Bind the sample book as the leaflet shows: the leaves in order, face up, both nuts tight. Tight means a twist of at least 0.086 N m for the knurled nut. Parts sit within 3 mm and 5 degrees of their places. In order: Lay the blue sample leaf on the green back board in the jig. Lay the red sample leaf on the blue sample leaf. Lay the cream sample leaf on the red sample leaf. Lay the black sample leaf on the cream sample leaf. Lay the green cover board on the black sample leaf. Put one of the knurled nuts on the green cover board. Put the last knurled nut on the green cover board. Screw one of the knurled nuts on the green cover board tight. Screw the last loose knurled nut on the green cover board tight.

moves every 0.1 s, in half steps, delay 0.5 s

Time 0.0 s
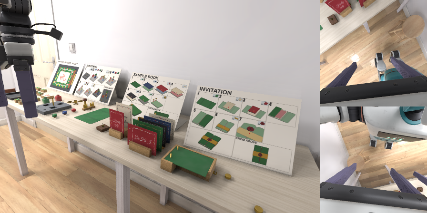C518 R447524299500600500443500582128e473492237 L410545364500600500557500418128e357512404

hold
B503500505
B511500516
B521501532
B531501547
R501500504 L500502503 B538502558
B542502565
L498500501 B544503569
B544503568
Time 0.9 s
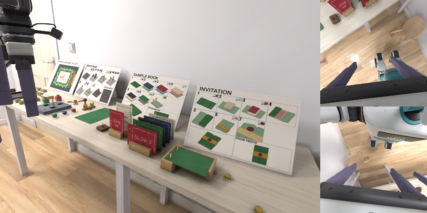C518 R448524302500600500440500580128e475492240 L410544367500600501559501420128e356512405

B541503562
B535502553
R499500498 B526501541
B516500527
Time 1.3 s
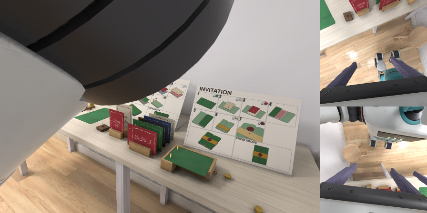C518 R456524327500600500427500568128e492491268 L406545383500600500573500432128e347512410

B507500511
L502500499 B509500500
R500500497 L502500499 B520500496
B535500495
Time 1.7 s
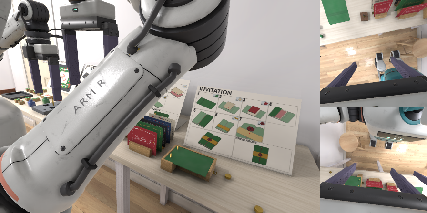C518 R459524352500600500416500554128e505491302 L400545398500600500584500446128e336512414

R504502505 B548500494
B556499493
B559499492
B557500492
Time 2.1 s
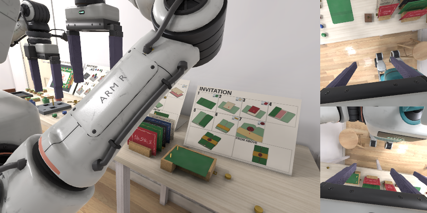C518 R460524357500600500414500551128e508491312 L399544402500600501586500448128e334512416

B551500493
B541500495
B529500496
B514500498
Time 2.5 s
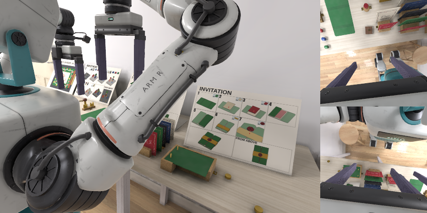C518 R472524375500600500415500553128e518492326 L413545421500600500585500447128e346512433

hold
hold
hold
hold
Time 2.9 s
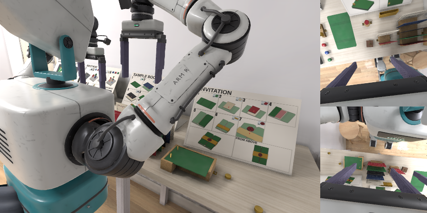C518 R485524391500600500416500555128e531492343 L426545438499600500584501445128e360512453

hold
hold
hold
R500502503501498502500
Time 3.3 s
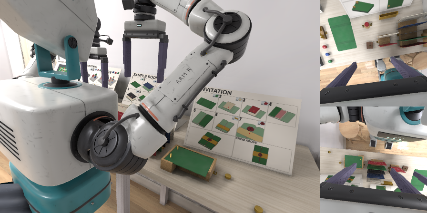C518 R485524392500600500416500555128e533492345 L427545439500600500583501445128e363512457

R499504508502496503500
R501508514505492506500
R503512523507490510500
R500516530511486511500e520518497
R501518537514482515500e524522495
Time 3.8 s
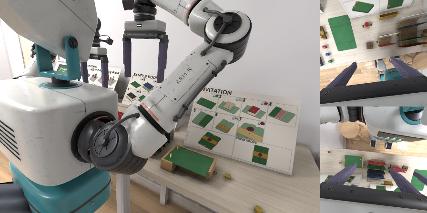C518 R485524393500600500416500555128e533492345 L427545440500600500583500445128e362512456

R501520544518478517500e528530494
R505522552522476516500e531536494
R507522558528474516500e534540492
R509522561531474517500e539546488
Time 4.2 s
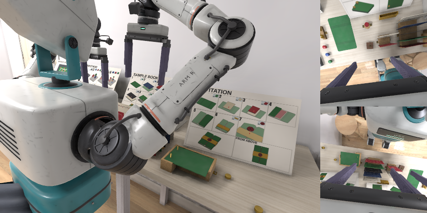C518 R486526397494600504413492549128e535494346 L427545440500600500583500445128e363512457

R513522566537472515500e539550485
R516520571543470513500e538556481
R522518571546472510500e537560476
R531518570549472505500e535562473
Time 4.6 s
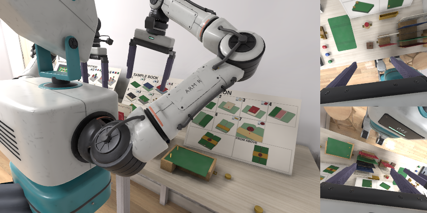C518 R486531407480597517408476531128e541500345 L427545440500600500583500445128e363512457

R538516569554474499500e533564467
R544514567560476492500e531568461
R553510563565480486500e527570454
R561510557567484479500e521564449
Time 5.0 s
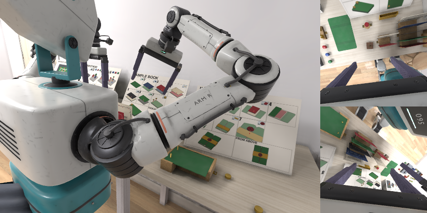C518 R489535422464586537408461501128e549511342 L427545440500600500583500445128e362512457

R569508550568488470500
R574504547571492461500
R576498543569496452500
R569492538567500446500
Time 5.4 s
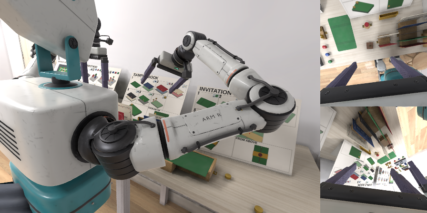C518 R498539437457566561410471468128e556525335 L427545440500600500583500445128e363512456

R556488533567502443500e500532470
R538482526566502442500e500526480 Le500500500
R517476522563500441500e499526496
R495476514562496440500e499522506
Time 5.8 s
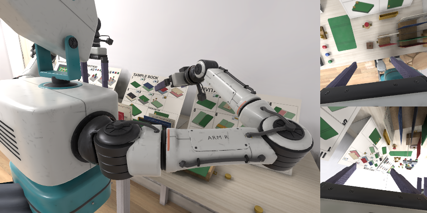C518 R513540448463538585412515455128e560539324 L427545440500600500583500445128e362512457

R474476502562492440500e500520510
R460478488561488441500e500522510
R449482473561486441500e500518510
R448488459559486439500e499512506
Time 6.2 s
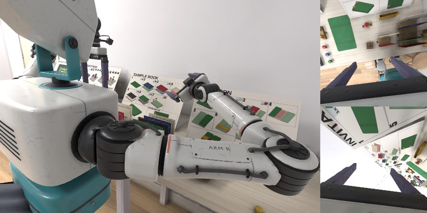C518 R524537455473505596431569477128e560547318 L427545440500600500583500445128e363512457

R455496448558488438500e499510498
R467506440554488436500
R478514436551488435500
R492522433548490435500
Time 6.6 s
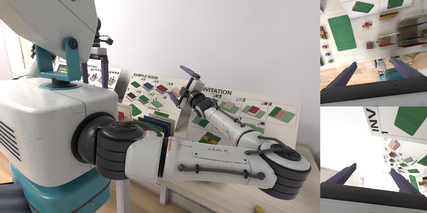C518 R518533454462476589470595513128e560552320 L427545440500600500583500445128e363512456

R503532432544492436500
R516538435540494437500
R524544439534494439500
R532548443527494444500
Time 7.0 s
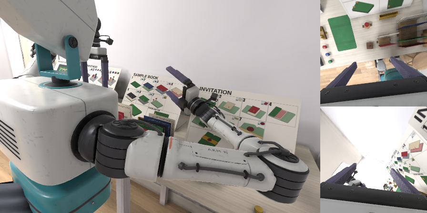C518 R509532442440465572513585552128e560554320 L427545440500600500583500445128e362512457

R537548446524494449500
R539546450519496453500
R540544454514496456500
R538542458511494461500
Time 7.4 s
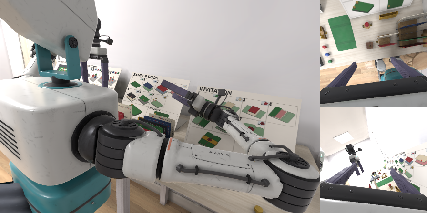C518 R510540428422478558543550576128e559552314 L427545440500600500583500445128e362512457

R536536465507494470500
R530530470505496476500
R523524475503498480500
R517516482502498486500
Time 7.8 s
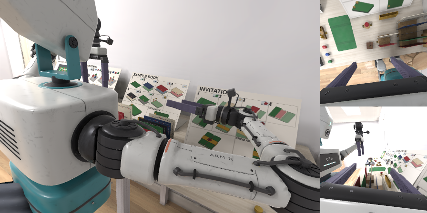C518 R518551416416501554553517583128e558550307 L427545440500600500583500445128e362512457

R510510490501498492500
hold
hold
hold
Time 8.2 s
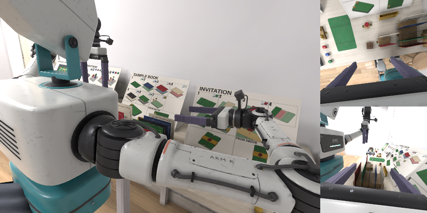C518 R526558408416516552552501585128e557549303 L427545440500600500583500445128e362512457

R492520516500500500467
R483540531500500500460
R476556544498500501460
R473560546498500501460
R475556539500500500460
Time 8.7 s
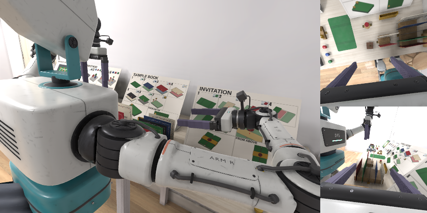C518 R527560406416521551552498586128e557549302 L427545440500600500583500445128e362512457

R478546530500500500460
R480536520500502500460
R484530515500502500460
R489518509500500500460
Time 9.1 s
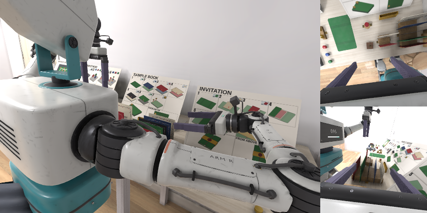C518 R524568412416521551551498586120e558551306 L427545440500600500583500445128e362512457

R497506502500500500476
R499500498
hold
R500500500
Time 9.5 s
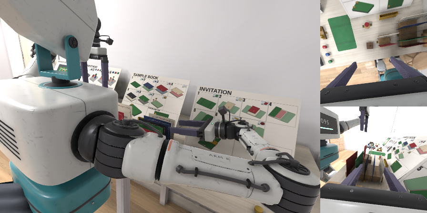C518 R519578419416520551551499586067e559555312 L427545440500600500583500445128e362512457

hold
hold
R486504511500500500494
R470508520500500500488
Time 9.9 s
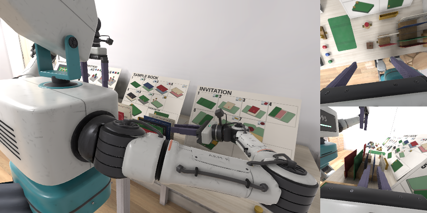C518 R518580420416520551552498586024e559556313 L427545440500600500583500445128e362512457

R464510522
R469508519
R481506512499500498500
hold
R500500500
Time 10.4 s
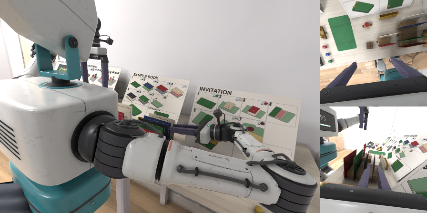C518 R516581422416520551552498586024e559556314 L427545440500600500583500445128e362512457

R500500500500500500488
R500500500
hold
hold
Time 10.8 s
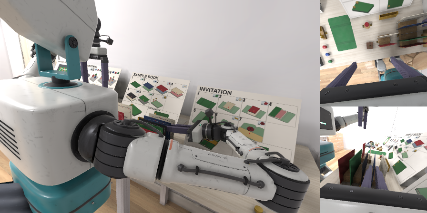C518 R510583425416521551551498586012e559557317 L427545440500600500583500445128e362512457

R511468491
R528438484
R554432469e501470474
R577444456e498472468
R597456446
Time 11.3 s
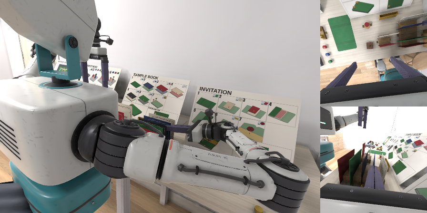C518 R510583425416521551552498586000e559557317 L427545440500600500583500445128e362512457

R607468438
R604474435494500505500
R589480439482502509500
R555496447461506518500
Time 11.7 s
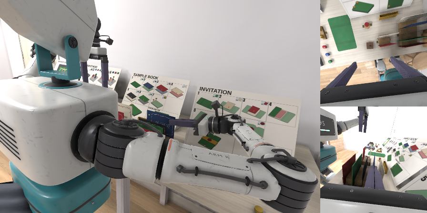C518 R517573422416521551552498586000e559553313 L427545440500600500583500445128e362512457

R520512457441508525500
R502518463432508530500
R499518466430510531500e501490494
R499520466429510529500e501486494
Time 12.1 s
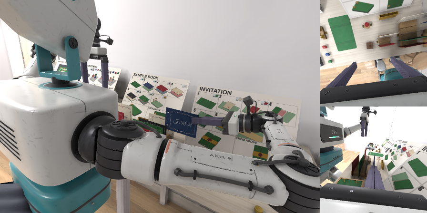C518 R539565408416521551552501586000e559551308 L427545440500600500583500445128e363512456

R498518464429508529500
R499518463432510530500
R500518464434510528500
R498516468439508526500
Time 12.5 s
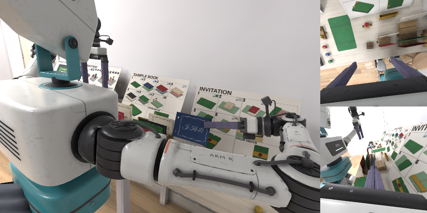C518 R546566398415525546553542574000e558549307 L427545440500600500583500445128e363512456

R498514474447506523500
R499518478455506520500
R499524483464504515500
R500534490479502509500
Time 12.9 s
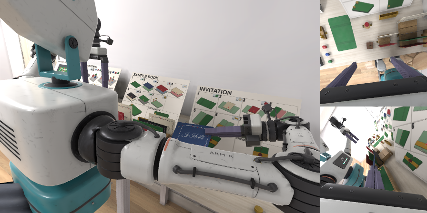C518 R545570390412528538542583537000e558548305 L427545440500600500583500445128e362512457

R499540496491502505500
R500526500
hold
hold
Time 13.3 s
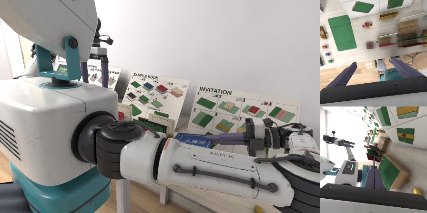C518 R545574384409526532527596497000e558548305 L427545440500600500583500445128e363512457

R500500500
hold
R499506498
R499510498500498497500
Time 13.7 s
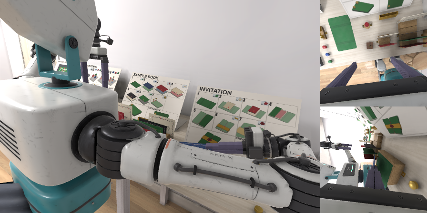C518 R545581383408525531522597486000e558550306 L427545440500600500583500445128e363512457

R500516500
R500520500500500500500
R499522498
R500518500
hold
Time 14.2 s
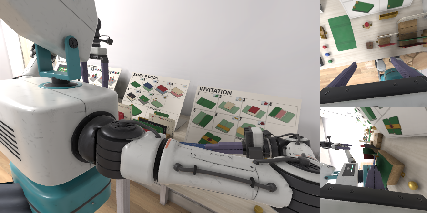C518 R545581383408525531522597487000e558550306 L427545440500600500583500445128e363512457

R500502500
hold
hold
hold
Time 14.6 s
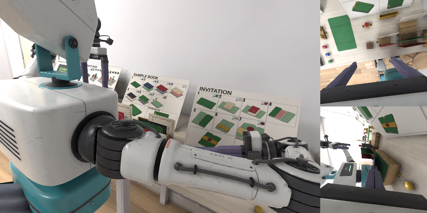C518 R545585382408526531523596487000e558551307 L427545440500600500583500445128e363512457

R500502500500500500538
hold
hold
hold
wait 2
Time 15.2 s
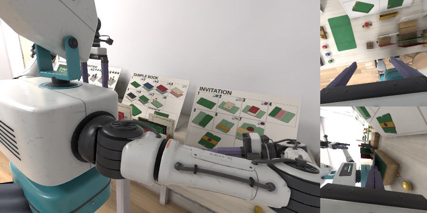C518 R545586382408526531523596487000e558551307 L427545440500600500583500445128e363512457

hold
hold
R524500489500508500500
R546496477502516499500
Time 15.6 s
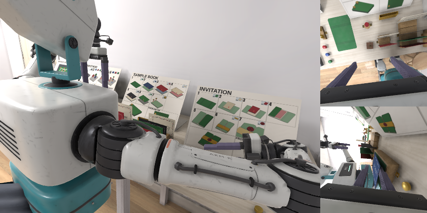C518 R545586382408526531523597487038e558551307 L427545440500600500583500445128e363512457

R541468478503514498500
R517440487509508495497
R477454503532498486500
R441484518553490474494
R422500527564486468500
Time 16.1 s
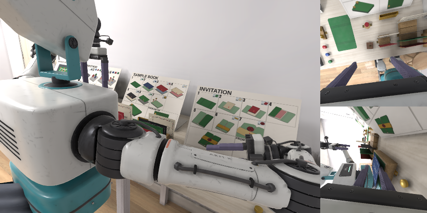C518 R548586381410526534522596486038e558551306 L427545440500600500583500445128e362512457

R416502529568486468500
R416504529568486468500
R418504528568486468495
R418500525568486468500
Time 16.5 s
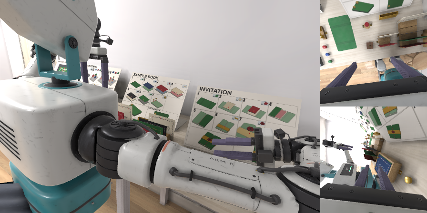C518 R548578380413527541530595502032e556549299 L427545440500600500583500445128e363512457

R423498521568486468500
R430498521564488471500
R439496522555488476497
R446500521544490479500
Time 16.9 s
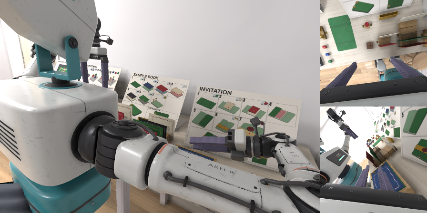C518 R530578386415526545549572549027e553549291 L427545440499600500583500445128e363512457

R452506519537492482500
R459516516524496489500
R468524514
R483518508502500499500
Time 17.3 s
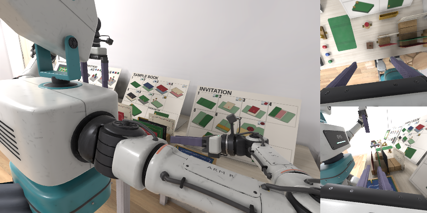C518 R514578391416523549554528580024e551548287 L427545440499600500583501445128e363512457

R494508502
hold
R500500500500500500500
R498500501500500500493
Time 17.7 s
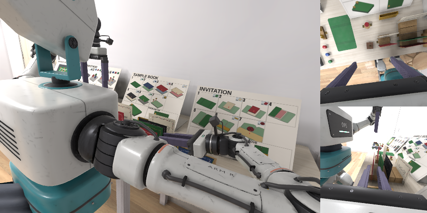C518 R504580395416521550551502586024e552549288 L427545440500600500583501445128e363512457

R483502508
R469506516500500500488
R465508520
R469508516
R482504509
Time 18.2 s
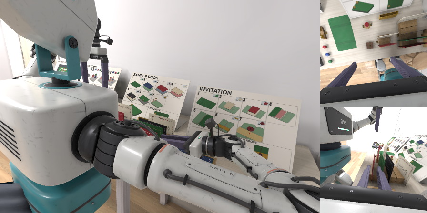C518 R503581396416521550551502586024e552550289 L427545440500600500583500445128e363512457

hold
hold
R500500500500500500488
hold
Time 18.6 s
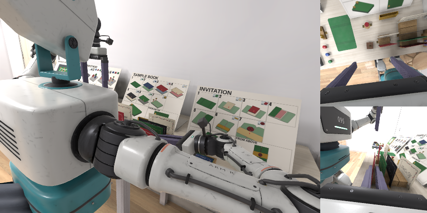C518 R496583399416521550551502586012e553551292 L427545440500600500583500445128e363512457

hold
hold
hold
hold
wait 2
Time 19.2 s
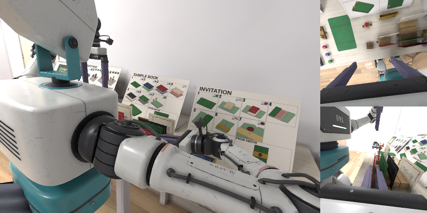C518 R495583400416521550551502586012e554551293 L427545440500600500583500445128e363512457

hold
hold
R499500498
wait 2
R510468490
R525438481
R552432465
R576442452
R596458444
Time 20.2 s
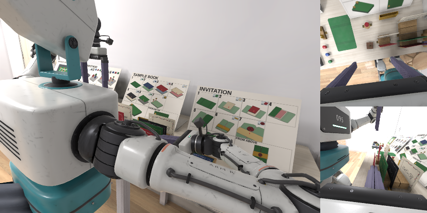C518 R495583400416521550552501586000e554551293 L427545440500600500583500445128e363512457

R602472439
R607478438494500505500
R604482445483502508500
R577494469462504516500
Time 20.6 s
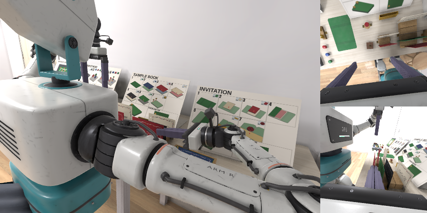C518 R503571395416521550552501586000e551548288 L427545440500600500583500445128e363512457

R545508493443508524500
R528516506434510528500
R525518509430510531500
R525516509430510531500
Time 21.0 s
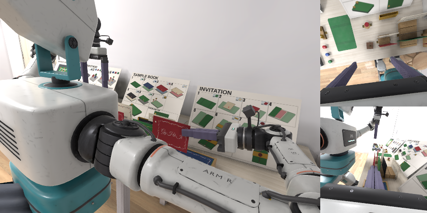C518 R525565381416521550552506585000e548546281 L427545440500600500583500445128e362512457

R523514507432510530500
R523514507432510527500e520504543
R523516507435508527500e520500545
R520514507439508526500
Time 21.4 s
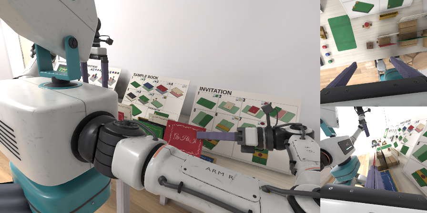C518 R535567379414526545552549570000e550547286 L427545440500600500583500445128e362512457

R516514505447508523500
R512518503456508518500
R510526503464506515500
R507536502479502509500
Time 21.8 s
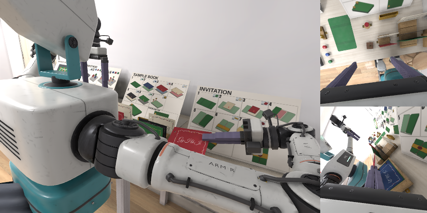C518 R541570381411528537540587530000e555549295 L427544440500600500583501445128e362512457

R503542500491500502500
R500528500
hold
hold
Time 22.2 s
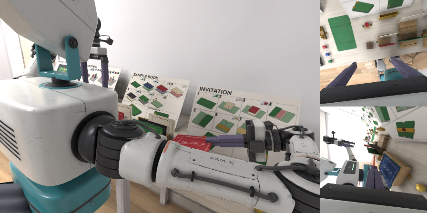C518 R544574382409526532525597493000e557550303 L427545440500600500583500445128e363512457

hold
R498504501
R498508504
R500514503
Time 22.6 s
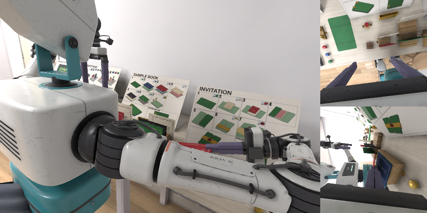C518 R545581382408526531522597486000e558552305 L427545440500600500583500445128e363512457

R501516502
R501516502
R501514502
R500508500
hold
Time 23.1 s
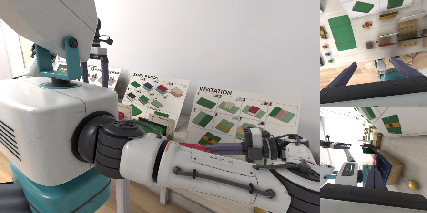C518 R544582382408526531523596487000e558552306 L427545440500600500583500445128e363512457

hold
R500500500
R500500500501500502538
hold
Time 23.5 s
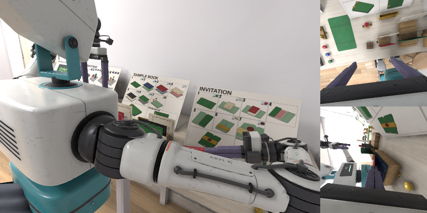C518 R545585383408526531523596487000e558553307 L427545440500600500583500445128e363512457

hold
hold
hold
hold
hold
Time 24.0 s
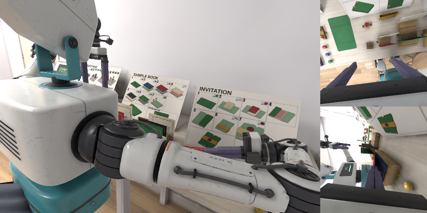C518 R545585383408525531522597487000e558554306 L427545440500600500583500445128e363512457

hold
R523500490500510500500 L528506501500484500491e512480493
R544494479500516500500 L560514502500466500474e528458484
R545468476502514499500 L588522500500450500500e550444477
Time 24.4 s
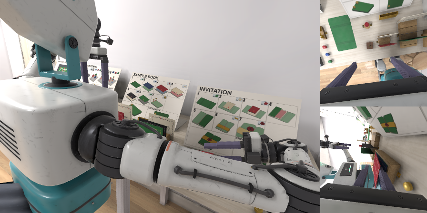C518 R545585383408525531522597487038e558554307 L427545440500600500583500445128e363512457

R525438486508508497497 L607530498500436500463e575450480
R487436510527500486500 L621530503500430500500e599464484
R453450531549492475495 L629528504502426499483e611474483
R434454543562486470500 L630528506502424499500e611482478
R428454548567486469497 L626530504500426497482e611492473
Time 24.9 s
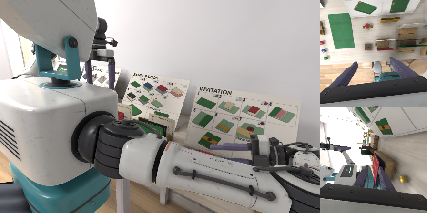C518 R551584380411525538521597485038e557553304 L435547440499600500592501460109e366508455

R429456549568486468500 L624534501500426497500e610502469
R434458548568486468500 L620534499500428497486e609510462
R434456546568486468500 L611528500500432497500e602518459
R433454544565486470496 L601526503502440499491
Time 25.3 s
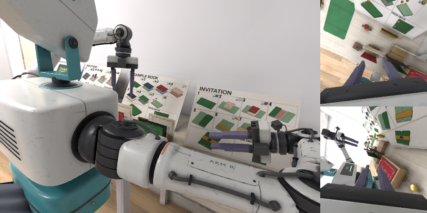C518 R546571383414526543534593511033e556550298 L461553440498600499599502513066e386499451

R439456542559488472500 L584530501502450499500
R446462539553490474500 L567536499502462496500
R454468533545492480500 L540542500502478496500
R461474525538494484500 L516546498
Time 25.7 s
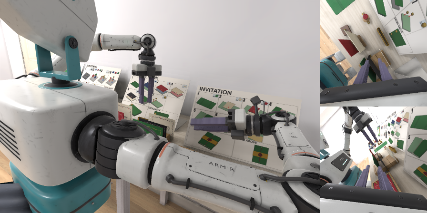C518 R531562394415525546550565557030e555549295 L487560440498600498578503562033e411499443

R470478520527494486500 L504530499
R479482516520496490503
R489490509512498496500
L500500500500500500500
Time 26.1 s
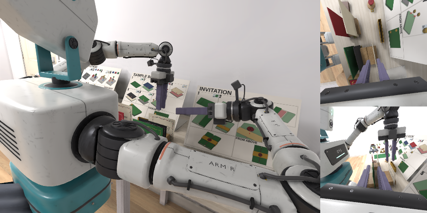C518 R518553402416523549553523581026e556549297 L504567440499600498553502585024e429506435

R500500500500500500495
L500500500
hold
R500502500500500500505
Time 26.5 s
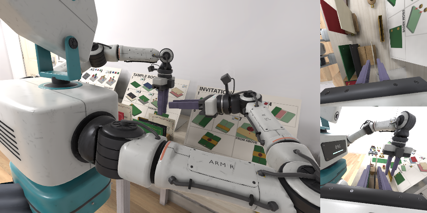C518 R512548407416521550551502586026e557549300 L505572440499600498552502586024e431508436

hold
hold
hold
L499522498500500500493
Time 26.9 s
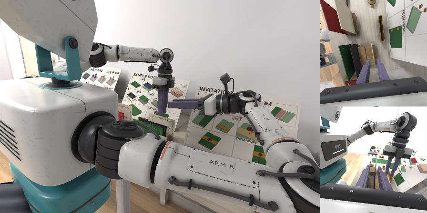C518 R512548407416521550551501586028e557549300 L505572440499600498551502586024e431508436

L497544500500500500488
L498548504
L501540502
L503524500
L500508500
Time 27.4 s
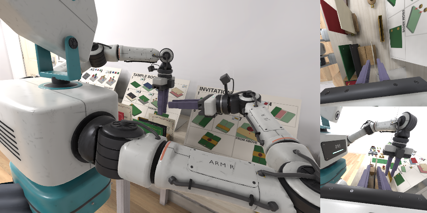C518 R512548407416521550551501586024e557549300 L505572440499600498552502586024e431508436

hold
L500498500500498500488
hold
hold
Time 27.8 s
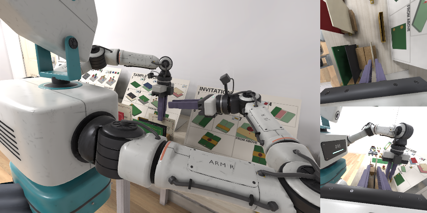C518 R512548407416521550551501586024e557549300 L505581441499600498551502586012e430511439

hold
L498468501
L498434501
R500498500 L500406503
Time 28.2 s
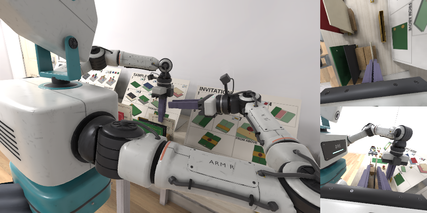C518 R512548407416521550551501586024e557549300 L505582441499600498551502586001e430511439

L498392501
L497388492e513468457
L491400479e510468457
L475442454e478460484
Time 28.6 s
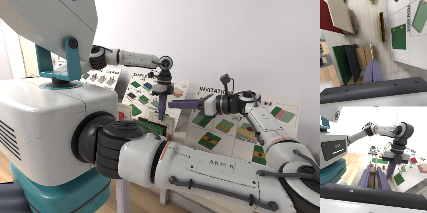C518 R512548407416521550551501586024e557549300 L504577441499600498551502586000e430511439

L458486432e446454509
L452502428e443458511
L457500434e455468504
L469498450e470478500
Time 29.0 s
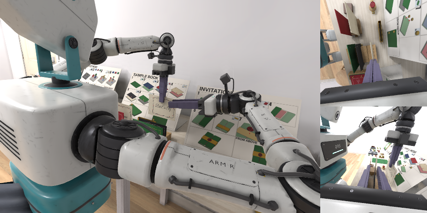C518 R512548407416521550551501586024e557549300 L504554440500600498551502586000e432504432

L479498463
L490500477
hold
hold
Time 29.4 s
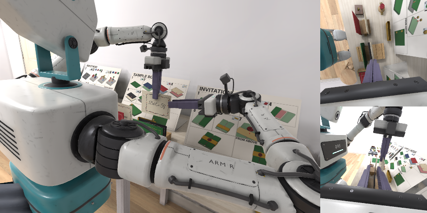C518 R512548407416521550551501586024e557549300 L495550426500600499551501586000e423495431

hold
R489504509500500500495
R476508518500500500491
R469508522e505500516
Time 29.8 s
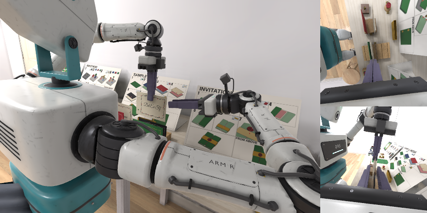C518 R512548407416521550551501586024e557549300 L492550419499600499551501586000e419492430

R470506520500498500488e505496514
R471504518
R474504515
R485502509
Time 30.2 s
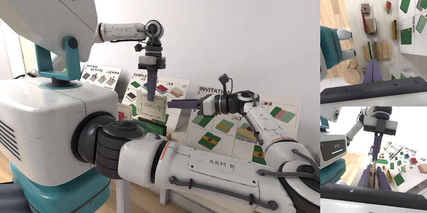C518 R511549408416521550551501586024e557549301 L492550419499600498551502586000e419492430

hold
hold
R500500500500500500488
R500500500
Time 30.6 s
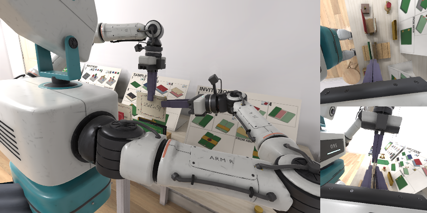C518 R504550412415521549550501586012e558549305 L492550419499600498551502586000e419492430

hold
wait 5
L498500501
hold
hold
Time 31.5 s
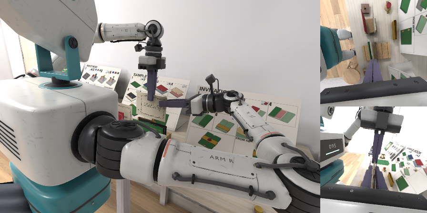C518 R503550413415521549550501586007e558549306 L492550419499600498551502586000e419492430

hold
L501500502500500500526
hold
hold
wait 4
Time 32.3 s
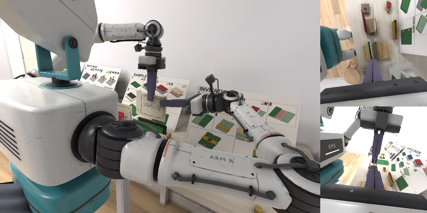C518 R503550413416521549551501586000e558549306 L492550419499600498551502586000e419492431

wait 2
R528500484 L497464500500502500500
R557500466 L491432502500510500520
R576506452 L475440507500534500500
R587514446 L458468514500558500540
R597518446 L451484518500572500500e456498531
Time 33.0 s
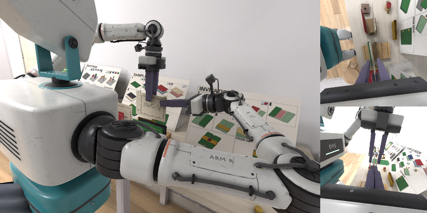C518 R503550413415521549550501586000e558549306 L492550419499600498551502586026e419492431

R600520446498500501500 L451490518502574499540e456500531
R589524449483502508500 L451492515500568500540
R573528457465504514500 L454492515500562500529
R545530470450506521500 L461492512500552500500
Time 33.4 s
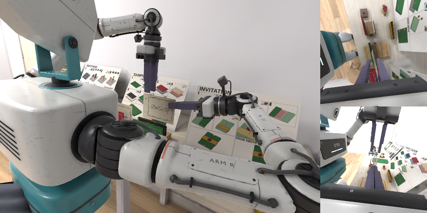C518 R513551407415521549551501586000e557549300 L489539420499600498561502580026e417490429

R520532480438508525500 L467494510501542502506
R511532484432510527500 L476496508501532502500
R509530485434510528500 L482496506500524500500
R509528485434510528500 L490498503500514500500
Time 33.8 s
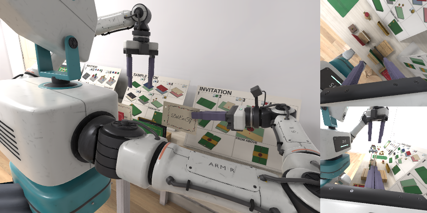C518 R534555395415521549551507585000e555549296 L478537424500600499593501538083e408491437

R509528485435508527500e508494517
R511526484437508526500e505498519 L500500500
R509522485438508525500e505502516
R507522487444508523500
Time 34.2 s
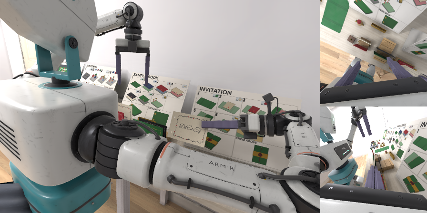C518 R541562389414526544551550570000e556549298 L471535426500600500600500505099e402493442

R507520490452508519500
R505526491459506516500
R504536492468504514500
R503540498482502509500
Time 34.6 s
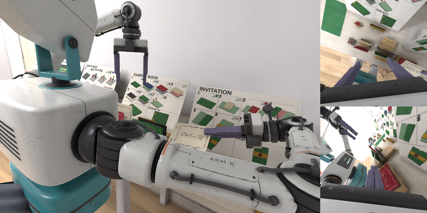C518 R543568386411527537540586532000e557549301 L470535427500600500600500498099e401493443

R503538500
R501526502
hold
hold
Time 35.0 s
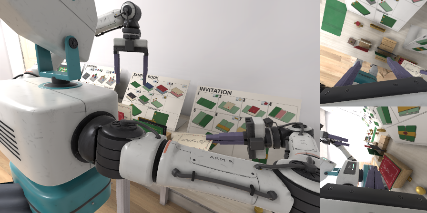C518 R544573383409526532526596495000e558550304 L470535427500600500600500498099e401493443

hold
R499504498499502498500
R499510498
R499516498497500500500
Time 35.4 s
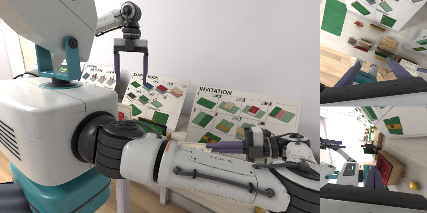C518 R545580383408525531522597487000e558552306 L470535427500600500600500499099e401493443

R500518500
R500516500
R500512500
hold
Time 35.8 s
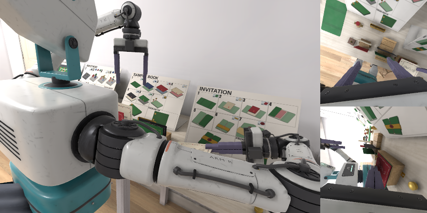C518 R545581383409526531523596487000e558552306 L470535427500600500600500499099e401493443

R498502501
hold
R500500500
R500500500500500500538
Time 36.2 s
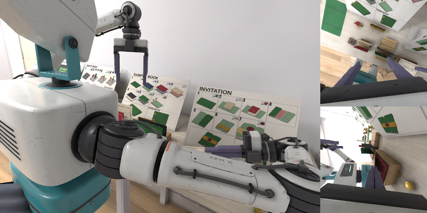C518 R545585383408526531523596486000e558553306 L470535427500600500600500499099e401493443

hold
hold
hold
hold
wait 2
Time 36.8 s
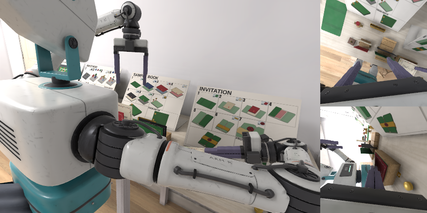C518 R545585383408526531523596486000e558553306 L470535427500600500600500499099e401493443

hold
R521500489500508500500
R540496480500516500500
R541474478502516499500
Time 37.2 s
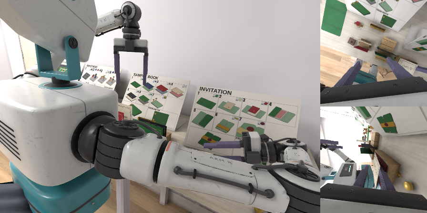C518 R544585383408526531523596486038e558553306 L470535427500600500600500499099e401493443

R527454486506510498503
R496458508523500490500
R466476531543492480495
R451490545556488472500
R448496550560486469490
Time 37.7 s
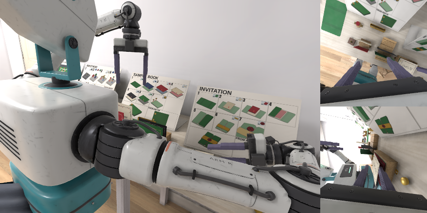C518 R549585380410526536522596484038e557553304 L470535427500600500600500499099e401493443

R445500550562488470500
R442502549562488470489e500498497
R443500547562488470500e501498502
R443498547562488470500e502502506
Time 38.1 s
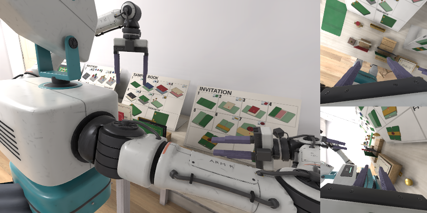C518 R549577382413526542529596501041e556551299 L470535427500600500600500499099e401493443

R443502547561488471500
R444504545559488472496
R451504538553490474500
R457504533546492477500
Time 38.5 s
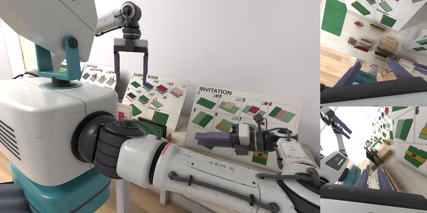C518 R537577393415526546548575546029e556551298 L470535427500600500600500499099e401493443

R462506529538492481500
R467508526532494486500
R472516519518496491500
R478524514508498497503
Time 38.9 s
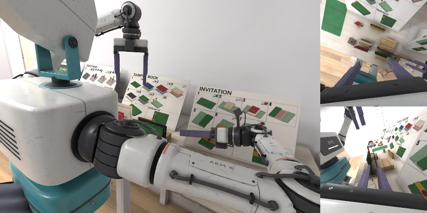C518 R524577403416523549554534577025e556553300 L470535427500600500600500499099e401493443

R487518510
hold
hold
R502500499
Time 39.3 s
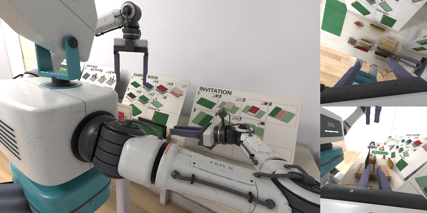C518 R515578410416521550552501586025e557555303 L470535427500600500600500499099e401493443

R502500499500500500496
hold
R500500500
R500500500500500500506
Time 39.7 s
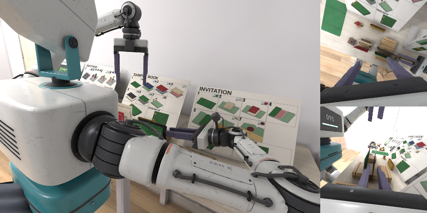C518 R512581412416520550551498586026e557557305 L470535427500600500600500499099e401493443

hold
R497500502500500500490
R485502509
R469504516500500500494
R465506520
R471506518
R483504511e502498506
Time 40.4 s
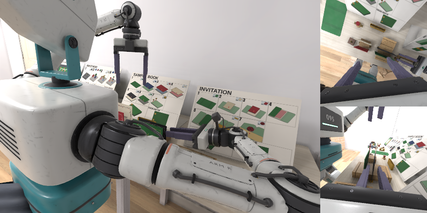C518 R512581412416520550551498586028e557557305 L470535427500600500600500499099e401493443

Re502490503
hold
R500500500500500500488
hold
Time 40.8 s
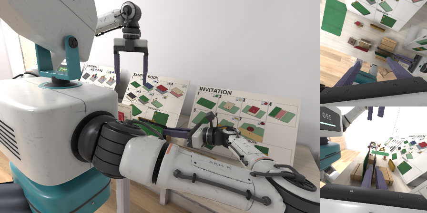C518 R507582415416520550551498586012e558558307 L470535427500600500600500499099e401493443

R500500500
hold
hold
hold
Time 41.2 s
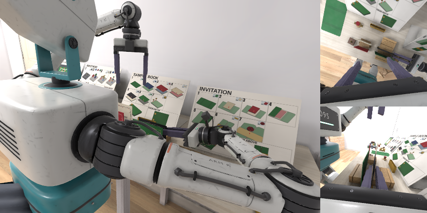C518 R505583417416520550551498586012e558557308 L470535427500600500600500499099e401493443

hold
hold
R511468491
R527438482
R554434466
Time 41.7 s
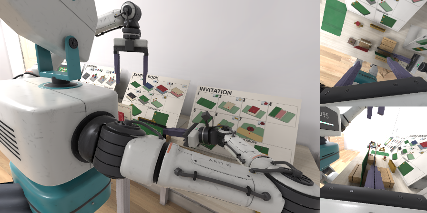C518 R505583417416520551551497586000e558557308 L470535427500600500600500499099e401493443

R582448452
R603458444
R609464439498500501500
R607472436491500505500
R592482437480502507500
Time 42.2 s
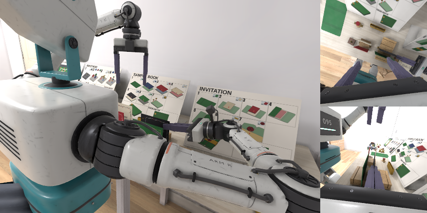C518 R509574414416520551551497586000e558555306 L470535427500600500600500499099e401493443

R560496454461506518500
R526510472441508525500
R508518481432508530500
R507518482430510531500
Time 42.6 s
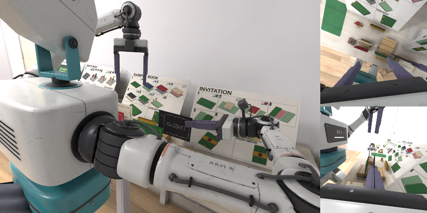C518 R531565401416521551552499586000e556551299 L470535427500600500600500499099e401493443

R505518481430510531500
R504518479429510529500e506490511
R504518479431510528500e504492512
R505516481434510528500
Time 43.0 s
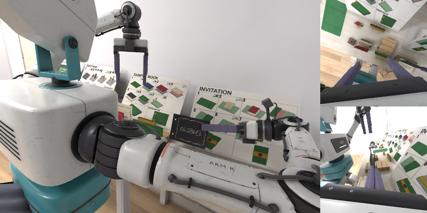C518 R542565392415525547553535577000e556551299 L470535427500600500600500499099e401493443

R507516482439508526500
R508514484447508523500
R505518486455506520500
R503526488464504515500
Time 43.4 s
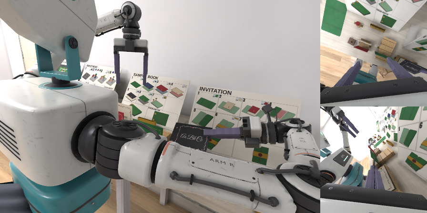C518 R543569388412528539544579542000e557550301 L470535427500600500600500499099e401493443

R504536495479502509500
R502540499492502503500
R500528500
R499510498499500498500
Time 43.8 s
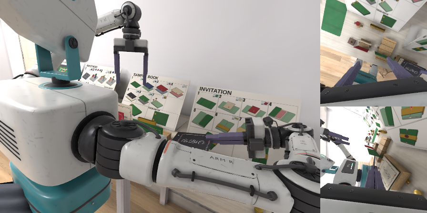C518 R545573383409527533528596501000e558550304 L470535427500600500600500499099e401493443

R500500500
R500498500500500500500
hold
R500502500
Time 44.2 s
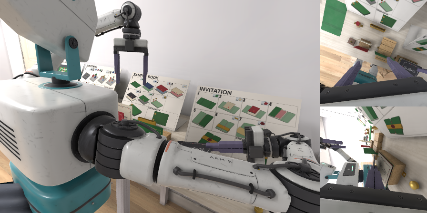C518 R545580382408525531522597487000e558552306 L470535427500600500600500499099e401493443

R500504503
R498508504
R498514501
R500516500
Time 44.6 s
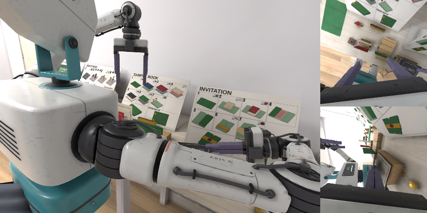C518 R545581382408526531523597487000e558552306 L470535427500600500600500499099e401493443

R500512500500502500500
R498508501
R500504500
R500502500
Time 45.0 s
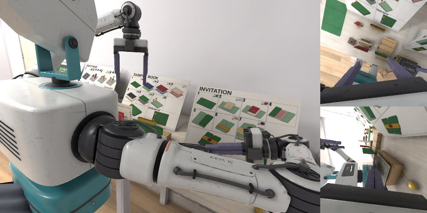C518 R545582383408526531523597487000e558553306 L470535427500600500600500499099e401493443

hold
hold
R500500500500500500538
hold
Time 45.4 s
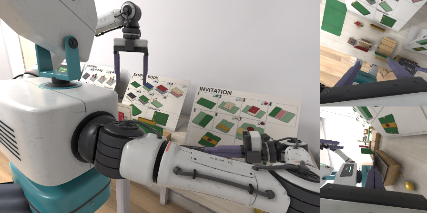C518 R545584383409526532522597487000e558553306 L470535427500600500600500499099e401493443

hold
hold
hold
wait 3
R521498489500508500500
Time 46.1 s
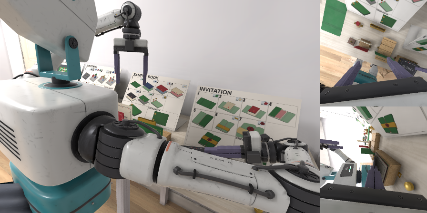C518 R545585383409526532522597486000e558553306 L470535427500600500600500499099e401493443

R543492477500516500500
R541466481504514499500
R522442496511508494497
R483454513532498483500
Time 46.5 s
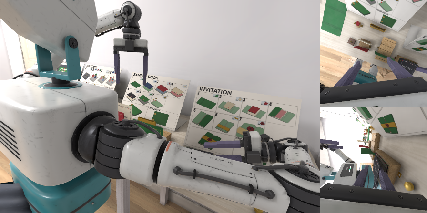C518 R545585383409526532522597486038e558553306 L470535427500600500600500499099e401493443

R449482526553490474494
R432498537565486470500
R428502540568486468493
R426502542569486465500
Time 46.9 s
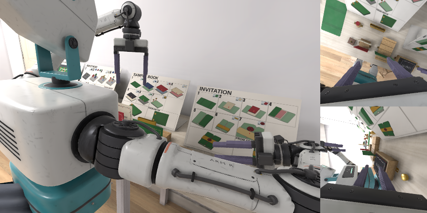C518 R552580380412525540522597487038e557552302 L470535427500600500600500499099e401493443

R426502542569486465497
R428502540570486466500
R431500538568486468500
R434500533561488471500e502498499
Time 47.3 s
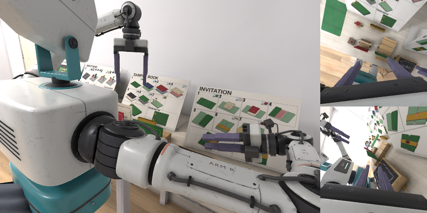C518 R541575386414526544540588527030e555551296 L470535427500600500600500499099e401493443

R441500528555488473497e501496502
R450500523547490476500
R457506520537492482500
R466518518523496490500
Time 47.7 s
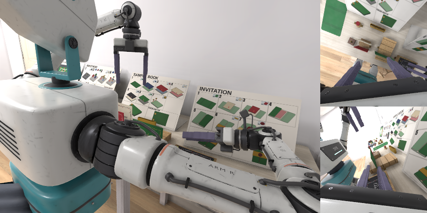C518 R525576395416524548553549569027e554551293 L470535427500600500600500499099e401493443

R474528515509498495500
R485522507503500498500
hold
hold
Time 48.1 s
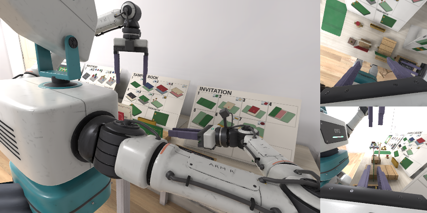C518 R513575401416522550552508585024e554551294 L470535427500600500600500499099e401493443

hold
R484504512500500500493
R470510523500500500488
R465510524
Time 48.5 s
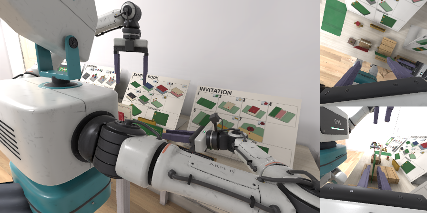C518 R508580403416521550551500586024e555552296 L470535427500600500600500499099e401493443

R469506519
R480502510
hold
hold
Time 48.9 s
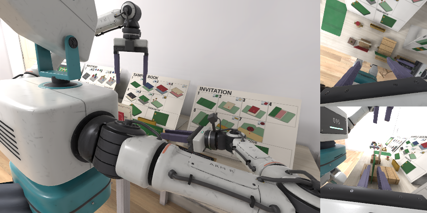C518 R506580405416521550551499586024e555553296 L470535427500600500600500499099e401493443

R503500500500500500488
hold
R500500500
hold
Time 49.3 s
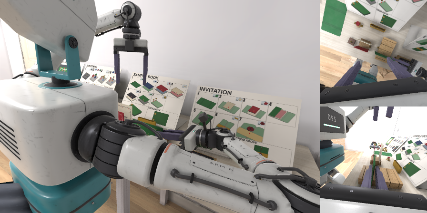C518 R500581408416521550552500586012e556554300 L470535427500600500600500499099e401493443

hold
R511470494
R526442485
R551436468
R575446450
R592462439
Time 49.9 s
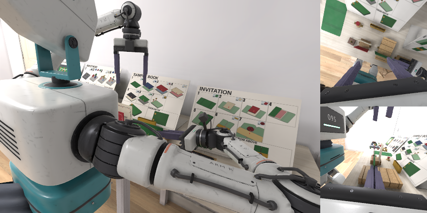C518 R501581408416521550551500586002e556554300 L470535427500600500600500499099e401493443

R601472438500500503500
R603478441492500506500
R598480447482500509500
R569492465462504516500
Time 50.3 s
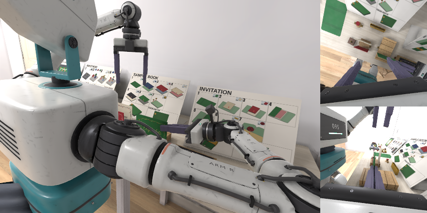C518 R507572405416521551552500586002e555551296 L470535427500600500600500499099e401493443

R537510482443508524500
R518518491432510530500
R515518493430510531500
R515518493430510531500e514500527
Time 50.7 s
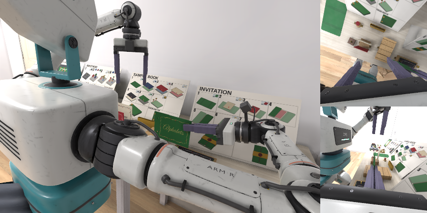C518 R528565391416521551552503585002e552548289 L470535427500600500600500499099e401493443

R515518493432510530500e513500530
R515516493434510528500e512500529
R514516492434508528500
R512514493439508526500
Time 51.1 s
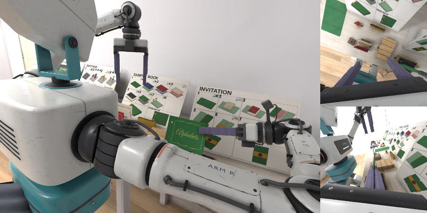C518 R539566386415525546553543574002e554549293 L470535427500600500600500499099e401493443

R511514494446508521500
R508518494455506520500
R505524496464506515500
R503536498479504509500
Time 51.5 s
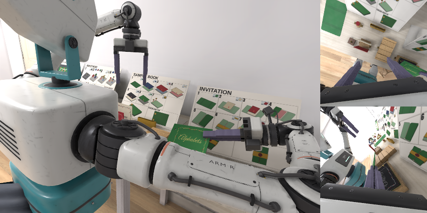C518 R542570384412528538542583536002e556549298 L470535427500600500600500499099e401493443

R502540499492500503500
R500526500498500501500
hold
R500500500
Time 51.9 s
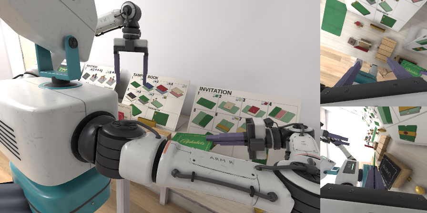C518 R544573383409526532526596497002e558550304 L470535427500600500600500499099e401493443

hold
hold
hold
R501508502
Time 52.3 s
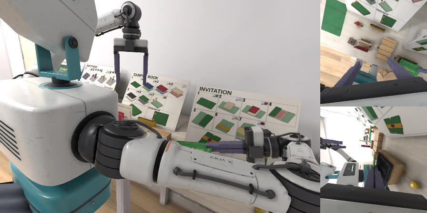C518 R545580382408525531522597487002e558552306 L470535427500600500600500499099e401493443

R505514504
R505516504500498500500
R501514502
R500510500
R502510499
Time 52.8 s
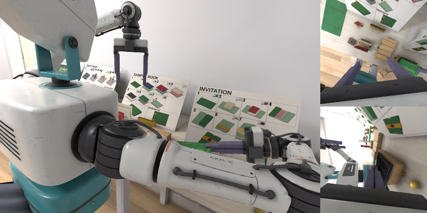C518 R545580382408525531522597487002e558552305 L470535427500600500600500499099e401493443

hold
hold
hold
R500500500500500500536
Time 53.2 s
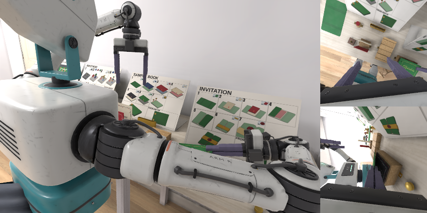C518 R546583383408525530522597487002e558553307 L470535427500600500600500499099e401493443

hold
hold
hold
hold
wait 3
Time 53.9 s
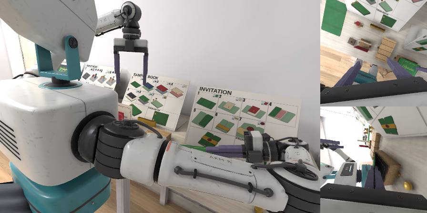C518 R546584383408525530522597487002e558554307 L470535427500600500600500499099e401493443

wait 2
R523500490500508500500
R544496482500516500500
R543472480499516498500
R531448484493514498500
R529456488474516492500
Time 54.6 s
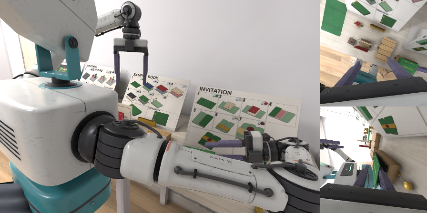C518 R546584383408525530522597487038e558554307 L470535427500600500600500499099e401493443

R533482490453522488503
R534496494441528485500
R531502494437530483500
R532504493435530482500
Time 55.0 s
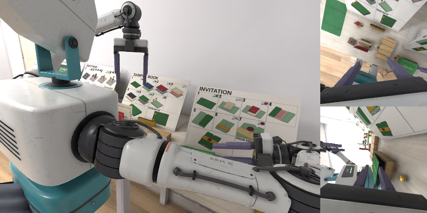C518 R553582380411526538521596485038e557553304 L470535427500600500600500499099e401493443

R534504489434530483495e505474524
R533504487435530484500e508470530
R532502486437528483500
R529500488443526485505
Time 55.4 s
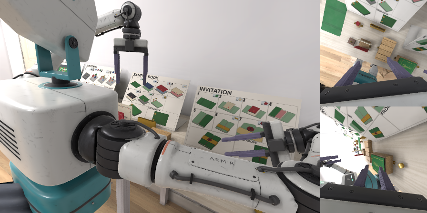C518 R559576377421545541524585453038e557548300 L470535427500600500600500499099e401493443

R525498491450522488500e502458542
R517512489457518490500e498452534
R504538489464516490500e499478516
R491562495477510493500e499506496
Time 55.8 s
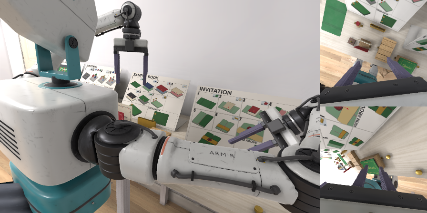C518 R567577375436572528517548414041e558543304 L470535427500600500600500498099e401493443

R482572499490504497500
R478566501
R480552503
R484534502
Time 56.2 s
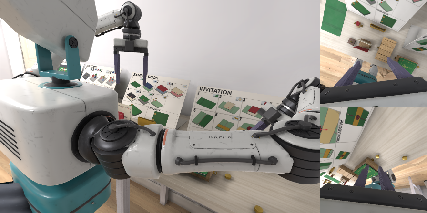C518 R572577372447584507503511401036e558534313 L470535427500600500600500499099e401493443

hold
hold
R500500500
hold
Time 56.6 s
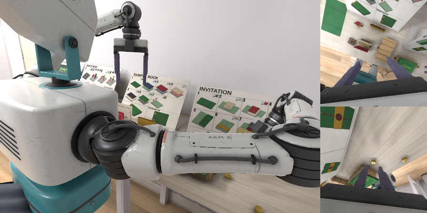C518 R569592372450586500499499400036e559537311 L470535427500600500600500499099e401493443

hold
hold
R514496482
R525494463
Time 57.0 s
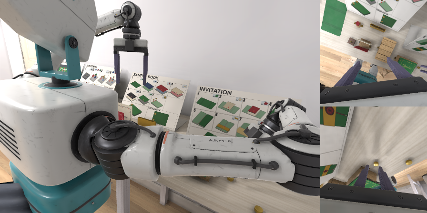C518 R567596372450586500499500400036e559539310 L470535427500600500600500499099e401493443

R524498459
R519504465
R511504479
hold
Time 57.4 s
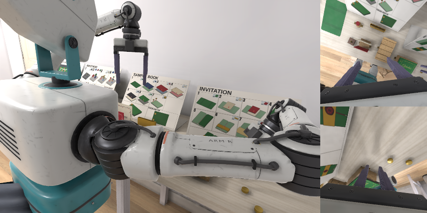C518 R567596372450586501499500400036e558539309 L470535427500600500600500499099e401493443

hold
hold
R507478500500494500500
R510458497500484500500
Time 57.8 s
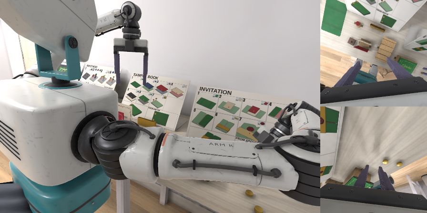C518 R571596364450586501499500400036e558540306 L470535427500600500600500499099e401493443

R505462496499462498500e504476538
R496478495499442498500e501462544
R492482493500430500500e497444548
R492482493500426500500e493442546
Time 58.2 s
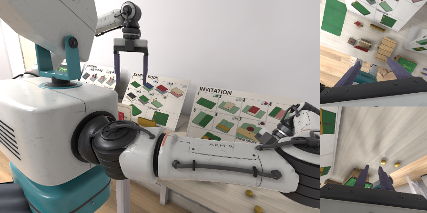C518 R572596363450586500499500400036e558540305 L470535427500600500600500499099e401493443

R495482494500426500500e490450540
R495484494500426500500e490458530
R496484495500426500500e490464523
R498484497500426500500e491474515
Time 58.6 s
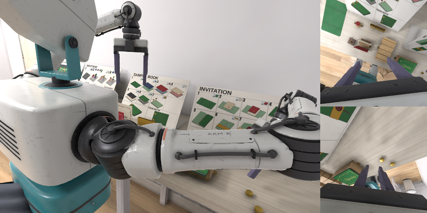C518 R573588362453587484532500405036e558535313 L470535427500600500600500499099e401493443

R500482500500428500500e492480506
R500480500500428500500e494482499
R500480500500426500500e494484492
R500482503500426500500e495486486
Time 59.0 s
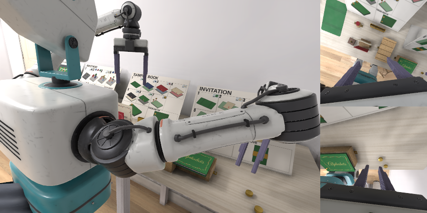C518 R572585361469587461578500437036e556523321 L470535427500600500600500498099e401493443

R499484506500432500500
R498490504500438500500
R503518498498450501500
R508546491498464501500
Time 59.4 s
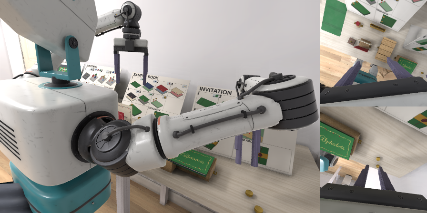C518 R572580361494587451599500488036e555518322 L470535427500600500600500498099e401493443

R509568485500482503500
R509574483
R511562481
R511542481e502514483
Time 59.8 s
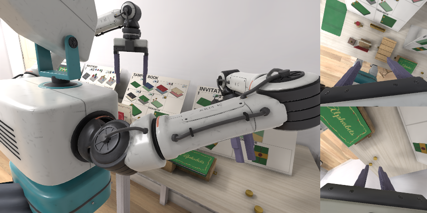C518 R571578362520587454592499538036e554516318 L470535427500600500600500499099e401493443

R506520488502500499500
R500506497
hold
hold
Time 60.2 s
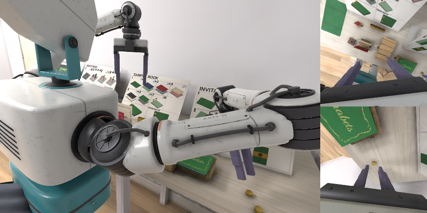C518 R574592358524587456587501549036e556522314 L470535427500600500600500499099e401493443

R504512492500500500497
R511524484500500500505
R511528481
R509524485e503526485
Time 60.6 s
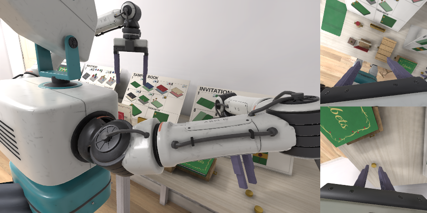C518 R575596356525587457587500549036e556524312 L470535427500600500600500499099e401493443

R504514492e504522492
R500506497
hold
R500500500500500500469
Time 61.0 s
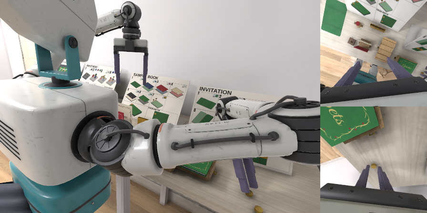C518 R576600354524587457587500549031e556526310 L470535427500600500600500499099e401493443

hold
hold
hold
hold
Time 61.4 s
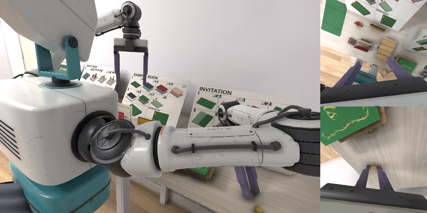C518 R577602353525587457587500549031e557530308 L470535427500600500600500498099e401493443

hold
R493470513
R486436528
R484404535
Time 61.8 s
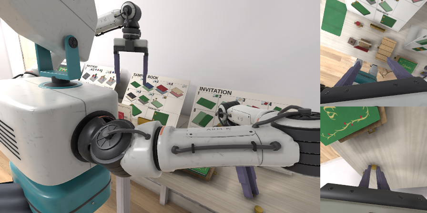C518 R577602353524587457587500549020e557530308 L470535427500600500600500499099e401493443

R478390534
R451406538e485446539
R419434542e479438549
R396464545e480446556
R381488546e482458565
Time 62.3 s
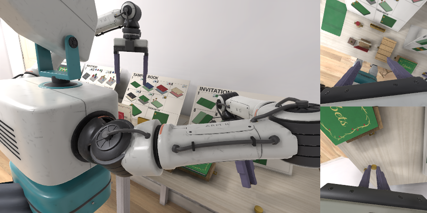C518 R575593357525587457587500549020e557527310 L470535427500600500600500499099e401493443

R380506547e479466574
R381512549e474470581
R379512545e466472584
R379512543e462474585
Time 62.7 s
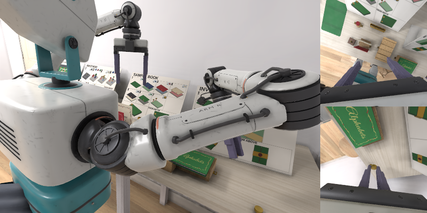C518 R562575366525587457587499549020e553516318 L470535427500600500600500499099e401493443

R400524537e464486575
R426538529e475500562
R461548515e490512540
R486550505
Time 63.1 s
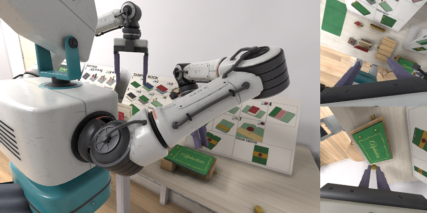C518 R536575376526586456587499549020e548507334 L470535427500600500600500499099e401493443

R498534501
R500512500
hold
hold
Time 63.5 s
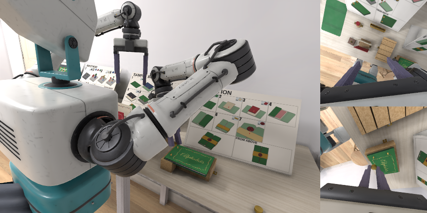C518 R517581383525586456587499549020e541503351 L470535427500600500600500498099e401493443

R498502501
R498506501
R500508503
R500506503
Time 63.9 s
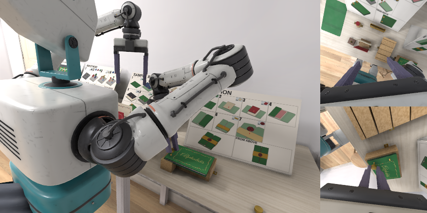C518 R516587383524587457587500549020e541506354 L470535427500600500600500499099e401493443

R498506501
R498506501
hold
R500502500
hold
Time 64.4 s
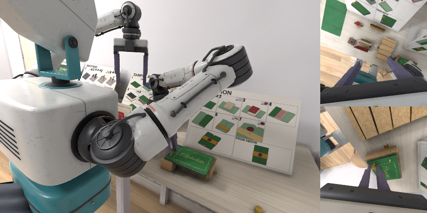C518 R516588383525587457587500549020e541506355 L470535427500600500600500499099e401493443

hold
R499500498
R500498497
hold
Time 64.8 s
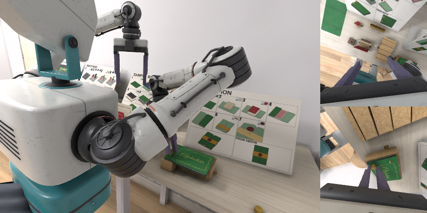C518 R516589384525587457587500549020e541507355 L470535427500600500600500499099e401493443

R500502497
hold
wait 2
R500500500500500500514
R500500500500500500512
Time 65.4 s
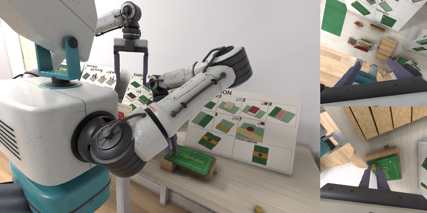C518 R516588383524587457587500549020e541507355 L470535427500600500600500499099e401493443

hold
hold
hold
hold
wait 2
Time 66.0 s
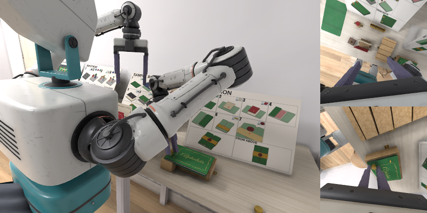C518 R516589383525587457587500549032e541507355 L470535427500600500600500499099e401493443

R500496500 L500496500
R500484500e498484501 L500484500e499482496
R500470500e498466501 L500470500e499464496
R500456500e498456501 L500456500e500456497
R498448501e499454498 L500448500e503456498
R498450501e499456498 L500450500e503456498
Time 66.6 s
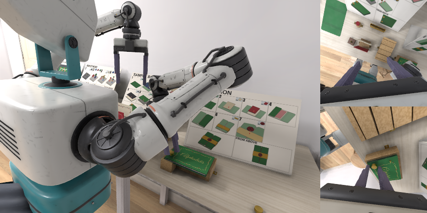C518 R516589383525587457587500549032e541507355 L470535427500600500600500499099e401493443

R500458500e500458500 L500458500e502458499
R502460499e500460500 L500462500e500460500
R502460499e500460500 L500462500e500460500
R500462500e500460500 L500462500e500460500
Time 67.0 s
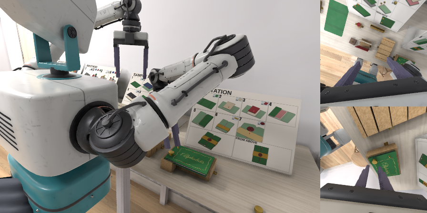C518 R516581383525587457587500549032e541501355 L470527427500600500600500499099e401487442

R500462500e500460503 L500462500e500460500
R500470500e501464504 L498470501e498462504
R500484500e501476504 L498484501e498476504
hold
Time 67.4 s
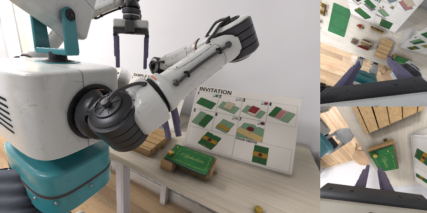C518 R516571383525587457587500549032e541491354 L470517427500600500600500498099e401477442

hold
hold
hold
R529506485500504500500
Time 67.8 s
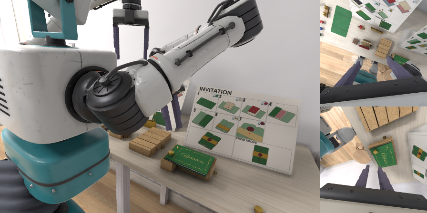C518 R516564383525587457587500549032e541483355 L470510427500600500600500498099e401469442

R560514467500508500504
R585520450500510500500
R598520440500512500500e545528407 L502500499
R601520435500514500500e539530402
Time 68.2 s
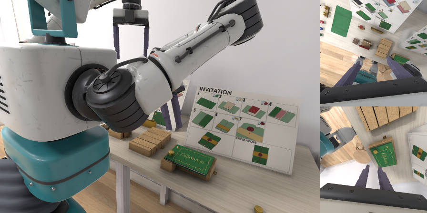C518 R516564383525587457587500549032e541482355 L470510427500600500600500499099e401468442

R603520434499514498500e530534404
R603520434499514498500e523540409
R606518434499514498500e516542412
R607518436499512498500e509538423
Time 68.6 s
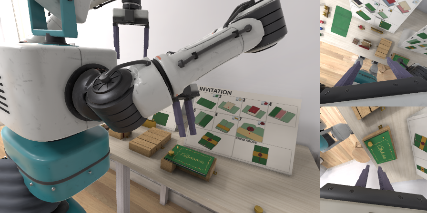C518 R530567375522587455590500543036e548485345 L470510427500600500600500498099e401468442

R601520438499512498500e506542435
R580538446499510498500e507554450
R554560456499506498500e508564464
R530572467e505552474
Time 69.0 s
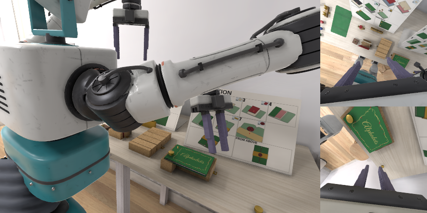C518 R552572360516587453594501533036e555493323 L470510427500600500600500499099e401468442

R514572472e502540483
R505560476e500532480
R503544480e499524486
R501524489e499514488
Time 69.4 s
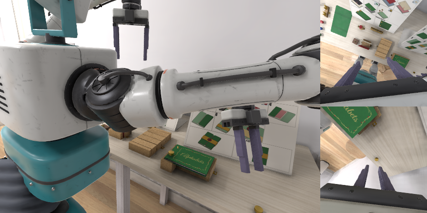C518 R571579348511587452597501525036e556503308 L470510427500600500600500499099e401468442

hold
hold
hold
hold
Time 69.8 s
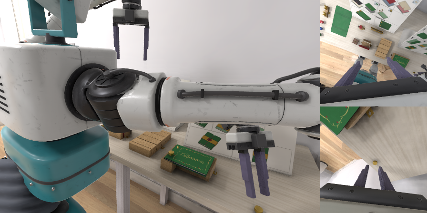C518 R574593342511586451597501524036e557513303 L470510427500600500600500499099e401468442

R504514495500500500497
R506530488500500500495
R506534485502500499505
R504528489
R502514496e499510496
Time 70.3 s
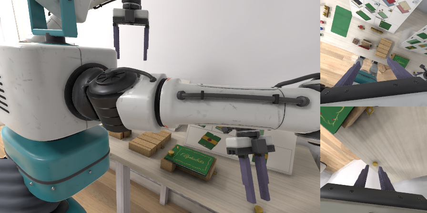C518 R574595341512587451597501525036e557515302 L470510427500600500600500499099e401468442

R502504499e500508500
Re500504500
R500500500500500500469
hold
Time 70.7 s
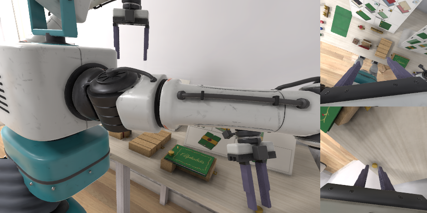C518 R575600339512587451597500524031e557516301 L470510427500600500600500499099e401468442

R500500500
hold
hold
hold
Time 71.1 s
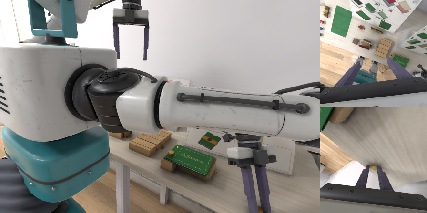C518 R575602338512587452597500525031e557518301 L470510427500600500600500499099e401468442

hold
hold
R497470515
R493438533
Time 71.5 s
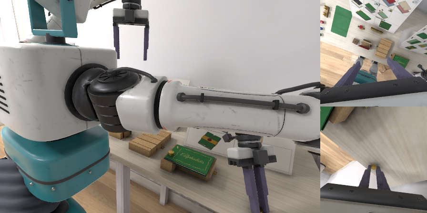C518 R575602338512587452597500525020e557518301 L470510427500600500600500499099e401468442

R490412540
R486398541497502500500
R466408551497508500500
R445428563500514500500
R424462576500520500500e505464579
R411490584498526501500e502466594
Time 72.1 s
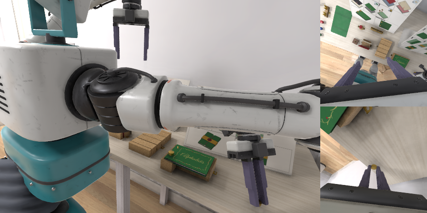C518 R574596341512587452597500525020e557516302 L470510427500600500600500499099e401468442

R406500587498528501500e496470599
R407502589501528502500e487470598
R409506588501528502500e482476595
R410510587503528500500e478488590
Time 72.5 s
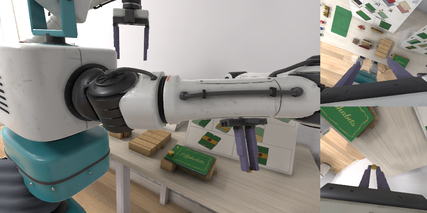C518 R567576353510587451598499519020e558510311 L470510427500600500600500499099e401468442

R413512584503528500500
R420514579501526502500
R435524563501522502500
R453538547503516500500
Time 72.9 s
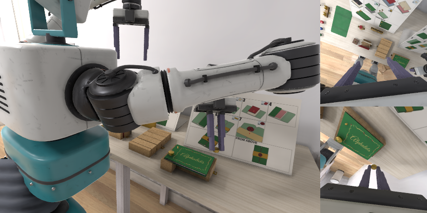C518 R547575371501586449600499500020e557503333 L470510427500600500600500499099e401468442

R475546527
R494544512
R502528503501502502500
R502510499
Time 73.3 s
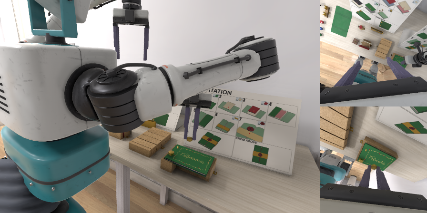C518 R529576389491586450598499480020e552502352 L470510427500600500600500499099e401468442

hold
R500500500
hold
R498506501
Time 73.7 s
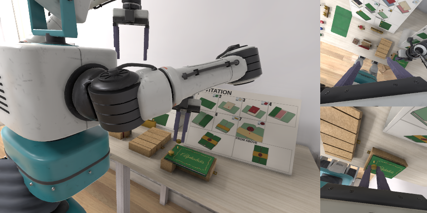C518 R522585396487587452596499473020e550506359 L470510427500600500600500499099e401468442

R497512500
R497512500
R498508501
R500506500
R500506500
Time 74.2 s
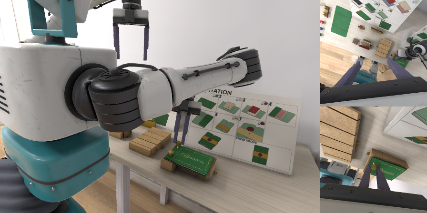C518 R522586396486587452596500473020e550507359 L470510427500600500600500499099e401468442

R500504500
hold
hold
R500502500500500500515
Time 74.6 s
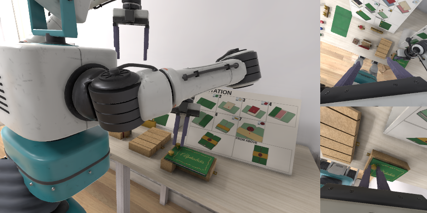C518 R522589396486587452596500473020e550508359 L470510427500600500600500499099e401468442

R500502500500500500512
hold
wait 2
R500500500
hold
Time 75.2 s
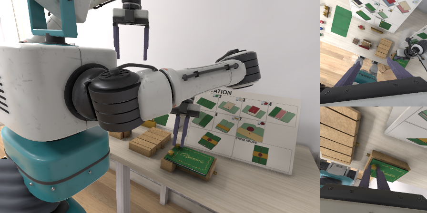C518 R522589396486587452596500473020e550508360 L470510427500600500600500499099e401468442

hold
hold
hold
R502488506505470516500
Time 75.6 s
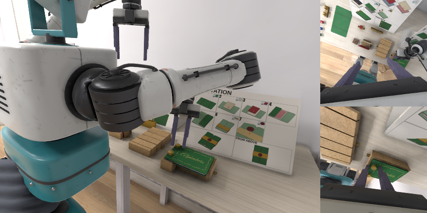C518 R522590396486587452596500473032e550508360 L470510427500600500600500499099e401468442

R504474512510440533500e498496501
R503470513511430537500
R500472510511430537504
R499478506520430535500
R501484504529428531500
R501486502531426527500
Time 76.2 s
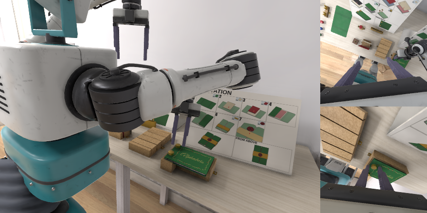C518 R522588397486587452599509488032e550509360 L470510427500600500600500499099e401468442

R500486503528426524505
R500492500529424521500e517498457
R500498497531424517500e518500451
R502498496528422514500
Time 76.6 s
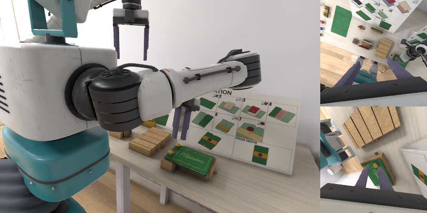C518 R523582399488589457585532542032e550509359 L470510427500600500600500499099e401468442

R500498497526422511500
R500502497523420507503
R502506499522420506500e509508463
R502504499518420504496
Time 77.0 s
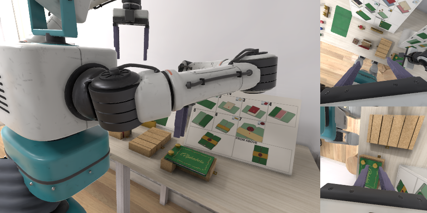C518 R522580399493596473541528587037e554508350 L470510427500600500600500499099e401468442

R500504497516420501500
R499512498510420500500
R502520499506420501506e501508492
R500526500503418500500e500508497
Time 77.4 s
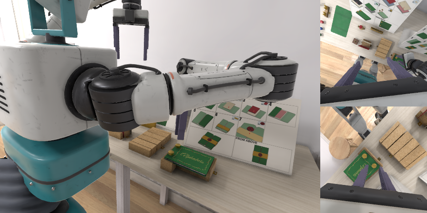C518 R522580399498599489482510598040e558510340 L470510427500600500600500499099e401468442

R499526498502418499500e502512499
R499524498500420500500e502510499
R500522500500420500500
R500522500500420500500
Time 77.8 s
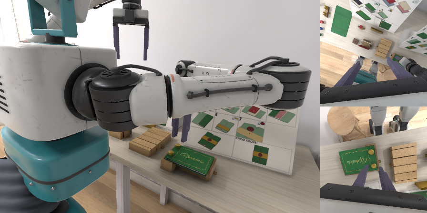C518 R522582399500600499429501570036e559512334 L470510427500600500600500499099e401468442

R500520500500424500500
R500512500500454500500
R500504500500484500500
hold
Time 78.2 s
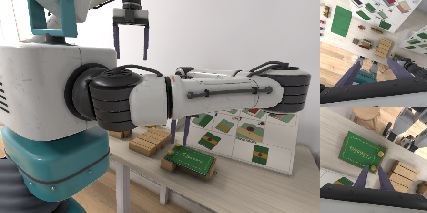C518 R522588398500600500401500516036e559514333 L470510427500600500600500499099e401468442

hold
R498496501500502500490
R498496501500500500478
hold
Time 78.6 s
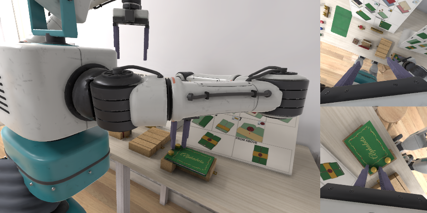C518 R522591398500600500404500473036e559517333 L470510427500600500600500499099e401468442

R500498500
hold
hold
hold
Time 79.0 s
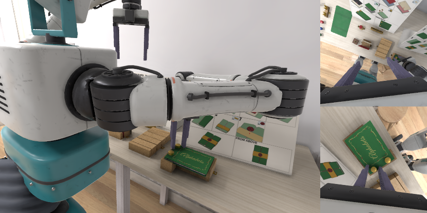C518 R522591398500600500404500473036e559517333 L470510427500600500600500499099e401468442

R500500500500500500493
R500500500500500500504
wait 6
R500500500500546500500
R498500501500592500500e500492500
R498500501500608500500
R498498501500608500500
R498498501502608499500
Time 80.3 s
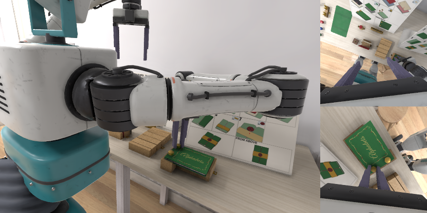C518 R522591398500600500404500472020e559517333 L470510427500600500600500499099e401468442

R498498501502608499500
R498498501501608502500e500496497
R500500500501608502500
R498500501500608500500
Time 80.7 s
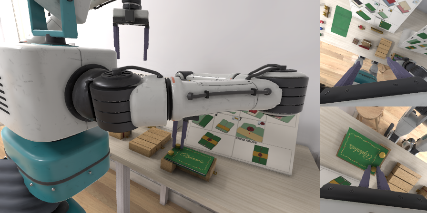C518 R522591398500600499404500526020e559516334 L470510427500600500600500499099e401468442

R498500501500608500500
R498498501503610500500e499492498
R498498501503610500500
R500498503500608500500
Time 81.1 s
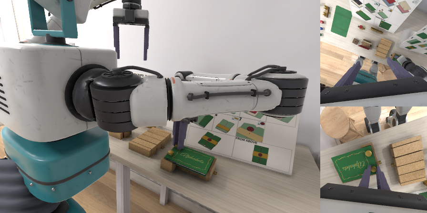C518 R522591398500600500453500588020e559516334 L470510427500600500600500498099e401468442

R500500503500608500500
R498500504502608499500
R498500504503608500500e500496497
R500500503503608500500
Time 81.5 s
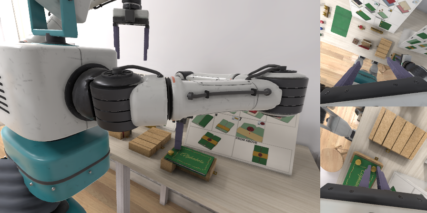C518 R522591398500600500533500594020e559515334 L470510427500600500600500499099e401468442

R500500503502608499500
R500500503502608499500
R500498503502608499500e500496500
R500498503502608499500
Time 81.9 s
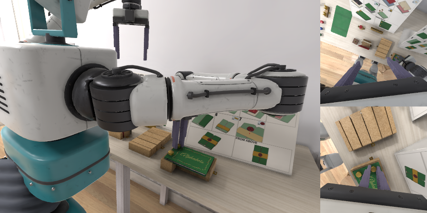C518 R522591398501600499592500540020e559516334 L470510427500600500600500499099e401468442

R500498503502610499500
R500498503502610499500e500496500
R498498501500608500500
R498498501501608502500
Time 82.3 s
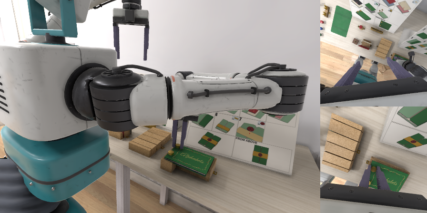C518 R522591398501600499592499461020e559515334 L470510427500600500600500499099e401467442

R498498501502608499515e500492497
R498498501502608499509
R497498500500600500500
R499500498501562502500
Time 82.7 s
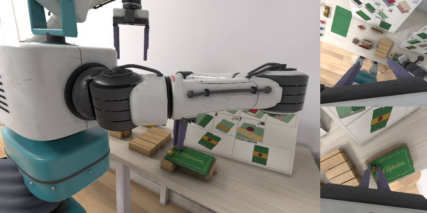C518 R522591398501600499533499406020e559515334 L470510427500600500600500499099e401467442

R502502499500522500500
R500500500500504500500
R500500500
hold
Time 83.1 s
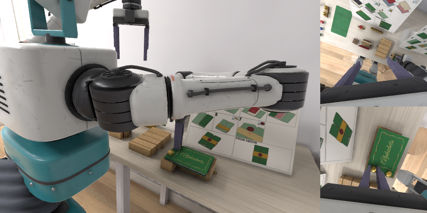C518 R522591398501600500454500411021e559514334 L470510427500600500600500499099e401468442

hold
hold
R501500502500450500500
R501500502500400500500
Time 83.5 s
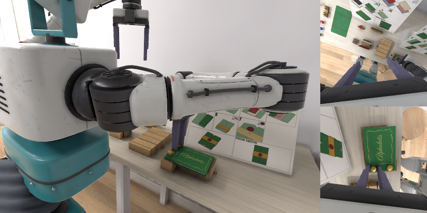C518 R522591398500600500431500428029e559514334 L470510427500600500600500499099e401468442

R501500502500382500500e500498500
R502500499500382500500
R500500500500382500500
R500500500500382500500
R500500500500382500500e498496504
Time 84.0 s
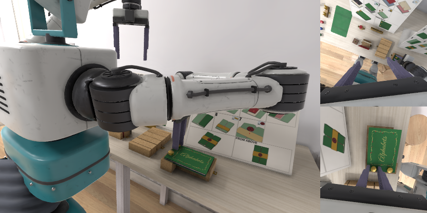C518 R522591398500600500452500412029e559515333 L470510427500600500600500499099e401468442

R500500500500380500500
R500500500500380500500
R502500499500382500500
R503500500500382500500
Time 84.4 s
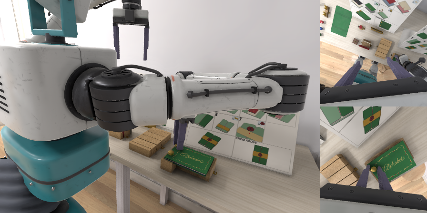C518 R522591398500600500538500408029e559515333 L470510427500600500600500499099e401468442

R500500500500382500500e500496497
R500500500500382500500
R500498500500380500500
R500500500500380500500
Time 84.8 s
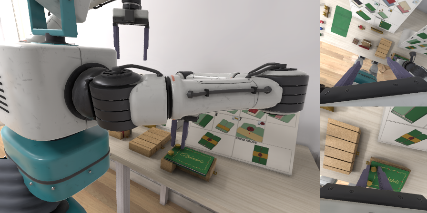C518 R522591398500600500596500472029e559515334 L470510427500600500600500499099e401467442

R500500500500382500500e500498500
R500500500500382500500
R500500500500382500500
R500500500499382498500
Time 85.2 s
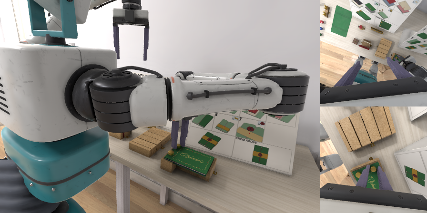C518 R523591399500600500582500558029e559515333 L470510427500600500600500499099e401468442

R500502500499382498500e500496503
R500502500498382501500
R500500500498380501500
R500498500500380500500
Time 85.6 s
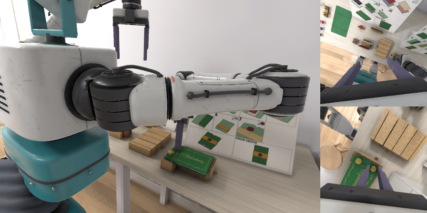C518 R522591399500600501505499600029e559516333 L470510427500600500600500498099e401468442

R500498500500382500485e500498500
R500500500500382500500
R500500500500390500500
R500500500500432500500
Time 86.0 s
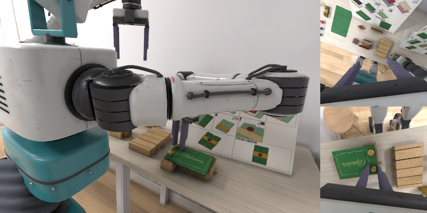C518 R522591399500600500426500567029e559516333 L470510427500600500600500499099e401468442

R500500500502476499500
R501500502
R501500502500500500500
R501500502500500500493
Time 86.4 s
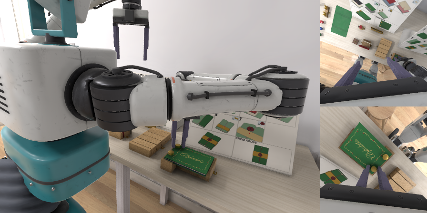C518 R522591398500600500401500484029e559516333 L470510427500600500600500499099e401468442

hold
R501500502500500500504
hold
hold
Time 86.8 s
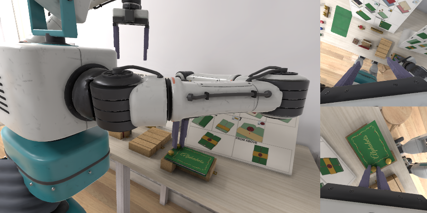C518 R522591398500600500407500464020e559517333 L470510427500600500600500499099e401468442

R501500502500548500500
R501500502500594500500e500496500
R501502502500610500500
R501500502502610499500
R501502502502612499500e500494497
R500502500500612500500
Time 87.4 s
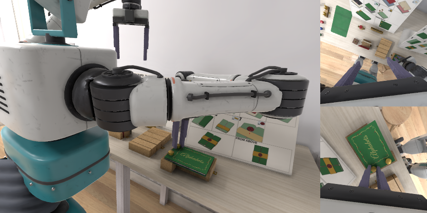C518 R522591398500600500405500468020e559517333 L470510427500600500600500499099e401468442

R500502500500610500500
R500502500500610500500
R500502500500610500500
R500502500500610500500e500494500
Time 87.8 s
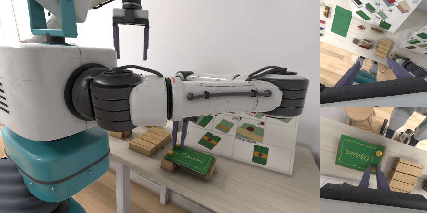C518 R522591398500600500412500547020e559517333 L470510427500600500600500499099e401468442

R500500500500610500500
R500500500500610500500
R501500502500610500500
R501500502502610499500e500496500
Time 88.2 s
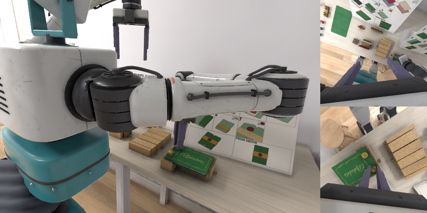C518 R522591398500600500476500597020e559516333 L470510427500600500600500499099e401468442

R501500502502610499500
R501500502500610500500
R501500502500612500500
R501500502502612499500e500494497
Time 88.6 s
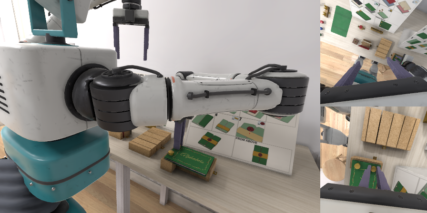C518 R522591398500600500556500583020e559516333 L470510427500600500600500499099e401468442

R500500503502610499500
R500500503502610499500
R500500503502610499500
R500500503500610500500e500492500
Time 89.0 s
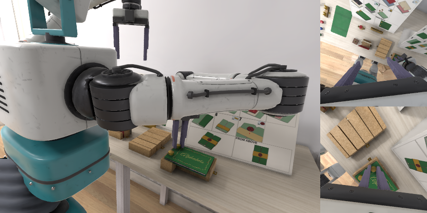C518 R523591398500600499599500515020e559516334 L470510427500600500600500499099e401467442

R500500503500610500500
R500500503502610499500
R500500503502610499500
R501500502500610500515
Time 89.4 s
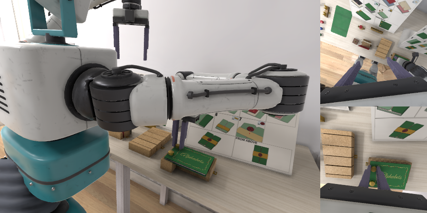C518 R522591398500600500577500436020e559515333 L470510427500600500600500499099e401468442

R501500502500610500509e500494500
R501500502502602499500
R501500502502564499500
hold
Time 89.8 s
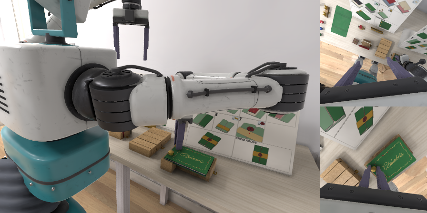C518 R522591398501600500504500400020e559515334 L470510427500600500600500499099e401468442

hold
R500500500500500500500
hold
hold
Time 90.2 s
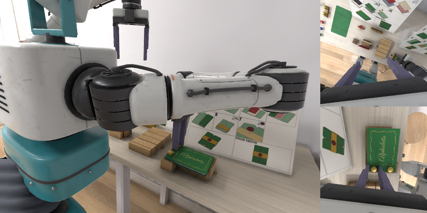C518 R522591398501600500434500425031e559514334 L470510427500600500600500499099e401467442

R499500498498450501500
R497500500498400501500
R498500501500382500500e500498500
R500500500500382500500
R500500500500382500500
R500502500500380500500
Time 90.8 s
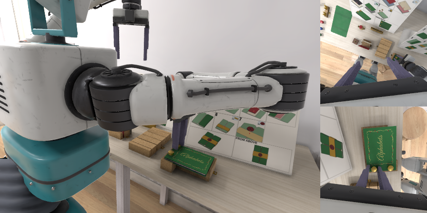C518 R522591398501600500434500425029e559514334 L470510427500600500600500499099e401467442

R502502499500380500500e500496497
R500500500500382500500
R500500500500382500500
R500500500500382500500
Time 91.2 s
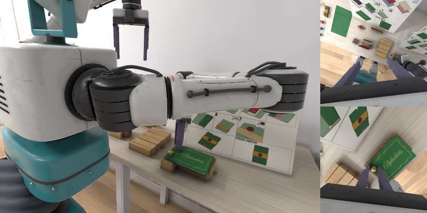C518 R522591398500600499516499401029e559515334 L470510427500600500600500499099e401468442

R500500500500382500500
R500500500500380500500e500500500
R500500500500380500500
R500500500500382500500
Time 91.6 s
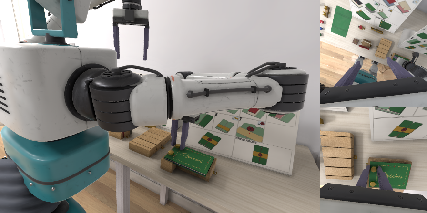C518 R522591398501600500587499451029e559515334 L470510427500600500600500499099e401468442

R500500500498382501500e500498500
R500500500498382501500
R500500500500382500500
R502500499500382500500
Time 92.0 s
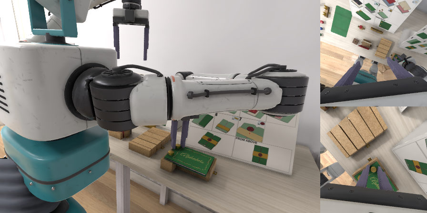C518 R522591399501600500592499538029e559516334 L470510427500600500600500498099e401467442

R502500499500382500500e500498497
R500500500500380500500
R500500500499380498500
R500500500499382498500
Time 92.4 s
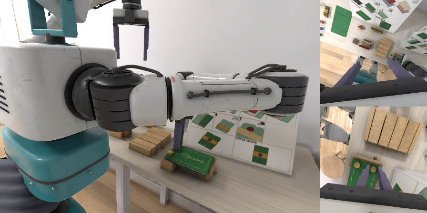C518 R522591399500600500528500596029e559516334 L470510427500600500600500499099e401468442

R500500500500382500500e500498500
R500500500500382500484
R500500500500382500500
R500500500500390500500
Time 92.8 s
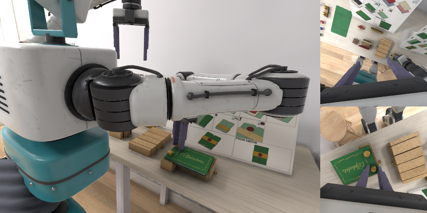C518 R522591399500600500442500581029e559516333 L470510427500600500600500499099e401468442

R500500500500430500500
R500500500
hold
hold
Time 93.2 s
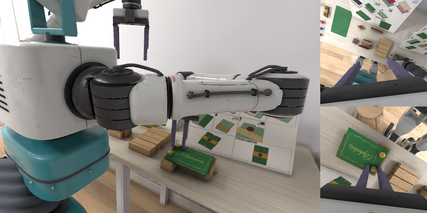C518 R522591398500600500400500506029e559516333 L470510427500600500600500499099e401467442

hold
hold
R500500500500546500500e498490501
R500500500500592500500
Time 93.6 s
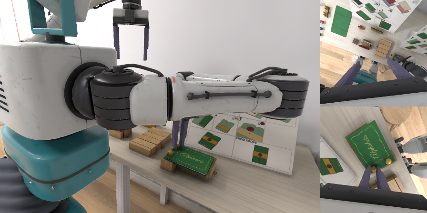C518 R522591398500600500406500465020e559517333 L470510427500600500600500499099e401467442

R500498500500608500500
R499500498500610500500
R499500498500610500500
R499500498500610500500e500494500
R500500500500610500500
R500500500500610500500
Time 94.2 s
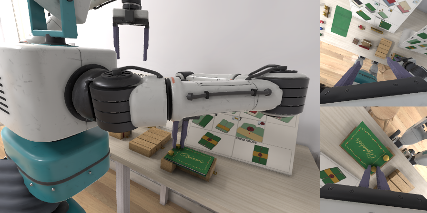C518 R522591398500600500400500498020e559516333 L470510427500600500600500499099e401468442

R500500500500610500500
R500498500500610500500e500498500
R500498500500610500500
R501498502500610500500
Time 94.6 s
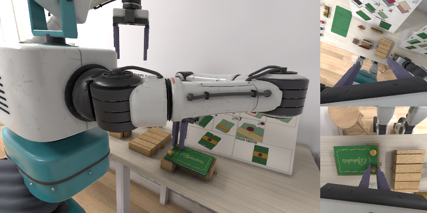C518 R522591398500600500431500573020e559516333 L470510427500600500600500498099e401468442

R501500502500610500500e500494500
R501500502502610499500
R501500502502610499500
R501500502502610499500
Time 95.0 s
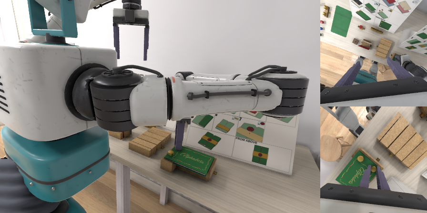C518 R522591398500600500507500600020e559516333 L470510427500600500600500499099e401468442

R501500502502610499500e500496497
R501500502502610499500
R501500502502610499500
R500500503500610500500e500496503
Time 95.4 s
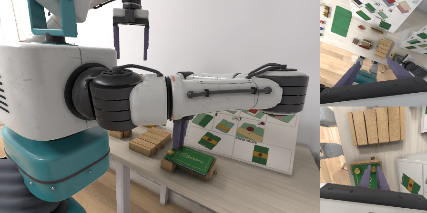C518 R522591398500600500579500562020e559515334 L470510427500600500600500499099e401467442

R501500502500610500500
R501498502502610499500
R501500502502610499500
R501500502500610500500e500496500
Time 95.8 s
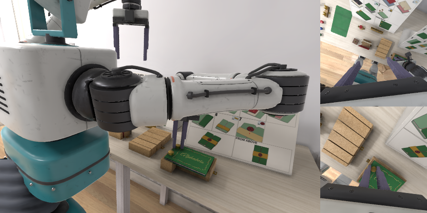C518 R523591398500600500599500483020e559515333 L470510427500600500600500499099e401468442

R501500502500610500500
R501500502500610500515
R501500502500610500509e498492501
R501500502500602500500
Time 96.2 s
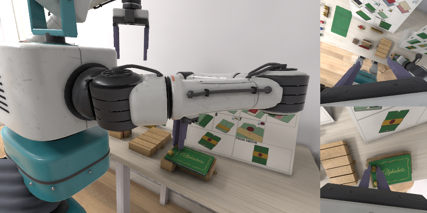C518 R522591398500600500554500416020e559515333 L470510427500600500600500499099e401467442

R500500500499564498500
hold
R499500498500504500500
hold
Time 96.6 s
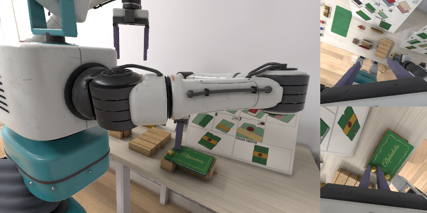C518 R522591398500600500474500403020e559515333 L470510427500600500600500499099e401467442

R500500500
hold
hold
hold
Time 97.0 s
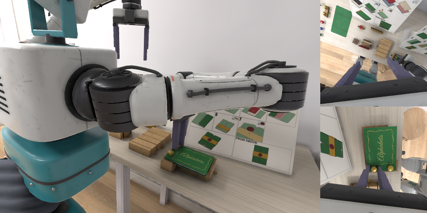C518 R522591398500600500432500427029e559514334 L470510427500600500600500499099e401468442

R500500500500450500500
R500500500500400500500
R500500500500382500500
R499500498500382500500e500500500
R499500498500382500500
R500500500500380500500
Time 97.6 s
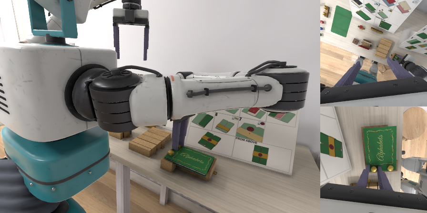C518 R522591398500600500431500427029e559514334 L470510427500600500600500499099e401468442

R500500500500380500500e500502500
R500498500500382500500
R500500500500382500500
R500502500500382500500e500500500
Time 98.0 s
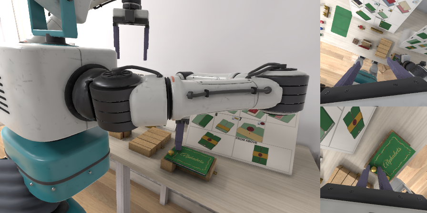C518 R522591398500600500506500400029e559515333 L470510427500600500600500498099e401468442

R502500499500382500500
R500498500500382500500
R500500500500382500500e500498497
R500502500500382500500
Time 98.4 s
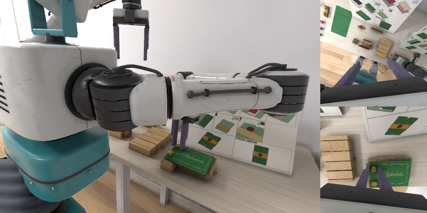C518 R522591398500600500582500442029e559515333 L470510427500600500600500499099e401467442

R500500500498380501500
R500500500498380501500
R500500500500382500500e500500500
R500500500500382500500
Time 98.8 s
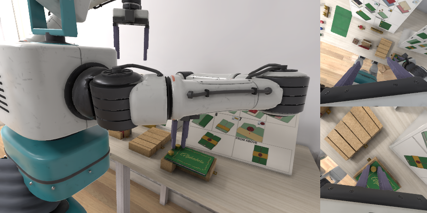C518 R523591398501600500596499528029e559516333 L470510427500600500600500499099e401467442

R500498500500382500500
R500500500500382500500e498498504
R500500500500382500500
R500500500500382500500
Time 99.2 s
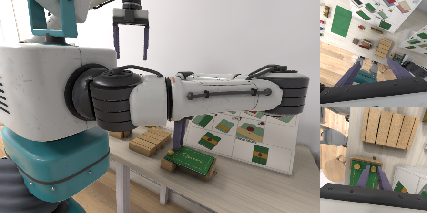C518 R522591399500600500538500593029e559516333 L470510427500600500600500499099e401468442

R499500498500382500500
R499500498500382500485e498496504
R500500500500380500500
R501500502500388500500
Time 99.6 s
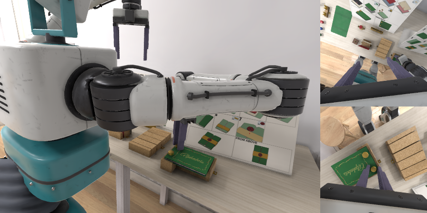C518 R522591398500600500452500588029e559516333 L470510427500600500600500499099e401468442

R500500500499432498500
R500500500502476499500
hold
R498500501500500500500
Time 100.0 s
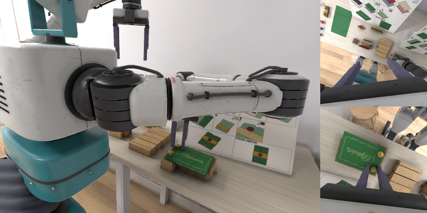C518 R522591398500600500401500517029e559516333 L470510427500600500600500498099e401467442

R498500501500502500493
R498500501500500500504
R498500501500500500500
hold
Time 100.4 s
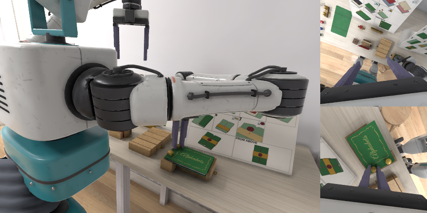C518 R522591398500600500407500464020e559517333 L470510427500600500600500499099e401467442

hold
R500500500500546500500
R500500500500592500500e500498500
R500500500500608500500
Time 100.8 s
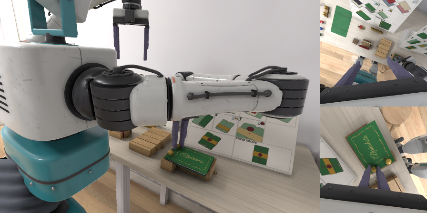C518 R522591398500600500407500464020e559517333 L470510427500600500600500499099e401467442

R501500502500610500500
R501500502500610500500e500496500
R500500500502610499500
R500500500502610499500
R500500500500610500500e500498500
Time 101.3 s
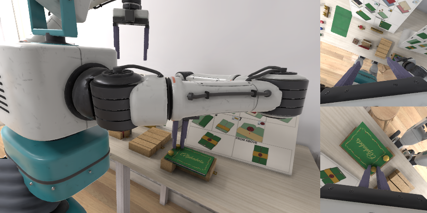C518 R522591398500600500400500498020e559517333 L470510427500600500600500499099e401467442

R500500500500610500500
R501500502500610500500
R503500500500610500500e500496497
R502500499502610499500
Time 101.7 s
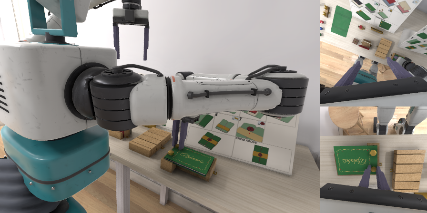C518 R522591398500600500431500572020e559516333 L470510427500600500600500499099e401467442

R502500499502610499500
R500500500502610499500
R500500500500610500500e500494500
R500500500500610500500
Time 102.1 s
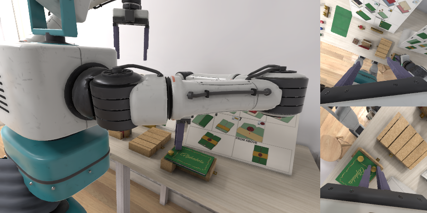C518 R522591398500600500507500600020e559516334 L470510427500600500600500499099e401467442

R500500500500610500500
R500500500500610500500
R500500500502610499500e500494497
R500500500502610499500
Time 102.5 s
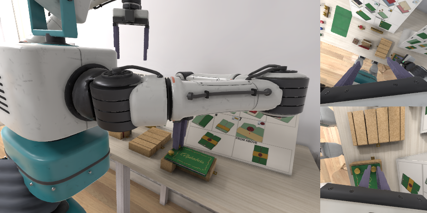C518 R523591398500600500578500562020e559516333 L470510427500600500600500499099e401468442

R500500500500610500500
R502500499500610500500
R500500500500610500500e500496500
R500500500500610500500
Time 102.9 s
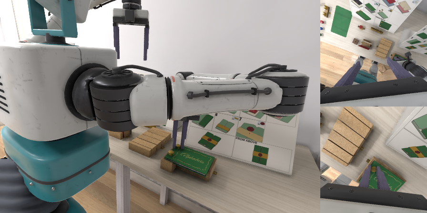C518 R523591398500600500599500484020e559516333 L470510427500600500600500499099e401468442

R498500501500610500500
R498500501500610500514
R498500501500610500509e500492500
R500500500500602500500
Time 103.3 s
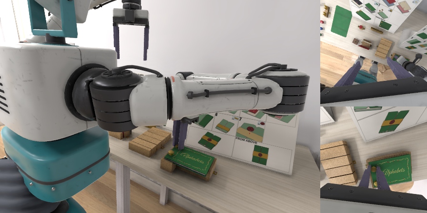C518 R523591398501600500554500416020e559515333 L470510427500600500600500499099e401468442

R500500500500564500500
R500500500500524500500
hold
hold
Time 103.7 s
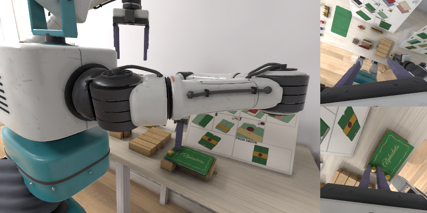C518 R522591398500600500474500403020e559515333 L470510427500600500600500499099e401468442

hold
hold
R500500500500450500500
R499500498500402500500
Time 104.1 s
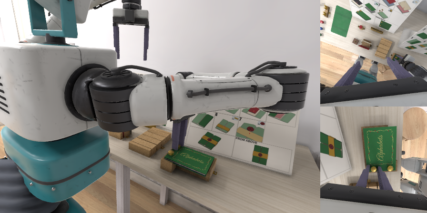C518 R522591398500600500431500427029e559514334 L470510427500600500600500499099e401468442

R499500498500384500500
R500500500500384500500e500500500
R500500500500384500500
R501500502500384500500
R503500500500384500500e500498497
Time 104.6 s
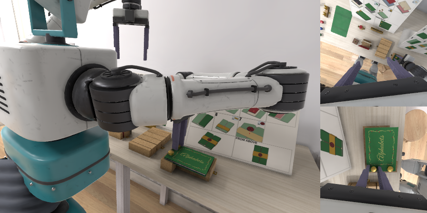C518 R522591398500600500443500418029e559515334 L470510427500600500600500499099e401468442

R500500500500382500500
R500500500500382500500
R500502500500384500500
R500500500500384500500e500498500
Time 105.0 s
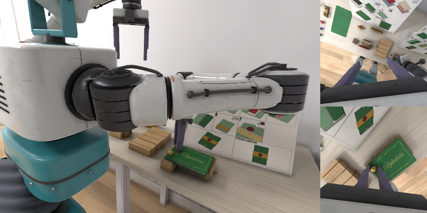C518 R522591398500600500526500403029e559515333 L470510427500600500600500498099e401468442

R500500500500384500500
R500500500500384500500
R499500498500384500500
R499500498500384500500e498494501
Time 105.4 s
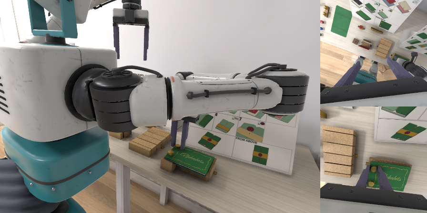C518 R522591398501600500591500459029e559516333 L470510427500600500600500499099e401468442

R500500500500384500500
R500500500500384500500
R500502500497384500500
R500500500499382498500
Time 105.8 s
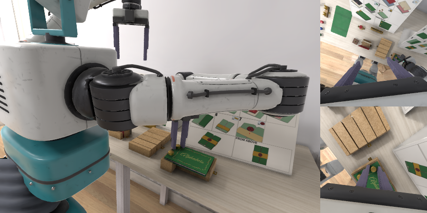C518 R522591398500600500590499544029e559516333 L470510427500600500600500499099e401467442

R501500502500382500500e500500500
R501500502500384500500
R500500500500384500500
R500500500499384498500e500500503
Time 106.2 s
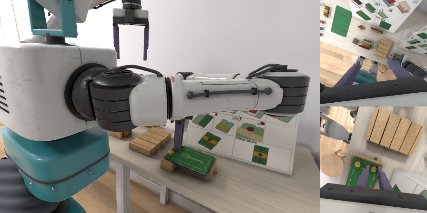C518 R522591398500600501523499597029e559516333 L470510427500600500600500499099e401468442

R500500500499384498484
R500500500500384500500
R500500500498392501500e500498500
R500500500500432500500
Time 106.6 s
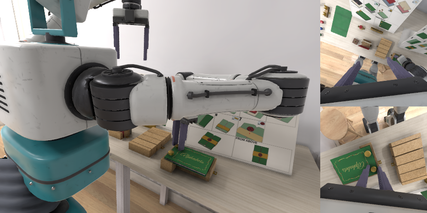C518 R522591399500600500439500579029e559516333 L470510427500600500600500498099e401467442

R500498500500476500500
hold
hold
R500500500500500500504
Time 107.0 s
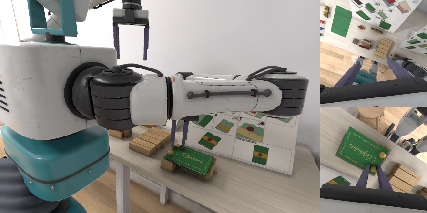C518 R522591398500600500400500504029e559517333 L470510427500600500600500499099e401467442

hold
hold
R500500500500546500490
R500500500500592500500
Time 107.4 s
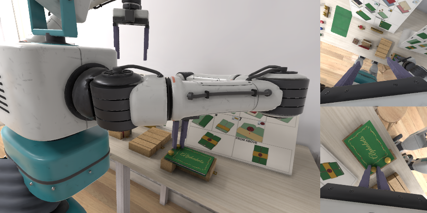C518 R522591398500600500403500474020e559516333 L470510427500600500600500499099e401467442

R500500500500608500500
R500500500500608500500e498494504
R500500500500608500500
R500500500500608500500
R500500500500608500500
R500500500500608500500e498492501
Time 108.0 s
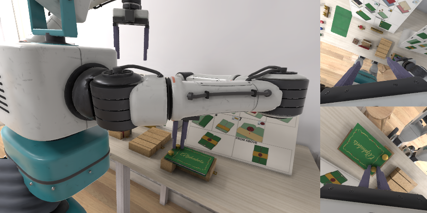C518 R522591398500600500400500507020e559517333 L470510427500600500600500499099e401467442

R500498500500608500500
R500498500500608500500
R500500500500608500500
R500500500500608500500
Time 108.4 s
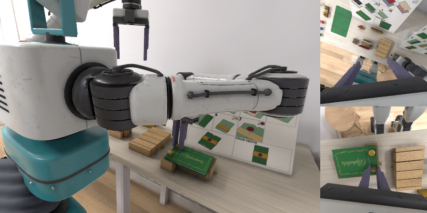C518 R522591398500600500437500578020e559516333 L470510427500600500600500499099e401467442

R500500500500608500500
R500500500500608500500e498494504
R500500500500608500500
R500500500500608500500
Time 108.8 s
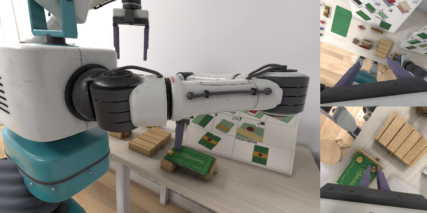C518 R522591398500600500514500599020e559516333 L470510427500600500600500499099e401468442

R500500500500608500500
R500498500500610500500
R500498500500610500500e498490501
R500498500500604500500
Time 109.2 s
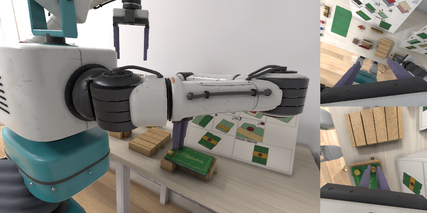C518 R522591398500600500582500558020e559516333 L470510427500600500600500498099e401468442

R500500500500482500500
hold
hold
hold
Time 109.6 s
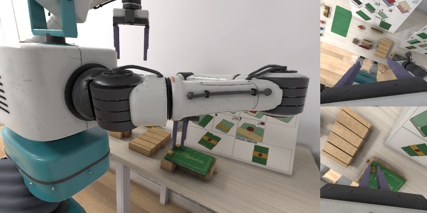C518 R523591398500600500598500480020e559516333 L470510427500600500600500499099e401468442

hold
R500500500500540500500
R500502500500574500500
R500502500500556500500
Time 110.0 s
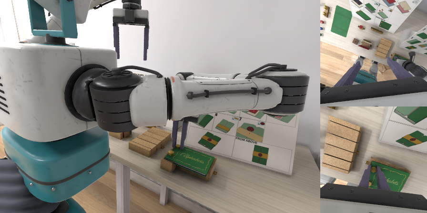C518 R523591398500600500594500467020e559515333 L470510427500600500600500499099e401468442

R499502498500522500500
hold
hold
R500500500500502500514
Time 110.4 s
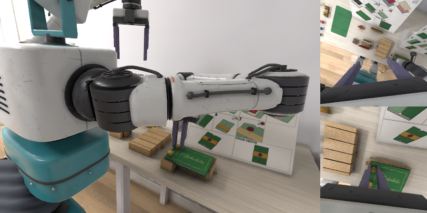C518 R523591398500600500587500450020e559516333 L470510427500600500600500499099e401468442

R500500500500502500512
hold
hold
hold
R500500500
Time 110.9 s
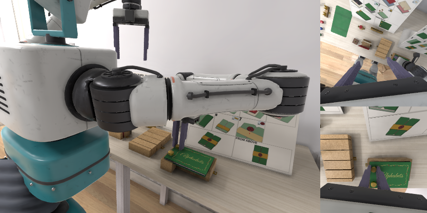C518 R523591398500600500577500436020e559516333 L470510427500600500600500499099e401468442

hold
hold
hold
hold
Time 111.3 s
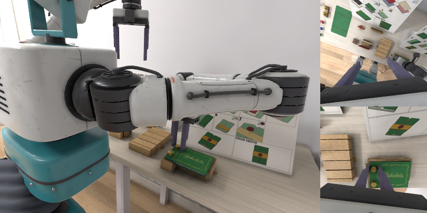C518 R523592398500600500576500436032e559516333 L470510427500600500600500499099e401468442

hold
hold
R501500502
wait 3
R499494498500462500504
R499488498500426500500
R499484498500414500500
R499484498500414500500
R499484498500414500500e498492501
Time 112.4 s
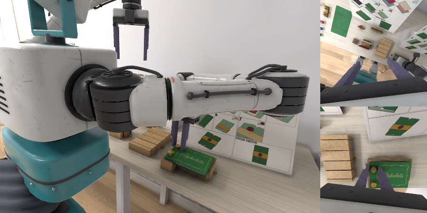C518 R523592398500600500576500435032e559516333 L470510427500600500600500499099e401468442

R498484497500414500500e499488498
R494488492500414500500
R492494486498414501500
R491496482500414500500
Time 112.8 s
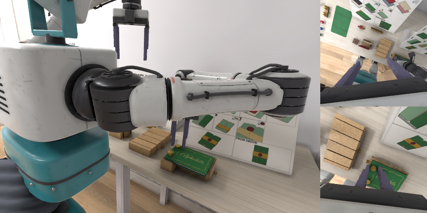C518 R523589398500600500598500482036e559516333 L470510427500600500600500499099e401468442

R490498477500414500500
R490496477500414500500
R489496479500414500500e500496487
R488498481500414500500e498494494
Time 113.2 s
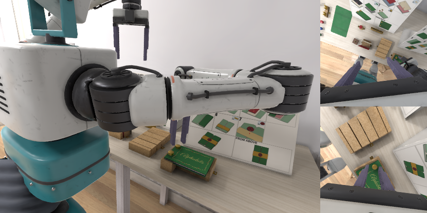C518 R522586397500600501589500545036e559514332 L470510427500600500600500499099e401468442

R489500486500414500500
R490502487498414501500
R492504486497414500500
R492504486500414500500
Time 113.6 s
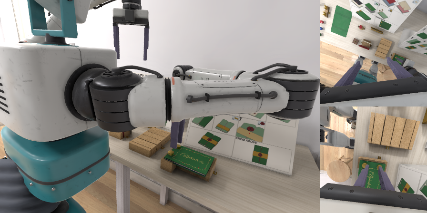C518 R519585392500600501543499590036e560515329 L470510427500600500600500499099e401468442

R493504488500414500500e501498492
R493506488500414500500
R491506489500414500500
R495506494500414500500
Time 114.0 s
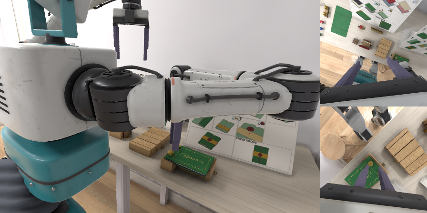C518 R517585389499600500479500598036e560515327 L470510427500600500600500499099e401468442

R499508496500414500500
R500512497500414500500e498500501
R500512500500414500500
R501512502500414500500
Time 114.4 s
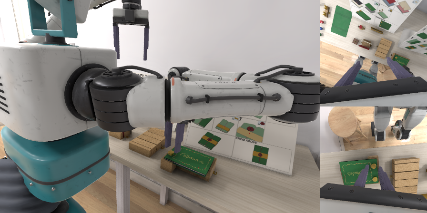C518 R515586386500600500424500565036e560516326 L470510427500600500600500499099e401468442

R501512502500420500500
R500508500500450500500
R500502500
hold
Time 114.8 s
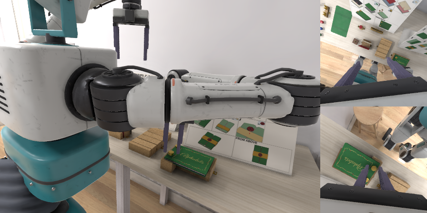C518 R514588385500600500400500505036e560517325 L470510427500600500600500498099e401468442

hold
R500500500502500499490
R497500500502500499478
hold
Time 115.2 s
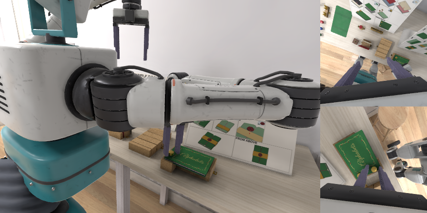C518 R514590385499600499409499459036e560518325 L470510427500600500600500499099e401468442

R500500500
hold
hold
R501500502500500500493
R501500502500500500504
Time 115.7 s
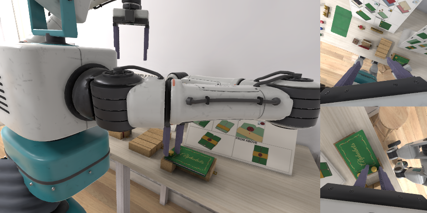C518 R514590385500600500409500459033e560518325 L470510427500600500600500499099e401468442

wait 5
R500500500500546500500
R500500500500592500500
R501500502500606500500e500492500
R501500502500608500500
R501500502500608500500
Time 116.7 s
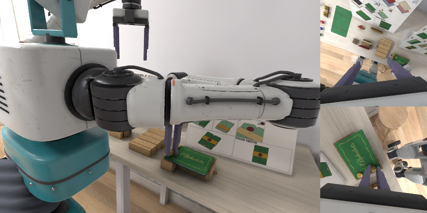C518 R514590385500600500409500459020e560518326 L470510427500600500600500499099e401468442

R500500500500608500500
R500500500500608500500
R500500500500608500500e500496500
R500500500502610499500
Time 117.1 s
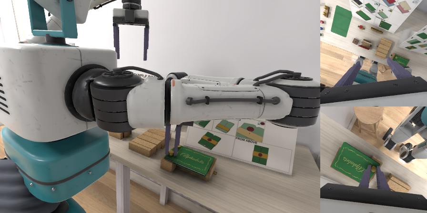C518 R514590385500600500402500522020e560518326 L470510427500600500600500499099e401468442

R500502500502610499500
R498502501501608502500
R498502501501608502500e500496497
R500502500501608502500
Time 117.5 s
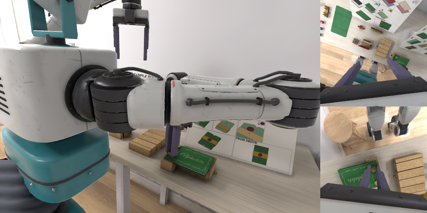C518 R514590385500600500450500586020e560519326 L470510427500600500600500498099e401468442

R501502502500608500500
R501500502500610500500
R501500502502610499500
R501502502502608499500e500496500
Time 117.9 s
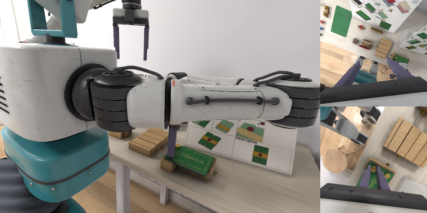C518 R515590386500600500529500596020e560519326 L470510427500600500600500499099e401468442

R501502502500608500500
R501502502500608500500
R501502502502608499500
R501502502502610499500e502500496
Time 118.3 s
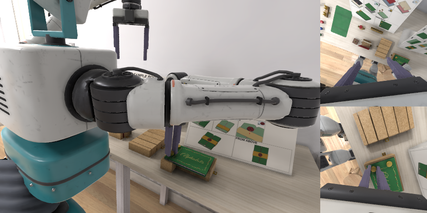C518 R515590385500600500590500543020e560518326 L470510427500600500600500499099e401468442

R501500502502610499500
R501500502500608500500
R501500502500608500500e500494500
R500500500500608500500
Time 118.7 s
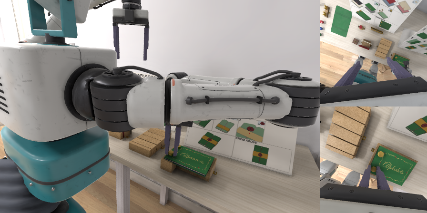C518 R515591385500600500593500464020e560518326 L470510427500600500600500499099e401468442

R500500500502608499514
R500500500502608499509
R501500502500602500500
R501500502500564500500
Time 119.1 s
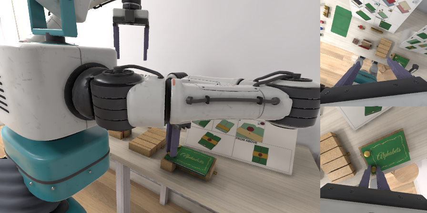C518 R515591385500600500537500407020e560519326 L470510427500600500600500499099e401467442

R501500502500522500500
hold
hold
hold
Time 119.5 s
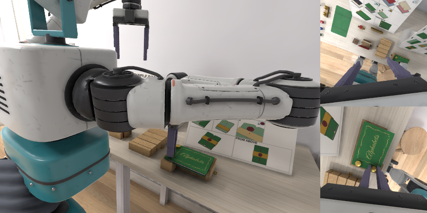C518 R514591385501600500458500409020e560518326 L470510427500600500600500499099e401468442

hold
R500500500500450500500e500496500
R500500500500400500500
R499500498500384500500
R499500498500382500500e500498497
R498498501500382500500
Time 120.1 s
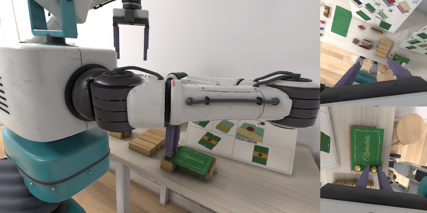C518 R514591385500600500442500419029e560519326 L470510427500600500600500499099e401468442

R498498501500382500500
R500500500500382500500e498496501
R500500500500380500500
R500500500500380500500
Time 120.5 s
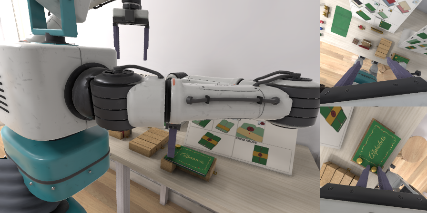C518 R515591385500600500496500400029e560519326 L470510427500600500600500499099e401467442

R499500498500382500500
R500500500500382500500e502498496
R500502500500382500500
R500502500500382500500
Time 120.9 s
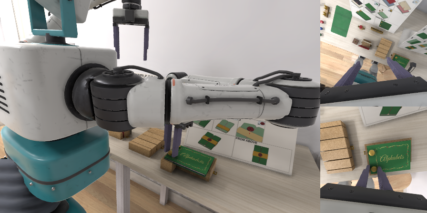C518 R515590385500600500576500435029e560518326 L470510427500600500600500499099e401468442

R500502497500382500500
R502500499500382500500e499494498
R500500500500382500500
R498498501500380500500
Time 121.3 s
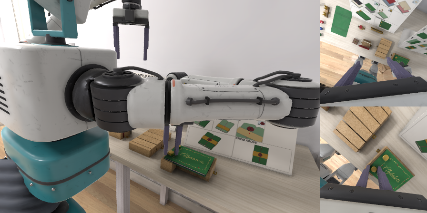C518 R514590385500600500598500519029e560518326 L470510427500600500600500498099e401468442

R500500500499380498500
R500500500499382498500e501500504
R500500500500382500500
R500502500500382500500
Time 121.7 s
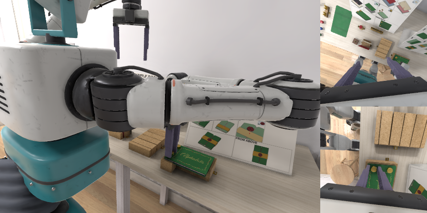C518 R514591385500600501547500588029e560518325 L470510427500600500600500499099e401468442

R500502500500382500500e498496501
R500500500500382500500
R500500500499382498485
R500500500499382498500
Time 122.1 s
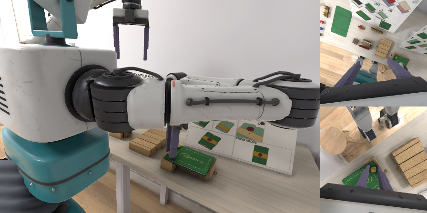C518 R514591385500600500460500592029e560519326 L470510427500600500600500498099e401468442

R501500502500390500500e500498500
R501500502500430500500
R500500500
R500500500500496500500
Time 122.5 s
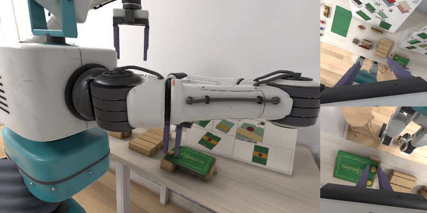C518 R514591385500600501403500526029e560518325 L470510427500600500600500499099e401468442

hold
R500500500500500500493
R500500500500500500504
hold
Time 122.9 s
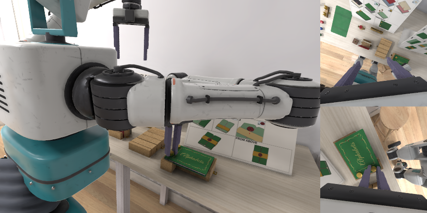C518 R514591385500600500411500454020e560518326 L470510427500600500600500498099e401467442

hold
R500500500500548500500
R500500500500594500500
R500500500500608500500e500498500
R500500500500608500500
R500500500500610500500
R499500498500610500500e500500500
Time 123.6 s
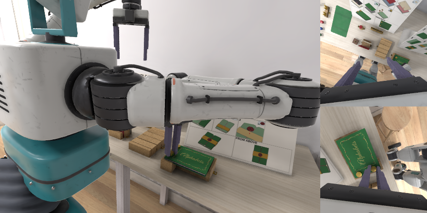C518 R514591385500600500412500452020e560518326 L470510427500600500600500499099e401467442

R497500500500610500500
R497500500500610500500
R498500501501610502500e499494498
R498500501501610502500
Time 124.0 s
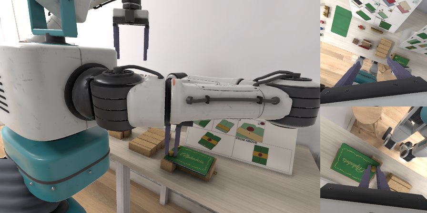C518 R514591385500600500403500526020e560518326 L470510427500600500600500499099e401468442

R498500501501610502500
R497498500500610500500
R498498501500610500500
R497498502503610500500e498494501
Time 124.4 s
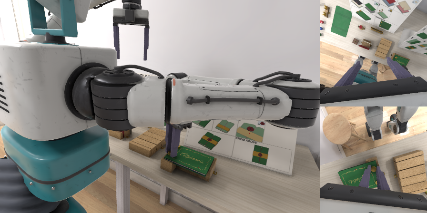C518 R514591386500600500454500589020e560519326 L470510427500600500600500498099e401467442

R498498501503610500500
R500500503501610502500
R500500503500610500500
R500500503500610500500
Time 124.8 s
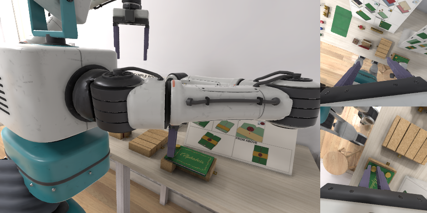C518 R515591385500600500535500594020e560518326 L470510427500600500600500499099e401468442

R500500503502610499500e502498499
R500500503502610499500
R500500503502610499500
R500500503500610500500e502498499
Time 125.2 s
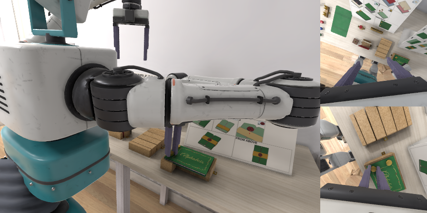C518 R515591385500600500593500537020e560518326 L470510427500600500600500499099e401468442

R500500500500610500500
R500500500500610500500
R500500500502610499500e502498496
R502500499502610499515
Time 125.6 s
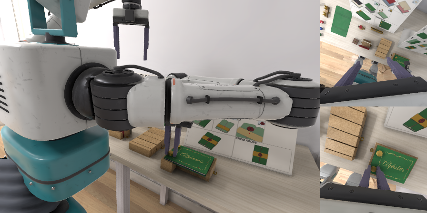C518 R515591385500600500590500457020e560519326 L470510427500600500600500499099e401467442

R502500499500610500509
R500500500500604500500e502500499
R500500500500564500500
R500500500500522500500
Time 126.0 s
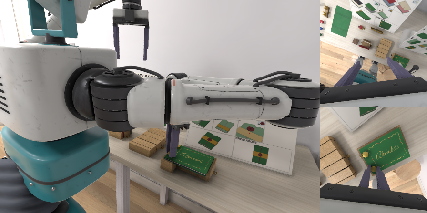C518 R514591385500600500528500404020e560519326 L470510427500600500600500499099e401468442

hold
hold
hold
R500500500500500500504
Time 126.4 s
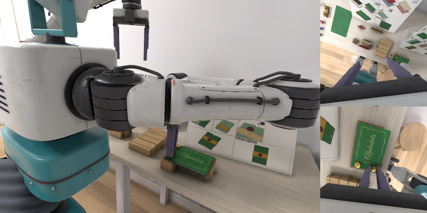C518 R514591385500600500450500414023e560519326 L470510427500600500600500499099e401467442

hold
hold
R500500500500450500500
R500500500500400500500e498494501
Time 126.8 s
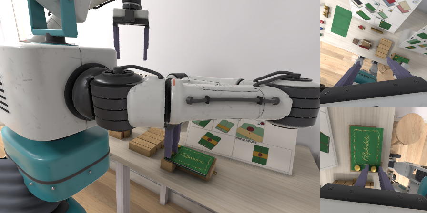C518 R514591385500600500441500419035e560519326 L470510427500600500600500499099e401467442

R500500500500382500500
R500500500500382500500
R500500500500382500500
R500500500500380500500
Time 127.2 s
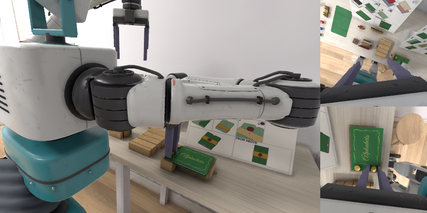C518 R514591385500600500445500416029e560519326 L470510427500600500600500499099e401467442

R500500500500380500500e498494501
R501500502500382500500
R501498502500382500500
R500500500500382500500
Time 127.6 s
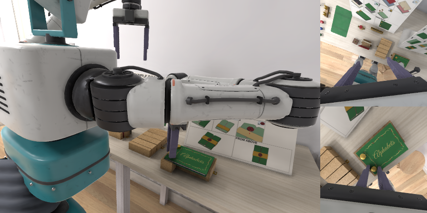C518 R515591385500600500529500404029e560518326 L470510427500600500600500499099e401468442

R499500498500382500500e500500500
R497500500500382500500
R500500500500380500500
R500500500500380500500e498496501
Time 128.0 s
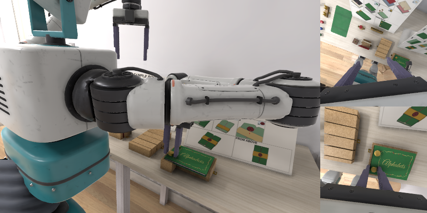C518 R515591385500600500593500464029e560518326 L470510427500600500600500499099e401468442

R500500500500382500500
R500500500500382500500
R502500499500382500500
R502500499500382500500e498496501
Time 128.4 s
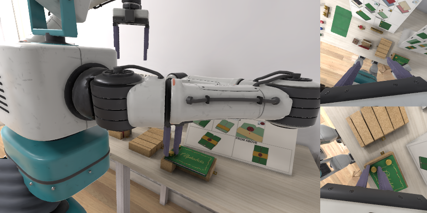C518 R514591385500600500586500550029e560518326 L470510427500600500600500498099e401467442

R500500500500382500500
R500502500500380500500
R502502499499380498500
R501498502499382498500e501498504
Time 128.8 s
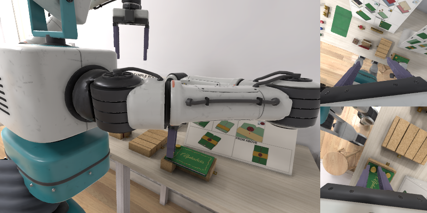C518 R514591386500600500515500599029e560519326 L470510427500600500600500499099e401468442

R500500500500382500500
R500500500500382500485
R500500500500382500500e500496500
R500500500500390500500
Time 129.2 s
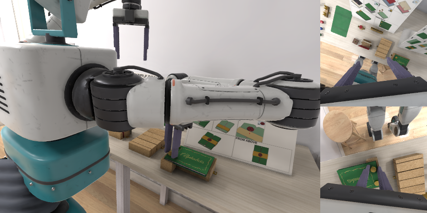C518 R514591385500600500431500573029e560519325 L470510427500600500600500499099e401468442

R500500500500430500500
hold
hold
hold
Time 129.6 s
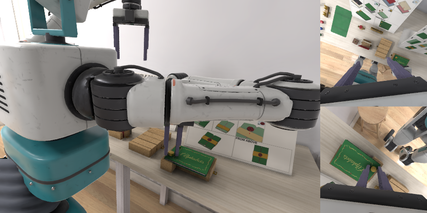C518 R514591385500600500400500492029e560519325 L470510427500600500600500499099e401467442

R502500499500500500493
R502500499500500500504
hold
hold
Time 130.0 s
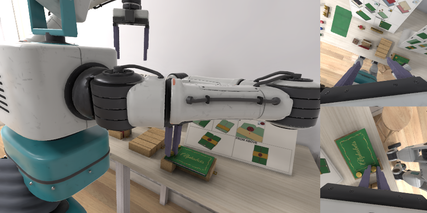C518 R514591385500600500412500452020e560519325 L470510427500600500600500499099e401467442

R500500500500546500500
R500500500500592500500
R500500500500608500500e498496504
R500500500500610500500
R500500500500610500500
R500500500500610500500
R500500500500610500500e500494500
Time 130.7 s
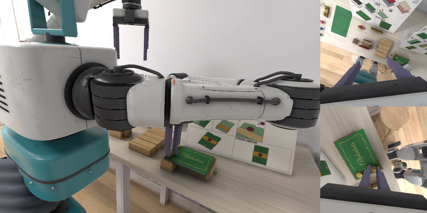C518 R514591385500600500407500464020e560519325 L470510427500600500600500499099e401467442

R500500500500610500500
R500500500500610500500
R500500500500612500500
R498500501500612500500
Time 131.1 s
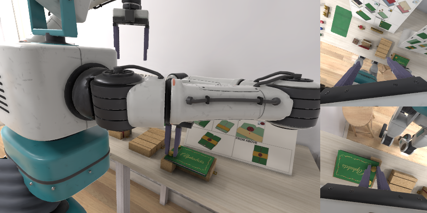C518 R514591385500600500411500545020e560519325 L470510427500600500600500499099e401467442

R498500501501610502500e498496501
R498500501501610502500
R500500500501610502500
R500500500500610500500
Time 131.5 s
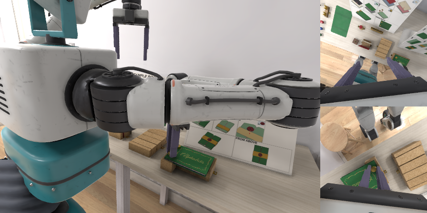C518 R515591386500600500473500596020e560518326 L470510427500600500600500499099e401468442

R501500502500610500500e500494500
R501500502500610500500
R501500502502610499500
R501500502502610499500
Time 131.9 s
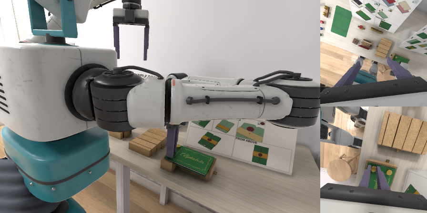C518 R515591385500600500554500584020e560518326 L470510427500600500600500498099e401468442

R503500500500610500500
R502500499500610500500e500496497
R500500500502612499500
R500500500500612500500
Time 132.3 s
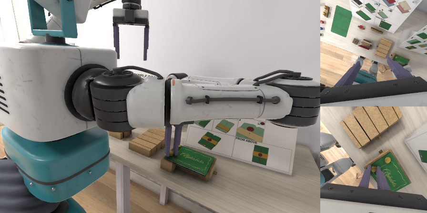C518 R515591385500600500598500517020e560518326 L470510427500600500600500499099e401468442

R500500500500610500500
R501500502500610500500e502498499
R501500502500610500514
R500500500500610500509
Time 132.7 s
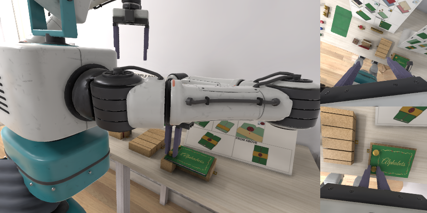C518 R515591385500600500579500439020e560518325 L470510427500600500600500499099e401468442

R500500500500602500500e500498500
R500500500500564500500
hold
hold
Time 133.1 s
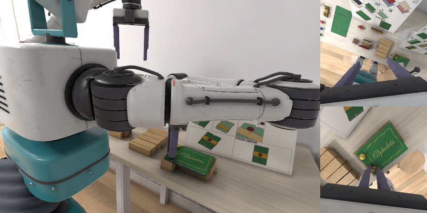C518 R515591385500600500507500400020e560519325 L470510427500600500600500499099e401467442

R500500500500500500500
hold
hold
R500500500500450500500
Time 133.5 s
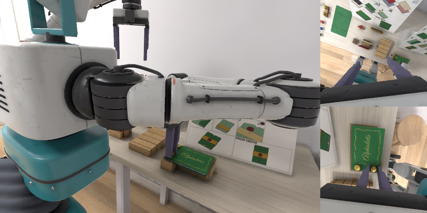C518 R514591385500600500442500418034e560518325 L470510427500600500600500499099e401467442

R500500500500400500500
R500498500500382500500
R500500500500382500500e498492501
R500500500500382500500
R500500500500382500500
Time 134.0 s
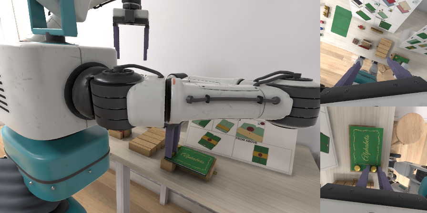C518 R514591385500600500441500419029e560518326 L470510427500600500600500499099e401467442

R500500500500380500500
R499500498500380500500
R499500498500382500500e500498500
R500500500502382499500
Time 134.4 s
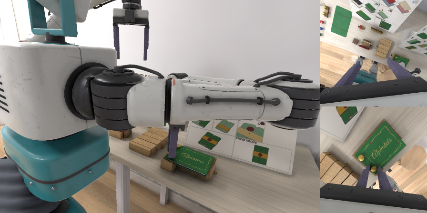C518 R515591385500600500518500402029e560518326 L470510427500600500600500499099e401468442

R498500501502382499500
R500500500500382500500e498494501
R500500500500380500500
R501498502500380500500
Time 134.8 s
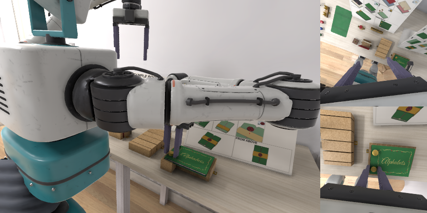C518 R515591385500600500588500453029e560519326 L470510427500600500600500498099e401468442

R500500500499382498500
R500500500499382498500
R498500501500382500500e498498504
R500500500500382500500
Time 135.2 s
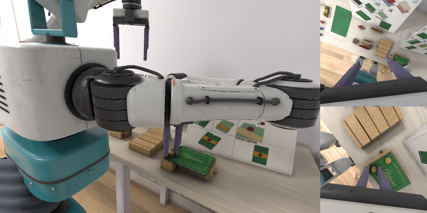C518 R515591385500600501592499540029e560518326 L470510427500600500600500499099e401468442

R500500500500382500500
R500500500499382498500
R500500500499380498500e500492503
R500500500500380500500
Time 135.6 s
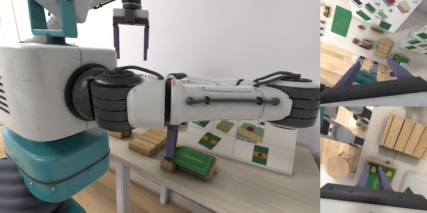C518 R514591386501600501526499597029e560519326 L470510427500600500600500499099e401468442

R500500500500382500500
R500500500499382498484
R500500500499382498500
R500500500500390500500e498494501
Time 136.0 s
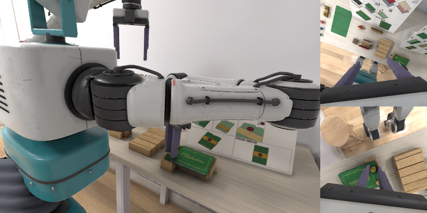C518 R514591386500600501441500581029e560519326 L470510427500600500600500499099e401467442

R502500499500430500500
hold
hold
hold
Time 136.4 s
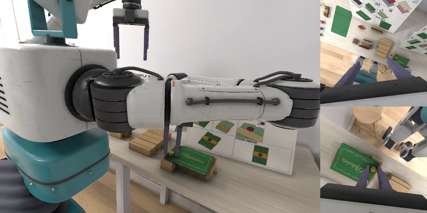C518 R514591385500600500400500504029e560519326 L470510427500600500600500499099e401468442

R501500502500500500504
hold
R500500500
hold
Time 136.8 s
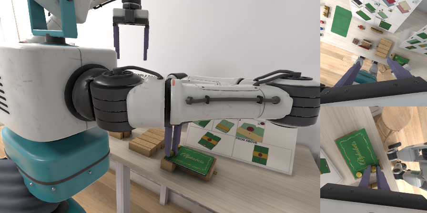C518 R514591385500600500412500452020e560518326 L470510427500600500600500499099e401468442

hold
R499500498500546500500
R499500498500592500500
R499500498500608500500
R500500500500610500500
R499500498500610500500e502498499
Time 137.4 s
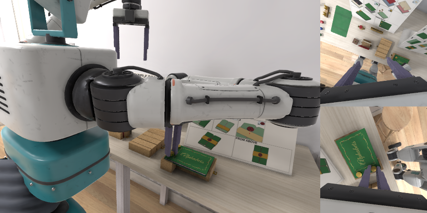C518 R514591385500600500412500452020e560518326 L470510427500600500600500499099e401468442

R499500498500610500500
R499500498501610502500
R497500500501610502500e500496497
R497500500500610503500
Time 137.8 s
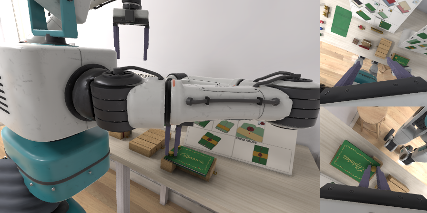C518 R514591385500600500401500515020e560519326 L470510427500600500600500499099e401468442

R498500501500610503500
R500500500500610500500
R498500501500610500500e502496499
R498500501500610500500
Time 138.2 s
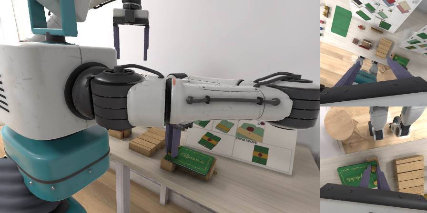C518 R514591385501600501445500584020e560519326 L470510427500600500600500499099e401467442

R500500500501610502500
R501500502501610502500
R501500502502610499500e500496500
R500500500500610500500
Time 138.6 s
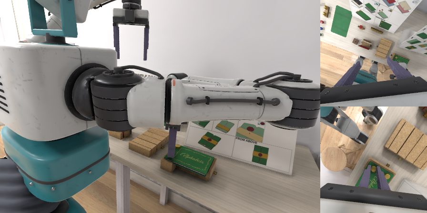C518 R515591385500600500525500597020e560519326 L470510427500600500600500499099e401468442

R500500500500610500500
R500500500500610500500
R500500500500610500500e500496500
R500500500500610500500
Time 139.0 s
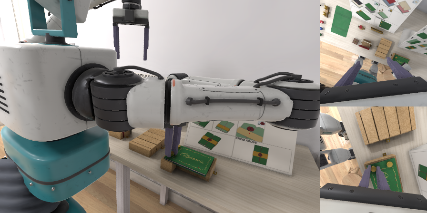C518 R515591385500600500588500547020e560519325 L470510427500600500600500499099e401468442

R500500500500610500500
R500500500500610500500
R500500500500610500500e500496500
R500500500500610500500
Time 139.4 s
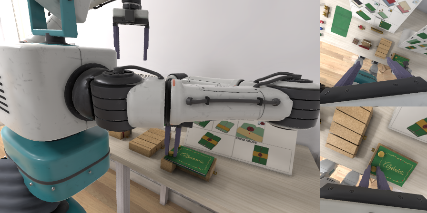C518 R515591385500600500594500466020e560519325 L470510427500600500600500499099e401468442

R503500500500610500515
R503500500500610500509
R503500500500604500500
R500500500500564500500
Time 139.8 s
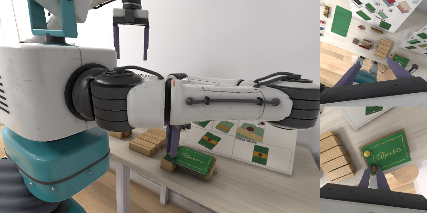C518 R515591385500600500538500408020e560519325 L470510427500600500600500499099e401468442

R498500501500522500500
hold
R500500500
hold
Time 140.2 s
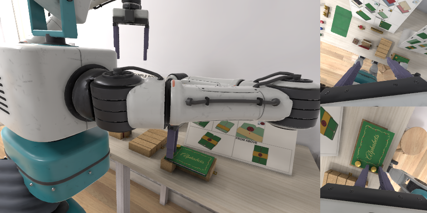C518 R515591385500600500458500409035e560519325 L470510427500600500600500499099e401468442

hold
hold
R499500498500452500500e498490501
R499502498500402500500
R500500500500384500500
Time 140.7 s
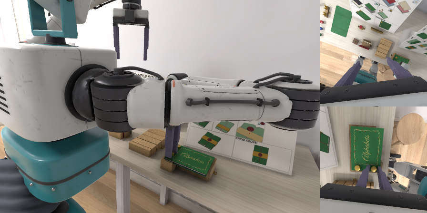C518 R515591385500600500442500419029e560519325 L470510427500600500600500499099e401468442

R500500500500384500500
R500500500500384500500e500498500
R500500500500384500500
R500500503502384499500
R498500501500384500500
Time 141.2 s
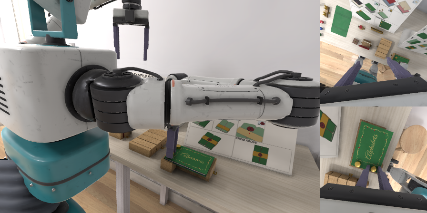C518 R514591385500600500474500403029e560518325 L470510427500600500600500499099e401468442

R500500500500384500500e500498500
R500500500500384500500
R500500500500384500500
R500500500500384500500e500494497
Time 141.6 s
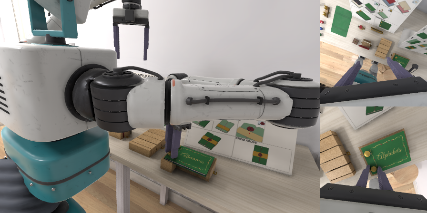C518 R515591385500600500558500418029e560518326 L470510427500600500600500498099e401468442

R502500499500384500500
R502498499500382500500
R500498500500382500500
R500500500500384500500e500496500
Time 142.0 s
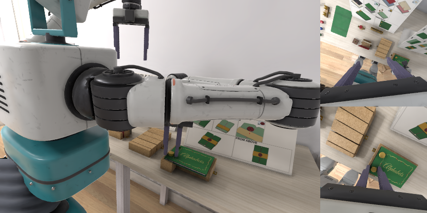C518 R515591385500600500600500492029e560519326 L470510427500600500600500499099e401467442

R500500500500384500500
R500500500500384500500
R499502498499384498500
R500500500499384498500
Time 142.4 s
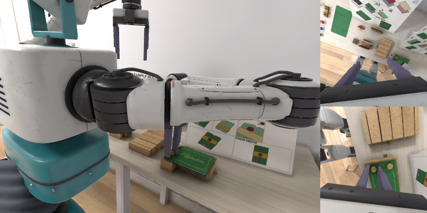C518 R515591385500600500569500572029e560518325 L470510427500600500600500499099e401468442

R500500503500384500500e500498503
R500500503500384500500
R500500500500384500500
R500500500500384500484e498496501
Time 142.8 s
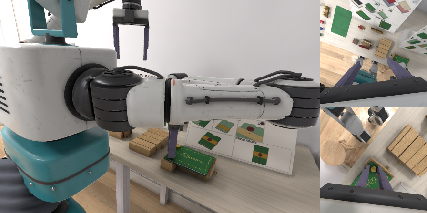C518 R514591385500600501488499599029e560518325 L470510427500600500600500499099e401468442

R502500499500384500500
R502498499499392498500
R502500499499432498500
R500500500500476500500
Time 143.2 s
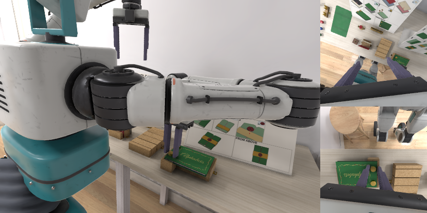C518 R514591386500600500416500554029e560519326 L470510427500600500600500499099e401467442

hold
hold
R500500500500500500504
hold
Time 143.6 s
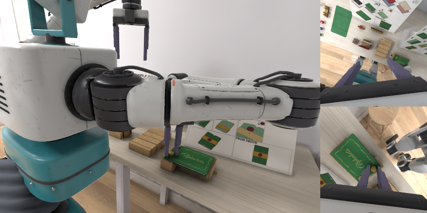C518 R514591385500600500404500472020e560519326 L470510427500600500600500499099e401468442

hold
R500500500500546500490
R498500501500592500500e500498503
R498500501500606500500
R498500501500606500500
R500500500500608500500e500496500
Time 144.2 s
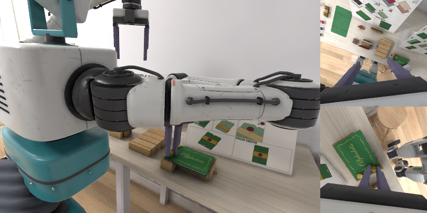C518 R514591385500600500407500462020e560519325 L470510427500600500600500499099e401468442

R500500500500608500500
R500500500500608500500
R500502500500608500500
R498500501500608500500e502498499
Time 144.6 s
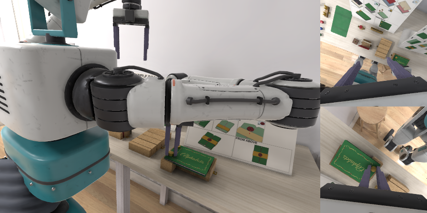C518 R514591385500600500401500515020e560519326 L470510427500600500600500499099e401468442

R498500501500608500500
R498500501500608500500
R498500501500608500500e502500499
R498502501502608499500
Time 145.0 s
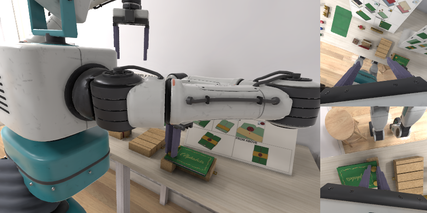C518 R514591385500600500443500582020e560519326 L470510427500600500600500499099e401468442

R500502500502608499500
R501502502501608502500e499500498
R501502502501608502500
R501502502503608500500
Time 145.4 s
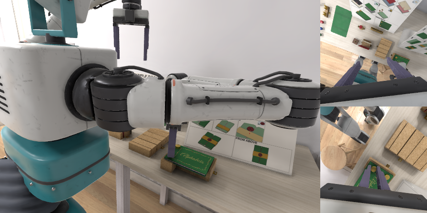C518 R515591385500600500521500598020e560519326 L470510427500600500600500499099e401468442

R501502502500608500500e500500500
R500502500500610500500
R500502500500604500500
R500500500500462500500 L500500500
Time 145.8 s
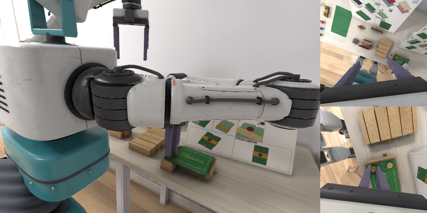C518 R515591385500600500586500551020e560519326 L470510427500600500600500499099e401467442

hold
hold
hold
hold
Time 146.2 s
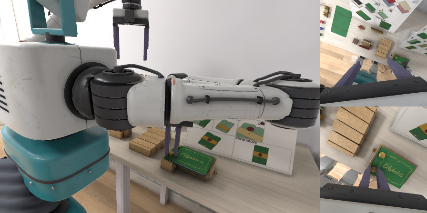C518 R515591385500600500596500473020e560519326 L470510427500600500600500499099e401467442

R500500500500540500500
R500500500500574500500e500494500
R500500500500556500500
R500500500500522500500
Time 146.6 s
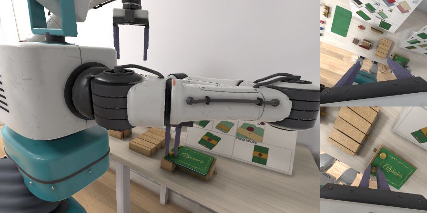C518 R515591385500600500599500489020e560519326 L470510427500600500600500499099e401467442

hold
hold
R500500500500502500515
R500500500500502500512
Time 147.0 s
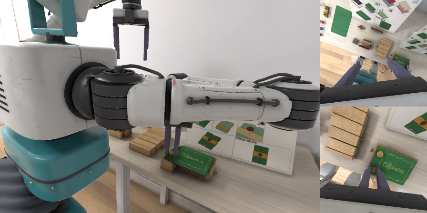C518 R515591385500600500593500463020e560519326 L470510427500600500600500499099e401467442

hold
hold
hold
hold
hold
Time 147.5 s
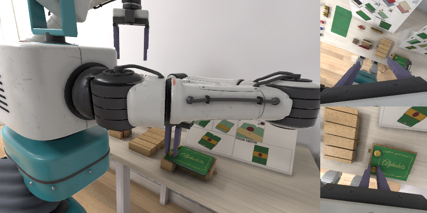C518 R515591385500600500589500454020e560519326 L470510427500600500600500499099e401467442

hold
R498470501500500500506
R502440499500500500512
R509424483
R519424465498500501516
R520434460
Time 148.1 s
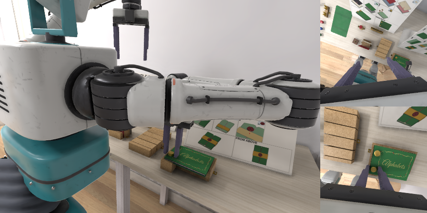C518 R515591385500600500589500454032e560519326 L470510427500600500600500499099e401467442

R516448462
R511460469
R506470475
R503484485
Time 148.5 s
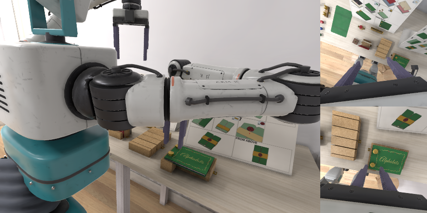C518 R516578383500600501589500454048e560515323 L470510427500600500600500499099e401467442

R502496493500500500505
hold
hold
R498500501500500500497
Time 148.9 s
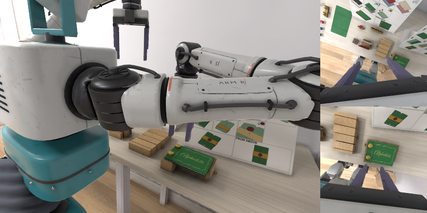C518 R519567375500600500589500454048e559512313 L470510427500600500600500499099e401467442

hold
hold
hold
hold
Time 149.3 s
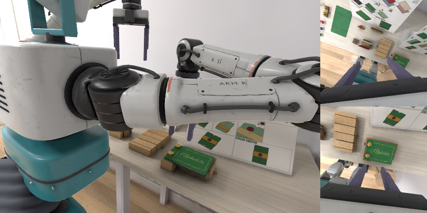C518 R520566374500600501589500454053e559512311 L470510427500600500600500499099e401467442

hold
hold
hold
hold
hold
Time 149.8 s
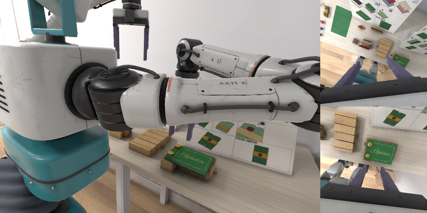C518 R519566374500600501589500454050e559512311 L470510427500600500600500499099e401467442

hold
hold
hold
hold
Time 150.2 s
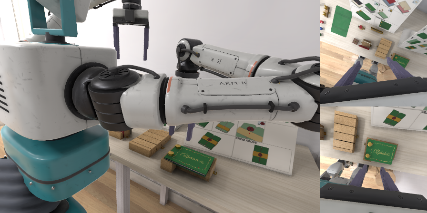C518 R519566374500600501589500454050e559512311 L470510427500600500600500499099e401467442

hold
hold
hold
hold
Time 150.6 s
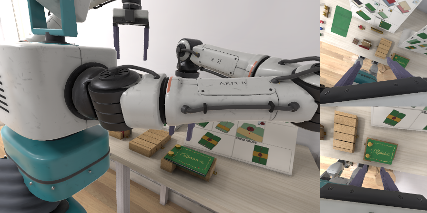C518 R519566374500600501589500454050e559512311 L470510427500600500600500499099e401467442

done
